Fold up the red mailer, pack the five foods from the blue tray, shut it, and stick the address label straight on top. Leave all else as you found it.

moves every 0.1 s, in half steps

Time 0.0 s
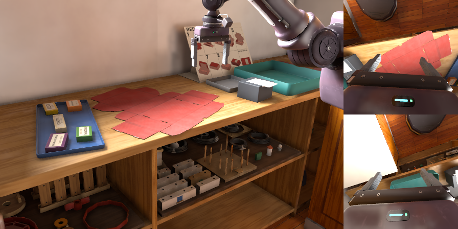C522 R700566605500600500407500464110e741487541 L536570537500600500407500464110e538492462

R502498498 L502498498
B500504502
B499514509
B499527517
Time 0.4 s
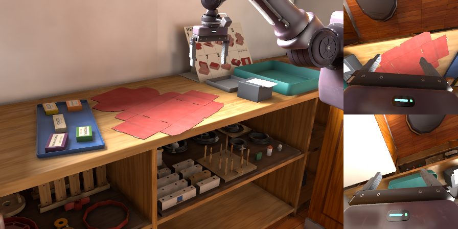C522 R696567605500600499407499462110e738487541 L532570534499600500407499462110e536492460

B498539525
B497548531
B497553534
B497555535
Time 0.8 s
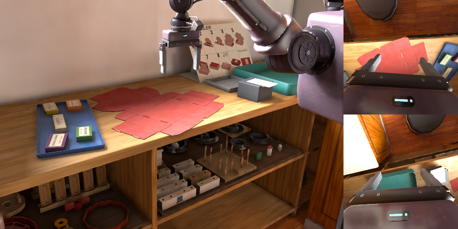C522 R661566598501600500412500453110e713487540 L505570511501600500412500453110e520493440

R506502499 B497553533
L506498499 B497547530
B498539525
B498528518
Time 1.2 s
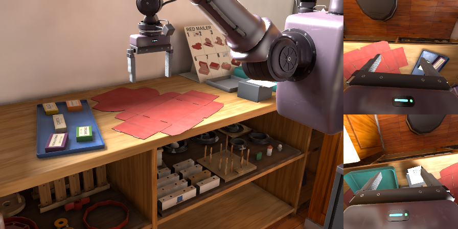C522 R633566590501600500416501446110e688487536 L485571490501600500416501446110e504492419

B499515510
hold
hold
hold
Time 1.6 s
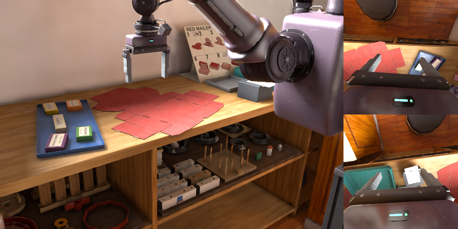C522 R631567590500600500416500445110e683488535 L484570488500600500416500445110e502492415

hold
hold
hold
hold
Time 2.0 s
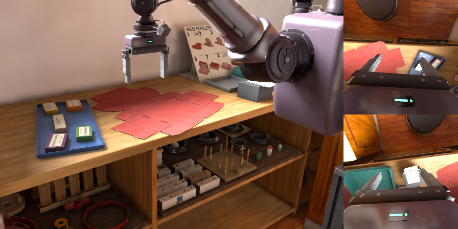C522 R630566589500600500417500445110e683487535 L483570487500600500417500445110e502492415

hold
hold
hold
L498498496502498500500
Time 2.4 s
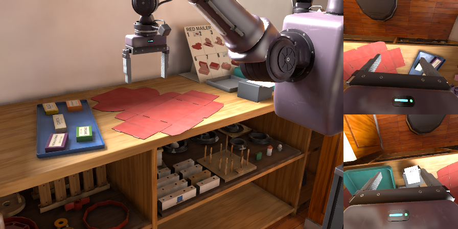C522 R630566589500600500417500445110e683487535 L483570488500600500417500445110e502492415

L491496491502496502500
L483496487504494502500
L479494486506492501500
L472494482508490501500e504506478
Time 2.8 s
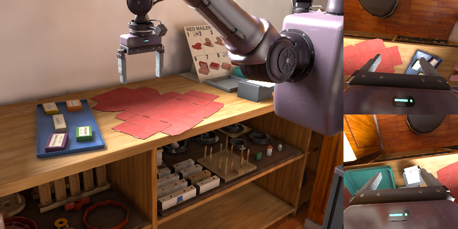C522 R630566589500600500417500445110e683487535 L479569485499600504420502440110e501494411

L468494477510488503500e506508471
L465494473510486503500e503516468
L463496471512484501500e501522466
L459498469514484501500e499528462
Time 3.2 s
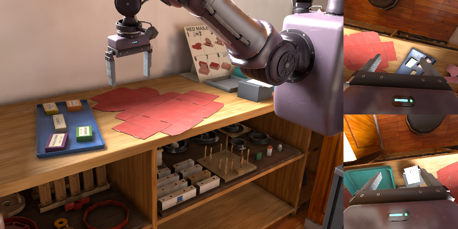C522 R630566589500600500417500445110e683488535 L471569480497599513427507432110e502498403

L459504469514484501500e499530462
L461510469514482501500e499536462
L463514471514482499500
L468520475514484497500
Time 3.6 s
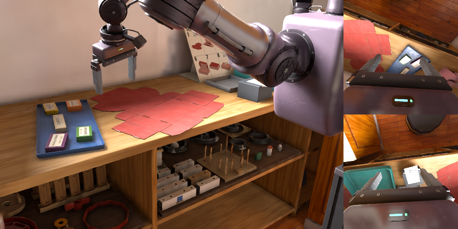C522 R630566589500600500417500445110e683487535 L462571474496597523436516425110e502507394

L470526481514486497500
L475530486516488497500e490556477
L480536496516490497500e486564481
L485540507514492495500e483564489
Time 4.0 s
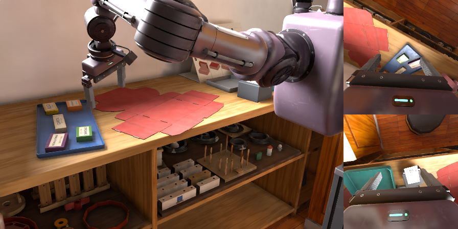C522 R630566589500600500417500445110e683487535 L456579472497594534444527422110e500519388

L489542517512494495500e480562500
L496540528510498497500e477560510
L501538538510500497500e476558518
L504536546508502497500e472556525
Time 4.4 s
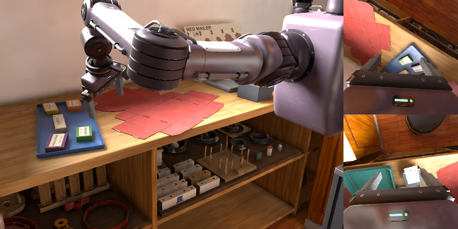C522 R630566589500600500417500445110e683487535 L454588479500591541446535423110e496532389

L507532552506506499500e471548533
L509526557504508502500
L509520561502508504500
Re496500504 L511514561503510506500e474524546
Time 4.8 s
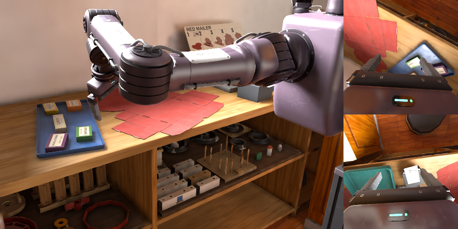C522 R630566589500600500416500445110e683487535 L456594493502590544441536428110e490541397

L511508561501510508500e476514544
L509498559499510510500e476506548
L511498555497510512500e478500548
L507492552499510512500e482496544
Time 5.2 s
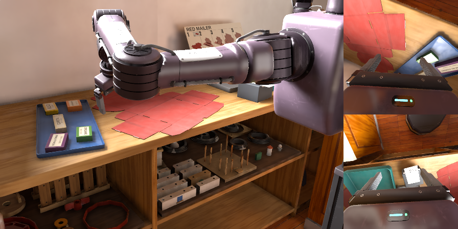C522 R630566589500600500417500445110e683487535 L458595506498590543433530433110e485542407

L506490546497510512500e484492544
Re492500503 L504488540497510514500e488486541
L501484534497508514500e491484537
L498484528497506514500e493486535
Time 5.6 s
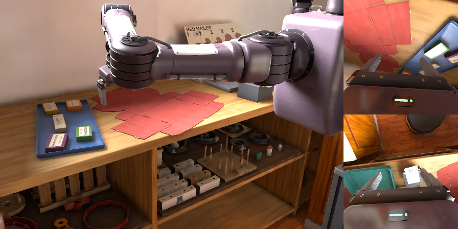C522 R630566589500600500417500445110e683487535 L458592514492591541426522437110e483540415

L500486524497504512500e495482531
L500486520497504510500e494486529
L497486514497504508500e496488524
L499490510499502508500e498490518
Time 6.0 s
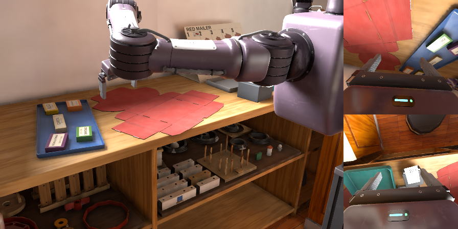C522 R630566589500600500417500445110e683487535 L457590519486591539422514439110e482537420

L499490506501502506500e499492510
L500494502
hold
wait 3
L504498498
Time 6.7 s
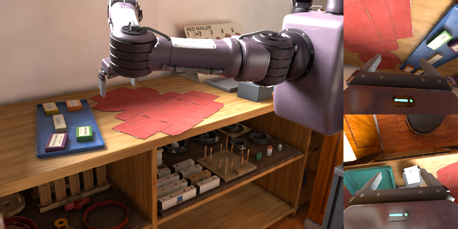C522 R630566589500600500417500445110e683487535 L457589519485591539422513439110e482536421

hold
hold
L502496498
L504498500
L507506505496498498500
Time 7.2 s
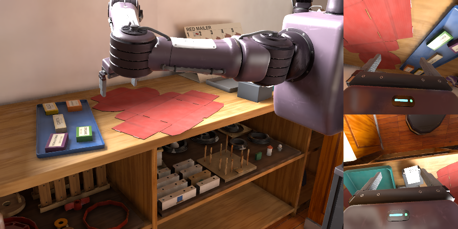C522 R630566589500600500417500445110e683487535 L457589519485591539422513439110e482536421

L512518517492496497500e496488541
L514530527488492495500e497476553
L513534531486488495500e498472572
L507532532482484498500e503468580
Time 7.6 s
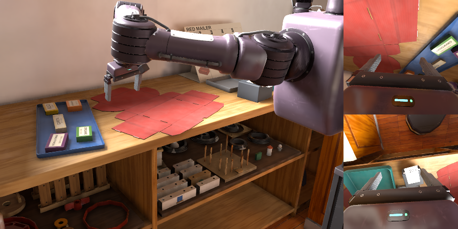C522 R630566589500600500417500445110e683487535 L460596526486595528427509432110e481531431

L498526526480482502500e512458585
L488514519481480508500e519452581
L477502512483480514500e523456576
L473490508487480515500e524462566
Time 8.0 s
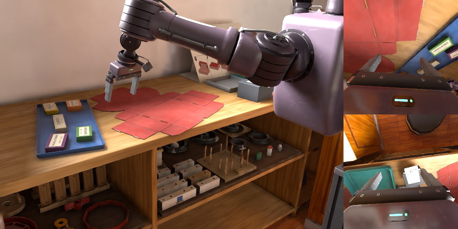C522 R630566589500600500417500445110e683487535 L456599530476596512438495422110e485522448

L474486504491484515500e522470550
L482488502495490510500e517480535
L492492499
L498496498500498502500
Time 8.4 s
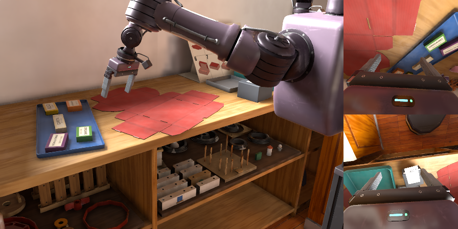C522 R630566589500600500417500445110e684488535 L452596531470595507444488418110e488517455

hold
hold
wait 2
R506498499502498502500
R514496503
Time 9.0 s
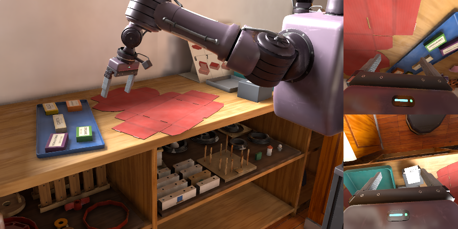C522 R630566589500600500417500444110e684488535 L452597531470595507444488418110e488517455

R523494506504496504500
R529496509505492506500
R533496511507488507500
R537498513509488509500
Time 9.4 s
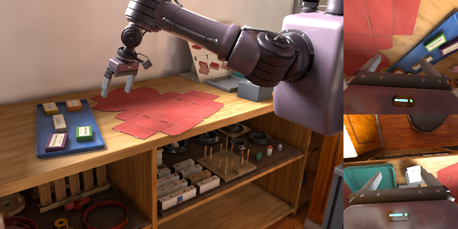C522 R636566592496600504420499440110e690490532 L452597531470595507444488418110e488517455

R541502512509484509500
R543506512509482509500
R539510511511478511500
R533516509511474511500e551550489
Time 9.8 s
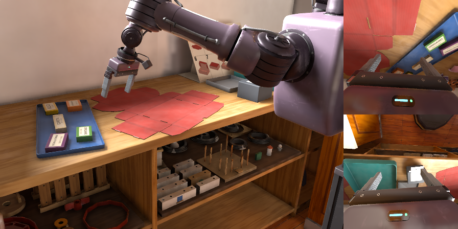C522 R645567595486599510430497429110e701498528 L452597531470595507444488418110e488517455

R525522506513470511500e546558496
R517530507513468511500e542560496
R502532504515464511500e536564501
R488534503517458511500e529570509
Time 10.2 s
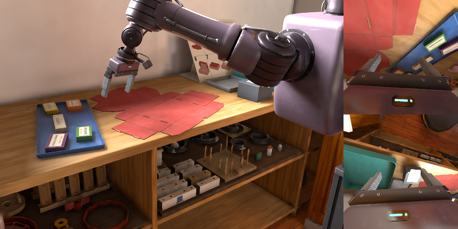C522 R648573597474596515450500413110e711512526 L452596531470595507444488418110e488517455

R474536500517454511500e520572516
R460534500519452508500e512572523
R448528499523450506500e503572530
R435524496524448504500e495570537
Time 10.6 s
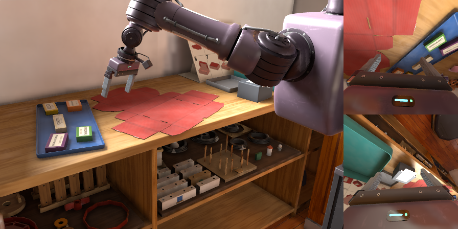C522 R640581598462591517485512402110e715527530 L452596531469595507444488418110e488517455

R427518494524448504500e486566543
R421510493526448502500e478554546
R419504491528448502500e474546544 L500500496
R421498489530448499500e472540545
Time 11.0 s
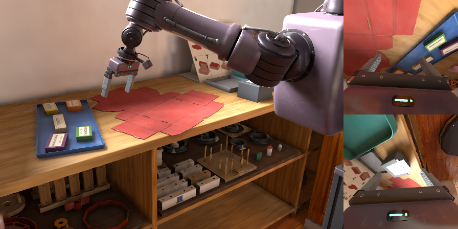C522 R623584597454587517524531408110e711538539 L452597531469595507444488418110e488517455

R425494487530450497500e466530543 Le503500506
R427490486530454497500e464522543
R427484486532454495500e462516544
R438486485526462496500e467506535
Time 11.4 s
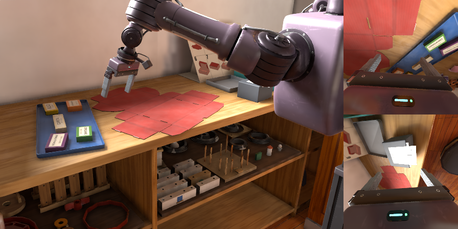C522 R606582595450584519555548432110e704543547 L452596531469595507444488418110e488517455

R451486486522468496500e470502529
R461486487520472496500e472504525
R471488489518478496500e480498520
R479492492512486497500
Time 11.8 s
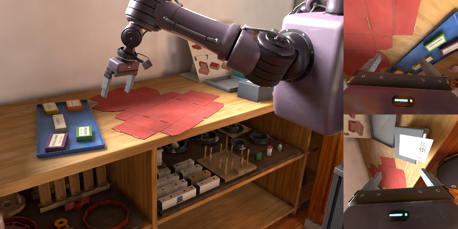C522 R597580592448583521569555453110e699543552 L452597531469595507444488418110e488517455

R486494495508492499500
R494498497504496500500
hold
hold
hold
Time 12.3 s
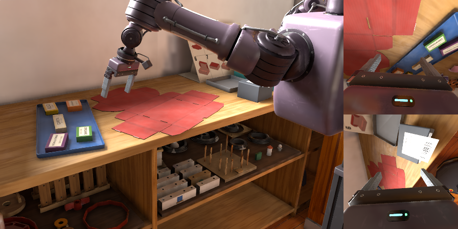C522 R595579592448583522572556458110e697543553 L452597531470595507444488418110e488517455

hold
R502498496
hold
R502496496
hold
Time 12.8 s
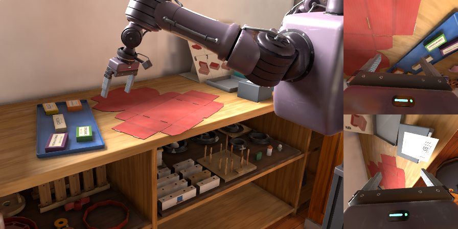C522 R595579592448583522571556458110e697543553 L452597531470595507444488418110e488517455

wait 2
R500500498
R492500503500496500500
R481502508502492500500
R467504513506486501500
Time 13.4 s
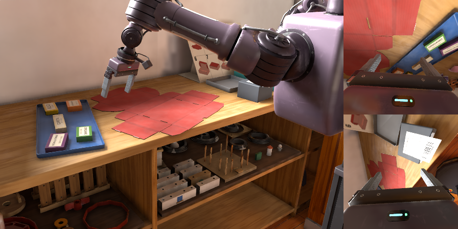C522 R593579593447583520573556461110e696543555 L452596531469595507444488418110e488517455

R453506518508482501500
R442510521510478501500e449502535
R430512526512474499500e439502536
R422516529516470499500e431502536
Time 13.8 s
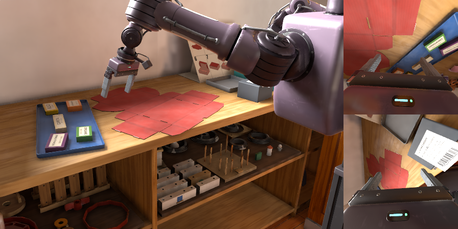C522 R580582598444581517578558477110e686544561 L452597531469595507444488418110e488516455

R414524528518468496500e421504535
R406526528522466496500e411500534
R402530529528464494500e406496528
R402532527531464491500
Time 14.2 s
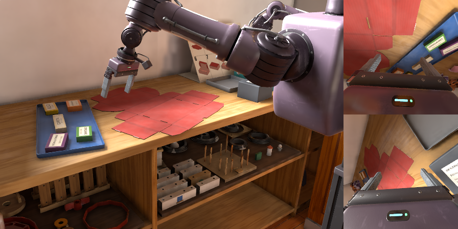C522 R560588605443581515582556508110e667544568 L452597531469595507444488418110e488517455

R404534525533462489500
R406532524535462487500
R410528524539464485500
R416522521541464484500
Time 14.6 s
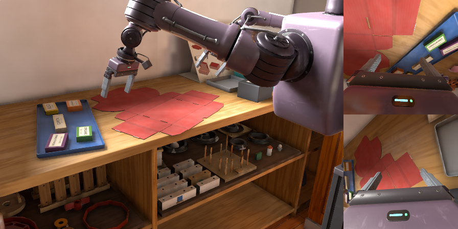C522 R539596611447582520580540545110e645542570 L452597531470595507444488418110e488517454

R423514519541466484500
R431506520541468484500
R439500517539472485500
R447494517535476485500
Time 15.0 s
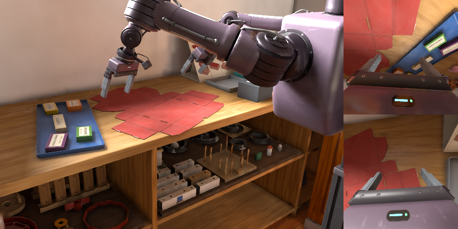C522 R522598616451581532568513572110e626539566 L452597531470595507444488418110e488516454

R457490514531478487500
R467486511527482490500
R477488508521486492500
R484490503516492495500e471506485
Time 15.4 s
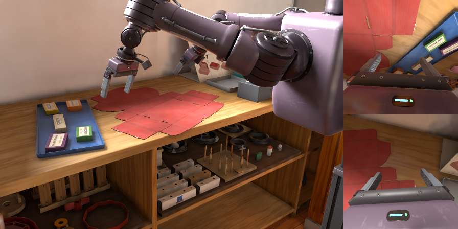C522 R514597619453578541557492581110e616536562 L452597531470595507444488418110e488516454

R494494501508496497500
hold
hold
hold
hold
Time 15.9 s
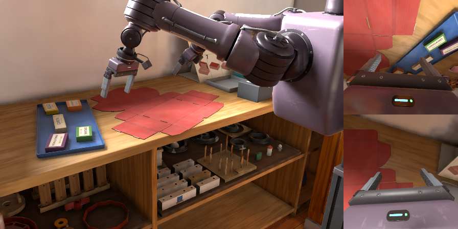C522 R513596619454578543556488582110e615537561 L452597531470595507444488418110e488516454

R506498497
hold
hold
R506498497
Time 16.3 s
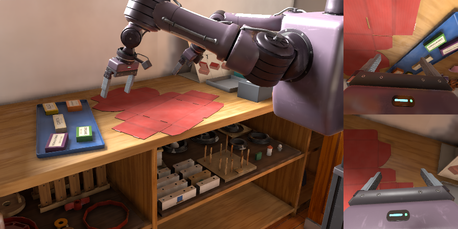C522 R513596619454578543556488582110e615537562 L452597531470595507444488418110e488516454

R506504497e492510497 L504504498e501512512
R506518499e492522495 L504518498e501524512
R504530500e490534495 L502528500e503534512
R502528500e490534495 L502526500e503534512
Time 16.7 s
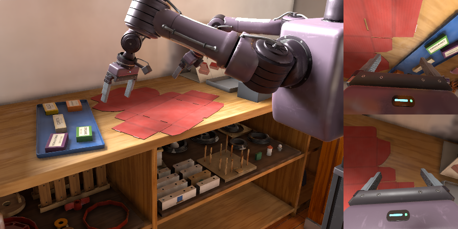C522 R513601619454578543556488582110e615540562 L452602531470595507444488418110e488521454

R504516498e492522495 L504514500e501522510
hold
L504498498
hold
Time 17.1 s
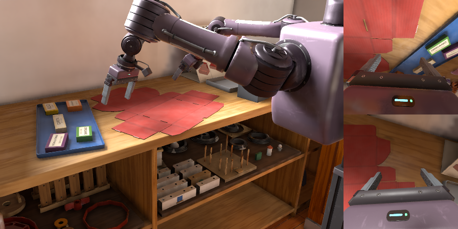C522 R513602619454578543556488582110e615543562 L452603531470595507444488418110e488523454

hold
R502506500500500500460 L504506500500500500460
R502536498500500500460 L504536504498500500460
R501566494500500500460 L507568505498502500460
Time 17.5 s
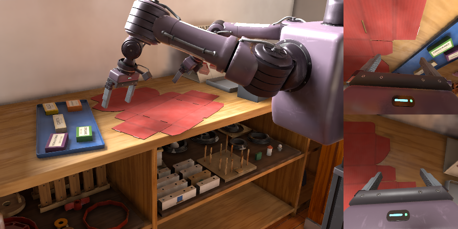C522 R513608619454578543556488582099e615544562 L452609531470595506444488418105e488525455

R501574494500500500460 L506576503
R502562496500500500460 L506562501502500500460
R504542496500500500460 L506540497502500502460
R506524495500500500460 L508522495500500502460e503508514
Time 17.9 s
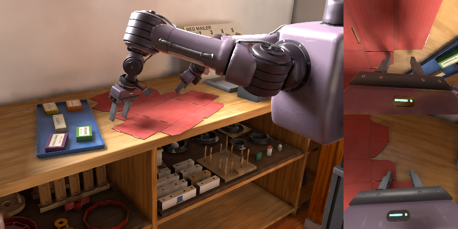C522 R513620618454578543556488582042e614551561 L453621532469595507444488418047e486531457

R506518497500500500460 L506516497500500500460
R506516497500500500466 L504516500500500500460
R508514501 L499516494
R510512503
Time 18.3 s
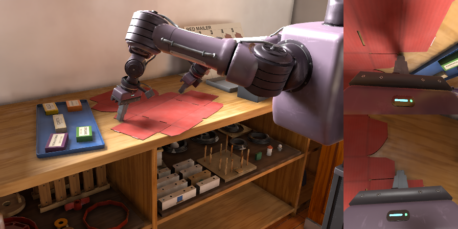C522 R513622618454578542556488582000e613553561 L454623532469595508444489418000e487531458

R509506491 L499512490
R516504477500502496500 L508506495
R532504455493508491500 L512506495
R547506440489514485500 L517506492498502500500
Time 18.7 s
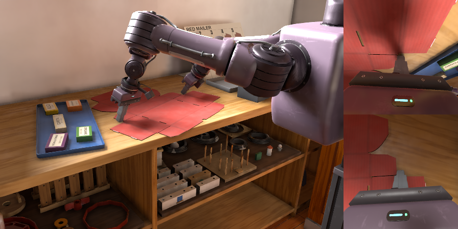C522 R517622612459581543559488580000e617552562 L454623532468595507444488418000e487531458

R553506435486516483500 L520506480498508498500
R552506427484516483500 L523506470498514496500e487516469
R549506423484516483500 L521506464498518496500
R547506424484514483500 L515506465498518498500
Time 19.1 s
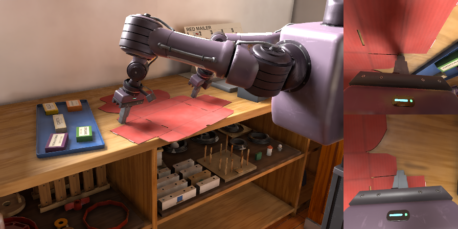C522 R528623600475588540568487572000e619551564 L457623527469595511436488424000e484533451

R545506424483514485500 L513506465498518498500
R546508426483516485500e490490497 L513506465498518498500
R548508426485516487500e494478497 L515506465498518498500e497500484
R550508425487514491500e502474500 L515506465496516498500e496504472
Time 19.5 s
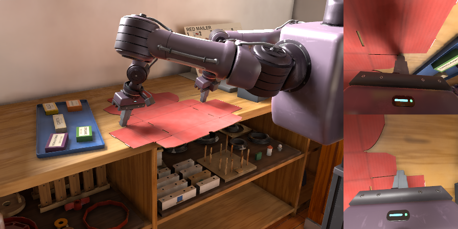C522 R537623586487593533576488564000e619547564 L459623521471595514427488433000e483532442

R544508434489512493500e500478500 L517506464496516498500
R535508443493510495500e498482498 L517506466498516498500e497504470
R528508453494508497500e498488498 L514506473498514498500e498500482
R523506462496506496500e498490498 L512506477496510498500
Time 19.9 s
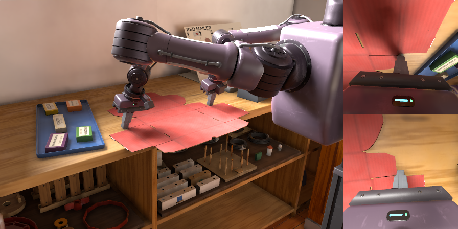C522 R543623577491594532580488558000e620542564 L461623517472594518420488441000e482533434

R518506474e498494498 L509506483
R511508483e494494497
Re494496497 L505506490
hold
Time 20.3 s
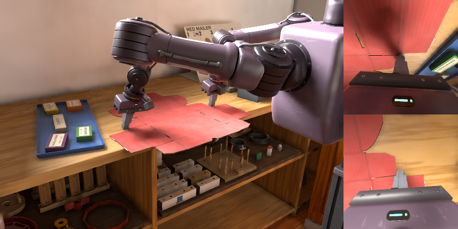C522 R544623575492594532581488558000e620540564 L461623516473595518420488442000e482533433

hold
R506486499e498484496 L499482492
R505466508496494500500e504460496 L501458494498502498540
R490460523497470506500e526460504 L538454499501500494540
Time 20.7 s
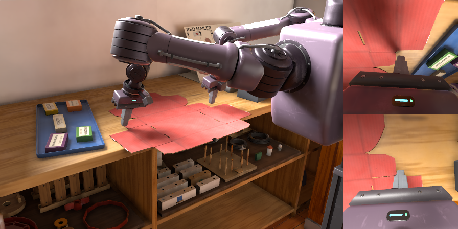C522 R544619576490595530578489562000e621535563 L462618515474595518419489442000e482532432

R483474530497444512500e547480514 L582468495503498492540
R481482534497432516500 L600476493505498490540
R479482534495430516500 L604478491505498490540
R477482532497430516500 L603488489503498492540
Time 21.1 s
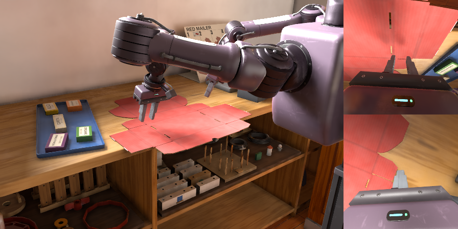C522 R539615584467593516538497592000e633533567 L483613513481596521419497441037e483531428

R475484530497430516500 L603502487501498492540
R475484530498430518500 L605516485499500494540e500492528
R475486530496432522500 L603526485498500496531e500492540
R477492532494438527500 L593532486498500496500e500496546
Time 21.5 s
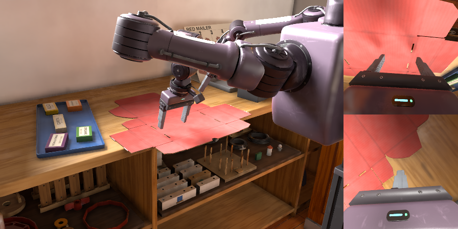C522 R533612591451587492487502599000e637534568 L505617510484597520420499440090e483530433

R475500530494446529500 L577532487498500496500
R472504525494458529500 L545528492
R473510516492472529500 L516522497
R471516515489484531500 L504520498
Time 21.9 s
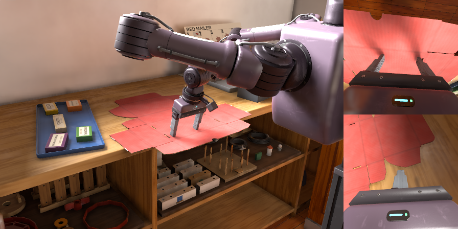C522 R527614597438574472460501591000e631541568 L514623509486597519420500440089e483531440

R471524513487490533500 L502518500
R471528513485494533500
R469526511485498531500
R461516495488500525500
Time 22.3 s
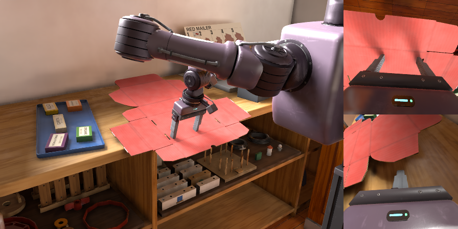C522 R519619599424553462456501590000e625556566 L514624509486597520420501440089e482532439

R456502476492502519500
R451496466493502515500
R451496464495502514500 L500504500498502502500
R451498464493500515500 L502494504502514504500
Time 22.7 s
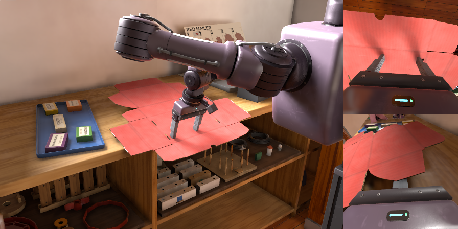C522 R508619592418542460456500590000e620562562 L514624509486597520419500442090e482532440

R455498470493500513500 L503480508508528505500
R472496478 L503468512513532507500
L505466514515528511500
R504494496500500502500 L510474521523520512500
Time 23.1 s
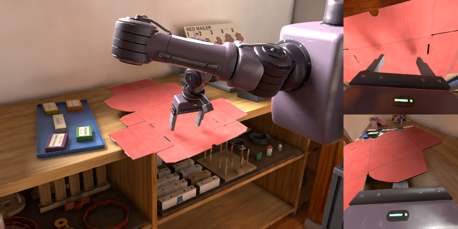C522 R502619589417538459456500590000e615566559 L514618512485593534408500461090e482532433

L515484529529512513500e498508482
L515490533531504513500e498510496
L515492535531502513500e498510504
R506498497 L515494535533500513500
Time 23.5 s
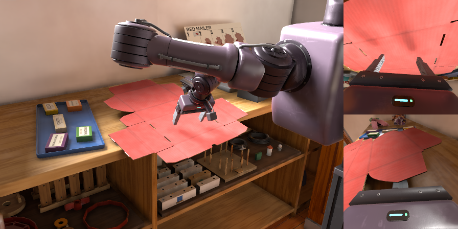C522 R502619589417537459456500590000e614566559 L517616520478581555407499464090e482534431

L517492537533500513500
L517492535533500513500
L517496533533502511500
L512506525525500510500e496544482
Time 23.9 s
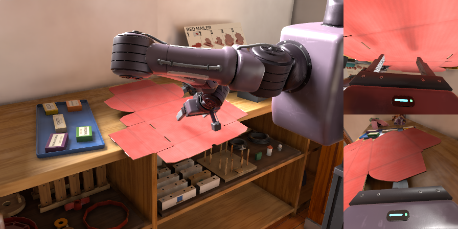C522 R502619589417537459456500590000e615566559 L520616527472563573407500464090e481540431

L506516518517498507500e500532496
L503524512510500503500e497518508
L499524508e499512510
L500524504e499514512
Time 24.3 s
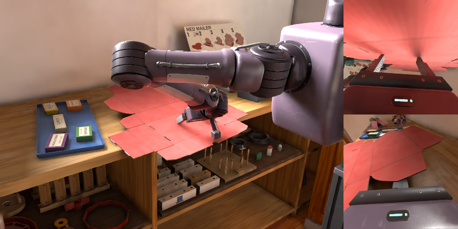C522 R502619589417537459456500590000e615566559 L520620530470557576407499463090e481545432

L500526502e499514512
L500522500e499510508
hold
hold
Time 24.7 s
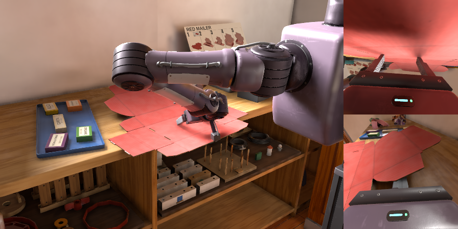C522 R503619589417537459456500590000e614566559 L520621530470556577407500463090e481547433

hold
R509464491495502512500
R519428482488504523500
R528412473488504523500
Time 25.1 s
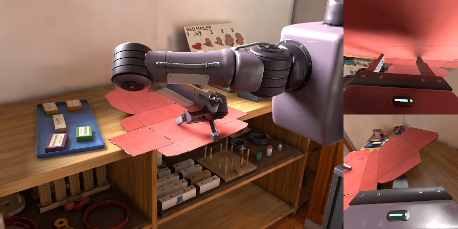C522 R505610587413526459458500591000e623566563 L520621530470556577407500463090e481547433

R531412461492502521500
R536416453493500515500
R543424444495498510500
R549436435497498506500
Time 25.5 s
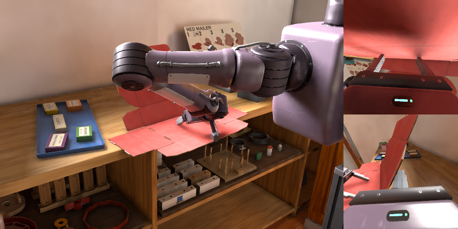C522 R513593576410515459458499591000e644566568 L520621531470556577407500463090e481547433

R554450427496496504500
R555464423
R555478423500496500500e566488496
R557494421502496496500
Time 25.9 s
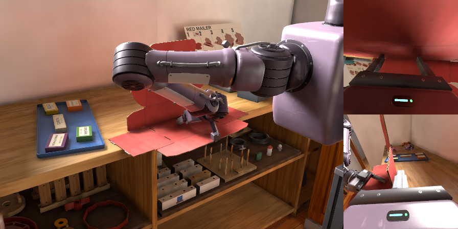C522 R526586560411515457457500590000e661564568 L520621531470556577407500463090e481547433

R557506421502496496500
R555522423502496496500
R554534425502496496500
R552542427501498494500
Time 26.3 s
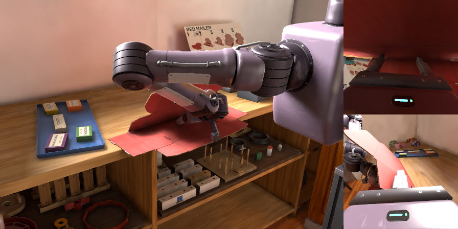C522 R538591543412518456455500589000e673564564 L520621530470556577407500463090e481547433

R544544434501498494500
R527528460
hold
hold
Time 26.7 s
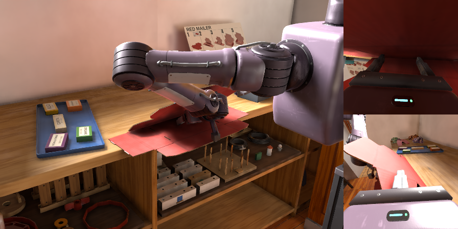C522 R542596537412520456455500589000e679565562 L520621530470556577407500463090e481547433

R498500500500498498500
R478482526500498500500
R455460556498500504500
R442454573496500504500
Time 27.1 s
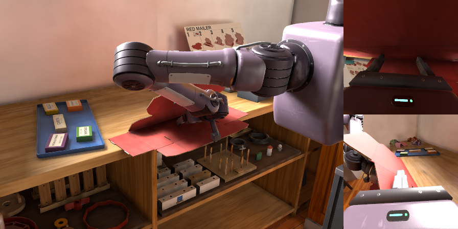C522 R536590545412518456455500589000e674564564 L520621530470556577407500463090e481547433

R442462575496500504500
R443476577498502504500
R441490580498504504500
R444500573500506502500
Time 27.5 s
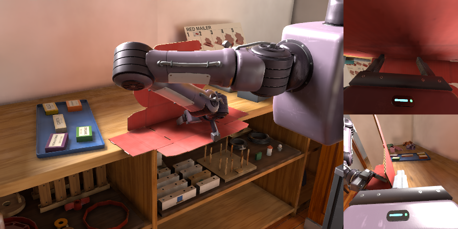C522 R523586562411515457456500590000e661565567 L520621530470556577407500463090e481547433

R451508565
R457518560502506498500
R459526560503506494500
R469534557505506490500
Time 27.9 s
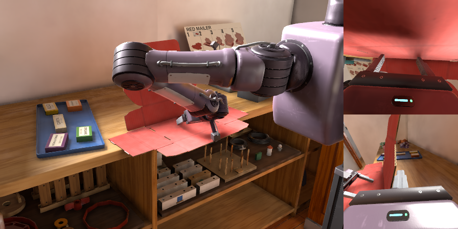C522 R514591576410518460459500591000e648564568 L520621530470556577407500463090e481547433

R487538555507506485500
R525534556508506481500
R561526555510506479500
R584518547510504477500
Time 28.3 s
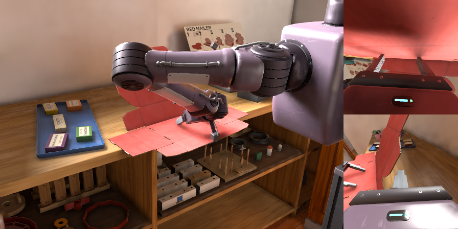C522 R522598588413534465463500593000e647559569 L520621530470556577407500463090e481547433

R593510530510502475500
R588502500510498475500
R576498473510496475500
R548496474507496483500e532464499
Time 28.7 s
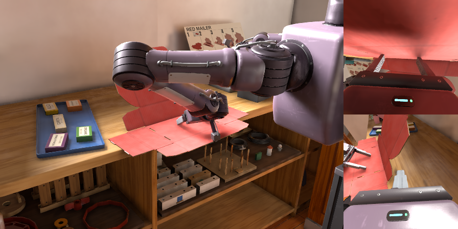C522 R540598587420551468462500593000e660550569 L520621530470556577407500463090e481547433

R519496486503496492500
R503500494
hold
hold
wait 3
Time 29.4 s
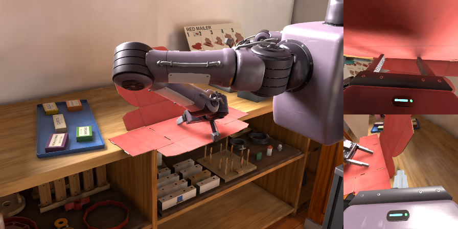C522 R541598586422553467461500592000e662547569 L520621530470556577407500463090e481547433

R496498500
hold
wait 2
R498498498
R498490498e496492500 L499510494e500498502
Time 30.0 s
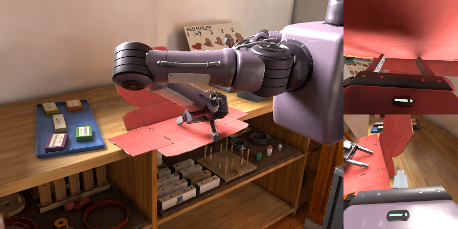C522 R540598586422553467461500592000e661547569 L520621530470556577407500463090e481547433

R500478498e498480502 L499496494e500484504
R502464500e498466502 L500478496e501468506
R502454498e496454500 L504458498e501456506
R504446496e496450500 L504446496e500454496
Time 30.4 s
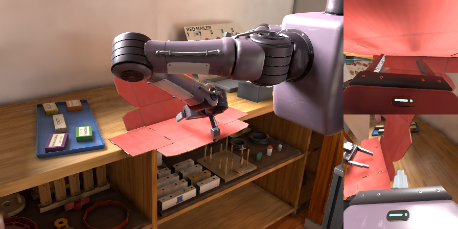C522 R540591587422553467461500592000e662540569 L520616530470558576407500464090e481540433

R504442496e496450500 L504440498e499456492
R502446498e494454501 L502446498e500456496
R500454498e492458501 L500458498e500456502
R500460498e492460501 L500462498e500460504
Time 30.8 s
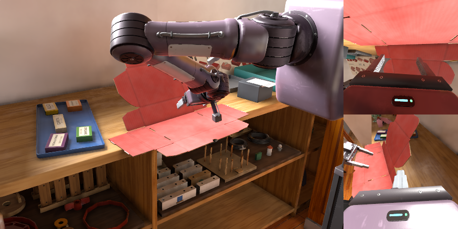C522 R540579586422553467461500592000e662529569 L520604530470558576407500464090e481530431

R500460498e492458501 L502460498e498460504
R502456498e494456501 L502454498e500458502
R502454498e494458501 L502456496e500458502
R502456498e494460501 L500458496e500458502
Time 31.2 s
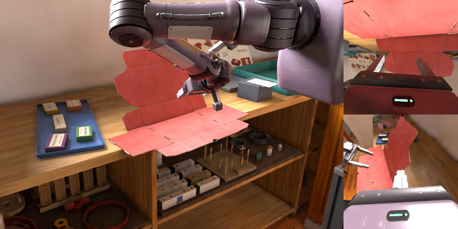C522 R540569586422553467461500592000e662520569 L520595530470558576407500464090e481520431

R502462498e494462501 L500462498e501460506
R502472498e492466501 L502472498e499462514
R502484498e492476499 L502484498e499474512
Re494492503
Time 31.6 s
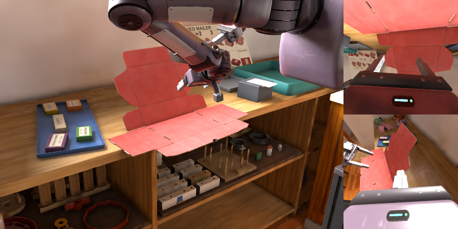C522 R540563586422553467461500592000e662512569 L520589530470558576407500464090e481512433

hold
hold
hold
hold
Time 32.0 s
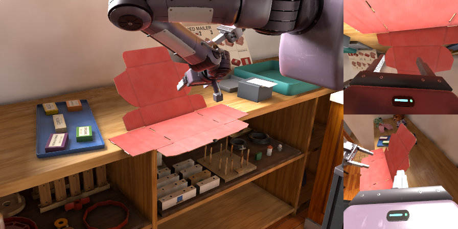C522 R540563586422553467461500592000e662512569 L520589530470558576407500464090e481513432

B499498505
B497494517
B494490530
B493490531
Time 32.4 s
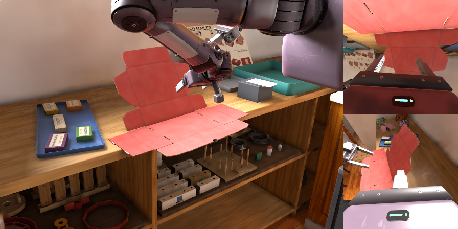C522 R536563583424553463456500590000e659512572 L518589526467558575409500459090e484513426

B496493520
hold
hold
hold
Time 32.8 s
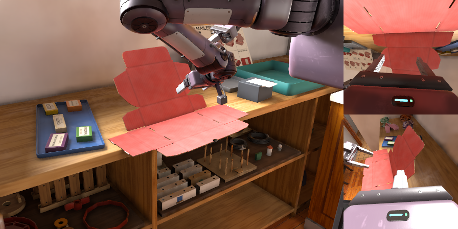C522 R534563580425553460453500588000e656512573 L518588522464558573410500456090e487513422

hold
hold
hold
hold
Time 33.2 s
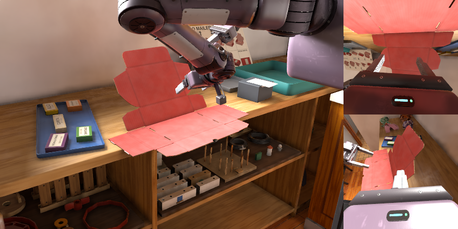C522 R534563580425553460453500588000e656512573 L518588522464558573410500456090e487513422

hold
hold
R501502494500500500540 L502500496500500500460
R502516478500500500540 L497498488493502495460
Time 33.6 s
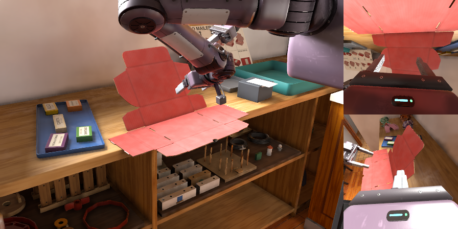C522 R533564580425553460453500588000e656513573 L518589522464558573410500456090e487513422

R502534460500500500540 L488494477485502491460
R501542448500500500540 L479492470479498492500
R501552438500500500540 L475494466475498490460
R502564430500500500538 L469496463471498487460
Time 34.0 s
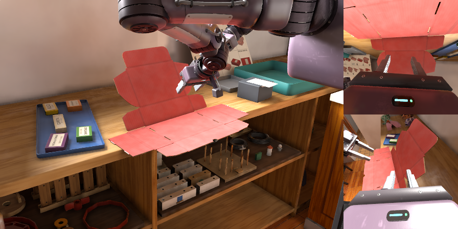C522 R533573569425553460453500588039e658517573 L514587517469570565410500457050e488511415

R503570423 L466496461469498485460
R503568419 L468494461469502487460
R499570418502498498500 L487502463472528506460
R491572418505496493500 L509516463481562532460
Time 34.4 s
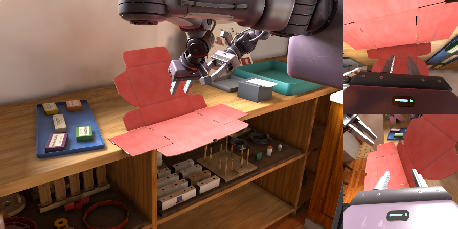C522 R533589552426554460452500588063e657525572 L508587509477584549407495465029e489508411

R475564424509494487500 L519526464486580543471
R460554429514490481500 L521526464488584547500
R451544442518488476500 L521524464488582547500
R446538455518488474500 L519522466488580547500
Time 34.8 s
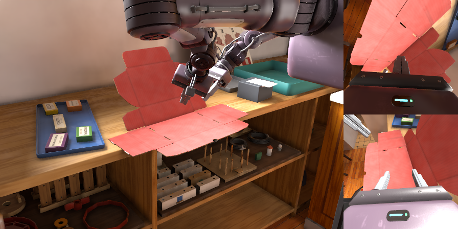C522 R525602537437567461446498584063e639527571 L512593501480582554411462526000e494513397

R446534461518488472500 L521522468490578547500
R448530462518488474500 L521524466492576545500
R453536466516488477500 L519524466492574547500
R463556473512490481500 L519524468494574549500
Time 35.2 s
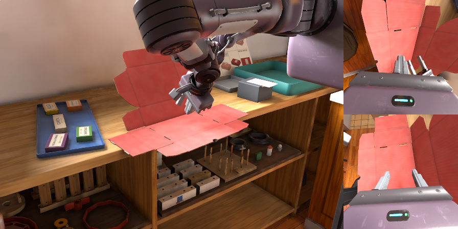C522 R512610529455582465438500579063e614525563 L516599494485580559457441569000e501516385

R472566482511494487500 L519524468494576551500
R487552491 L519524468497578554500e522488472
R500526496502500498500 L519524468497580556500e516482480
R506514501 L521526466497580558500
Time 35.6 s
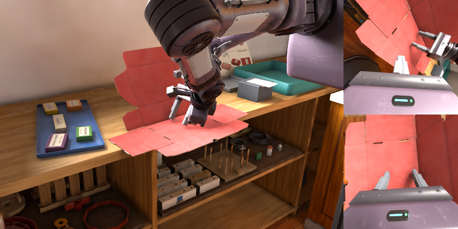C522 R508621526462587468436500577063e603528555 L520604486490577564526440576000e507514378

R506516499 L521526466499580560500
R504516498 L521528464499578562500
R506524497 L521530466501578562500
L519536470501576560500
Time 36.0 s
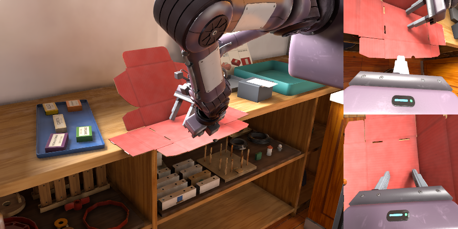C522 R508622526461586467436500577062e603529555 L524611479495573568586468541000e509511376

R506526499 L518542474503570556500
L515550483502552542500
L511558491500532526500
L510568501501516514500
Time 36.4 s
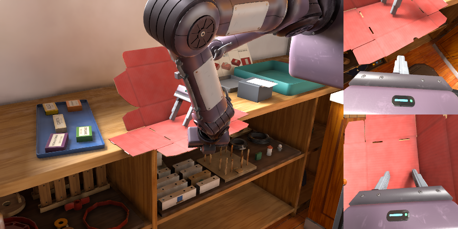C522 R508622526461586467436500577062e603529555 L527622474500571570600498502000e504516381

L507570513e467558553
L501548534e478550542
L496516551e487532529
L496478543498500500500
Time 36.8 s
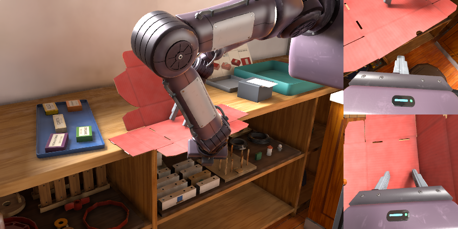C522 R508622526461586467436500577062e603530555 L528632481500570571600500500000e498527392

L506454520
L510446519
L511446535
L511440561
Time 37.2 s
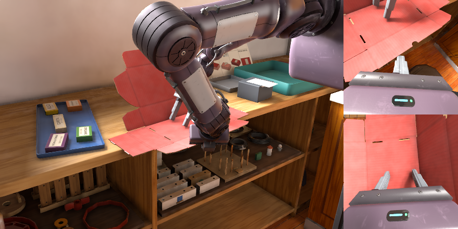C522 R508622526461586467436500577062e603530555 L529622485500572570600500500000e499522388

L509436584
L489440597
L468454597
L452484589
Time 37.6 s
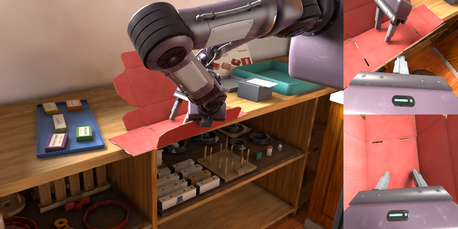C522 R508622527461586467436500577062e603530555 L527611503500572570600500500000e496524395

L447512577
L462516550
L484504522
hold
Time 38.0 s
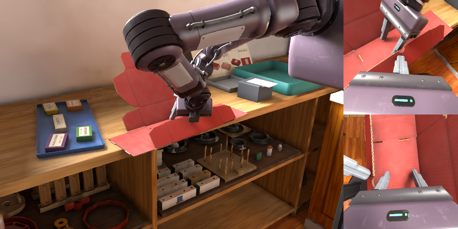C522 R508622527461586467436500577062e603530555 L520613513500572570600500500000e493527402

L498498500
L515492471
L532486435
L536500412
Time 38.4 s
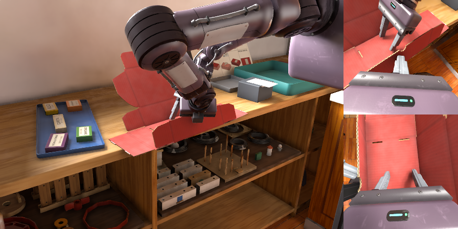C522 R508622527461586467436500577062e603530555 L524611506500571570600500500000e495524396

R506526495502500498500 L526512413
L515512442
L508506477
L503504494
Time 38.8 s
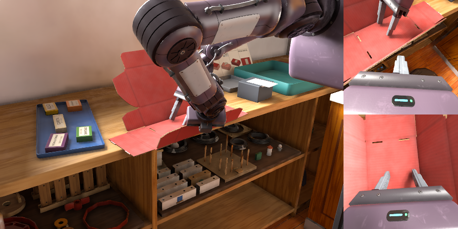C522 R508622527461586467436500577062e603530555 L527613493500571571600500500000e499520388

hold
L500500500
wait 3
L498500502
L498502502
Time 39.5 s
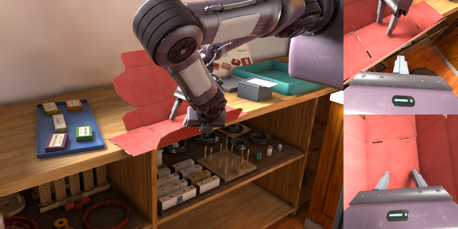C522 R508622527461586467436500577062e603530555 L527613493500571570600500500000e500520387

hold
hold
hold
L480506482500516500500
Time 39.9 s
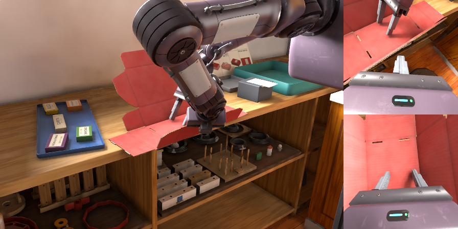C522 R508622527461586467436500577062e603530555 L527613493502571571600500498000e499520388

L462512461500532500500
L454514452500536500500
L454514452500536500500
L454512456496536500500
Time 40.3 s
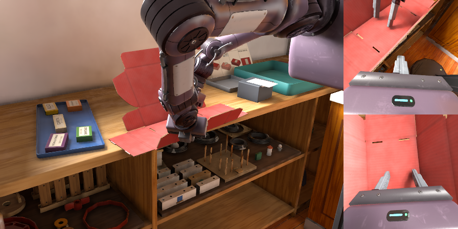C522 R508622527461586467436500577062e603530555 L517617482520571567596501471000e503514382

L454510460494536503500
L453508466490536505500
L449504472488534505500
L441498493488530505500
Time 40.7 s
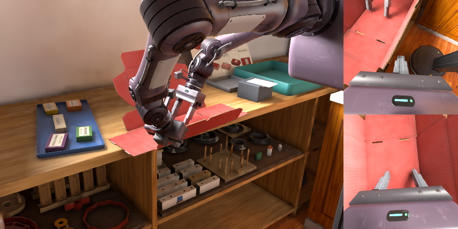C522 R508622527461586467436500577062e603530555 L506618475534576555585501447000e503514382

L435492518492524505500
L440486551502514498500
L457484580511506491500e465526559
L494490595515502489500e471524559
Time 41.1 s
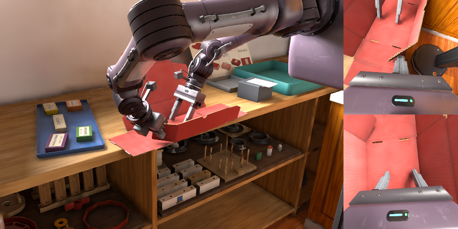C522 R508622527461586467436500577062e603529555 L495615488542573555579500439000e496520392

L529498596513500491500e477526554
L564514571507498493500e487524535
L578520545
L554514521
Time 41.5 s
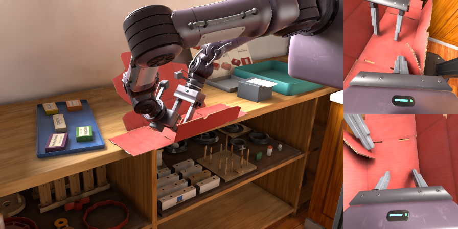C522 R508622527461586467436500577062e603529555 L508618502544568558580500439000e493525401

L514502505
L469492485
L437484467
L432484454498500502500
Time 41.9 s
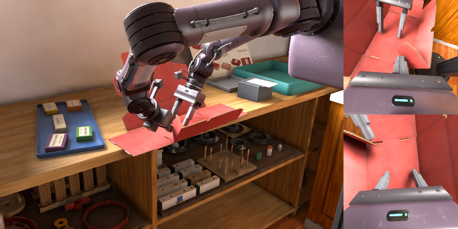C522 R508622527461586467436500577062e603529555 L500615498544568558580500440000e494523399

L443490449
L467494463498500502500
L486498483
hold
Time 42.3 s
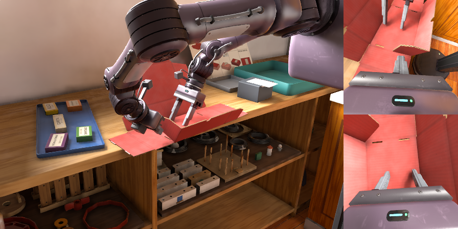C522 R508622527461586467436500577062e603529555 L493614491543570558580501440000e495521395

hold
L500500502
hold
L496498500498502500500
L474498496493512507500
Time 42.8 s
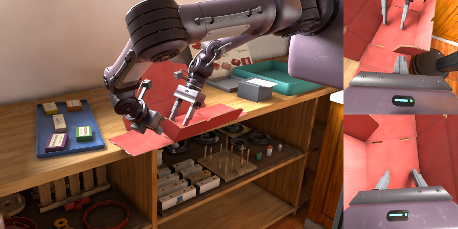C522 R508622527461586467436500577062e603529555 L493614491543570557580500439000e495521396

L446498497487522511500
L427496510487524511500
L418494525489518509500
L415496538492510505500
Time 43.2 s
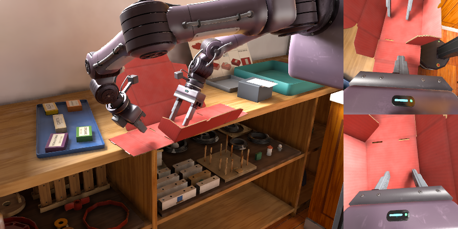C522 R508622527461586467436500577062e603529555 L478613493545578544569501428000e490523410

L416500548e480500616
L421506557e489496627
L425512563e502504638
L437520564e518518633
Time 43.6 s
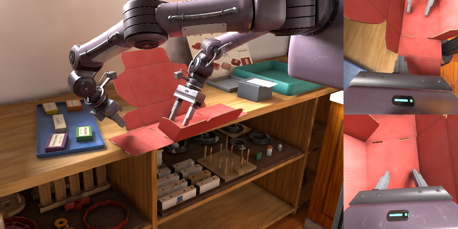C522 R508622527461586467436500577062e604529555 L460615505546578542568499427000e488523437

L449526563e533542622
L493524553500498502500e524536568
L548516544500496502500e497502494
L569500514502490500500e475480424
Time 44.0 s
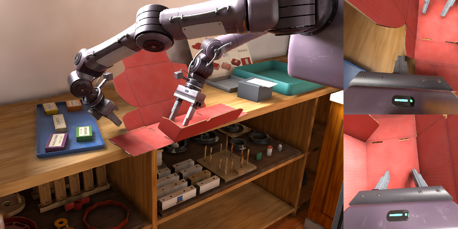C522 R508622527461586467436500577062e604529555 L459619517545579542569500428000e491527450

L563480480504484498500
L565476466507482493500
L570480474511478491500
L569480486513474489500
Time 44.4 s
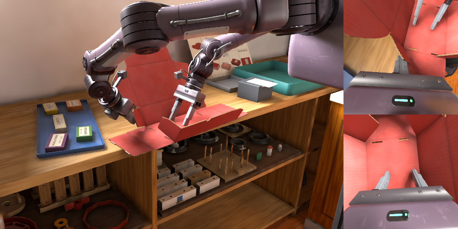C522 R508622527461586467436500577062e603529555 L472614511540575553579501438000e488524422

L577488505513478489500
L581498529509486491500
L571516554506492495500
L554524566
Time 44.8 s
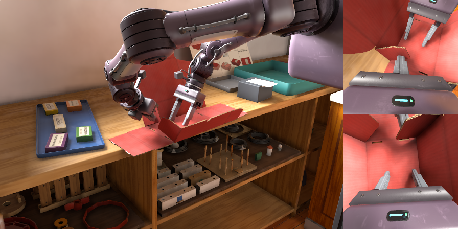C522 R508622527461586467436500577062e603529555 L488614517537568563586501449000e490527413

L530518544
L503504508
L475488466500502500500
L453480442498502500500
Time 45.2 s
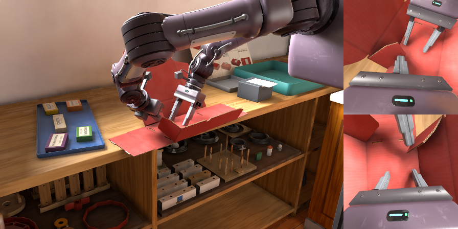C522 R508622527461586467436500577062e603529555 L489615520538568563586500448000e490528414

L439484443498504502500
L440492455498504502500
L462498475498502500500
L483500491498502500500
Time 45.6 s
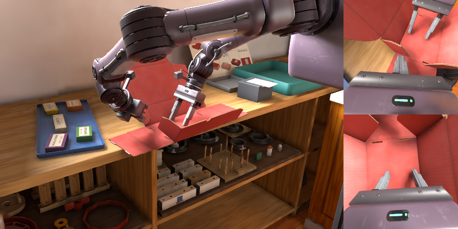C522 R508622527461586467436500577062e603529555 L478613510538569561585501447000e490525411

L496502498
hold
hold
L497500494
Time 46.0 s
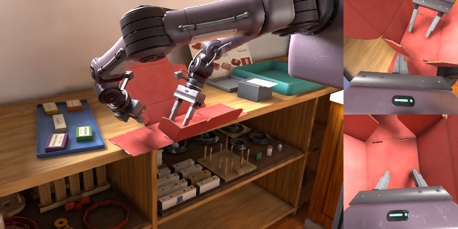C522 R508622527461586467436500577062e603529555 L477613509539570560584500446000e490525412

L481500466
L464500433
L470504414498502500500
L484508409496504502500
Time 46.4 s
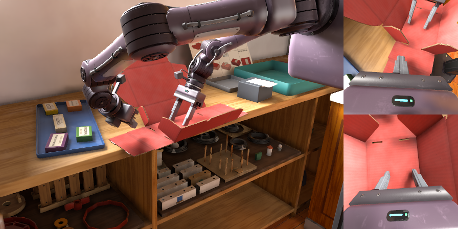C522 R508622527461586467436500577062e603529555 L471613497539570560584500445000e491523406

L494510408496506502500
L496508410496506502500
L496508408494506503500
L496510410496506502500
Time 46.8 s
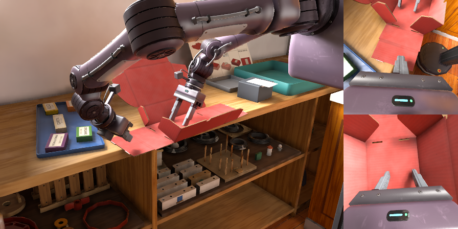C522 R508622527461586467436500577062e603529555 L470615476539573556581500442000e494520397

L495530426496506502500
L495552448
L502570478
L508574503
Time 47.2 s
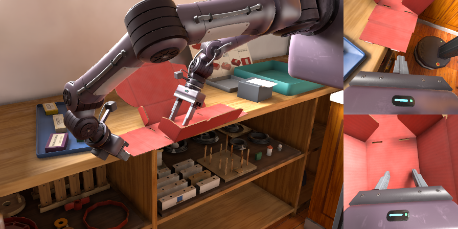C522 R508622527461586467436500577062e603529555 L469626464540574554580500440000e494522397

L521548528
L532516541
L523502528
L507494509
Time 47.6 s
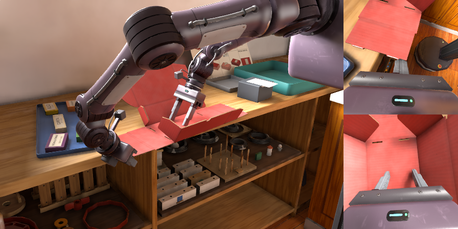C522 R508622527461586467436500577062e603529555 L474632471540574554580500440000e494525400

L500470504
L503444506
L511424515
L520412524
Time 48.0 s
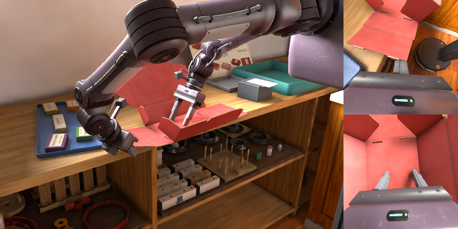C522 R508622527461586467436500577062e603529555 L475621472540574554580501440000e495521395

L527408534
L534410543
L545420552
L555432559
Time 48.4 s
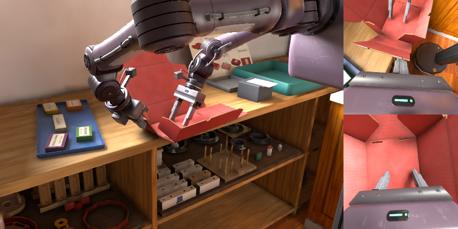C522 R508622527461586467436500577062e603529555 L482602481540575554580501440000e498516389

L566446564502502498500
L572462568504500496500
L579478571506500495500
L574490568508500495500
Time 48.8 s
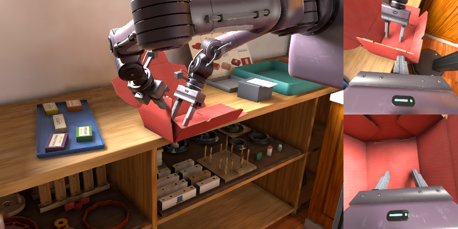C522 R508622527461586467436500577062e603529555 L498593495541573555580500440000e497516391

L546496542
L511498509
L476502474498500500500
L449508450496500502500
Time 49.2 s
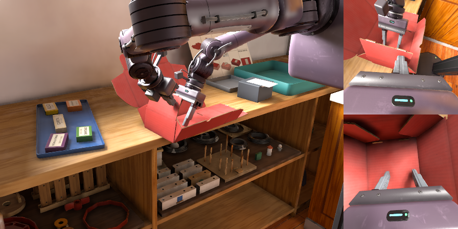C522 R508622527461586467436500577062e603529555 L502593498542572556580500440000e497517392

L439512443496500502500
L441518443496500502500
L443530447496500502500
L445542449496500502500
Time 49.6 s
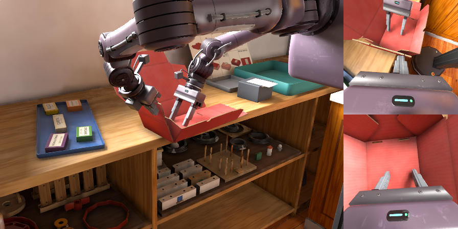C522 R508622527461586467436500577062e603529555 L488597486540574554580500440000e499516389

L450546456
L459544463
L474530478
L489514491
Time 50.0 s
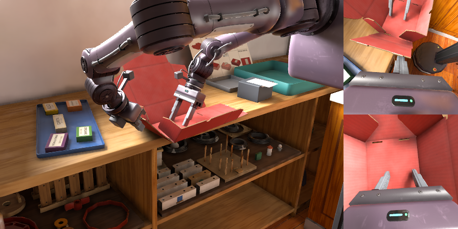C522 R508622527461586467436500577062e603529555 L479606478540574554580500440000e498517390

L498502498
hold
hold
hold
R519490508500502500460 L477478486500500500540
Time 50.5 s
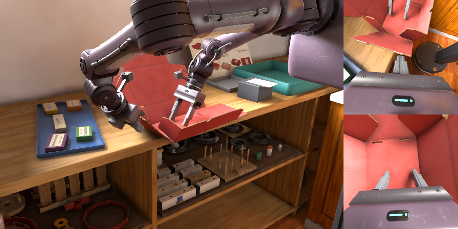C522 R508622527461586467436500577062e603529555 L479606477540574553580500440000e498517390

R536458525500506500460 L460452475500500500540
R549440552498510504460 L477422492500502500540
R566448568497510506500 L506408522498506502540
R573460578495510507500 L527436552493516507540
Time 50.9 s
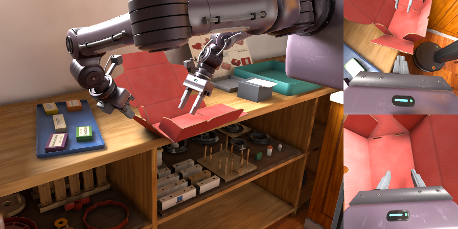C522 R518613537457585469441500580049e618524565 L473592476541575553579500438006e498515389

R569466578495512507460 L539476575489528509540
R565470577496512504466 L544504586489528511540
R565472573496510504500 L550518584489520511531
R552490562496502504500 L561524577489510511500
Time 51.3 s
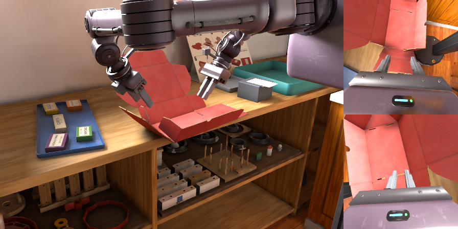C522 R533606554451582470448500585015e638520572 L482591494543582538566500425063e491519404

R539510553496492504500 L573526572491502511500
R532520549498488502500 L574532570495500508500e487514555
R528522550498490502500 L572538568496500504500
R527522552498490504500 L574544564498500502500
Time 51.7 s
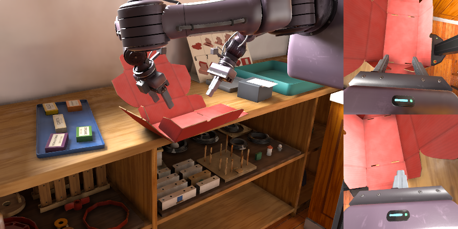C522 R540609566451580466442500582000e642521573 L498598510539586533565500424065e488522416

R521522552498490504500 L576548560
R504522550498492502500 L578546559500500502500
R486524545 L573548556
R471524541500498500500 L558566543
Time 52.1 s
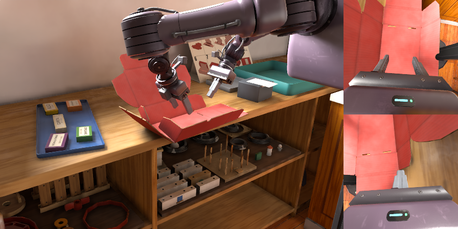C522 R541614577452579462438500578000e636523572 L514609524538587532565500424065e488529429

R463526535 L538578527
R458522520 L519558510
R458516500 L504530502
R460510473 L500518496
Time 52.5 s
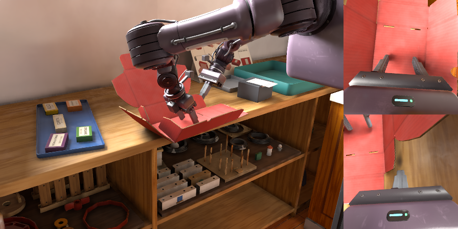C522 R532620582452579461437501578000e623527567 L519621528538587532565500424065e490535434

R468504455500502502500 L502516496
R501490446498510502500 L502518496
R532478435496516502500e591518526 L504526498
R536476427495520507500e606534521 L504528498
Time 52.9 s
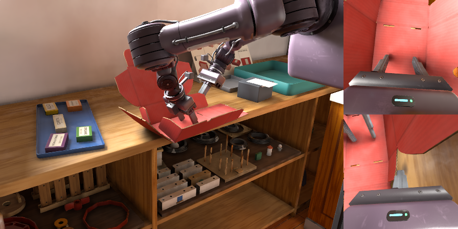C522 R531616573448578464443500582000e631529569 L519622528538586533565500424065e490535435

R524482426493524513500
R500482428491526517500
R477486424491522515500
R451502428495514510500
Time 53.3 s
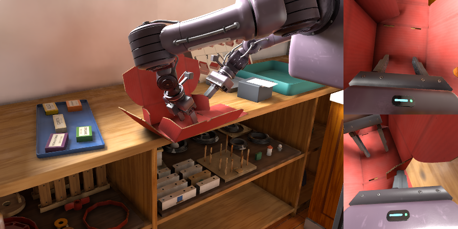C522 R532613556435570471459500591000e647536570 L519622528538586533565500424065e491536435

R427522442496506504500
R435526464
R466514483
R511494509
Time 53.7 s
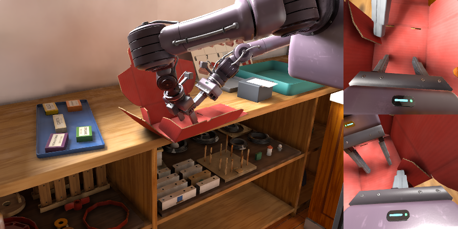C522 R520617547433568471461500592000e637541567 L519622528539586533565500424065e491536435

R553478529
R568476548502498498500
R561486557502496498500
R542496548500496498500
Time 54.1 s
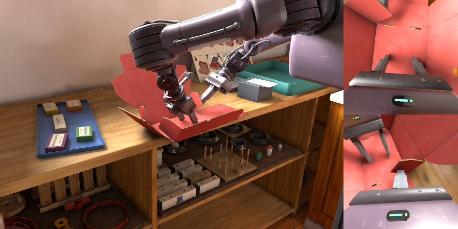C522 R532613556433569471460500592000e648537570 L519622528538586533565500424065e491536435

R523500528500496498500
R507500511
hold
hold
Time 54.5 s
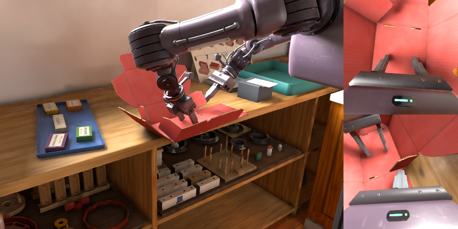C522 R535612560434569470459500591000e650536570 L519622528538586533565500424065e491536435

hold
hold
R500500502
R502502504
hold
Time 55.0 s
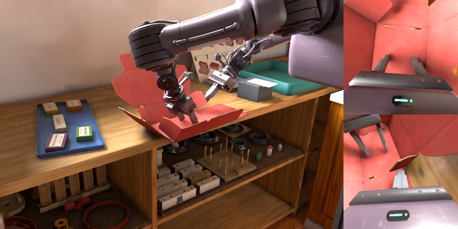C522 R535613560434569470459500591000e650536570 L519622528538586533565500424065e491536435

hold
hold
R541500504505492490500
R581498503510486479500
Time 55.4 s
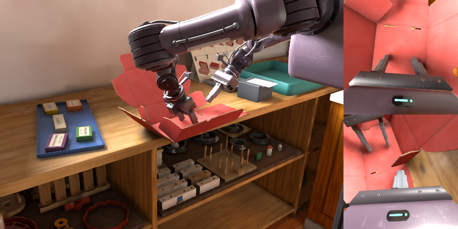C522 R541613560439574470455500589000e651534571 L519622528539586533565500424065e491536435

R593498488509490483500
R593502464505494490500
R592504448
R587504442500498498500
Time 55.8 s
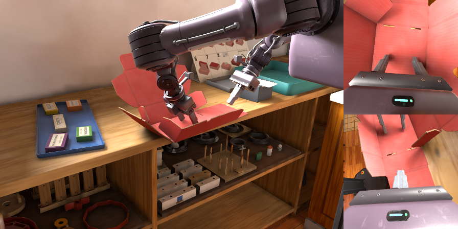C522 R561613551446579471452500588000e666530570 L519622528538586533565500424065e491536435

R581512435
R570522430
R546526426e531504487
R514524431
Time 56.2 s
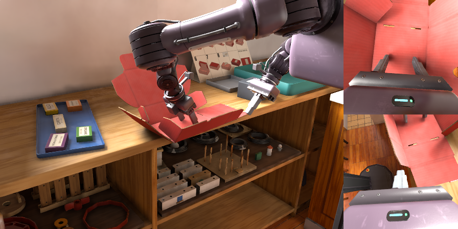C522 R574617535446579470451500587000e678530566 L519622528538586533565500424065e491536435

R469508465
R430490502498500502500
R412478532495500508500
R409476538489500517500
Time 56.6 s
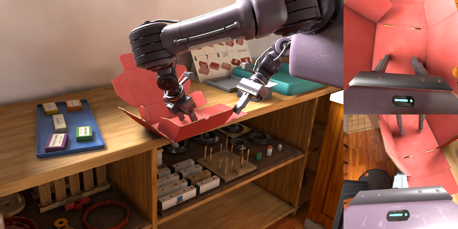C522 R560615538443575468452500587000e669532568 L519622528538586533565500424065e491535435

R403486511490500519500 L504528498
R404500478493500515500
R423514447495500508500
R448522430
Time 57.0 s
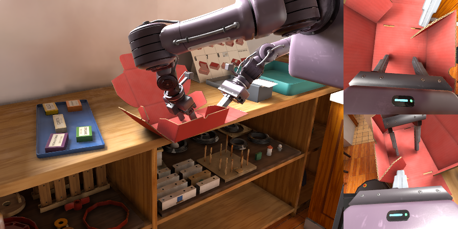C522 R541616530436568464451501587000e656539569 L519622528538586533565500424065e491535435

R474516452e465518495
R495504488e490500501
R523490532
R545484560502500498500
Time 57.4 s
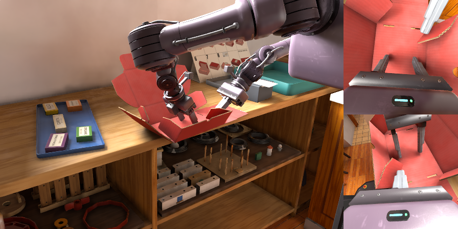C522 R542616531436568465452500587000e654540568 L519622528539586533565500424065e491536435

R560486565
R561490551500500498500
R541496531500500498500
R515498513
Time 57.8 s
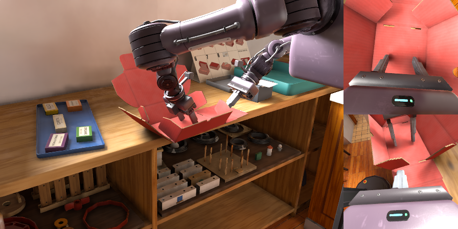C522 R553613540437569465451500587000e665535569 L519622528538586533565500424065e491536435

R503500506
hold
hold
hold
R529500534500508498500
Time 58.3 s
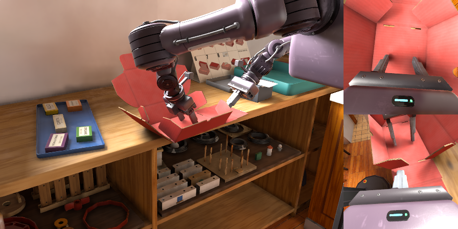C522 R553613540437569465451500587000e666534569 L519622528538586533565500424065e491536435

R560500565500520498500
R575502556500540498500
R577508531500558496500
R572510520501566494500
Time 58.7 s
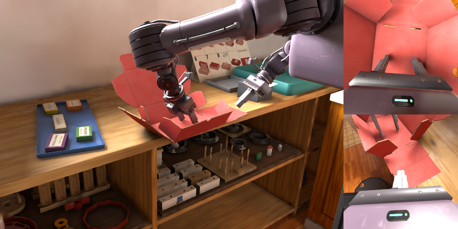C522 R568614551431571484478501598000e683531564 L519622528538586533565500424065e491536435

R566510516501568494500
R564518514499566494500
R559532513500558496500
R535564507502536498500e492524499
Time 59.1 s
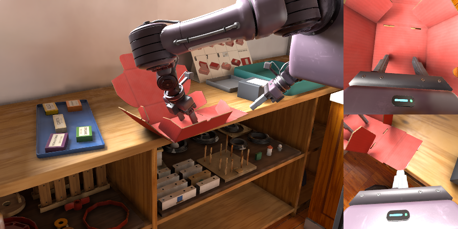C522 R582618554435574518527501596000e694530557 L519622528538586533565500424065e491536435

R506588501
R468566507500502500500
R449530511
R461506507
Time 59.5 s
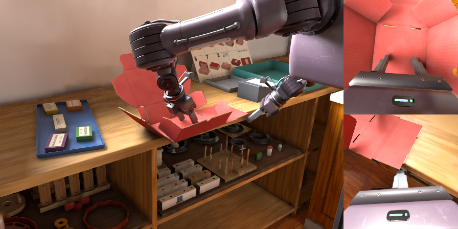C522 R578632555436574522533500595000e684539560 L519622528538586533565500424065e491536435

R486496503
R492472503
R490442501
R480418496502498502500
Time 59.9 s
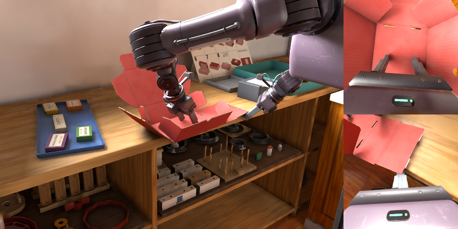C522 R576626555437575521533500595000e685537561 L519622528538586533565500424065e491536435

R469406489502494502500
R460406479500482500500
R454410474500472500500
R443416465500466500500
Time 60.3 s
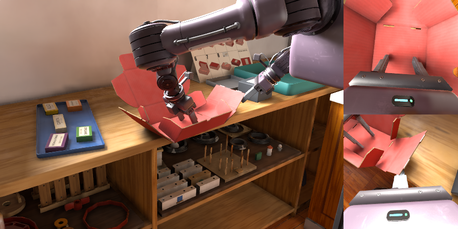C522 R569607551434574514521500598000e684531563 L519622528538586533565500424065e491536435

R434426454500462500500
R425442444500466502500e428494530
R420458437498472504500e416502527
R418474431499480506500e411516520
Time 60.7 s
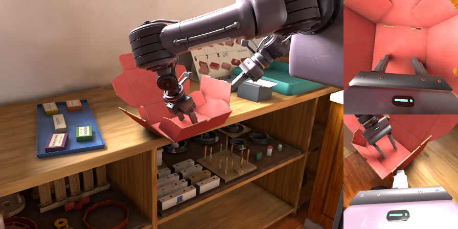C522 R553594539432573497496500600000e670530569 L519622528538586533565500424065e491536435

R422486431499486508500e415522512
R452494456501492506500e446516503
R491498491500498502500
R530502525500504498500
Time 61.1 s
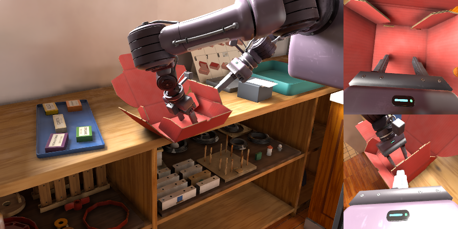C522 R542592530430571493490500599000e658533570 L519622528538586534565500424065e491536435

R559508549499508494500
R567514556499512494500
R563520555500516496500
R559532553500520496500
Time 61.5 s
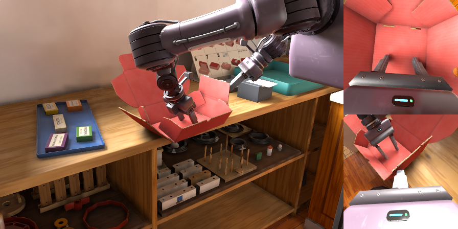C522 R556595541432573499499500600000e673530568 L519622528538586533565500424065e491536435

R557544549500524496500
R552548544500528498500
R545546536500528500500
R530530523502518500500
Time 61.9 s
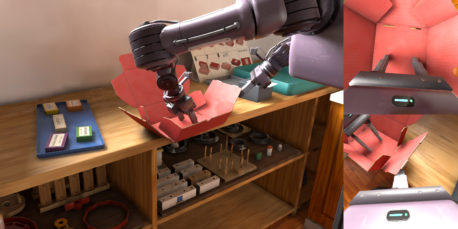C522 R567604551434574512518501598000e684531563 L519622528538586533565500424065e491536435

R513514511502508500500
R502504504500502500500
hold
hold
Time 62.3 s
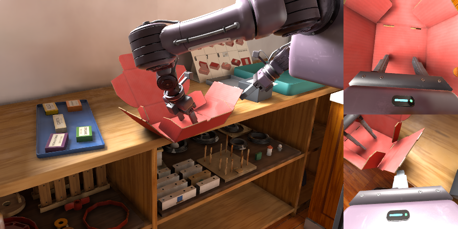C522 R569606552435574515522500598000e685531563 L519622528538586533565500424065e491536435

R520474524
R536446543500500500540
R519422530500498498540
R485414507499490494540
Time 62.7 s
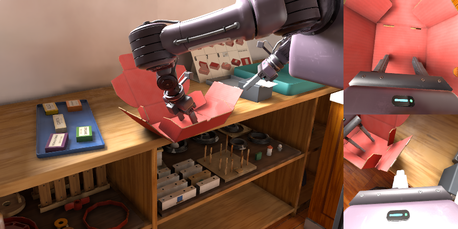C522 R573595558435574514521500598001e691524560 L519622528538586533565500424065e491536435

R451442496500468480540e423486543
R429478494503446464540e367488564
R419496493502438456540e331484559
R419502489502436456540e317474538
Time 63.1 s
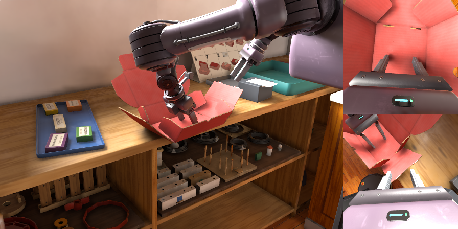C522 R560588557452587495486498599059e666521571 L519622528538586533565500424065e491536435

R419514489500440460540
R419526491501446462537e312460484
R423532495501452468500e322446461 Le507510505
R430534498502458474500e336448438 Le505504508
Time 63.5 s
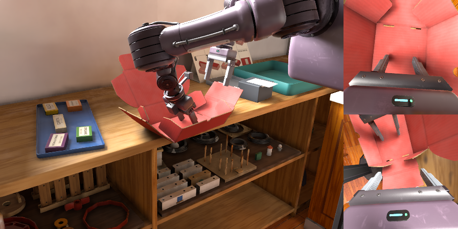C522 R543593555484597481447508584110e626512569 L519622528538586533565500424065e491536435

R440532501502466478500e357466428
R462528501503480488500e409490444
R482528500502492496500e457510472
R496530500
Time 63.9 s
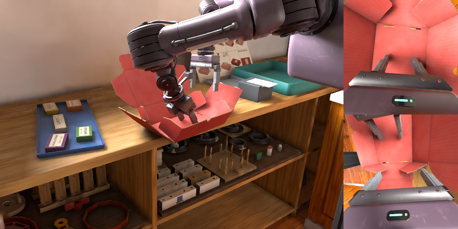C522 R533600555499598480434514574110e605509558 L519622528539586534565500424065e491536435

R502526498
R509514489500498500500
R518506478500496500500
R524502472500494500500
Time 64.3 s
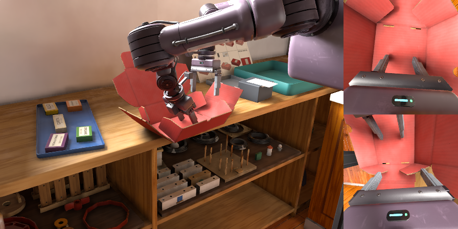C522 R535603552499598481433513573110e606510559 L519622528538586534565500424065e490536435

R526504472498494498500
R524504474496494496500
R524504474493494495500
R524506474493494493500
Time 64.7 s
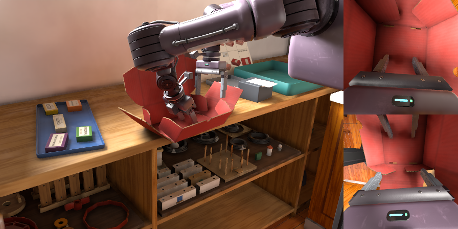C522 R540603546501598479430516570110e609510561 L519622528538586534565500424065e490536435

R520508478496494496500e500496500
R513514487507496507500
R506514495513500515491
R498512498509504511500
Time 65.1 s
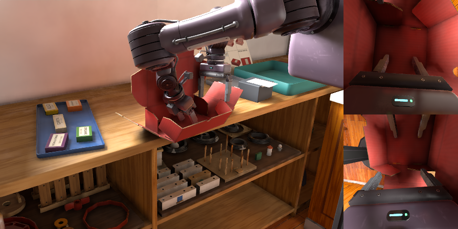C522 R542604543497599483428510569110e612509563 L519622528538586534565500424065e491535435

R490512501505506506482
R486516501504506504500
R488516501507508505493
R490520503507510507500
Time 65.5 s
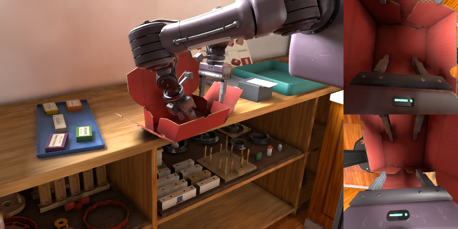C522 R539605543493599487431505572083e612510563 L519622528538586534565500424065e491535435

R492518503507508505500
hold
hold
hold
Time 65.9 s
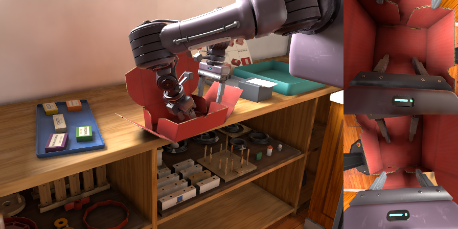C522 R538605543490599490433501575083e613510563 L519622528538586534565500424065e491535436

hold
L488488483
L471448468
L452422458
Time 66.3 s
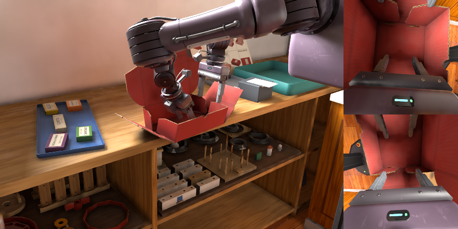C522 R538605544489599490433501575083e613510564 L516617525538587533565500424065e490532432

L441430443500500500500
L438438437500498498500
L438442437498492496460
L436448439493476489460
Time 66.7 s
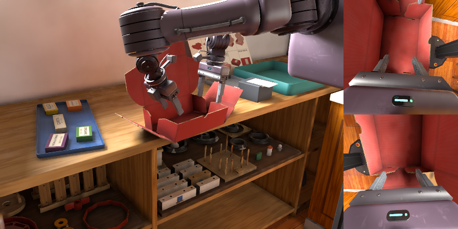C522 R538605544489599490434500575083e613510564 L502603511538586534568499426065e489524417

L434458438490460479460
L432466440488446473500
L437474441485438469460
L443482445485434467460
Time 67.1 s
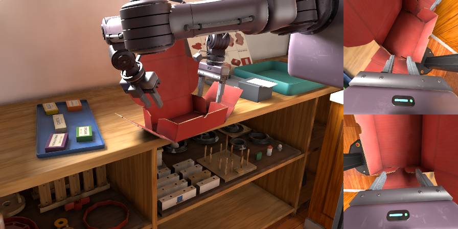C522 R538605544489599490434500575083e613510564 L487595498540582541588478458027e492520404

L447492446483434467473
L447500450483434467500
L450506454485434467500
L452510452485434467500
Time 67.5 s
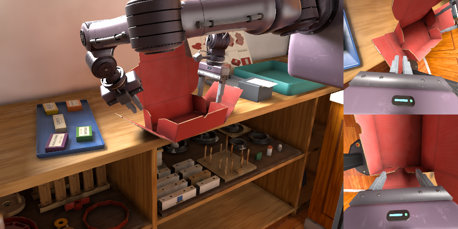C522 R538605543489599490434500575083e613510564 L475594486536578551588453509003e495518394

L456514454485436469500
L467536469488444473500
L485558485488454479500
L513564509493472487500
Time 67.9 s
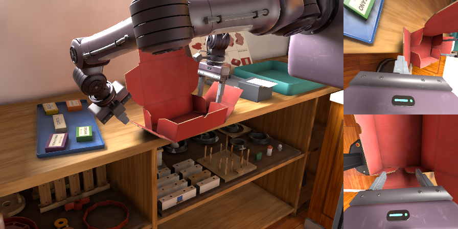C522 R538605543489599490433500575083e613510564 L468602479529577557564440548000e498517390

L537550531497488494540
L548508540496494502540
L548466540493498511540
L550454540489500517540
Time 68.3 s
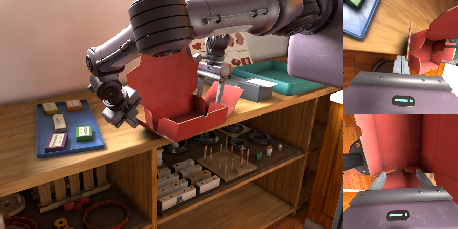C522 R537605543489599490433500575083e613510564 L475604486525579557561442554008e498517390

R508518501500500498494 L548464538486500521540
R506518501 L545480536482500526540
R504520502500500498487 L533490529478498528533
L526496522479498530500
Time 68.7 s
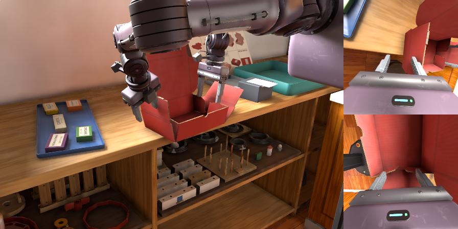C522 R537605543489599490434500575083e613510564 L484599493509588546569461561066e497517392

R502520502502500498481 L526502522479500530500
R500518500 L530510523478500528500e473520561
R500512500500500500495 L532514525478500526500
R500512502 L530524521480502524500
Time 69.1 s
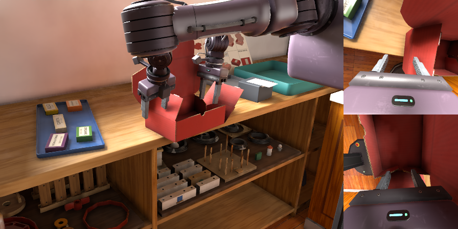C522 R537607543490599490433500575056e612511563 L489600498489594531574487566070e492522404

R498508500 L526534520482502520500
L519542512487500511500
L515546509494500505500
L508548505
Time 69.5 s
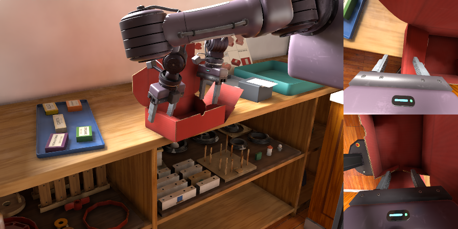C522 R537607543490599490433501575056e612511563 L493608501480595524575499567070e489527415

L504550502
L504552504
L504548504498500500460
L504528502498500500460
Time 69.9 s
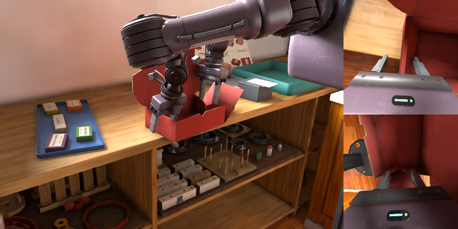C522 R536607543490599490433501575056e612511563 L495618503480595524575499566070e490531417

L502510498498500502460
L500502498498500502460
L500500498500502500460
L498500496500500500462
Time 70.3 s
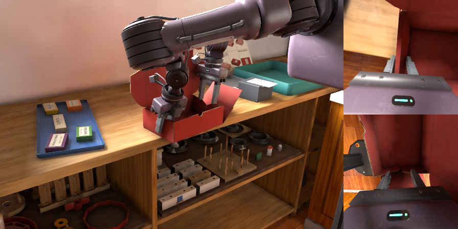C522 R536607543489599490433500575056e612511563 L495619503480595524575499566027e490531418

L497500494498500502500
hold
hold
hold
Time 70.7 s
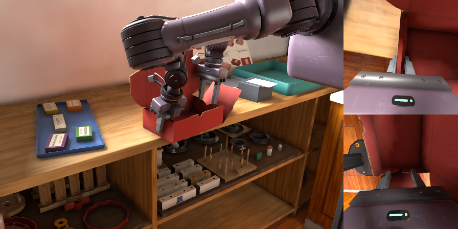C522 R536607543489599490433500575056e612511563 L494618503480595524575499566019e490531417

hold
L502504498
hold
hold
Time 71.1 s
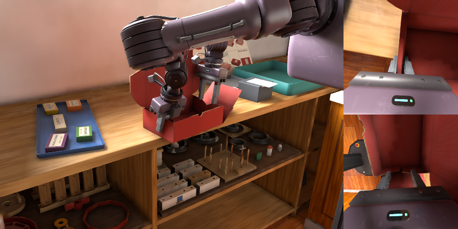C522 R536607543489599490433500575056e612511563 L494618503480595524575499566015e490531417

hold
hold
hold
L506504501500500498540
L506504501500500498540
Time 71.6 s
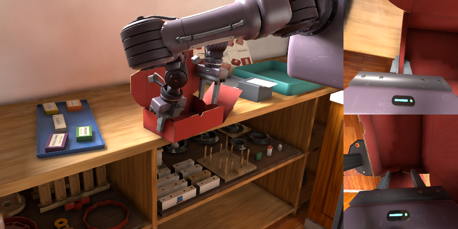C522 R536607543489599490433500575056e612511563 L494618502479595523575500566009e490531417

L506504501500500500540
L506504503500500500540
L506504503500500498540
L504502502500500500539
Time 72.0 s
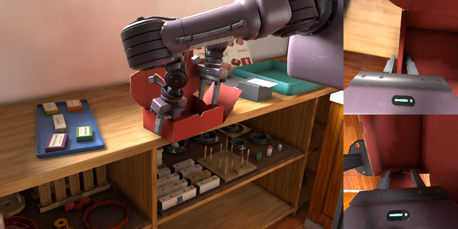C522 R536607543489599490433500575056e612511563 L494619503480595523575500566038e490531418

L502498500
hold
hold
hold
L500500498
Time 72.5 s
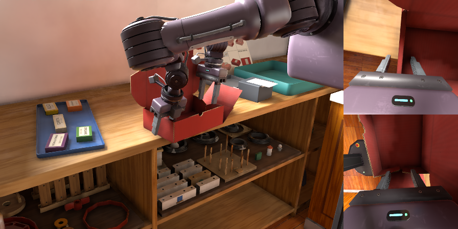C522 R536607543489599490433500575056e612511563 L494619503479595523575500566056e490531417

L495504494
L495508492
L498504496
hold
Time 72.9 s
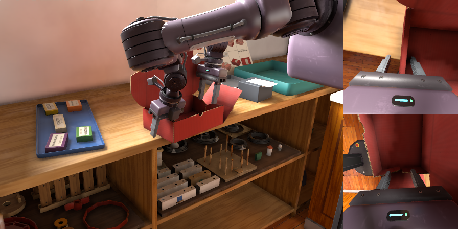C522 R536607543489599490433500575056e612511563 L493620501479595523575500566056e490531416

hold
L502498500500500500460
L502498500500500500460
L502500500500500500460
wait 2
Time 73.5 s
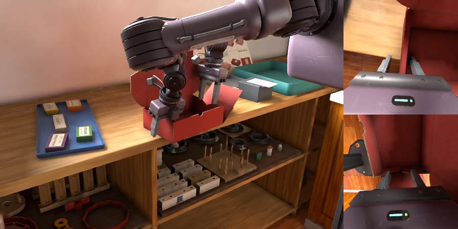C522 R536607543489599490433500575056e612511563 L493620502479595523575500566045e490531416

L502498500500500500460
L502498500500500500469
hold
hold
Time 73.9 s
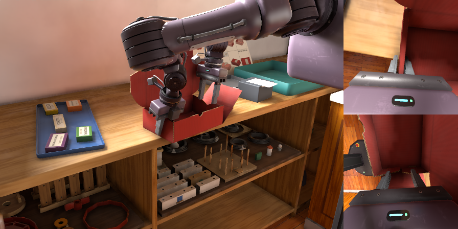C522 R536607543489599490433500575056e612511563 L493620502480595523575500566016e490531416

hold
hold
hold
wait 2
L502504500
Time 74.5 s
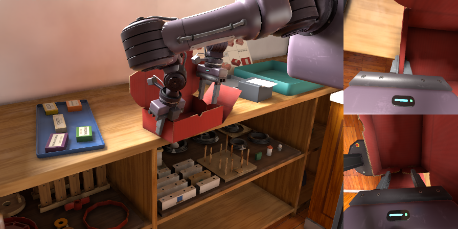C522 R536607543489599490433500575056e612511563 L493620502479595523575500566009e490531416

L502510500
L502516500
L502522500
hold
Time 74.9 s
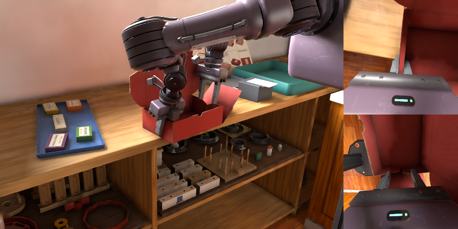C522 R536607543489599490433500575057e611511563 L493621502479595523575500566009e490531416

L502522498
hold
hold
R508482499496512502460
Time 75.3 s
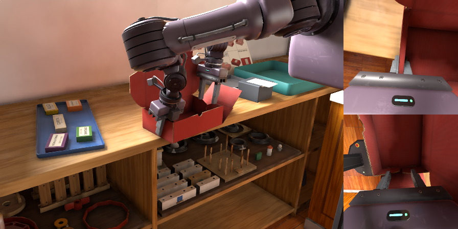C522 R536607543489599490433500575057e611512563 L493621502479595523575500566009e490532416

R512460499493528507460
R509458511487548515460
R508472523482562522500
R507482530480570526460
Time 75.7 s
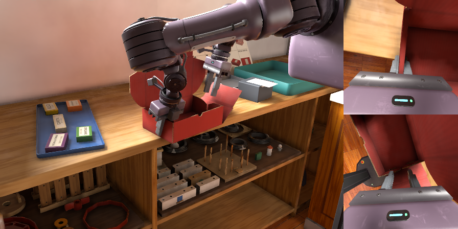C522 R538600545475596487462502592032e625513569 L493621502479595524575500566009e490532416

R504484528480572524468
R502486526480570524500
R500486528480570526500
R499486530480570526500e560526503
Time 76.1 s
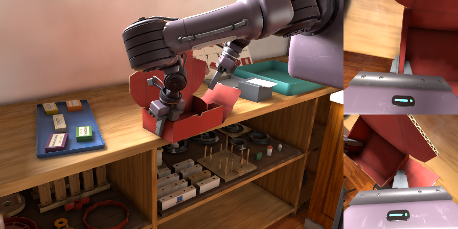C522 R539596551451587494514515598000e643521573 L493621502479595523575500566009e490532416

R493488533480570524500
R479490538482566522500
R464492545484560520500
R456496550486554519500
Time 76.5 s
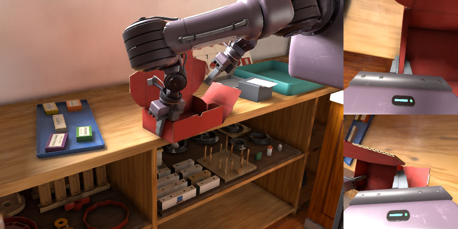C522 R535594560438578510555534576000e649526572 L493621502479595523575500566009e490532416

R464496545487546517500
R511492511493526509500
R560484479498508502500
R583484467
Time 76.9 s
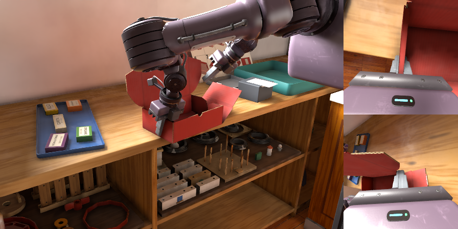C522 R536592563436574520568542560000e653528572 L493621502479595523575500566009e490531416

R588488470e576482495
R589498480
R589504490
R590510498
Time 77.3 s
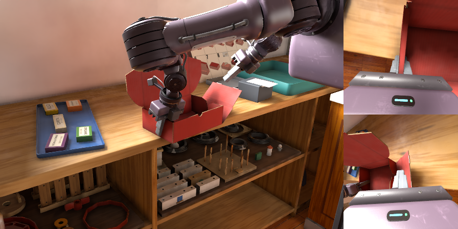C522 R556591559436574520568542560000e672525569 L493621502479595523575500566009e490532416

R585518503496498500500
R554546499479494508500
R519570492463488515500
R490566483469490513500
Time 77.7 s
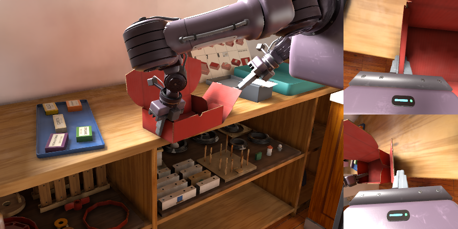C522 R569600558431572506562555556000e688525562 L493621502479595523575500566009e490532416

R467542473480494506540
R447504471489492493540 L502520498
R438472477492488483540e419498535
R439464487498488474540e399482539
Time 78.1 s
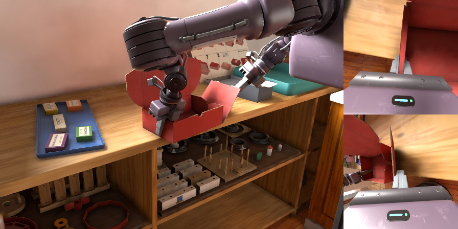C522 R559602553433574494560559554000e676528567 L493621502479595523575500566009e490531416

R445472495503488470540
R457484494511492469540
R469494491519498470540
R475500484524500472527
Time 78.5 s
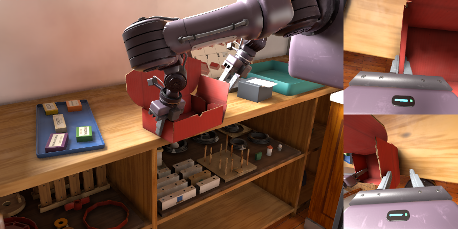C522 R549598551452588496568540561058e653524573 L493621502479595523575500566009e490532416

R476504480526500474500
R474510476526500476500
R471518472526500476500
R473528472522500476500
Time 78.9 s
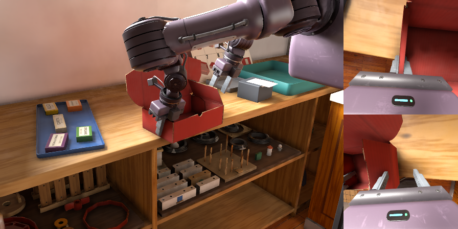C522 R543600547469594514574514566070e629520570 L493621502479595523575500566009e490532416

R480538476518500480500e404488462
R486546483513500487500e429488466
R489548489e460506477
R493550493e481522486
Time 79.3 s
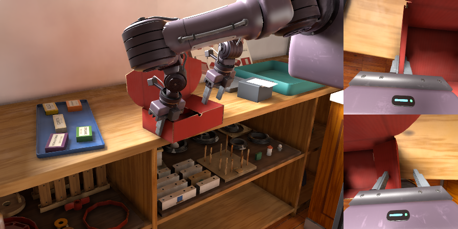C522 R539608543479595523575500566070e613519564 L493621502479595524575500566009e490532417

R498552496
R498552496
R500548496500500498460
R500530496500500498460
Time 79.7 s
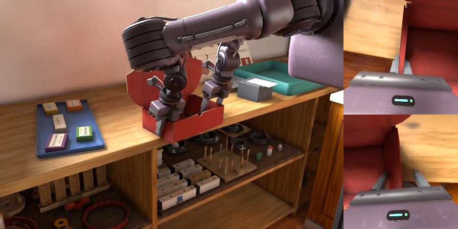C522 R538618542479595523575501567070e611524562 L493621502479595524575500566009e490531416

R502512500502500500460
R502502502
R502502502500500500500
hold
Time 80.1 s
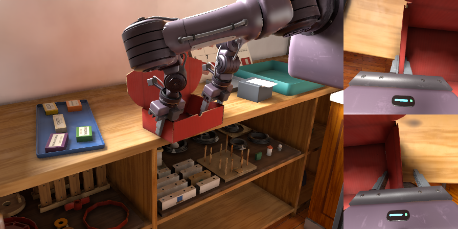C522 R538619541479595523575500567070e611525561 L493621502479595524575500566009e490531416

hold
R502500502500500500460
R502498502500500500460
R507500505502500498462
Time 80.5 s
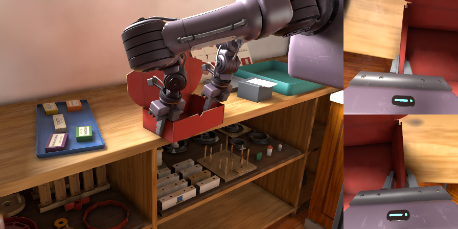C522 R537619541478595522575502567030e611525561 L493621502480595524575499566009e490532416

hold
hold
hold
hold
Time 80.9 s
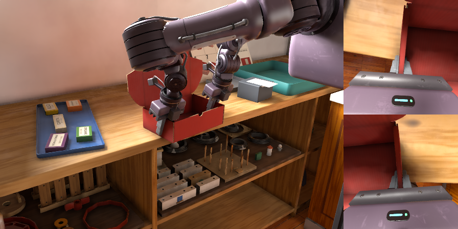C522 R539619542479595523575500566009e611525561 L493621502479595524575500566009e490532417

hold
R498508498
R498514498
R498522498
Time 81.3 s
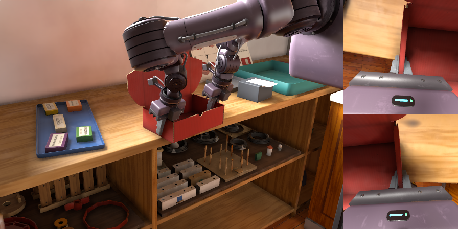C522 R539619542479595524575500566009e611525561 L493621502479595524575500566009e490532417

R498528498
hold
hold
hold
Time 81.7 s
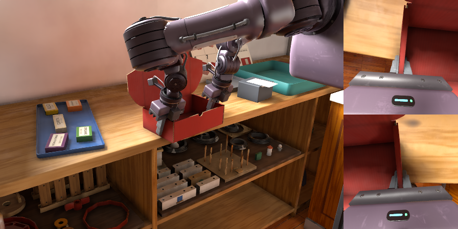C522 R538619542479595524575500566009e611525561 L493621502479595524575500566009e490532417

R500514498 L500512496
R500504500 L498504500
R493502513 L489502515
R482502528498502500500 L477502532498502500500
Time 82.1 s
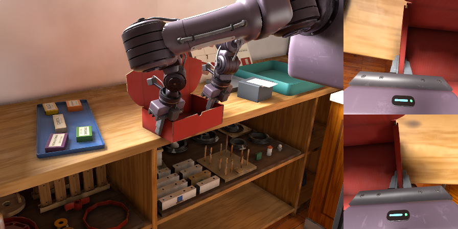C522 R537619543479595524575500566009e611525561 L492621504479595524575500566009e490532418

R472502545 L465502553498504500500
R463502559498504498500 L454502568498504500500
R458502568500504498500 L448502575498504500500
R456502568500504500500 L448504575500504500500
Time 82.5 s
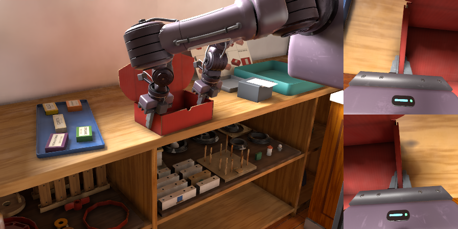C522 R529619555480595524577500564009e608525560 L482621518480595524578500563009e490534430

R456502566500504500500 L448504573500504500500
R457502564500506500500 L450504573500504500500e509498580
R459502564 L450502573500504500500
R459502564500504500500 L452502570500504502500
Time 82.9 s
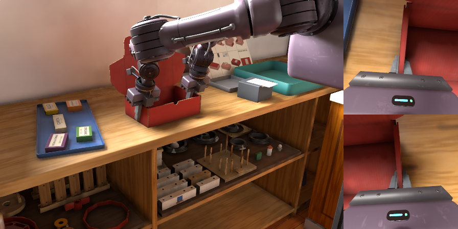C522 R519619570481595524580500561009e601526554 L471621534482595524580500560009e492534446

R468502551502504500500 L461502558500504502500
R479500536502504502517 L473502540500502502517
R492500519 L488502521
R499500506
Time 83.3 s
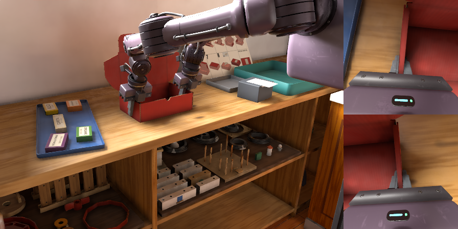C522 R514620579482595524581500559014e595527547 L465621544482595525581500558009e495533457

hold
hold
hold
R506490497 L504490498
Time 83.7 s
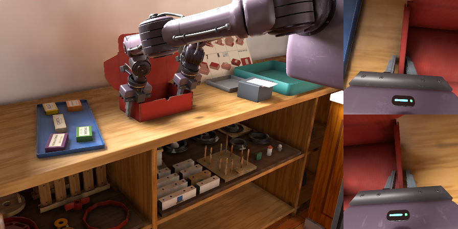C522 R513620579482595525581500559026e595527547 L464621544482595525581500559026e495533457

R506460499500500500500 L504458498
R504428502 L502424500
R502416502 L502410502
R504422500 L504418502
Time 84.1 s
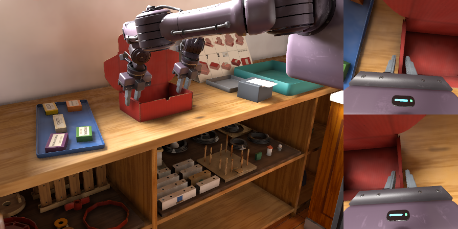C522 R513607579482595525581500559026e597520551 L464608544481595525581501559026e493528455

R504452500 L504450502
R504484500 L502482500
hold
R504500498500500500492 L502500500500500500492
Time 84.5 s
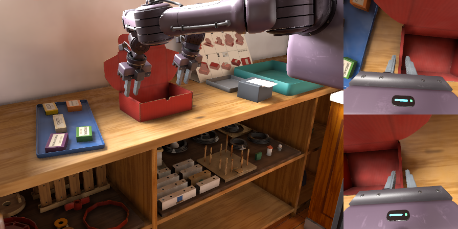C522 R513601579482595525581500559026e597517551 L464602544482595525581500559026e492525455

hold
L506498497
L506498497500500500492
R504498500500500500492 L504498498500500500492
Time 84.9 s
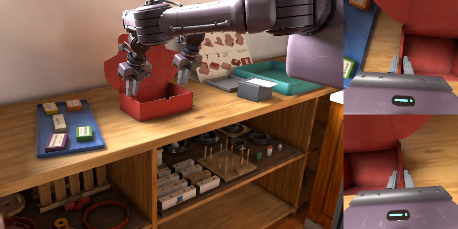C522 R513601579482595525581500559018e597517552 L464602544482595525581500559015e492525455

R504500500 L502498500500500500494
R504500498500500500496 L502498500500500500496
hold
R504500500500500500497 L504500500500500500497
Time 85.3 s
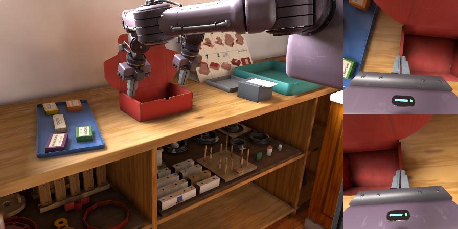C522 R513601579482595525581500559002e597517551 L464602544482595525581500559002e492525455

R498508500 L505508506
R492518501 L505518512
R496522500 L505520508
R502520500 L502518500
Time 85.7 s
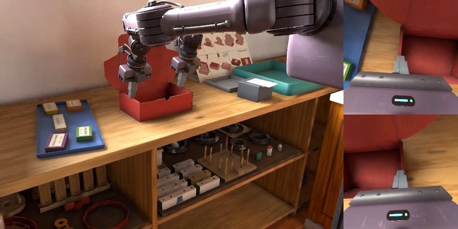C522 R511604579482595525581500559000e594519548 L464604546482595525581500559000e494526457

R504520500 L504524498
R504526500 L504532498
R504526500
R506520499 L502524496496502498540
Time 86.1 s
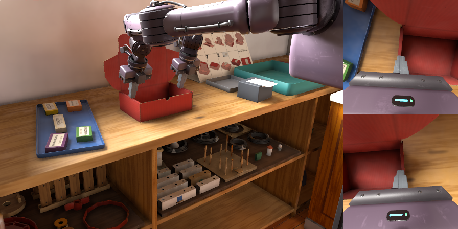C522 R511605579481595526581500559000e593520547 L465604546481595526581500559000e494527458

R516488501 L497492488496502498540
R534454503e538462545 L488454477498500498540
R569444510e568454570 L470432454502498502540
R597452504 L466432433502500502540
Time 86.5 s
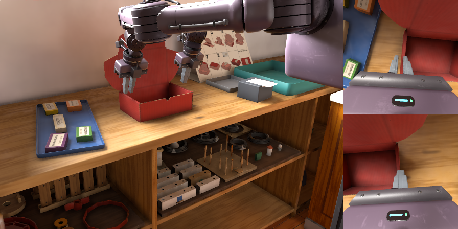C522 R517598581482595525581500559000e602513556 L460597542481595526581500558020e491523452

R609464502 L461442421502500502540
R603468505 L453442428504498502535
R599478509 L450452430
R597478511 L451454440500500502500
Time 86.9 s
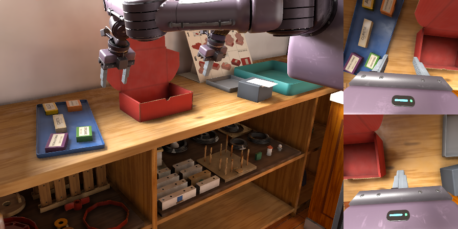C522 R540591582482595526581500559000e624509569 L450585526480594527581500559069e487519437

R597476511 L473470464
R597474511 L495488486500500500500
R599476509e585484511
R599474507e591472504
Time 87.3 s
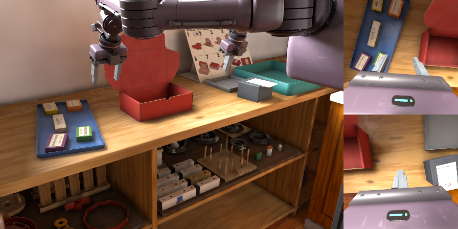C522 R560586584482595526581500559000e645506573 L446582521480594527581500559069e487518433

R599474505e592476498
R597474508e592488492
R597474508e591498486
R593472508e589500480
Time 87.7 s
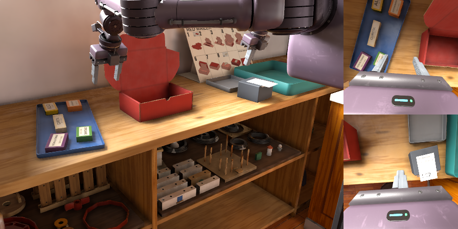C522 R582580586482595525581500559000e667503571 L446582521480594527581500559069e487517433

R591474508e584488473
R583478507
R553484503
R524494500
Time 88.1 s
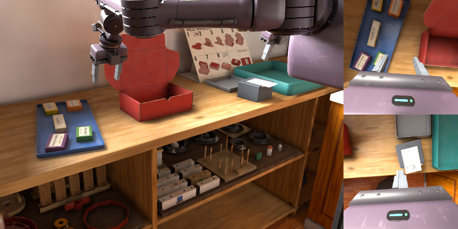C522 R598576587481595525581500559000e684502565 L446581521480594527581500559069e487517434

hold
R500500500500500500500
hold
hold
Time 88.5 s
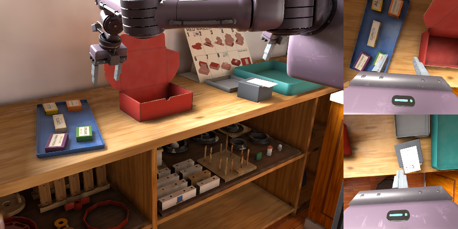C522 R599576588482595525581500559000e684503565 L446582521480594527581500559069e487517434

R504498498
hold
R502498498 L502498498
R504498496 L504498496
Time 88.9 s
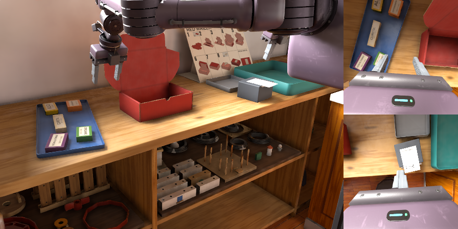C522 R599576587482595525581500559000e685503565 L446581521480594527581500559069e487517433

hold
hold
hold
hold
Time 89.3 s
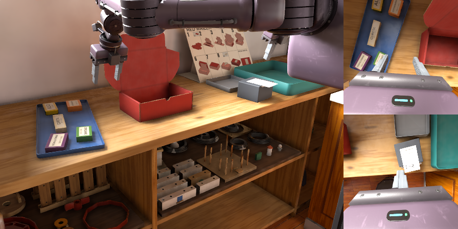C522 R599575587482595525581500559000e685503564 L446581521480594527581500559069e487517433

L502498500 B502502500
B508509499
B518519497
B527528496
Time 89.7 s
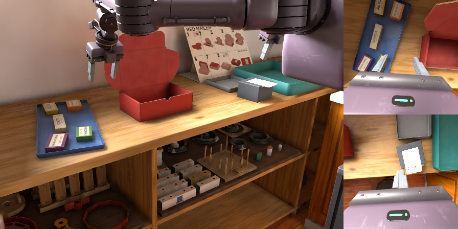C522 R594575588481595525581501558000e680503565 L441580523479594527581501558069e481517435

B534535495
B539541494
B541543494
B540542494
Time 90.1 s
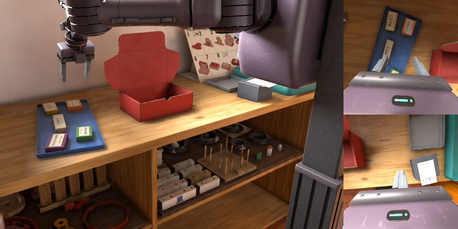C522 R569576591483595525582500557000e658503566 L415582528481594528582500557069e458517439

B537538495
B532533495
B524525496
B514515498
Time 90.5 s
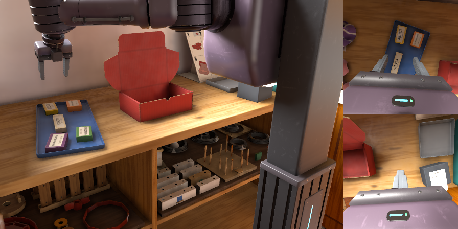C522 R553576593483595526583500556000e640503567 L397582533481594528583500556069e437517443

B505506499
hold
hold
hold
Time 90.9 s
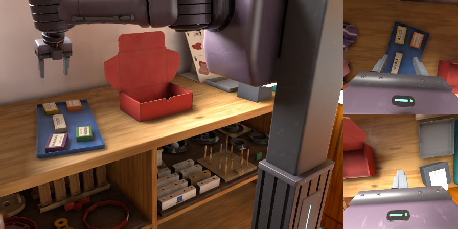C522 R554575593482595526583500556000e638503567 L399580533481594528583501556069e435517443

hold
hold
hold
hold
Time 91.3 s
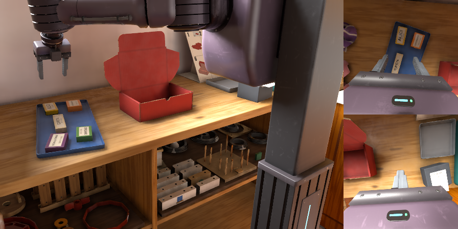C522 R553576593483595526583500556000e638503567 L397582533481594528583500556069e435517444

hold
hold
R502500500 L502500498
R500512500e494510503 L500512500e501512508
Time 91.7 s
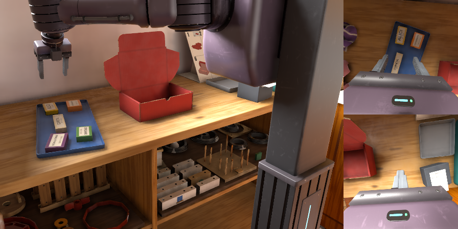C522 R553576593483595526583500556000e638503567 L398582533481594528583500556069e435517444

R500528498e494528503 L502528500e501530508
R502540498e494544503 L502540498e501544508
R502546498e496548502 L502546498e501548506
R502546498e496546502 L502546498e501548506
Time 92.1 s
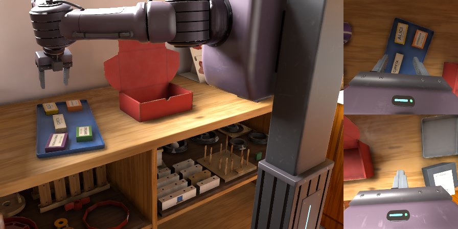C522 R553586593483595526583500556000e638511567 L398592533481594528583500556069e435526444

R502538498e494542503 L502538498e501544508
R502526498e494528503 L502524498e501530508
hold
hold
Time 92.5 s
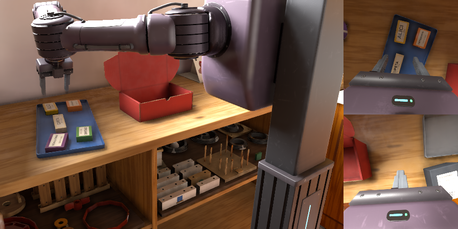C522 R553590593483595526583500556000e638517567 L398596533481594528583500556069e435532444

hold
hold
hold
L533510465500510500495
L564520432500518500500
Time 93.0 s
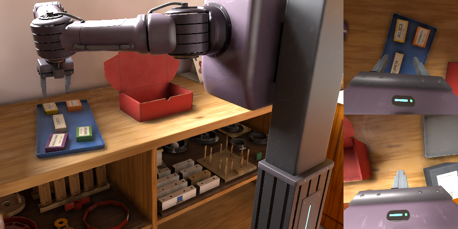C522 R553590594483595526583500556000e638517567 L400597531482594528585500553069e435533440

L575520417500522500500
L575520417500522498505
L571522421498522498500
L570524426498522498500
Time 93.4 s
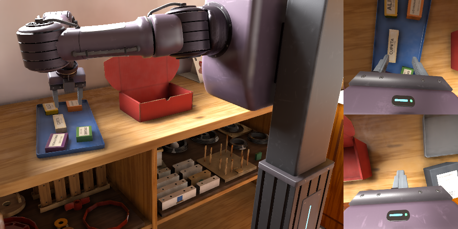C522 R553590593483595526583500556000e638517567 L416602513486594531592501539064e437533419

L568522426498522498500
L564518432500520498500
L542510454500512500500
L518504476500506500500
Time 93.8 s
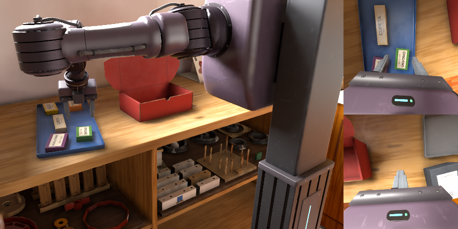C522 R553590593483595526583500556000e638517567 L428606499491594532596501526064e442531404

hold
hold
L502498500
hold
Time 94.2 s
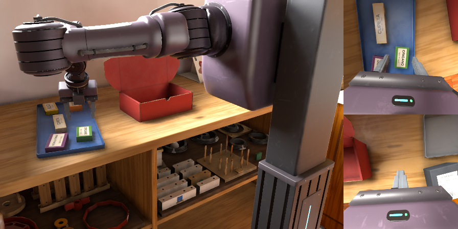C522 R553590593483595526583500556000e637517567 L429606499492595532597500525064e442531404

L502504498500500500503
L500536502
L501568508
L503570506
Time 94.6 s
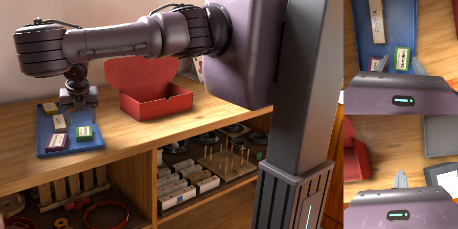C522 R553590593483595526583500556000e637517567 L429614499492595531597500525067e441533405

L502554500500500500495
L502530496
hold
L502498498500500502505
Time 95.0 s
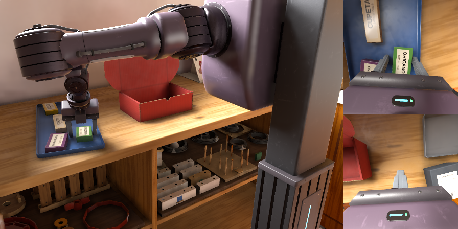C522 R553590593483595526583500556000e638517567 L429622499492595531597500525062e441535406

hold
hold
L502498500500500500492
hold
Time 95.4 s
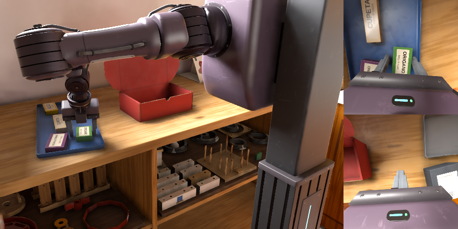C522 R553590593483595526583500556000e637517567 L429622500491595531597501525062e441535407

hold
L502498498502500500492
L502498498500500500492
L502498498500500500492
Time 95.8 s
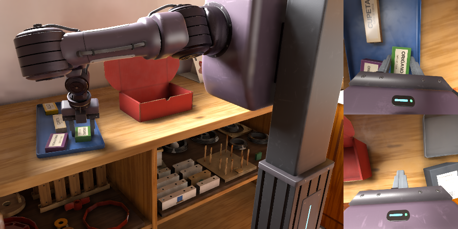C522 R553590593483595526583500556000e637517567 L429621499491595531597501525049e441535406

hold
hold
L502492500500500500492
L507456505500498500500
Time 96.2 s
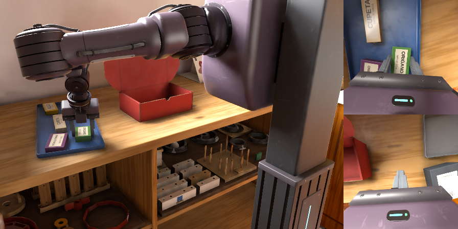C522 R553590593483595526583500556000e637517567 L429621499492595532597500525048e441534406

L512420517500494500500
L524420542500486500500e482492546
L536440571500478500500e473506579
L544454584498474500500e469510601
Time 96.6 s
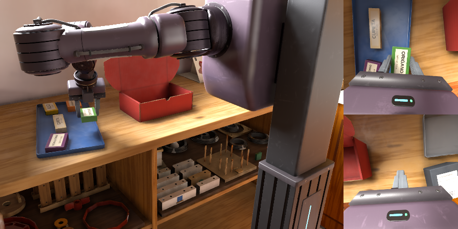C522 R553590593483595526583500556000e637517567 L433605509488594531594500535048e438533414

L550464584498476500500e476502613
L551466582500480502500e484484610
L561476579500482500500e492466613
Re496500502 L569484574500486500500e502456612
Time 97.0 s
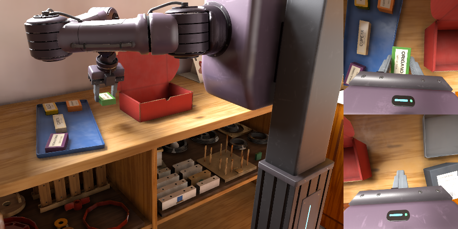C522 R553590593483595526583500556000e638517567 L445599527484595528587500550048e435530438

Re496502502 L575488574502492500500e512448609
L576496570502496500500e523448606
L576498568500496500500e536444607
L576496568e543454603
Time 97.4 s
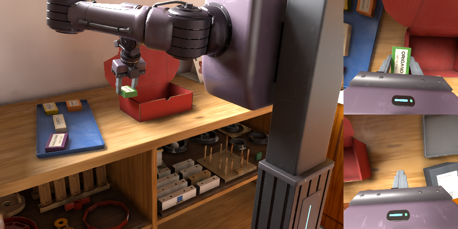C522 R553590593483595526583500556000e638518567 L462598544482595527584501554048e439518462

L578496567500498500500e551466598
L578498567e558472593
L578496567502498500500
L578496565502496500500
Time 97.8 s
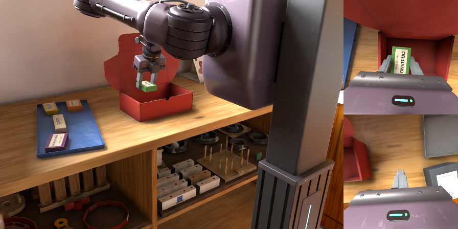C522 R553590594483595526583500556000e638518567 L479598559481595527583501555048e452512482

L578498561
L576498560502498500500
L567498554502498500500
L543498534
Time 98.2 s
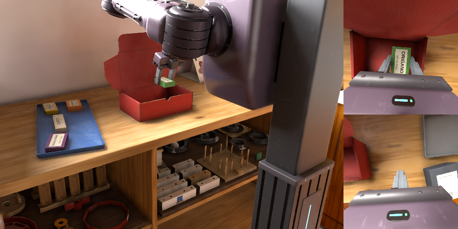C522 R553590594483595526583500556000e638517567 L496598573481595526582501557048e467514497

L519500512
L504500500
hold
hold
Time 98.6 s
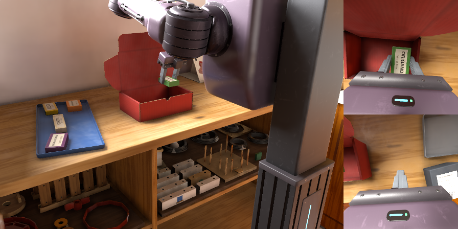C522 R553590593483595526583500556000e637517568 L498598575481594527582500557048e469514499

L500498498
L500506498
L498542498
L496580498
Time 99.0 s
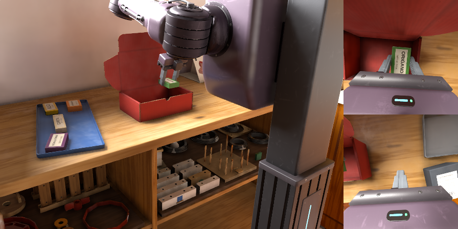C522 R554590593483595526583500556000e638517567 L498602575481595526582501557048e470516499

L498592498e511544513
L502582498
L500556498
L500534498
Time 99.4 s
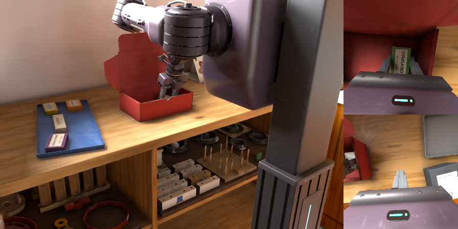C522 R553590594483595526583500556000e638518567 L498620576481595527582501557048e471525501

L500516498
L500504496500500500514
L500498496500500500509
hold
hold
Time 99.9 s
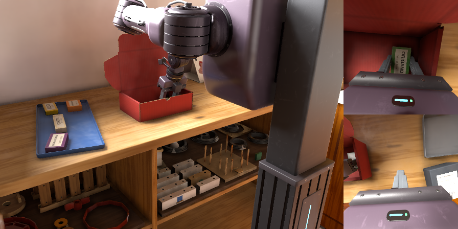C522 R553590593483595526583500556000e638518567 L498622576481594527582501557048e472526502

hold
hold
hold
hold
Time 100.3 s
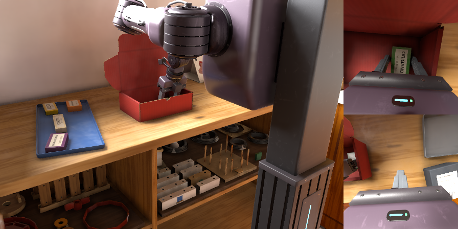C522 R553590593483595526583500556000e637518567 L498622576481594527582501557062e472526501

hold
hold
L500494498
L500466498
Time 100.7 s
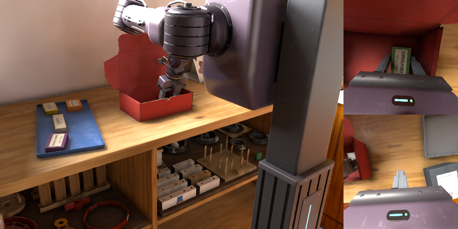C522 R553590593483595526583500556000e637518567 L498621576481595526582501557057e472526502

L500432498
L502408496
L499402490500500500514
L473428466500502500500
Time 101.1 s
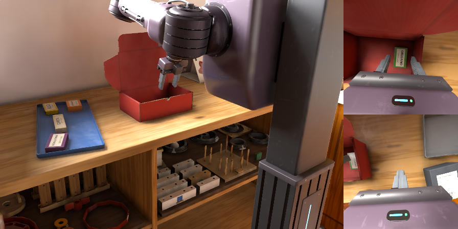C522 R554590593482595526583500556000e638518567 L497601575481594527582500557057e470517499

L443460441500504500500
L425484428500506500500
L421494425498506498500
L421498425498506498500e437492423
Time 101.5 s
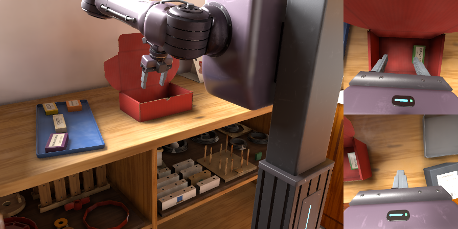C522 R553590593483595526583500556000e637518567 L481598559483595527585500553071e454513485

L423498426500506500500
L423498426500506500500
L419498425500506500500
L419498425500506500500
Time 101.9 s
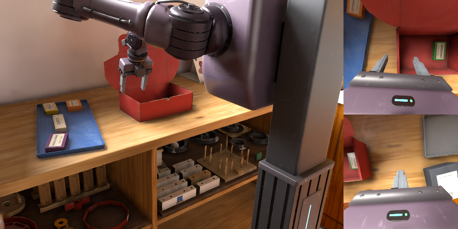C522 R553590593482595526583500556000e638518567 L464598544484594529587500549071e441513464

L421500425498506500500
L423500422498508500500e477508400
L425500422500508500500e485508397
L429504420500510500500e493514396
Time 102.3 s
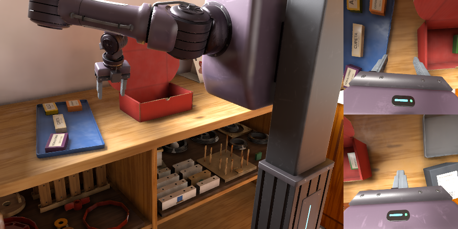C522 R553590593483595526583500556000e638517567 L446598527486595529590500544071e436515441

L434508417500512500500e501520400
L438510417500514500500
L442510415500514500500
L442512415500516500500
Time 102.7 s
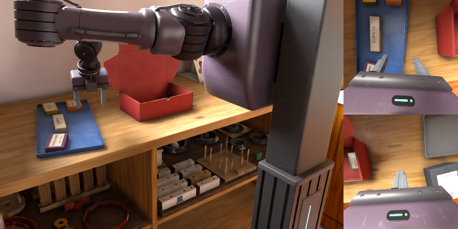C522 R553590593483595526583500556000e638518567 L433601509489594531594500534071e438520417

L442514415500518500500
L440514415498518502500
L440514415498518502500
L445514419500516500500
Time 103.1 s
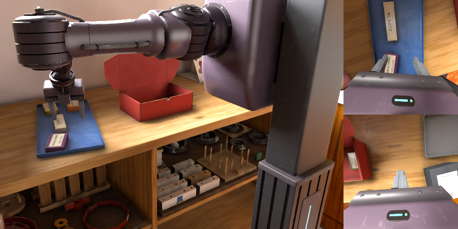C522 R553590593483595526583500556000e638518567 L419604490493595532598500520071e444527399

L453512424500514500500
L472508450500510500500
L490504479
L499500494
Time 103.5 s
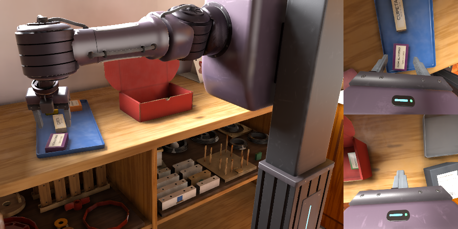C522 R553590593483595526583500556000e637518567 L413606481496594533599500514071e449530393

hold
hold
hold
L500536500
L500572502500498500500
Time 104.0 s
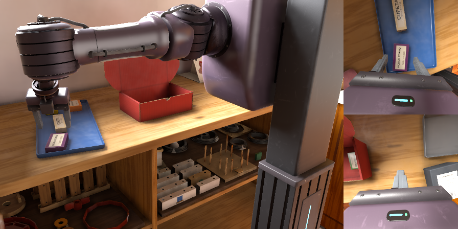C522 R553590593483595526583500556000e637518567 L413609481495595532599500515071e448530393

L500572502
L502554502500498502500
L502528500
L504506500
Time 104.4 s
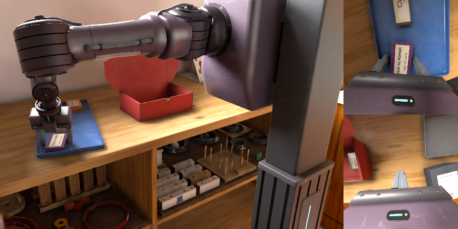C522 R553590593483595526583500556000e637518567 L413621482495595532599500516071e447530396

L504498500
hold
L502498500500500500492
hold
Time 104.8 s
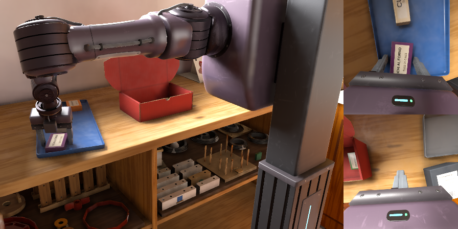C522 R553590593483595526583500556000e637518567 L413621482495595532599500516071e447530396

hold
hold
hold
L502498498500500500492
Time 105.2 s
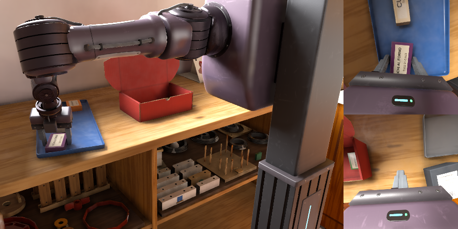C522 R553590593483595526583500556000e637518567 L413621482495595532599500516057e447530396

hold
L500498500500500500492
hold
L502498500500500500492
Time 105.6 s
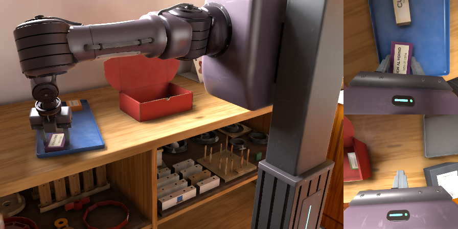C522 R553590593483595526583500556000e637518567 L413621482495595532599500516054e446529396

L504492500
L505456508500498500500
L510420519500496500500
L530426544500490500500
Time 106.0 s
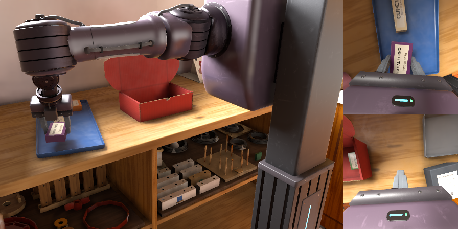C522 R553590593483595526583500556000e637518567 L414611485494594532598500519054e447529395

L550450570500482500500
Re496502502 L560468585500480500500e465472563
L564474585500480500500e465466577
L562474583500480500500e467464585
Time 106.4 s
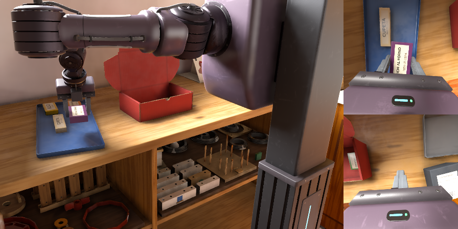C522 R553590593483595526583500556000e637518568 L427604503489595530594500533054e441524407

L563476581500480500500
L565478579500480500500
L565480577502482500500
L565480581502484500500
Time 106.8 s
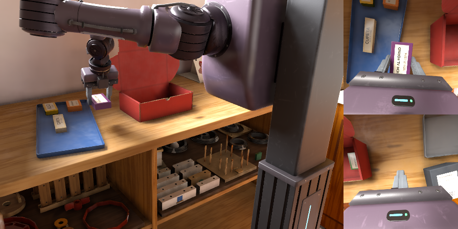C522 R553590593483595526583500556000e638518568 L441600521485595529589500546054e436517428

L566482583500486500500e502470618
L567490582500490500500e513474621
L567494580500492500500
L569498578502492500500
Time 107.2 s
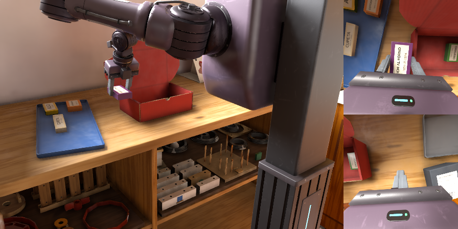C522 R553590594483595526583500556000e638518568 L456598540483595527585500553054e438512453

L567498576502494500500
L566500570500494500500
L564500565500494500500
L544500540
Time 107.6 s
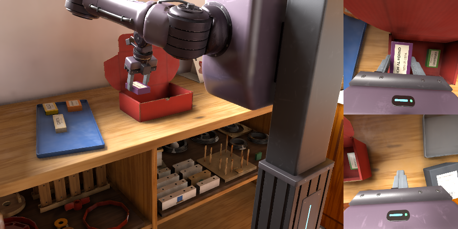C522 R553590594483595526583500556000e638518567 L470598555481595526582501557054e446513474

L518496517
L502496502502500500500
hold
hold
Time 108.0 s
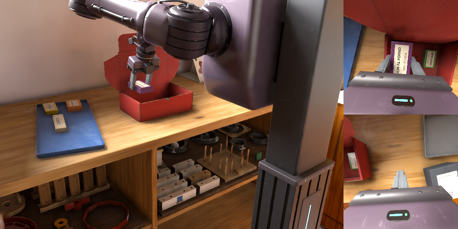C522 R553590593483595526583500556000e638518567 L471598556481595526582500557054e448513477

hold
hold
hold
L497498494
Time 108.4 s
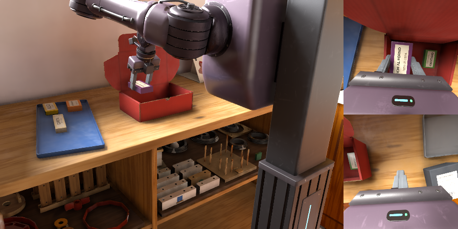C522 R553590594483595526583500556000e638518567 L471598556481595526582501557054e448513477

hold
hold
hold
hold
L498542498e503516510
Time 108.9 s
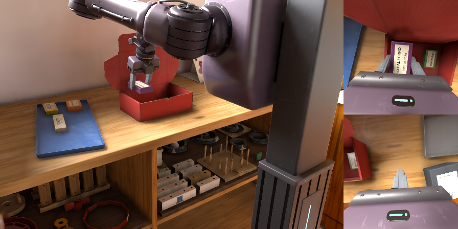C522 R553590593483595526583500556000e638518567 L471598556481595526582500557054e448513477

L494582501
L496592500
L500582498
L502558496
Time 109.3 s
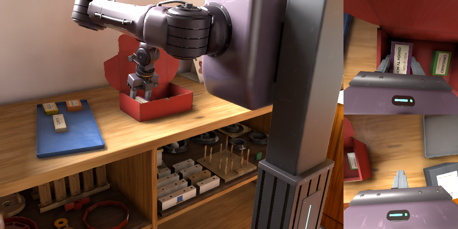C522 R553590594483595526583500556000e638518567 L470617557481595526582501557054e449522480

L502534496
L502514498
L502502498500500500514
L500500498500500500508
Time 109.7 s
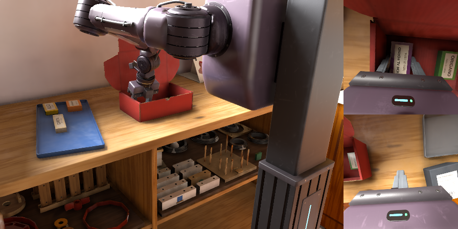C522 R553590593483595526583500556000e638518567 L471622557481595526582500557054e449524481

hold
hold
hold
hold
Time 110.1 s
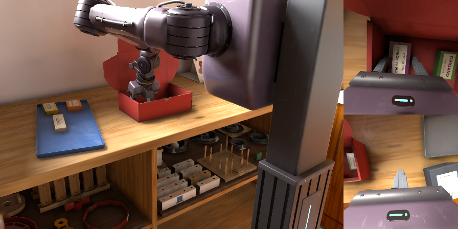C522 R553590594483595526583500556000e638518567 L471622557481595526582501557062e449524481

L500492496
L500464496
L502432496
L501408494e499452490
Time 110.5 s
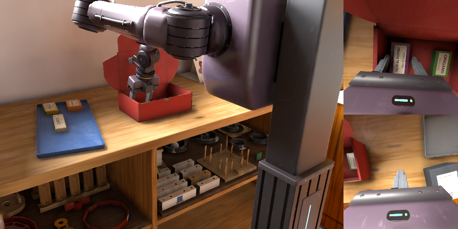C522 R553590594483595526583500556000e638518567 L471614557481595527582500557062e448521479

L495402486500500500494e496446480
L469426469
L441462447500502500500
L422486437500504500504
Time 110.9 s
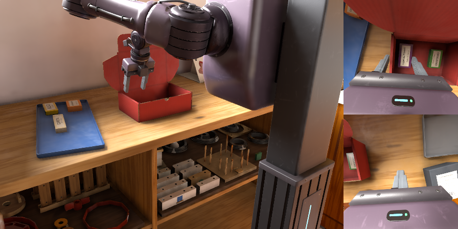C522 R554590594482595526583500556000e638518567 L464599550481594527583500556059e444512469

L416496431500504500500
L418498431500504500500
L422498433500504500500
L422498437500504500500e487502421
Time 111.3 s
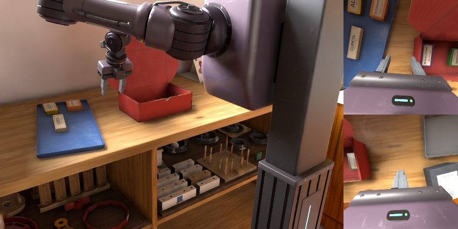C522 R553590593483595526583500556000e638518567 L446598536482594528584500554056e437514448

L418502439498504500500
L413506445500506500500
L407512452500510500500
L404518462500512500500
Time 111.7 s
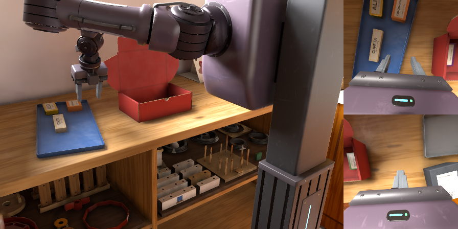C522 R553590593483595526583500556000e638518567 L427600524484595528587500549056e436516432

L401522471500512500500
L404524480500512500500
L415522489500512502500
L447514495500510502500
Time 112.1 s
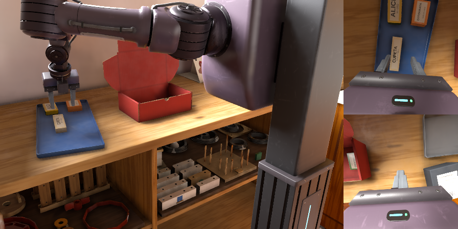C522 R553590593483595526583500556000e638518567 L405605520487595530591500541056e435519430

L480504496
L496498498
hold
hold
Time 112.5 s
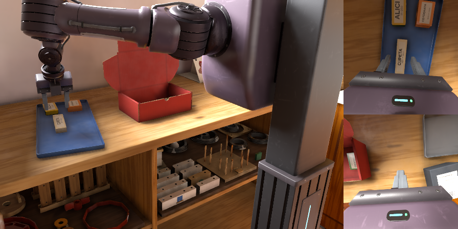C522 R553590593483595526583500556000e638518567 L402606520487595530592500539056e435520431

hold
hold
hold
L504498498
L504498500
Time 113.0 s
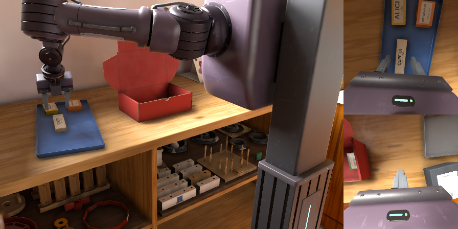C522 R553590593483595526583500556000e638518567 L402606520487595530592500539056e435520431

hold
hold
L502498498
hold
L500518500e499500514
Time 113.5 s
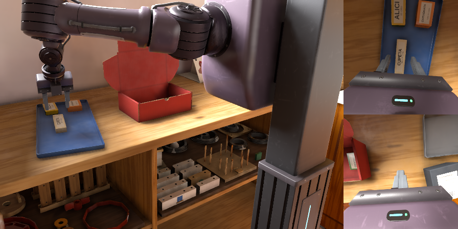C522 R553590593483595526583500556000e638518567 L402606520487594530592500539056e435520431

Re494492503 L499556506e498512528
L497572506
L498564502
L500540498
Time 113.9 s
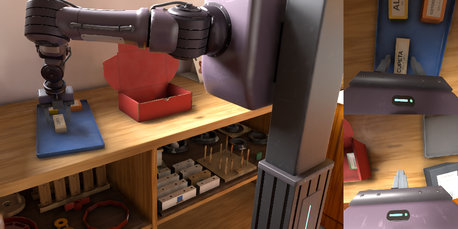C522 R553590593483595526583500556000e638517567 L402621521487595530592500539056e435523436

L502514498
hold
hold
L502498500500500500492
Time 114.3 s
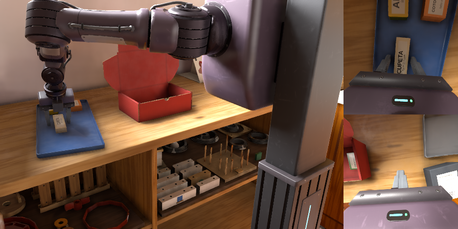C522 R553590593483595526583500556000e638517567 L402621521487595530592500539056e435524436

hold
hold
hold
L504498498500500500492
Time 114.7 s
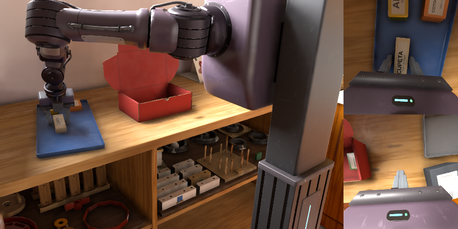C522 R553590593483595526583500556000e638517567 L402621521487595530592500539042e435524436

hold
L502498498500500500492
hold
L500498498500500500492
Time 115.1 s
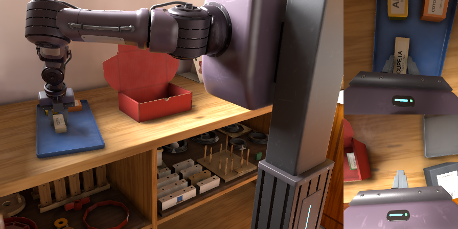C522 R553590593483595526583500556000e638517567 L402621521487595530592500539035e435524436

hold
L506474499500500500492
L514432501500498500500
L536412501500492500500
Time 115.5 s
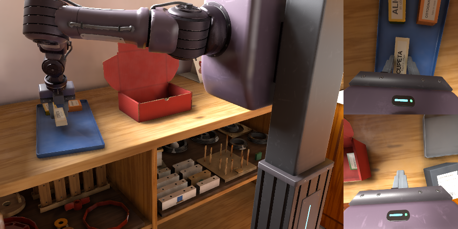C522 R553590593483595526583500556000e638517567 L404612522487595530592500540035e435522434

L570422500500486500500
L595442504500484500500e503478492
L601456509500484500500e503478508
L600468523500486500500
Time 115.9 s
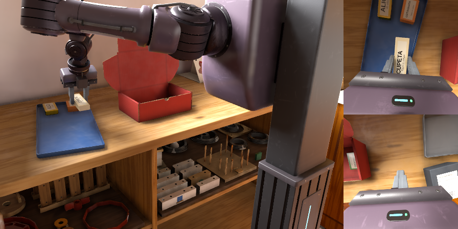C522 R553590593483595526583500556000e638518567 L424601523483594528586500551035e436517431

L596478538500490500500
L593484550498492500500
L593490556
L592496562500498500500e514484595
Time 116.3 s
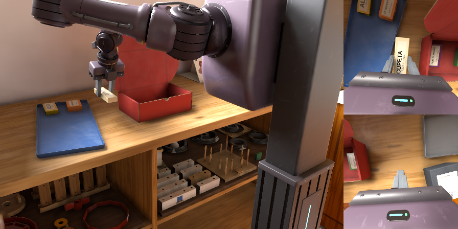C522 R553590593483595526583500556000e638518567 L444598535481595527584501555035e436514445

L588498565
L586500565502498498500
L588502565
L586500565500498500500
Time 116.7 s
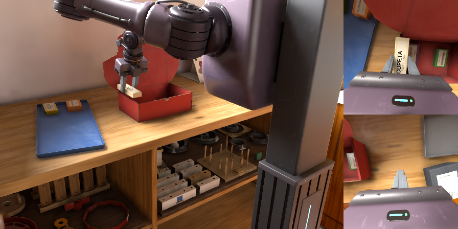C522 R553590593483595526583500556000e638517567 L463599550482595527583500556035e442513465

L586498567
L586496565e558496589
L581494557502498500500
L562496543
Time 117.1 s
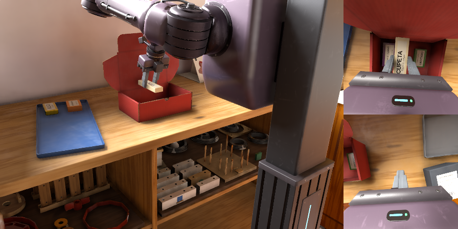C522 R554590594483595526583500556000e638517567 L482598564481595526582500557035e454512485

L532496521
L508496503
L500498498
hold
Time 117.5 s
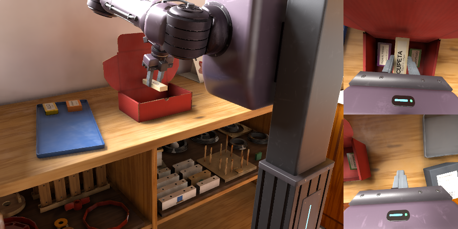C522 R553590593483595526583500556000e637517567 L484598565481595527582500557035e457512488

hold
hold
L497538494
L495578494
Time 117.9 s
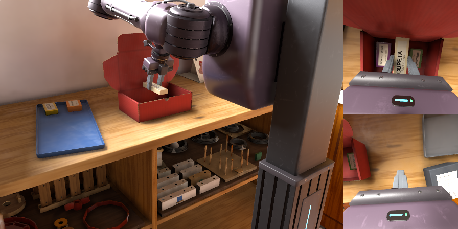C522 R554590593482595526583500556000e638517567 L484604565481595526582500557035e457514489

L496590496
L496580498
L500558496
L502534496
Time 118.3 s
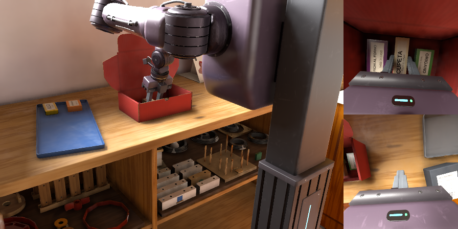C522 R553590594483595526583500556000e638517567 L484620565481595526582500557035e458524491

L502514496
L500504496500500500515
L500498496500500500508
hold
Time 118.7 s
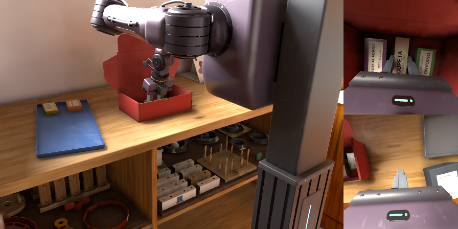C522 R553590593483595526583500556000e638517567 L484621565481595526582500557036e458525491

hold
hold
hold
L498494498
L498468498
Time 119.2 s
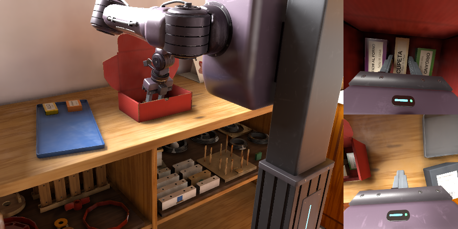C522 R553590593483595526583500556000e638517567 L484621565481595526582500557043e458525491

L498438498e500462496
L502414496
L497406492500500500529
L474426474
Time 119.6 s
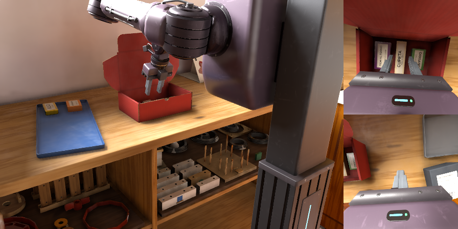C522 R553590593483595526583500556000e638517567 L483604565481594527582500557043e457515488

L446454455500502500500
L428478440
L422494433498504500500
L420500433
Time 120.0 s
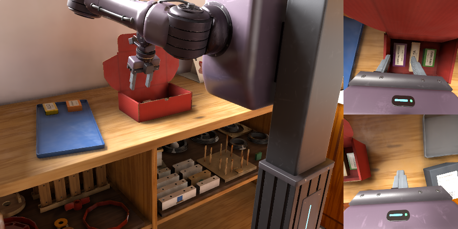C522 R553590593483595526583500556000e637517567 L469598553482595527583500556064e446512473

L420498437500502500500e463496419
R502498498 L420498437500504500500
L420498437
L420500435500502500500
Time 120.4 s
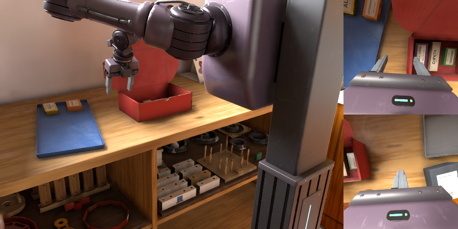C522 R553590593483595526583500556000e638517567 L451598540482595527584500554072e438512454

L420502435500504500500
L415504443500504500500
L410504464500504500500
L410508500500508500500
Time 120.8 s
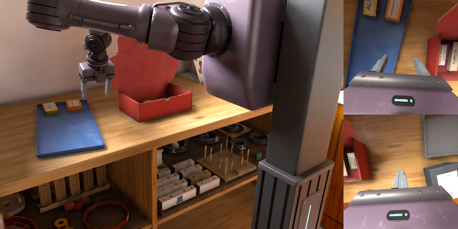C522 R553590593483595526583500556000e638517567 L432598529483595528586500551072e436516438

L415514534500510500500e501500536
L431516564500508502500
L445516581500508502500
L453516586500510500500
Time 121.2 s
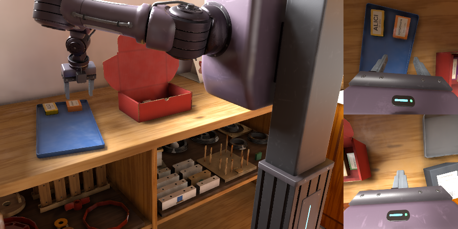C522 R553590593483595526583500556000e638517567 L416602541485595529589500545072e436516450

L453514586500508500500
L455512582500508502500
L458512574502508502500
L474506548
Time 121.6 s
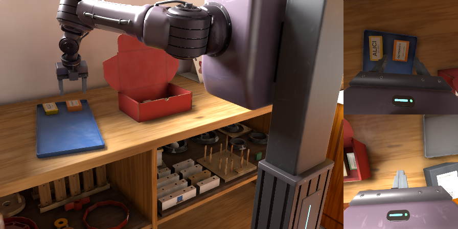C522 R553590593483595526583500556000e638517567 L405606559488595529592500539072e443521472

L492500519
L500498502
L502498498
L502498498
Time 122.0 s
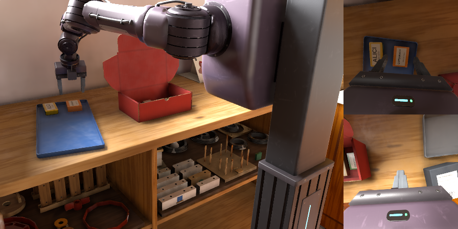C522 R553590593483595526583500556000e638517567 L404606562487595530592500538072e445522475

hold
L500506498500502500503
L498536500
L496566504500500500500
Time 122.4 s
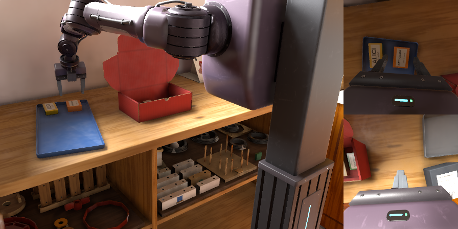C522 R553590593483595526583500556000e638517567 L403609562488595530593500537072e446524476

L498570502
L500552500500500500496
L500526496
hold
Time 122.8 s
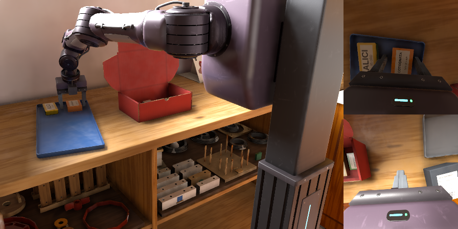C522 R553590593483595526583500556000e638517567 L402621564488595530593500537075e449531481

L502498496502500502506
L504498496
hold
L502498496500498500492
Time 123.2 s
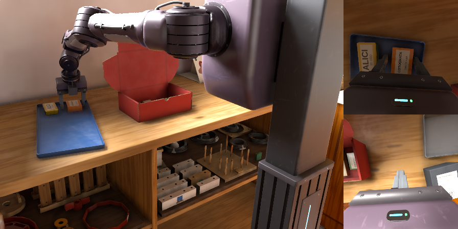C522 R553590593483595526583500556000e638517567 L403621563487594530593500537071e448531480

hold
hold
hold
L502498496500500500492
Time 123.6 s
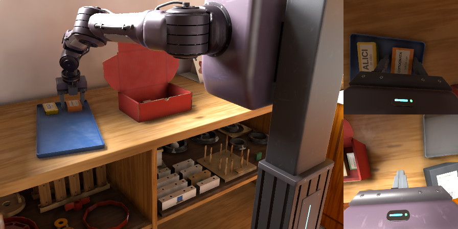C522 R553590593483595526583500556000e638517567 L403621563487594530592500538063e448531480

hold
L502498496500500500492
hold
L502492496500500500492
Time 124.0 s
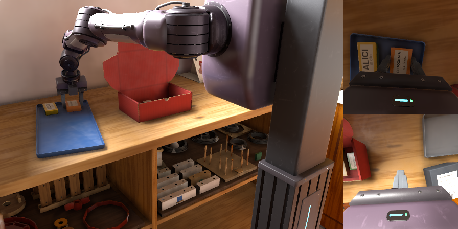C522 R553590593483595526583500556000e638517567 L402621563487594530592500538054e448531480

L507456489
L514422479500498500500
L528426449500494498500
L541452422500492498500
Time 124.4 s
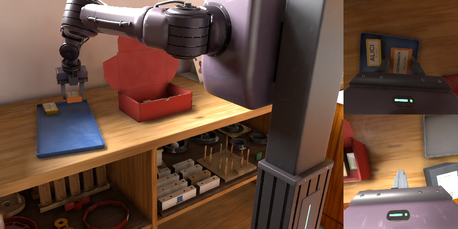C522 R553590594483595526583500556000e638517567 L406609558486595530592501540054e443523470

L550466409500490500500
L554472407500490500500
L556474409500490498500
L561476414500490498500
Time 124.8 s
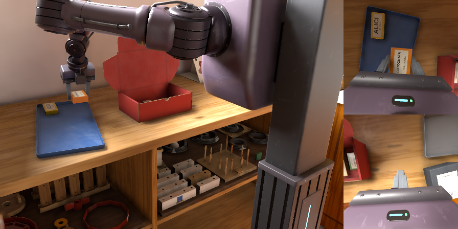C522 R553590593483595526583500556000e638517567 L417603539484594529588500547054e436519446

L572478429498490500500e497490442
L584480452498490500500e501486470
L591484490498492498500
L595492526500494498500
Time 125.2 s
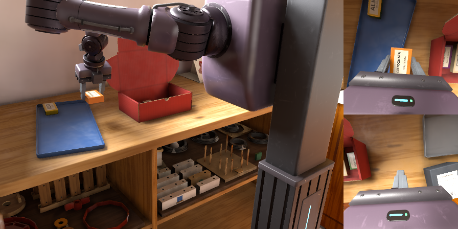C522 R553590593483595526583500556000e638518567 L434599528482594528585500553054e435517438

L593496550
L588498561
L586498563500498500500
L586496561e529490598
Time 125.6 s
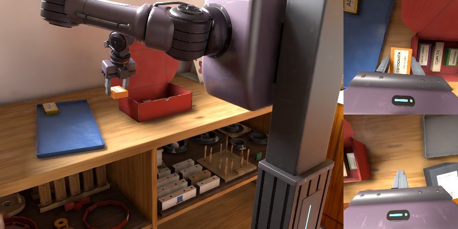C522 R553590594483595526583500556000e638518567 L453598541482595527584500555054e438515456

L586494561e537492597
L584494561e542492591
L584496561500498500500
L584494563
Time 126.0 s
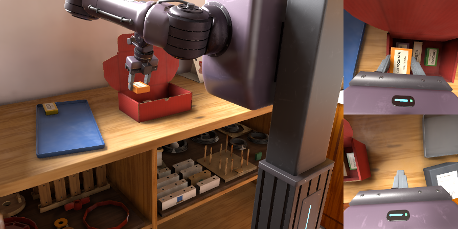C522 R553590593483595526583500556000e638517567 L472598555481595527583501556054e448513476

L584498561e564498583
L582500559502498500500e569496576
L579500557e570502568
L571498550e567508558
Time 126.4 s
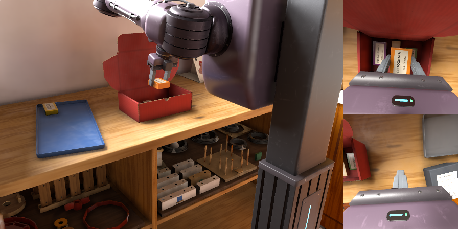C522 R553590594483595526583500556000e638517567 L491598569481595526582501557054e462513493

L545498532e548506538
L519498512
hold
hold
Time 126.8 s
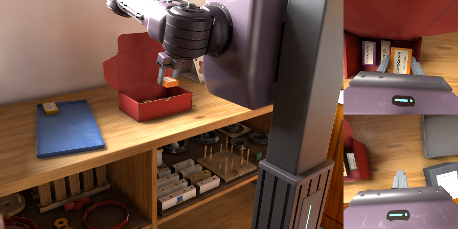C522 R553590593483595526583500556000e637517567 L497598574481594527582500557054e468513498

hold
hold
L500530500
L496562500
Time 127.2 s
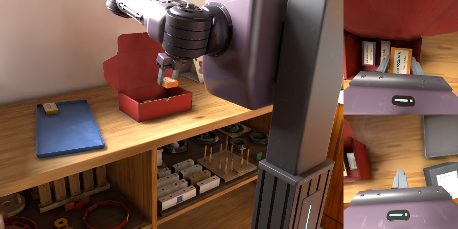C522 R553590593483595526583500556000e638517567 L497601574481594527582500557054e469515498

L496570498
L496558496
L499542494
L500526496
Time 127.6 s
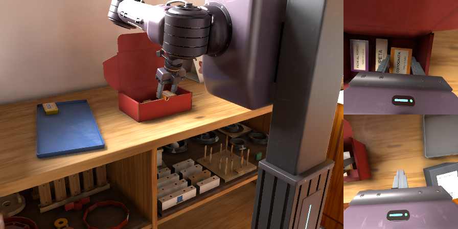C522 R553590594483595526583500556000e637517567 L496614574481594527582500557054e469522499

L500512496
L500502496500500500514
L500498496500500500509
hold
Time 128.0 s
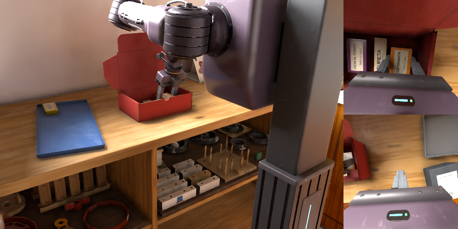C522 R553590593483595526583500556000e638517567 L496616574481595527582500557054e469523500

hold
hold
L500498498
L500494498
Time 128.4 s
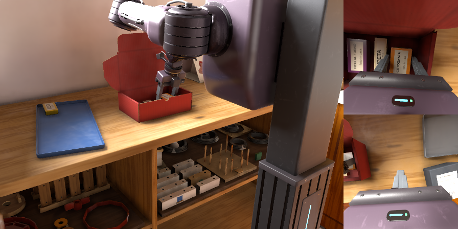C522 R553590593483595526583500556000e637517567 L496616574481595527582500557063e469523500

L498466498
L496434496
L484422483
L469426467
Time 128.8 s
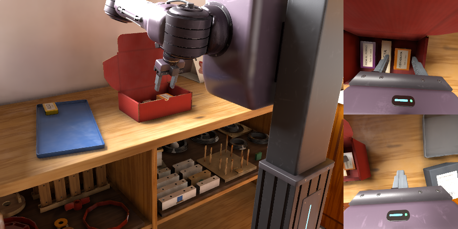C522 R553590594483595526583500556000e637517567 L494602573481594527582500557063e467517497

L445454449
L426484436500500500500e438484439
L414498431e433490426
L412498431502502500500e439494423
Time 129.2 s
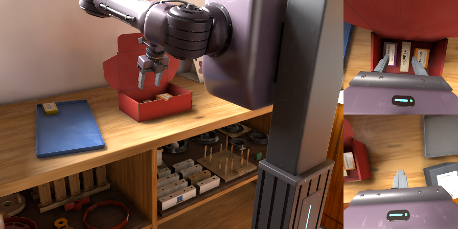C522 R553590593483595526583500556000e637517567 L477599559481594528583500556063e453512483

L411498429
L413496429500500502500
L414498431500500502500
L416500433
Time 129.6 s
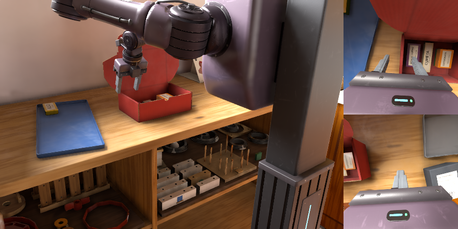C522 R553590593483595526583500556000e638517567 L458598544481594529583500556063e441512463

L416500433500502500500
L414498433
L412496437502500502500e486506415
L411500444e493504424
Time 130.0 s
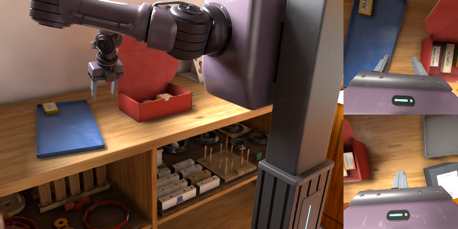C522 R553590593483595526583500556000e638517567 L438598531480593530583500555063e436514443

L404504460502502502500
L396508483502504502500
L395510513502502502500
L399512539502502502500
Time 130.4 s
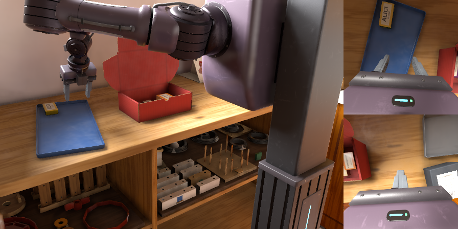C522 R553590593483595526583500556000e638517567 L415600530480593532585500553063e435517435

L409512556504504504500
L415512566
L420512567504502504500
L423512565504502504500
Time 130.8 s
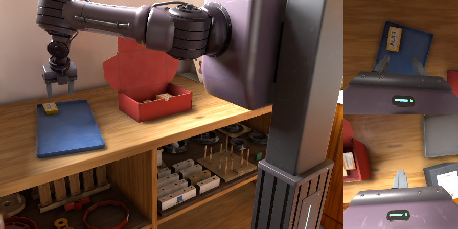C522 R553590593483595526583500556000e638517567 L396604544480592534586500551063e436519450

L423512561504502504500
L429510554504502502500e533524605
L457506536502502502500e529516580
L485496517
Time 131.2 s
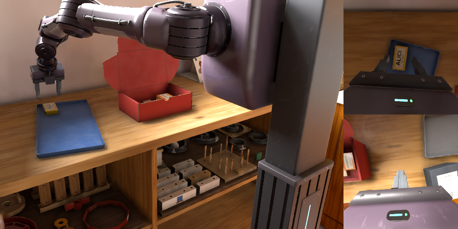C522 R553590594483595526583500556000e638517567 L383606554479591536587500550063e442523469

L500496504502500502500
hold
hold
hold
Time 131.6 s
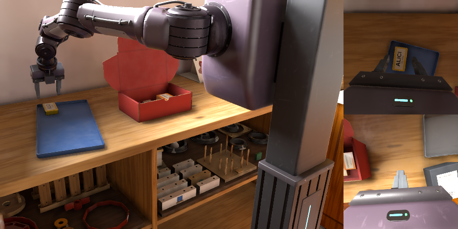C522 R553590593483595526583500556000e638517567 L383606554479591537587500550063e442523470

L502500500
hold
L502518498500504500500
L502554500500508500500
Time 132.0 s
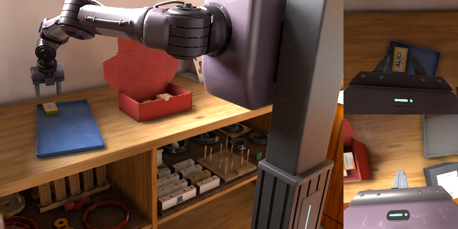C522 R553590593483595526583500556000e638517567 L383609555480591537588500548063e443525471

L502572502500508500500
L504564498
L506540495
hold
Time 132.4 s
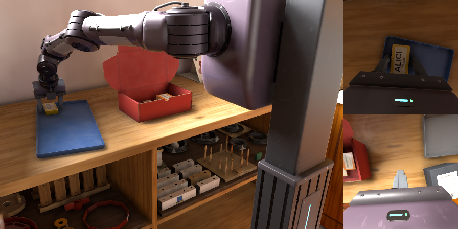C522 R553590593483595526583500556000e638517567 L383622555481591537589500546063e445533474

L504498496
hold
L502498496500500500492
hold
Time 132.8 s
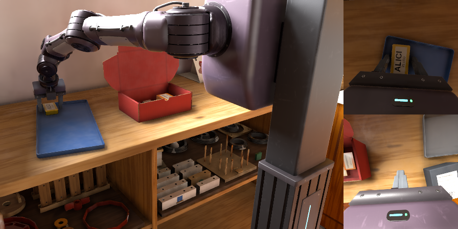C522 R553590593483595526583500556000e638517567 L383621555481591537589500546063e445533474

hold
L504498496
L504498496500500500492
hold
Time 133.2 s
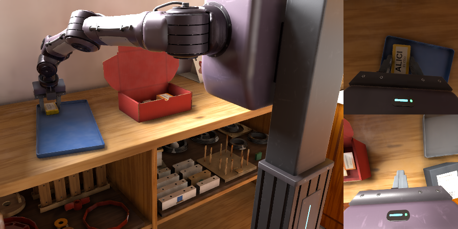C522 R553590593483595526583500556000e638517567 L383621555481591537589500546048e445533474

L504498498500500500492
hold
L504490496500500500492
L509454491
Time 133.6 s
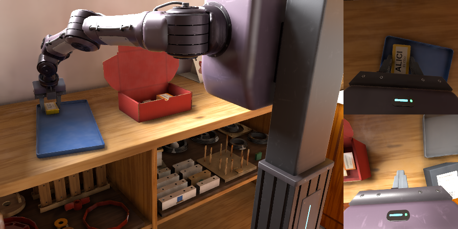C522 R553590593483595526583500556000e638517567 L383620555481591537589500546047e445533474

L521420482
L543428462500496500500
L564454446e468472408
L573468441500496500500e476484408
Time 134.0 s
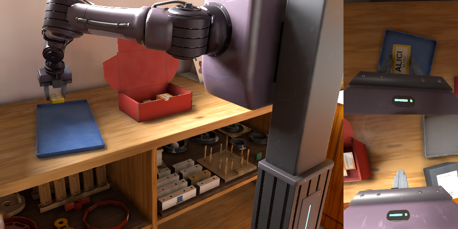C522 R553590593483595526583500556000e638517567 L393606547479590537588501548047e438522457

L577474441500494500500
L583480438500494498500
L585480436500494498500
L587480438500494498500
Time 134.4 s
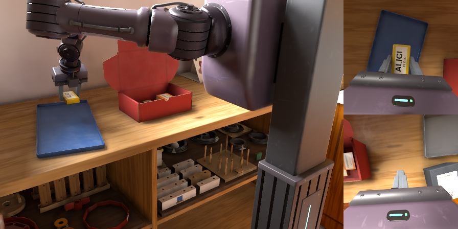C522 R553590593483595526583500556000e638518567 L411602533478590536586500552047e435520438

L590478446500494500500
L593482464
L599488487498496498500e501486508
L600494515498496498500
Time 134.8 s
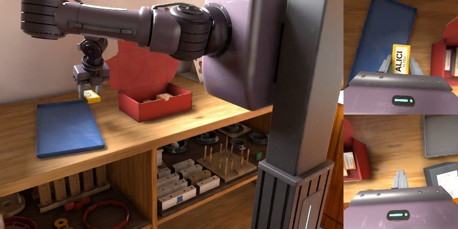C522 R553590593483595526583500556000e638518567 L432598527477590536584500555047e435519430

L596496542498496500500
L591500556
L586500563
L584500563500498498500e521482603
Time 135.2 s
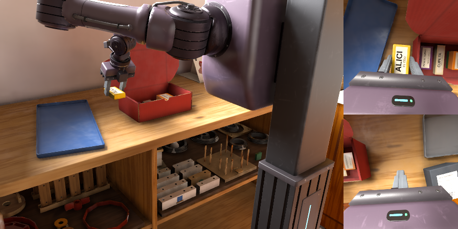C522 R553590594483595526583500556000e637517567 L452598540476591534583501556047e436516449

L584498563e531478604
L580496561e537488599
L573498558e538496587
L550498540502498500500
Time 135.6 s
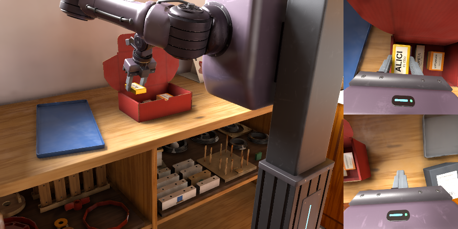C522 R553590594483595526583500556000e638517567 L468598554476591534582500557047e444513470

L523496516
L506496501
hold
hold
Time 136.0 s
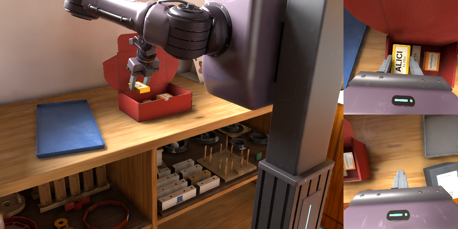C522 R553590593483595526583500556000e638517567 L470598555476591534582500557047e446513474

hold
hold
hold
hold
L497498494
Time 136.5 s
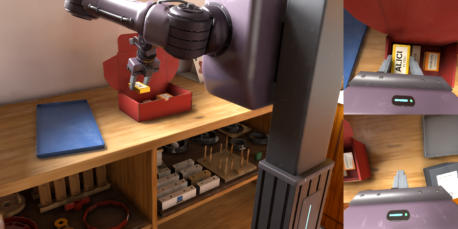C522 R553590593483595526583500556000e638517567 L470598555476591534582500557047e446513474

hold
hold
hold
L500532502
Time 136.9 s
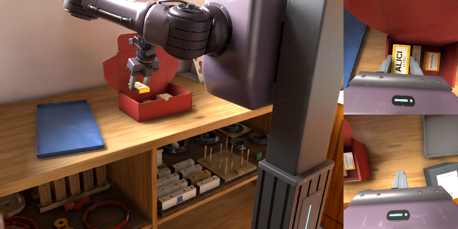C522 R553590593483595526583500556000e638517567 L470598555476591534582500557047e446513473

L500562504
L500570502
L500558498
L501542494
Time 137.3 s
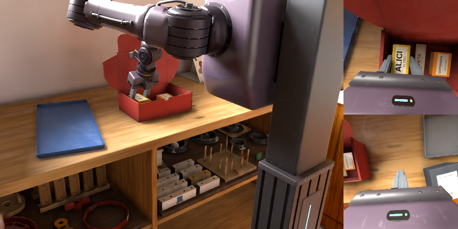C522 R553590594483595526583500556000e638517567 L470612556476591534582500557047e446520476

L501526494
L502512496
L502504496500500500514
L500498498500500500509
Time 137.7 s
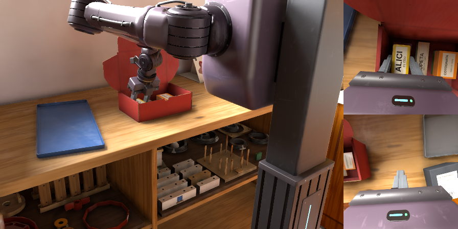C522 R553590593483595526583500556000e638517567 L470616556476591534582500557047e446523477

hold
hold
hold
hold
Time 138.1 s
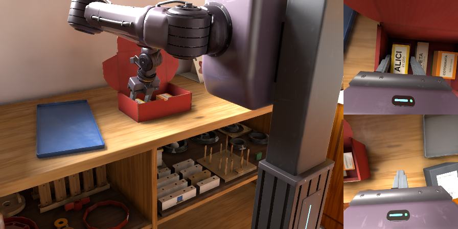C522 R553590593483595526583500556000e638517567 L470616556476591534582500557056e446522477

L500494496
L500472498
L500444498
L502424496
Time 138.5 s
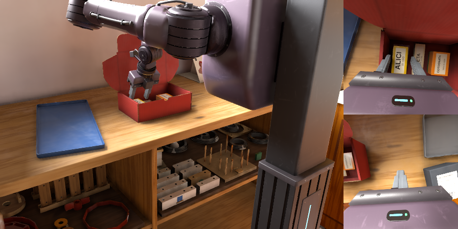C522 R553590593483595526583500556000e638517567 L470608556476591535582500557056e446520476

L503422494e501458490
L501448494
L500478496
L500494498
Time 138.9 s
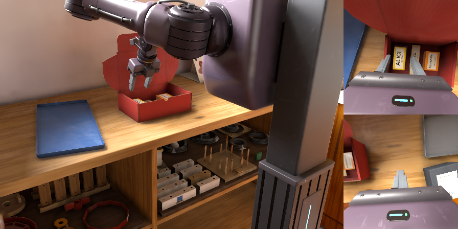C522 R553590593483595526583500556000e638517567 L470598555476591534582500557056e446513474

hold
hold
hold
R468474503476526518540 L477480466502504500500
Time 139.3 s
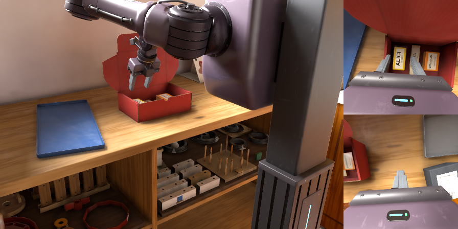C522 R553590593482595524584503554000e638517567 L470598554476591535582500557056e446513474

R435450510451550536500 L454464436502508500496
R420438509441558539500 L442456431504520498500
R420440509439558537500 L442456439508534497500
R421442513435556532500 L447458450510544497500
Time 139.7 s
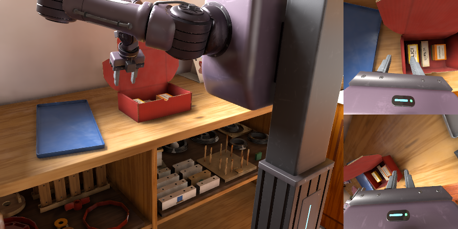C522 R535577597458590494590543502027e633517570 L457589541484589542592497540052e437512450

R423442517430554526500 L452462460510550497496
R423442517426550521500 L455464466512550495500
R423444515421546515500 L455464472512550495496
R425444513418542509500e422506523 L458466482512552497500e508506449
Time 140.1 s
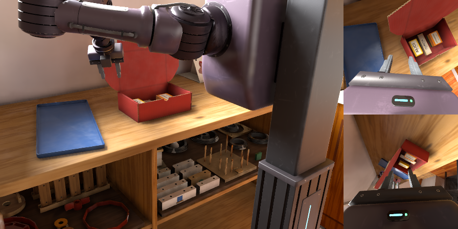C522 R518564601438571465574537444040e621519574 L447581534506585552600492502044e436517425

R425444513416538505500 L461468493510552497496
R425444515414534504500 L465470509510550497500
R427450510420528501500 L470474525512550497495
R433470492452516500500e436514502 L475476538512550497500
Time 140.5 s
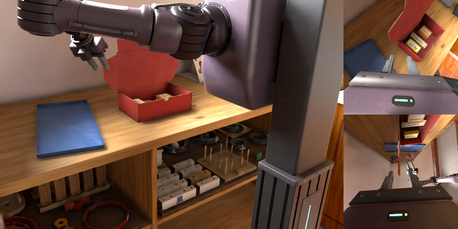C522 R501553604427543446557495418040e601521578 L439575538528580552593491463035e436516425

R439492469484506501500e472520500 L478478544510550495500
R446502457 L482478550510550497500
R452504456 L485478556512550497500
R471502472 L485480558512550495500
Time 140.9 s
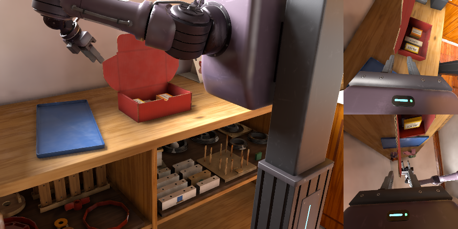C522 R489554595426541446557493418040e597526578 L435570549550575543571492430035e437510446

R491500491500500500496 L483480556512546497500
L491482535508528499500
hold
hold
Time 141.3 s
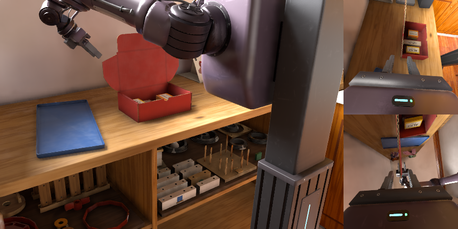C522 R489554596426540446557493418040e597527578 L433568556558573536558495419035e444506466

hold
hold
hold
R502500500500500500496
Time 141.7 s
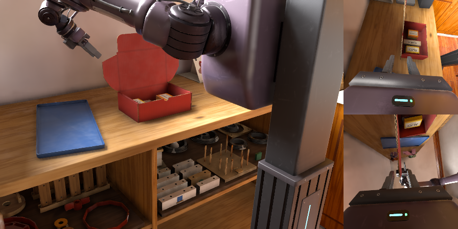C522 R488554596426541446557493418033e597527578 L433568556558573537558495419035e444506465

hold
R503498494500500500496
hold
R502498496500500500496
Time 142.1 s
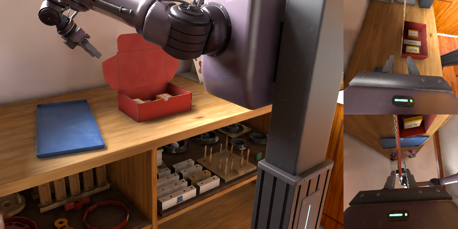C522 R488554595427541446557493418025e597527578 L433568556558573537558495419035e443506465

hold
R502498498500500500496
hold
R504500496500500500496
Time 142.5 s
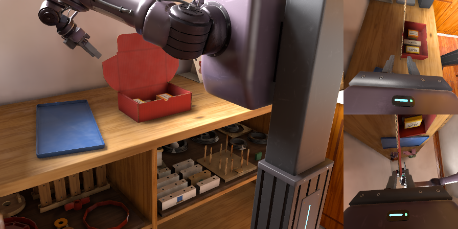C522 R488554596427541446557493418017e597526578 L433568556558573537558495419035e444506465

hold
R502498496500500500496
hold
R502498496500500500497
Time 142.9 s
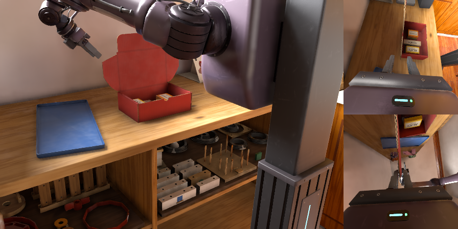C522 R488554595427541446557492418010e597526578 L433568556558573537558495419035e444506465

hold
R504500496500500502497
hold
R502498498500500500497
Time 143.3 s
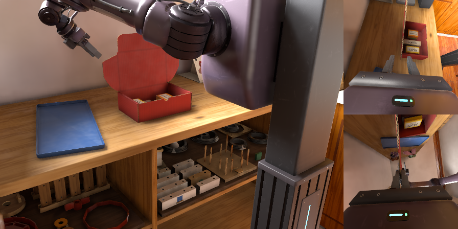C522 R488554595426540446557493418003e597527578 L433568556558573537558495419035e444506465

R501498494504500504500
R509504483528500520500e538542501
R518508474555500537500e580572495
R524514472570500548500 Le505500508
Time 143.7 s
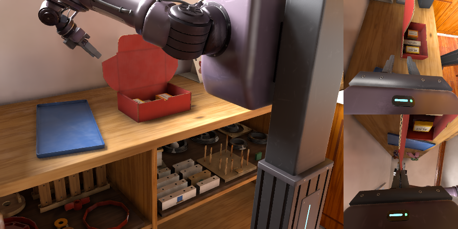C522 R490554592419539457555527421002e607535577 L433568556558573537558495419035e443506465

R524520472577500553506
R520528474581500557500
R518536478581500557500
R515540483581500555500
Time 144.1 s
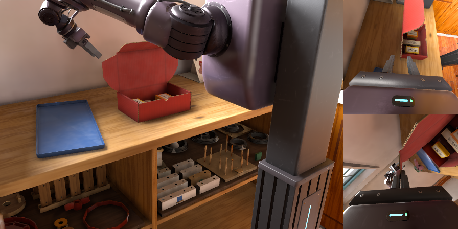C522 R494560586405521476530585457003e629546570 L433568556558573537558495419035e444506465

R509544487581500555500
R505546493581500557500
R500544498581502557500
R496542504581502557500
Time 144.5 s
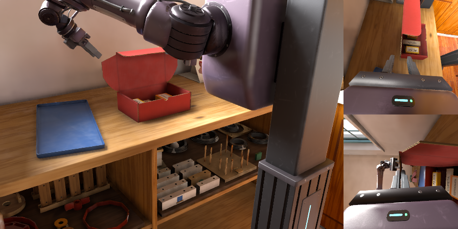C522 R495569585402492480488598516003e633554565 L433568556558573537558495419035e444506465

R495540508581500557500
R495528507560502541500
R498512500528502518500
hold
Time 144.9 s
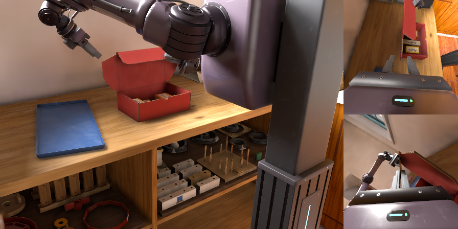C522 R494574587406476475466581548003e626562565 L433568556558573537558495419035e443506465

hold
R504488496481500486500
R505472492449500464500e535462505
R507462489432500452500
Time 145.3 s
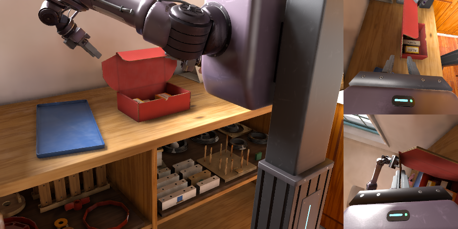C522 R495570586403488480483595524003e630558565 L433568556558573537558495419035e443506465

R507458491427500448500
R502460496427500448500
R498462502427500448533
R498472504445500463500
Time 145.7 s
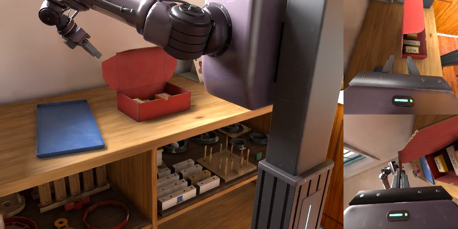C522 R495562586403515479521593470003e634549567 L433568556558573537558495419035e444506465

R500488502477500484500
R502498498496500496500
hold
R504498498
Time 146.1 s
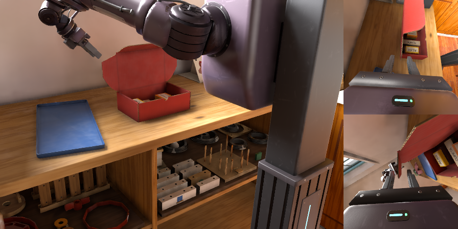C522 R495561586404517478524590465036e633548568 L433568556558573537558495419035e443506465

hold
R525498510504498502500
R561496529508494501500
R570496538522486504500
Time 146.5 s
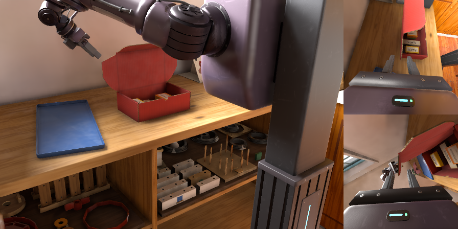C522 R503561590405518476525592471036e637546566 L433568556558573537558495419035e444506465

R553496537541472506500
R533500537557460509500
R517500537571452512500
R511502533579448513500
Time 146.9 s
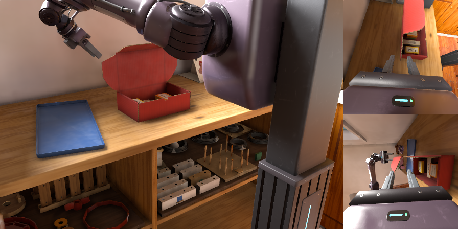C522 R510562599413526458518596523036e631539571 L433568556558573537558495419035e444506465

R511500531579446513500e411412538
R511502529579446513500e410398530
R510502527581448513500
R508508523583448513500
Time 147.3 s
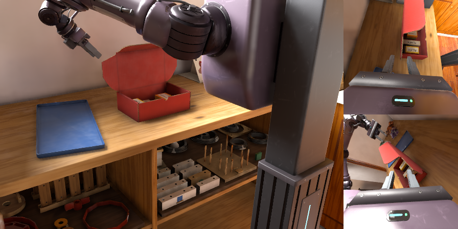C522 R512563606429548448489565575036e614519576 L433568556558573537558495419035e443506465

R504512518583448513500
R495518508579448511500
R488524499575452509500
R488518495555464507500
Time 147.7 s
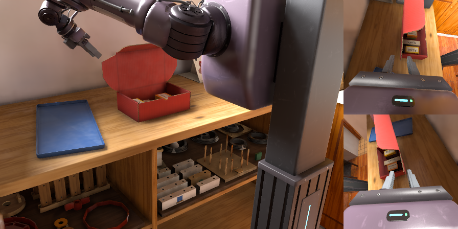C522 R511567608442571459454513588036e606505574 L433568556558573537558495419035e443506465

R494508497528482504500
R500504498510494501500
hold
hold
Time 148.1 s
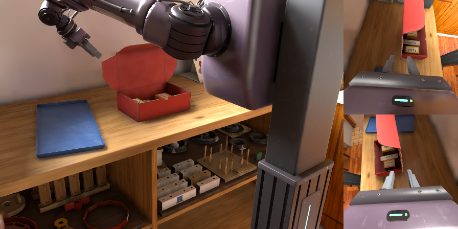C522 R510568608444573462449506586036e605502573 L433568556558573537558495419035e443506465

hold
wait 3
R500498496 L504498498
hold
hold
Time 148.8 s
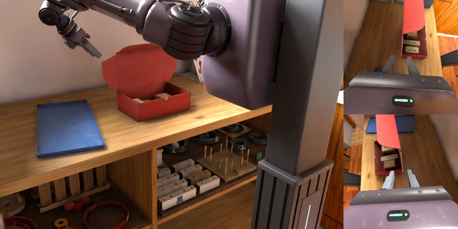C522 R510568608444573462449506586036e605502573 L433568556558573537558495419035e443506465

R498502496 L506502499
R479524492 L521524512
R459546490 L536546525498498500500
R456552484498500498500 L539550529
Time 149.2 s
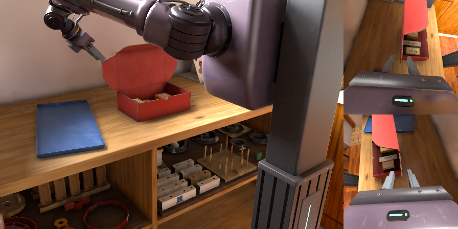C522 R505573607444573461449506586036e601505574 L437573559558573537559494419035e443509466

R466542479 L534542523500498498500
R484522483 L521524510
R499504490502500502497 L510504497500498500497
hold
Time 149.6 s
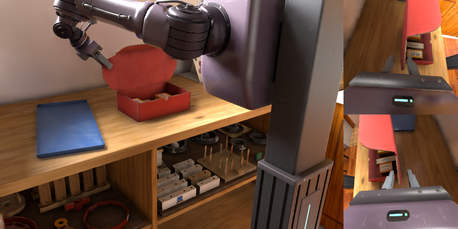C522 R500580604444573461449506586036e598508575 L441579563558573537559493420035e442513467

hold
hold
R500500500500500500497 L500502500500500500497
L502500498
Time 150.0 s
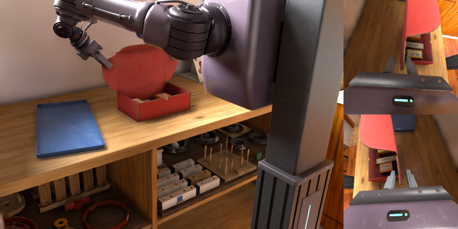C522 R500579604444573461449506586030e598508575 L441579562558573537560493420029e443513467

R502498496500500500497 L504498496500500500497
hold
R502496498500500500497 L502498498500500500497
L502498498
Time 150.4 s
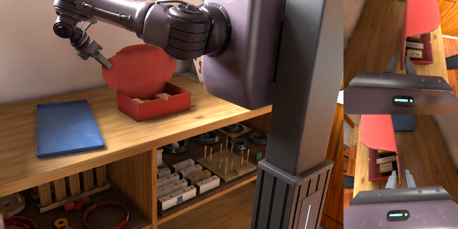C522 R500579604444573461449506586024e598508575 L441579562558573537560493420023e443513467

R502500498500500500497 L502500498500500500497
hold
R502498498500500500497 L504498496502500502497
hold
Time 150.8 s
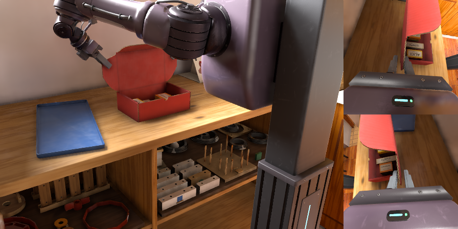C522 R500579604444573461449506586018e598508575 L441579562557573537560494420017e442513466

R502498496500500500497 L502498498500500500497
hold
R502498498500500500497 L504498498500500500497
hold
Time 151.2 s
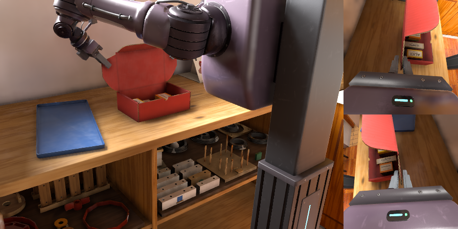C522 R500579604444573461449507586012e598508575 L441579562557573537560494420011e442513466

R502498498500500500497 L502498496500500500497
hold
R502500498500500500497 L502498498500500500497
hold
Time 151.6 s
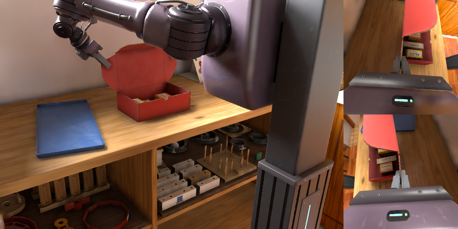C522 R500579604444573461449507586003e598508575 L441579562557573537560494420003e442513467

R504500498500504500500 L504500498500496500500
R505500490502526500500 L511502491500476502500
R508500481506548499500 L519502484502452504500
R508498477506556501500 L523502482503440506500
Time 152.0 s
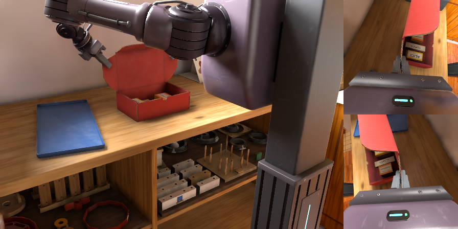C522 R501579602439574473465505594003e608509575 L443579561548574547573495432003e438516454

R506498477504558504500 L521502486502438504500
R502500480504560504500 L521502490504438504500
R500500478504560502500 L521502490504438502500
R498500478502558502500 L521502492504440502500
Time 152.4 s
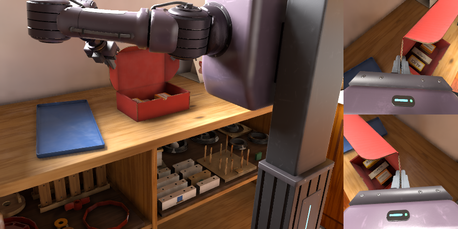C522 R502579598433574506510500600003e621512574 L447579558518573565596500473003e435522437

R496500480502558504500 L522502494502440502500e500500500
R494500480503558506500 L522502496504438502500e500494522
R494500480502558504500 L522502498504438502500e502492542
R494500480502558504500 L522504498504440500500
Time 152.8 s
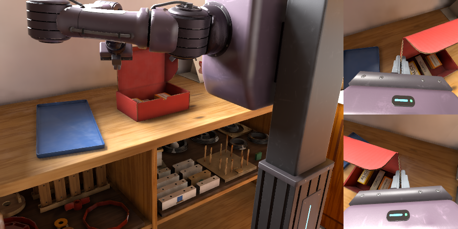C522 R502579594441572537552499586003e616511574 L451579557485571568598501520003e435522439

R494502482503558506500 L522504498504440500500
R494502482503556506500e392482502 L522506500504440502500
R496504482505554508500e385484494 L522506498508442501500e533476620
R502508480511538513500e411498492 L521508492515456507500e536472595
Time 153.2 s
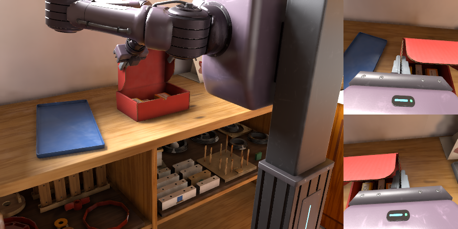C522 R500580590458568561583500556003e594507575 L455580557456568559579500561003e439518461

R510510477518520519500 L521512484519472512500e532478569
R520518474522508520500 L522518474523488516500e522488542
R524524472524500520500 L521524470526498518500e519492534
R526530472522496516500 L523532468523504516500e526492544
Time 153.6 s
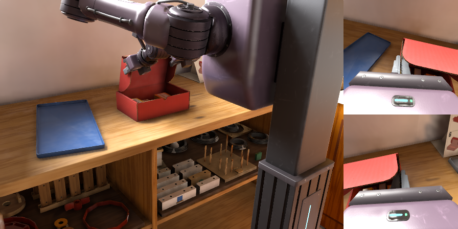C522 R503583585455550574586505550003e585510574 L460583553442550564572496569003e445514472

R524532476519496514500 L524536472519504514500e559466577
R515524483513498511500 L514526481513502511500e573448580
R507512491507500505500 L505514490507502505500e555464549
R504506496 Le526480520
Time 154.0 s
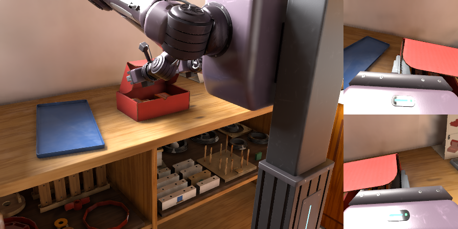C522 R506587581449537577585506553003e580518574 L463587549440537571575494566003e457506486

L501504494e511492507
hold
hold
R504502498500500498527
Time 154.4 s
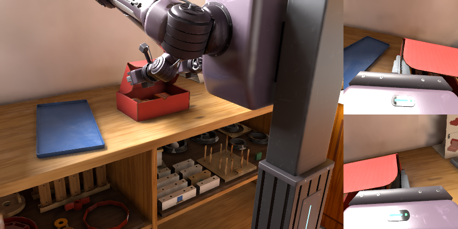C522 R506588581449537578585507552003e579519574 L463588549440537571575494566003e459505487

hold
hold
hold
hold
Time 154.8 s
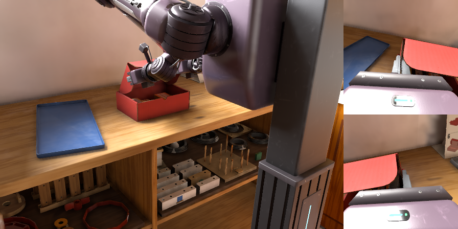C522 R506588581449537578585506552017e579519574 L463588549440537571575494566002e458505487

R500498498
R500498496500500500500 L502502498500498500500
Re514516505
Re533546513
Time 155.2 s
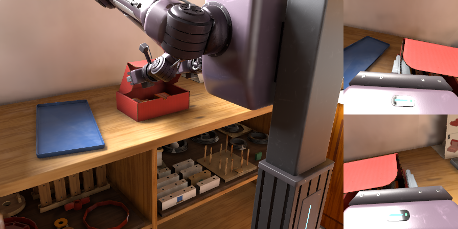C522 R506588581449537577585506553030e581520575 L463588549440537571575495566002e459506487

Re545558514
Re545550510
Re541538506
Re537526505
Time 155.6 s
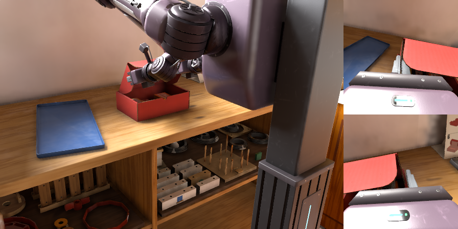C522 R506588582449538578585506553030e591532577 L463588549440537571575495566002e459506487

Re534516503
Re530508501
Re526502502
Re524496502
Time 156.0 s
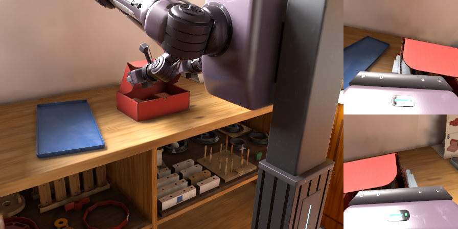C522 R506588582450538578585506552030e599536577 L463588549440537571575495566002e459506487

Re522494500
Re520492500
Re518492500
hold
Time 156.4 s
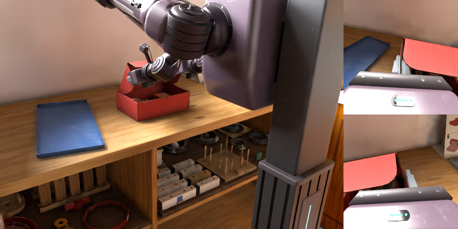C522 R506588581450538578585506552030e604537577 L463588549440537571575495566002e459506487

Re514490501
hold
Re514492499
hold
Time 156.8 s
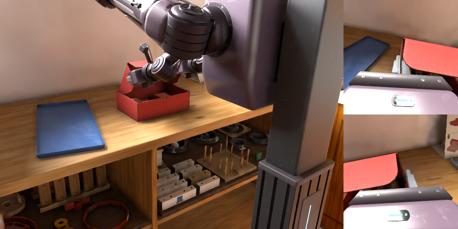C522 R506588581449538578585506552030e607536577 L463588549440537571575495566002e459506487

hold
Re508496499
hold
hold
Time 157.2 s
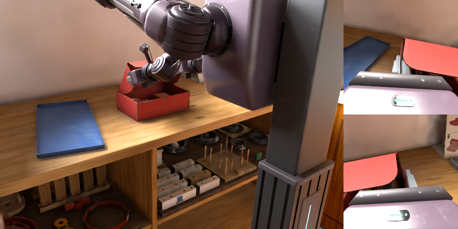C522 R506588581450538578585506552030e609535577 L463588549440537571575495566002e459506487

hold
hold
hold
R509496491498498502500
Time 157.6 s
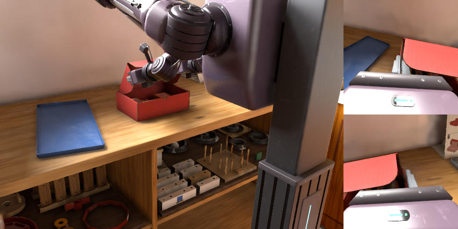C522 R506588581449538578585506553030e609535577 L463588549440537571574495566002e459506487

R531482469494490505500e532468497
R551474461489484509500e562430493
R555478487481484512500e624502467 Le498500498
R552482520475488514520e658550446
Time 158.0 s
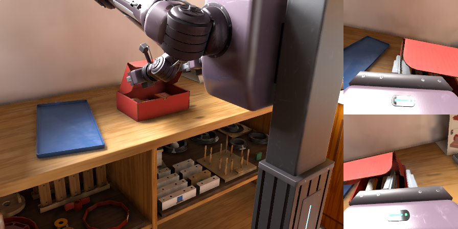C522 R514584575440541568579516559030e624529574 L463588549440537571575494566002e459506487

R545486528477496512500e618530447
R523484516477502508500
R513486507476508506500 L498500496
R513484507476510504500
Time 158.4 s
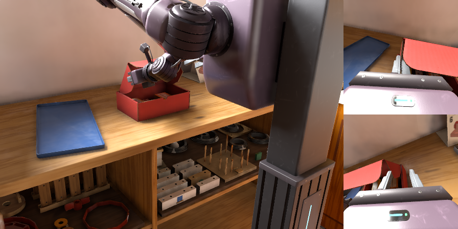C522 R521580580437548561577533555050e640532567 L463588549440537571575495566002e459506487

R511482507472512504500
R507476505464518505500
R504472504458522506500
R500468502456526506500
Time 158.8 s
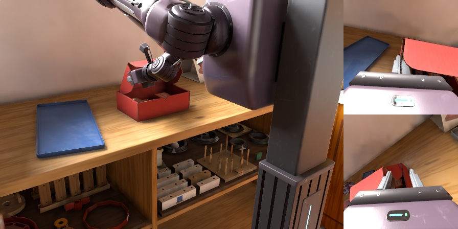C522 R523575582441560554580549534050e636528569 L463588549440537571575495566002e458505487

R490464497448534505500
R473462490440544503500e410452532
R454462480438554499500e388422528
R439464471441558495500e374398511
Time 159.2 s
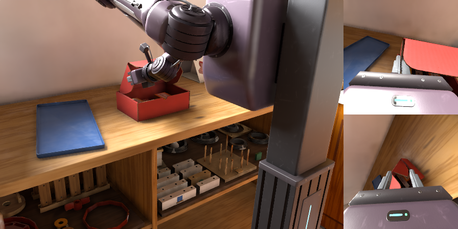C522 R518568580454579541582556485050e618517575 L463588549440537571575495566002e458506487

R431466468445558493500e379394491
R427472466449558492500e385404474
R418490461463552491500e378420463
R416510457477542488500e371438451
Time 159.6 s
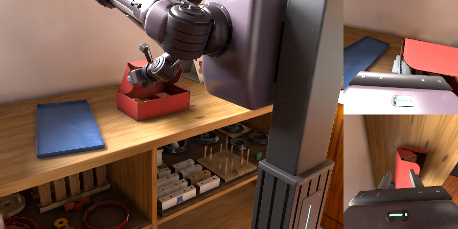C522 R501563574473593525566536435050e592496570 L463588549440537571575495566002e459505487

R426528458487530489500e383460448
R443540465495520490500e407478452 L500502496500500500528
R468546483e443492471
R490544497500502500500e477500488 L502500496500498498500
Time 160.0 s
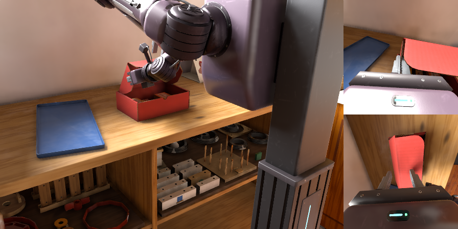C522 R488571567484596523557528422050e572489560 L463588549440537571575495566003e459505487

R502526502
R504510500 L508498495e515486509
L518484480e573438536
L525474462e614412544
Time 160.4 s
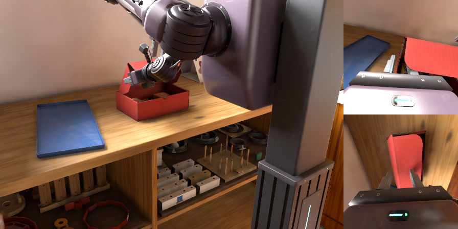C522 R488573567484596522556527422050e572489560 L464588546440538571575494566030e465500490

R504506498 L522470452e617420532
L485474447e564436496
L437482445498500500519e461454441
L426496454493498495500e384468390
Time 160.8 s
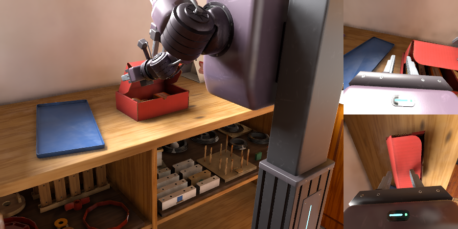C522 R489574567483596522556527422050e571489560 L460582536440538570575495566030e476486489

L454502478491500487500e373480359
L480498498489504487500e387500351
L492492503487506487500e405524358
L490492505487506487500e435526383
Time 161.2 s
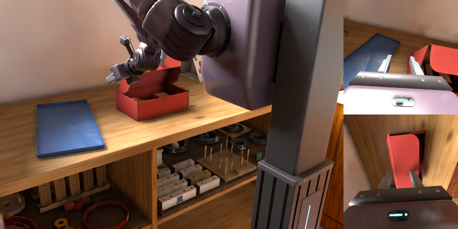C522 R488574567484596522557528422050e571489560 L452583534445549567575494566050e451486459

L487496507482506483500e462520405
L479500518471510470500e468530410
L474500528460514459500e468544429
L471500533456516454500e474546476
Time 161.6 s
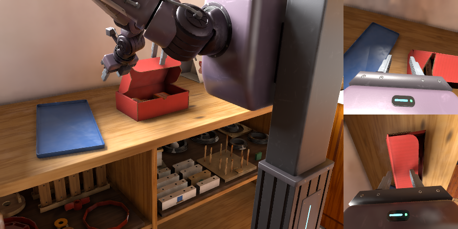C522 R488574567484596522556528422050e572489560 L447582538462572558578491562050e443493440

L475504536454514454500e482540528
L486508545456512456500e495532577
L499510556458512458500e512518611
L514514573467510465500e532510634
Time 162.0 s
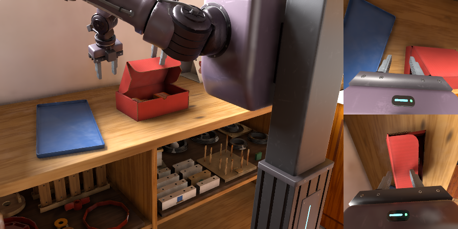C522 R488574567484596522557528422050e572489560 L442584548495595531580484559050e442499453

L530518588476506474500
L542520591480506482500
L548518590485504485500
L554524586491502489500
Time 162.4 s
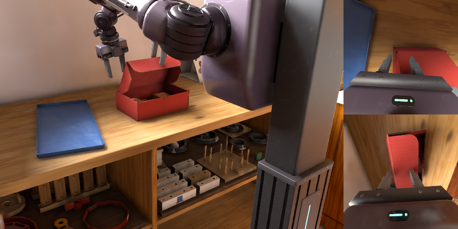C522 R488574567484596522557527422050e572489560 L450589568513598515579481558050e456504483

L561532579495502492500
L564538567
L563540557
L545528536
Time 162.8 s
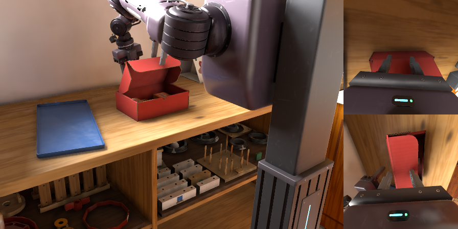C522 R488574567484596522556528422050e572489560 L464597584517598512579479558050e472514500

L521512514
L504500500
L501500494500500500500
hold
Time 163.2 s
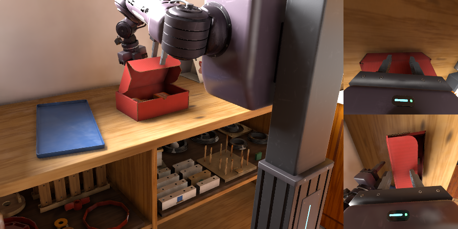C522 R488574567484596522556528422050e572489560 L467599586517598512579479558050e475516502

L502500496
hold
hold
hold
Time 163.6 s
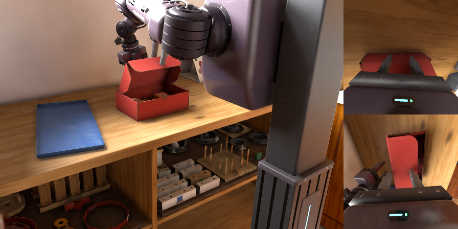C522 R488574567484596522557528422050e572489560 L467599586517598512579480557050e475516502

Le513514507
L502502496e515524513
L504524502500498500500e528540518
R502502498 L505550506500496500500
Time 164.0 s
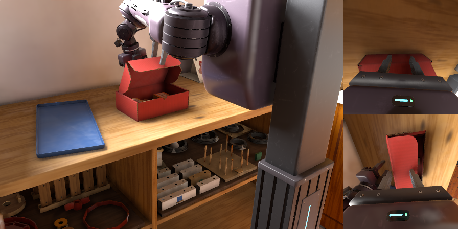C522 R488574567484596522557528422050e572489560 L467603587517598512579479558050e478520504

R509516491502498502500 L508554501
R517536482504498504500 L509540493
R518546478506498503500 L509520489
R516548480507498505500 L505506490
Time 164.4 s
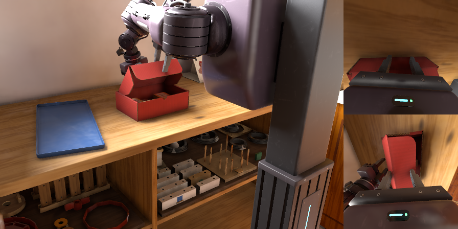C522 R491581564481595525557532424051e573491562 L469610587516598512578479559050e479526505

R513552487507498505500
R509554493506500503500
R504550498e484520503
R502546500
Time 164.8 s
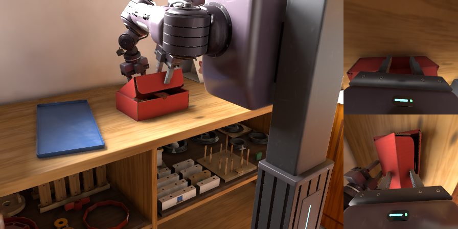C522 R493592562478593529556536426051e572495564 L468610587516598512578479559050e478526505

R502540500
R504534496
R504522496
R502512496
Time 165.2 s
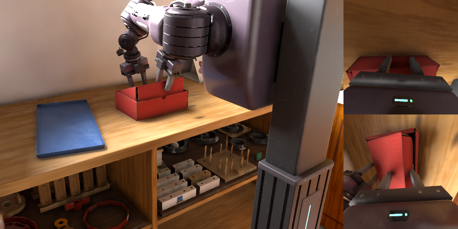C522 R493598562478593529556536426052e570499565 L468610587516598512578479559050e478526505

L502498496500498500500
hold
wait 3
L501500494
L501500492
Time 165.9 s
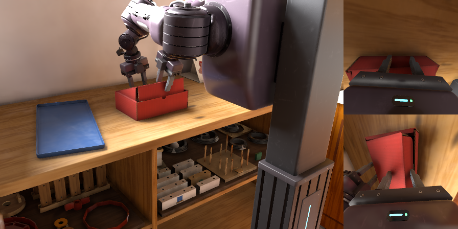C522 R493598562478593529556536426051e570499565 L468610587516598512578480560050e479526505

hold
hold
L501500494
hold
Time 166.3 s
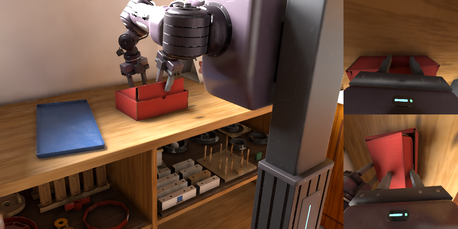C522 R493598562478593529556536426051e570499565 L468611587516598512578480559050e478526505

hold
R502504498489500493500
R503508494478500484500 L499498494
R505510493476500480500 L493482493508498503500
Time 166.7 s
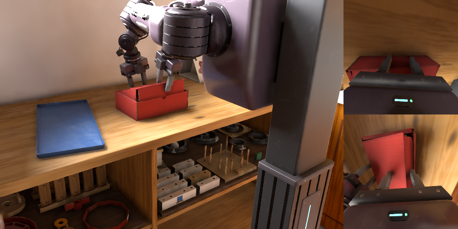C522 R494599561484596521558527423051e569500565 L468611587516598512578480560050e478526505

R505512493476500482500 L487456493521494508500
R505512492476500482500 L476442480525494512500e397476427
R503512492476500480500 L464446455523494514500e400484410
R503516492474500480500 L452458434521494514500e409476398
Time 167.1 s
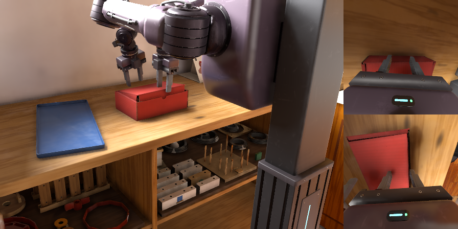C522 R495602560498600504560504420050e565504565 L462601582507596529577476559050e456520488

R504518496472500480500 L445468423519496512500
R502514496476500482500 L442474415515496513494
R502508498487500491500 L446476412511496515500
R502502498 L456478408508498517500
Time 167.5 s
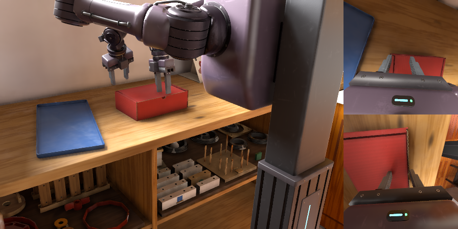C522 R495604560510599488560485421050e559508562 L449594564495591541577477559046e441516464

L471482402498498520494
R506488501500498502494 L481486397490498523494
R517458511503492508500e529468508 L489488397486500525494e496478452
R532440523505484514500 L494490408486500523494
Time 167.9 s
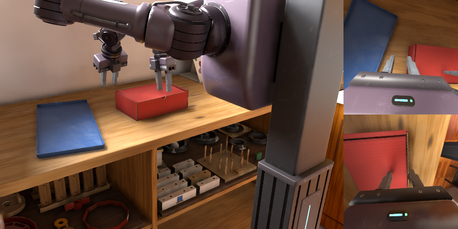C522 R496601561507599489562487423050e562505563 L443591542480591537579493560034e437512447

R547458532506478520500 L500492450491500513494
R555482537506474524494 L503498488494500505494
R556494541506474526500 L504500502496500500494
R554494541508474525494 L502500502498500500494
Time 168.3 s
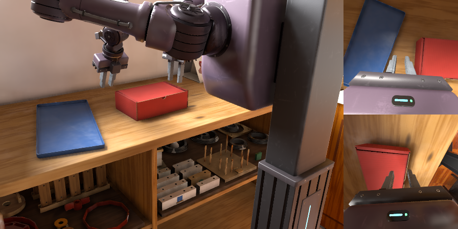C522 R507595569492600494576502435038e584500570 L443590536474591533580500560022e437511445

R553492537508474523500 L502500500500500500494
R555488533508472523494e599500507 L502498498500500500494
R555488535508472523500
R555490537508474525500e606530501
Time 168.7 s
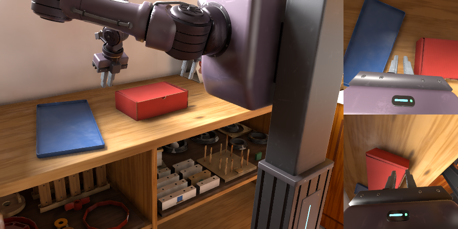C522 R518593577475597497586521454026e607500572 L443590536474591533580500560014e437511445

R556492539506474526500e606546497
R556492539506474524500e601552489
R555492537508474523500e593552482
R557492535508474523503
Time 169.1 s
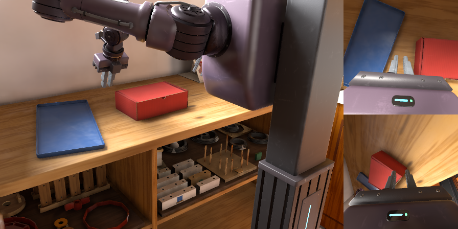C522 R531591586457590495588540473026e631511569 L443590536474591533580500560014e437511445

R561492535508474525500
R569492536508476525500
R581492535510478527500
R591494526508480527496
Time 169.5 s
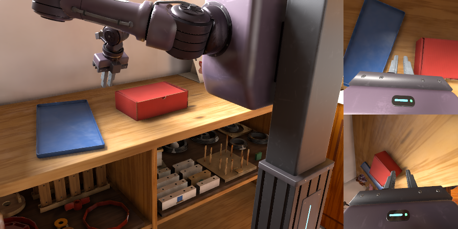C522 R546589594441581492581558492029e650521559 L443590536474591533580500560014e437511445

R600498513506486524500
R603498505506492520500
R602500499506496518500
R602500497506500518500
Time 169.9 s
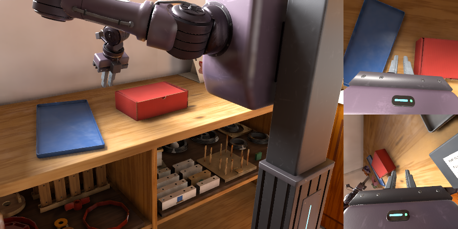C522 R569589596429570491571571500025e664534542 L444590536474591533580501560014e437511445

R602502499504500518500
R602502499504500518500
R600502499503500516500e516514458
R600502497503500516500e513506471
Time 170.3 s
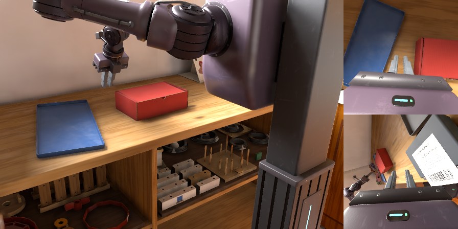C522 R592590596420560494560580502025e670540528 L443590536474591533580501560014e437511445

R602502495504500520500e512486475
R595504490502504522500e512472475
R581512485502512524500e511484465
R561520483500520526500
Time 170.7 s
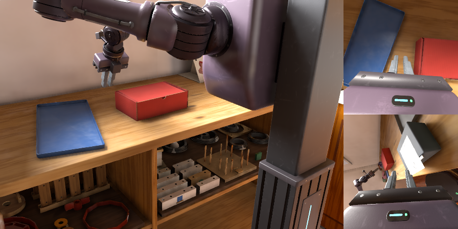C522 R613592595411546499546589502025e673537520 L443590536474591533580501560014e437511445

R542524480498524528500
R530526479498524528500 L500500496
R524526480498524526500
R517528482498526524500
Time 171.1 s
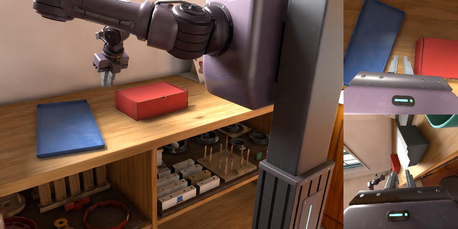C522 R621598591405526516526596494025e674545508 L444590536474591533580501560014e437511445

R503530488498526524500
R490526495498520520500
R490516499499512512500
hold
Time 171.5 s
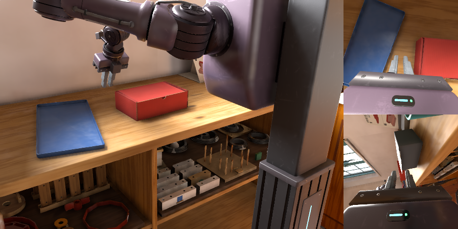C522 R620603590405512530510599490025e670556500 L443590536474591533580501560014e437511445

hold
R500498498500500500500
R500498496
hold
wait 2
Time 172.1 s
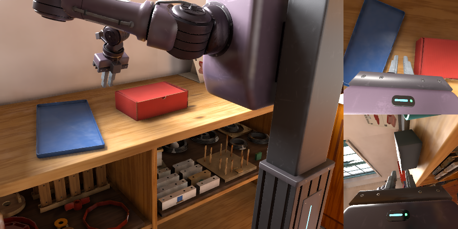C522 R620604590405512530510599490025e670556499 L444590536474591533580501560014e437511445

R498498498 L498498500
hold
L498500498
R500498498
hold
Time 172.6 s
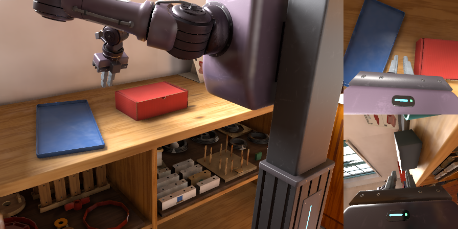C522 R620604590405512530510599490025e670556499 L443590536474591533580501560014e437511445

R498498498
R482502506
R461506513500498500500
R451506516
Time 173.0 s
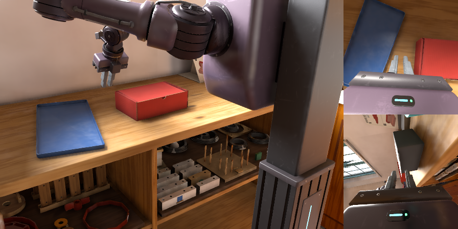C522 R614605592405512529510599490025e669558501 L443590536474591533580501560014e437511445

R453502512
R470498505
R490498499
R498498498
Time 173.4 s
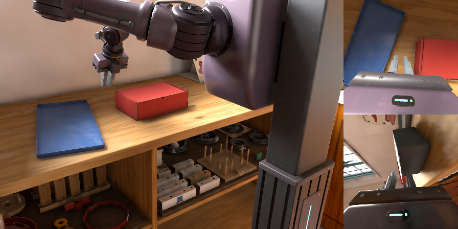C522 R609605594405512529510599490025e668561502 L443590536474591533580501560014e437511445

R500498498500500500494
hold
hold
hold
hold
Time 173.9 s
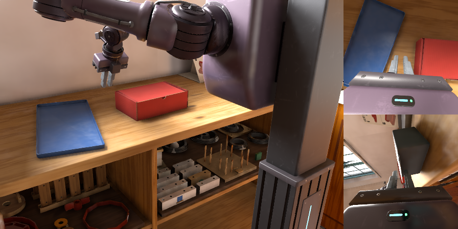C522 R609605594405512529510599490019e668561502 L443590536474591533580501560014e437511445

R500498498500500500494
hold
R500498496500500500496
R500498496
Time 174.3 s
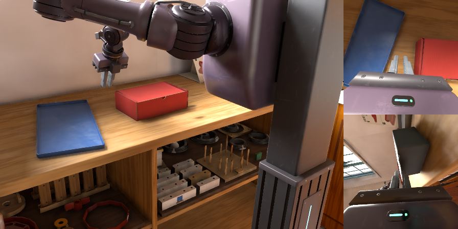C522 R609605594405512529510599490007e668561502 L443590536474591533580501560014e437511445

R500498498500500500497
R500498498
R500500498500500500497
R500502498e496508500
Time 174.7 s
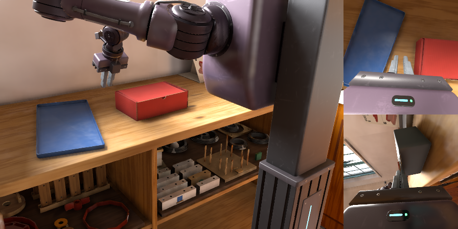C522 R609604594405511529509599490000e668561502 L443590536474591533580501560014e437511445

hold
hold
R503488494
R507468491
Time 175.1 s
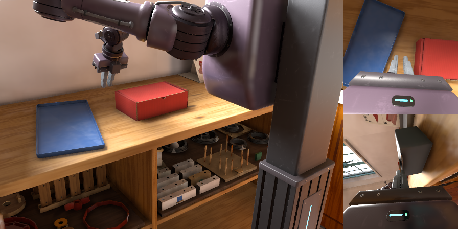C522 R609602594405512529509599490000e668562501 L443591536474591533580501560014e437511445

R507446487
R501432486
R483430489500500496500
R465434495499498492500e495508488
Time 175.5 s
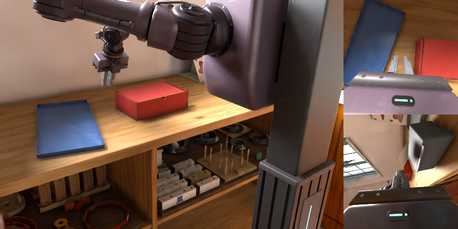C522 R607589592405514529512599490000e668560495 L443590536474591533580501560014e437511445

R438450499497496488500e498506502
R414472502494496482500e510484517
R400484503494494480500e517466535
R398486503494494480500e511478555
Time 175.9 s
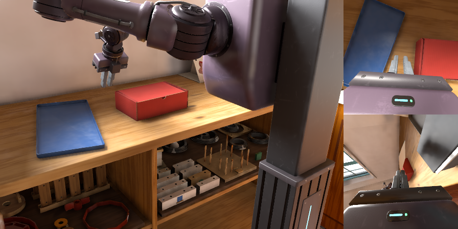C522 R588583593407528524525596486000e670557499 L443590536474591533580501560014e437511445

R398486505494496478500e504490568
R396486505494496478500e499488582
R396488501494496480500e494480593
R397490497494496482500e490470595
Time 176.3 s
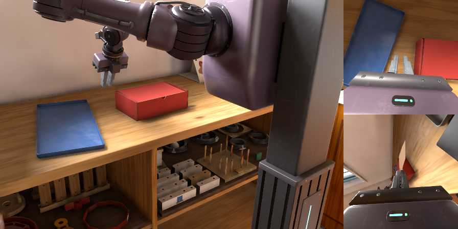C522 R565580594412543519540590483000e670554516 L443590536474591533580501560014e437511445

R401494489495498486500e490450593
R402498481497500490500e490428589
R401504469500504498500e483420584
R400508459500506504500e473426581
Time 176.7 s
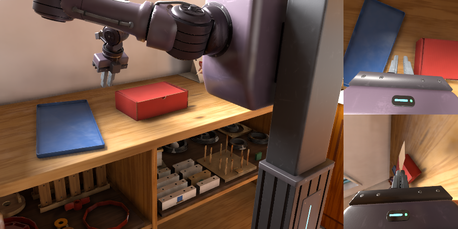C522 R543581590414548519544587480000e668540535 L443590536474591533580501560014e437511445

R401512450501508508500e461438584
R407512450503510512500
R413514447503510514500
R415514447503510514500e423488585 Le500498502
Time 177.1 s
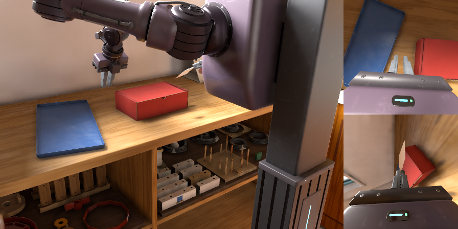C522 R522583579412541525536591479000e657529553 L443590536474591533580501560014e437511445

R413516447503510514500e409512580
R405518444503510516500e387526584 L502498498
R405516448503510516500e372536576
R411516450505510514500e369546558
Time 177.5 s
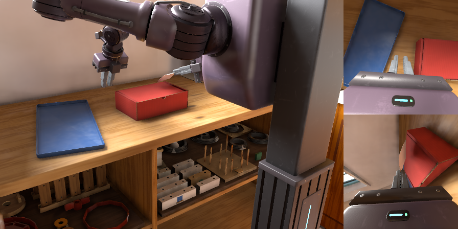C522 R502587569411530533524595478000e634533570 L443590536474591533580501560014e437511445

R415516449505510512500e371554539
R422514453503510512500e376554523
R447508467503506510500
R476504482
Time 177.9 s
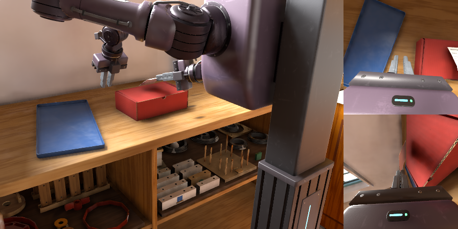C522 R488590560411523538516596479000e610544576 L443591536474591533580500560014e437511445

hold
hold
hold
hold
hold
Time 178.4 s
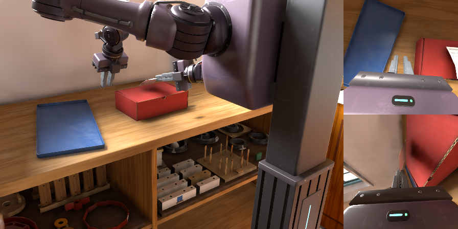C522 R487590560411523538516597479000e609545575 L443590536474591533580500560014e437511445

hold
hold
R504500500
hold
hold
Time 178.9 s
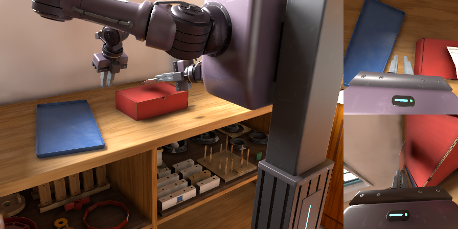C522 R488590560411523538516597480000e609545575 L443590536474591533580500560014e437511445

hold
R498518496
R496536496
R500538496
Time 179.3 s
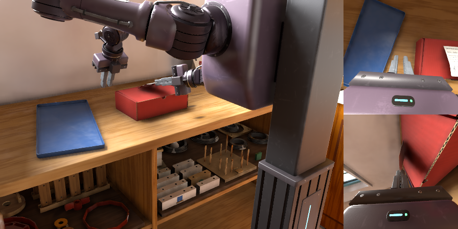C522 R487595560411523538516597480000e607547575 L443590536474591533580500560014e437511445

R504530496
R503528494e484514497
R502526496
R502516498
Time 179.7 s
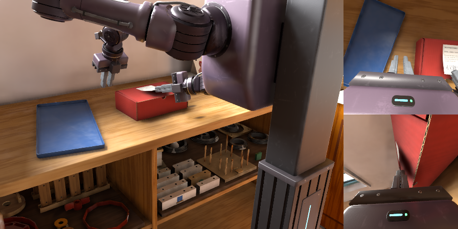C522 R487601560411523538516597480000e604551574 L443590536474591533580500560014e437511445

R504506498500502500514
R504500498500502500509
hold
hold
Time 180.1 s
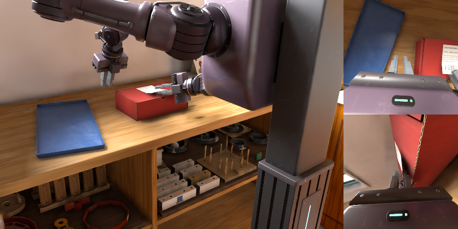C522 R487602559411523539516597479009e604551574 L443590536474591533580500560014e437511445

R504498496
R517496486
R532490481e528508496 L506498501498504500500
R545472490e554498495 L528502518490534503500
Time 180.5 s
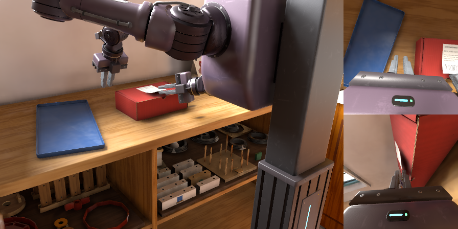C522 R492600557411523539516596479009e607552574 L444591537476591533582502557014e437511445

R553454507500500500531 L549506536480566504500
R561456531 L560510545474580504500
R567466550 L562512547474582504500
R569476558498498500500 L560512545476582504500
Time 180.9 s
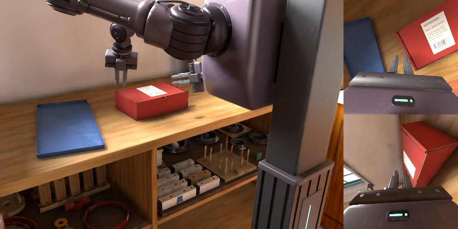C522 R505591565411523539516596479019e625544572 L456593547491596525599510499014e440508459

R572482560496498498500e607458458 L560510543476582504500
R572486562 L560508543474582504500e555480598
R572488564498500498500 L560508547476582506500e569480602
R572486566 L561512549478574504500
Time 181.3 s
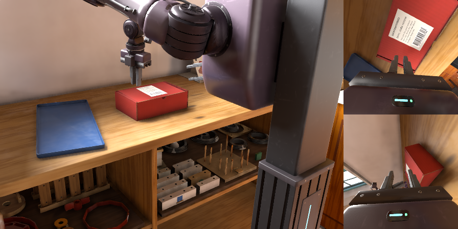C522 R521588579411525538518596477040e647535561 L470596557498600510579507439014e452504479

R572486566498500498500 L558518547480562504500
R570486564 L556530545488540503500
R563488557498500498500 L552542542496518500500
R537492531 L530538521
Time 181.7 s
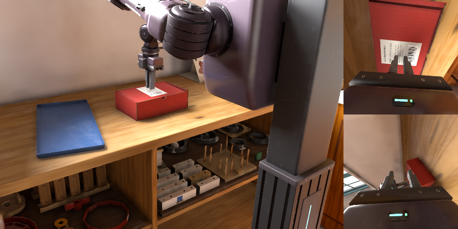C522 R536586593411527538518595475040e661530548 L482603568498600501561502421014e468508496

R511496507 L508528503
L498514496
R498498496 L498502496
L495486494
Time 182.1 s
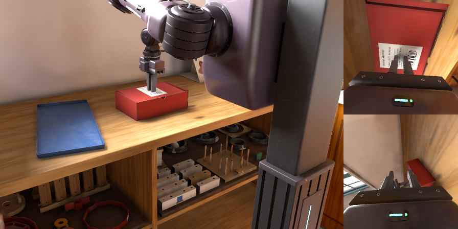C522 R536586593411527538519595475040e661530547 L482605568498600502561503421014e469510497

L495472494500500500540
L498474496502500500540
L502490496500500500540
L500496496500498500540
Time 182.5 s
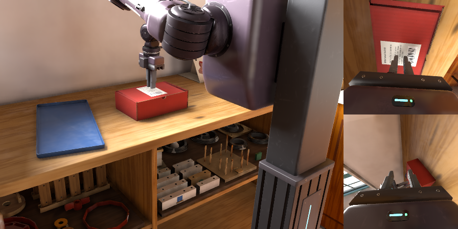C522 R536586593411527538519595475040e661530547 L482602567498600502561503421016e468508496

L500498496500498500540
L500498498500500500540
L500498498500500500538
hold
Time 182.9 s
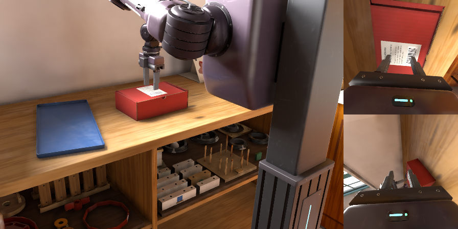C522 R536586593411527538519595475040e661530547 L482601568498600502562503421063e468508496

hold
L500500496
L500502496
L500510496
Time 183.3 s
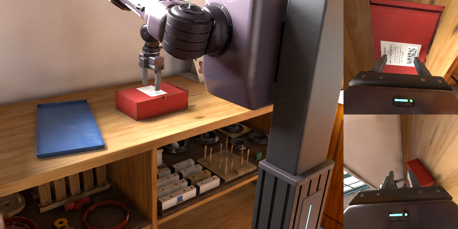C522 R536586593411527538519595475040e661530547 L482602568498600502562503421075e468508496

L500520496
L500522496
L500520496
L500510496
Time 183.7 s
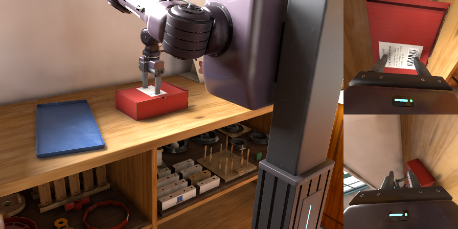C522 R536586593411527538519595475040e661530547 L482605568498600503562503421075e468510497

L499504494
L495470492504502496500
L491434489507502491500
L489426485515500485500
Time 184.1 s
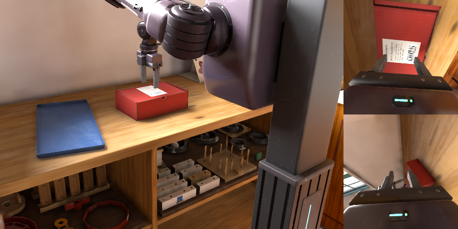C522 R536586594411527538519595475040e661530547 L480597567503600507561504421075e464506493

L486440479520502480500
L482450481522502478500
L484456483520502478500
L487458485520502478500
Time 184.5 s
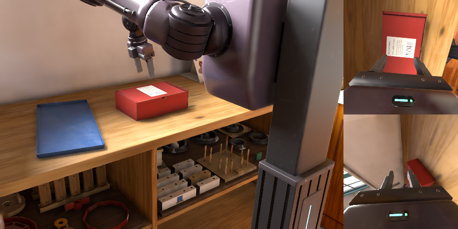C522 R536586593411527538519595475040e661530547 L477586563519596522561507421075e451504477

L486458483522502478500
L484460481522502478500
L484464481518502480500
L489478487511500487500
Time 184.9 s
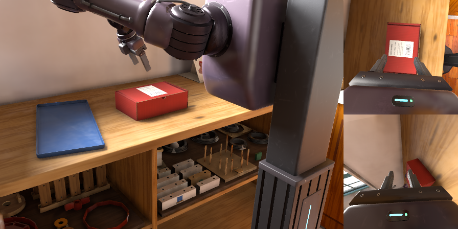C522 R536586593411527538519595475040e662530547 L474578560533587536561509421075e442507461

L497492492505500493500
L502498496
hold
R500498498
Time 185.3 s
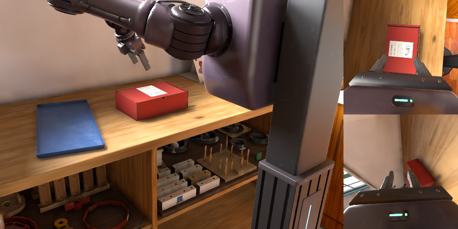C522 R536586593411527538519595475040e661530547 L474578559534586537561509421075e440508458

hold
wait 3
R498498496
hold
hold
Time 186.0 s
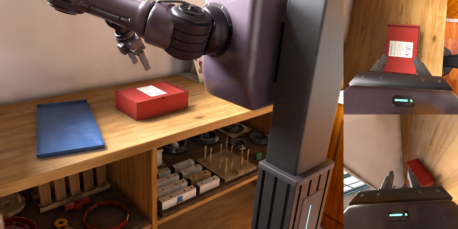C522 R536586593411527538519595475040e661530547 L474578559534586537561509421075e440508458

hold
hold
hold
hold
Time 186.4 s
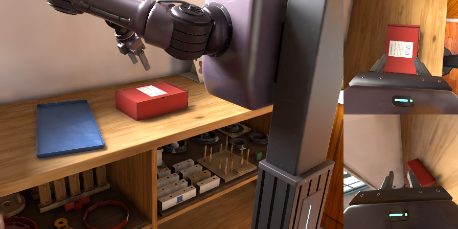C522 R536586593411527538519595475040e661530547 L474578559534586537561509421075e441508458

hold
hold
hold
hold
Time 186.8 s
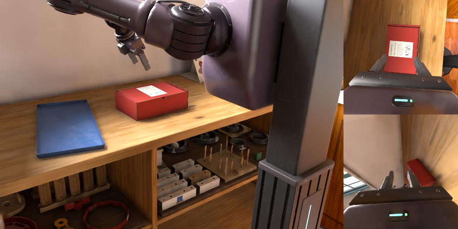C522 R536586593411527538519595475040e661530547 L474578559534586537561509421075e441508458

done
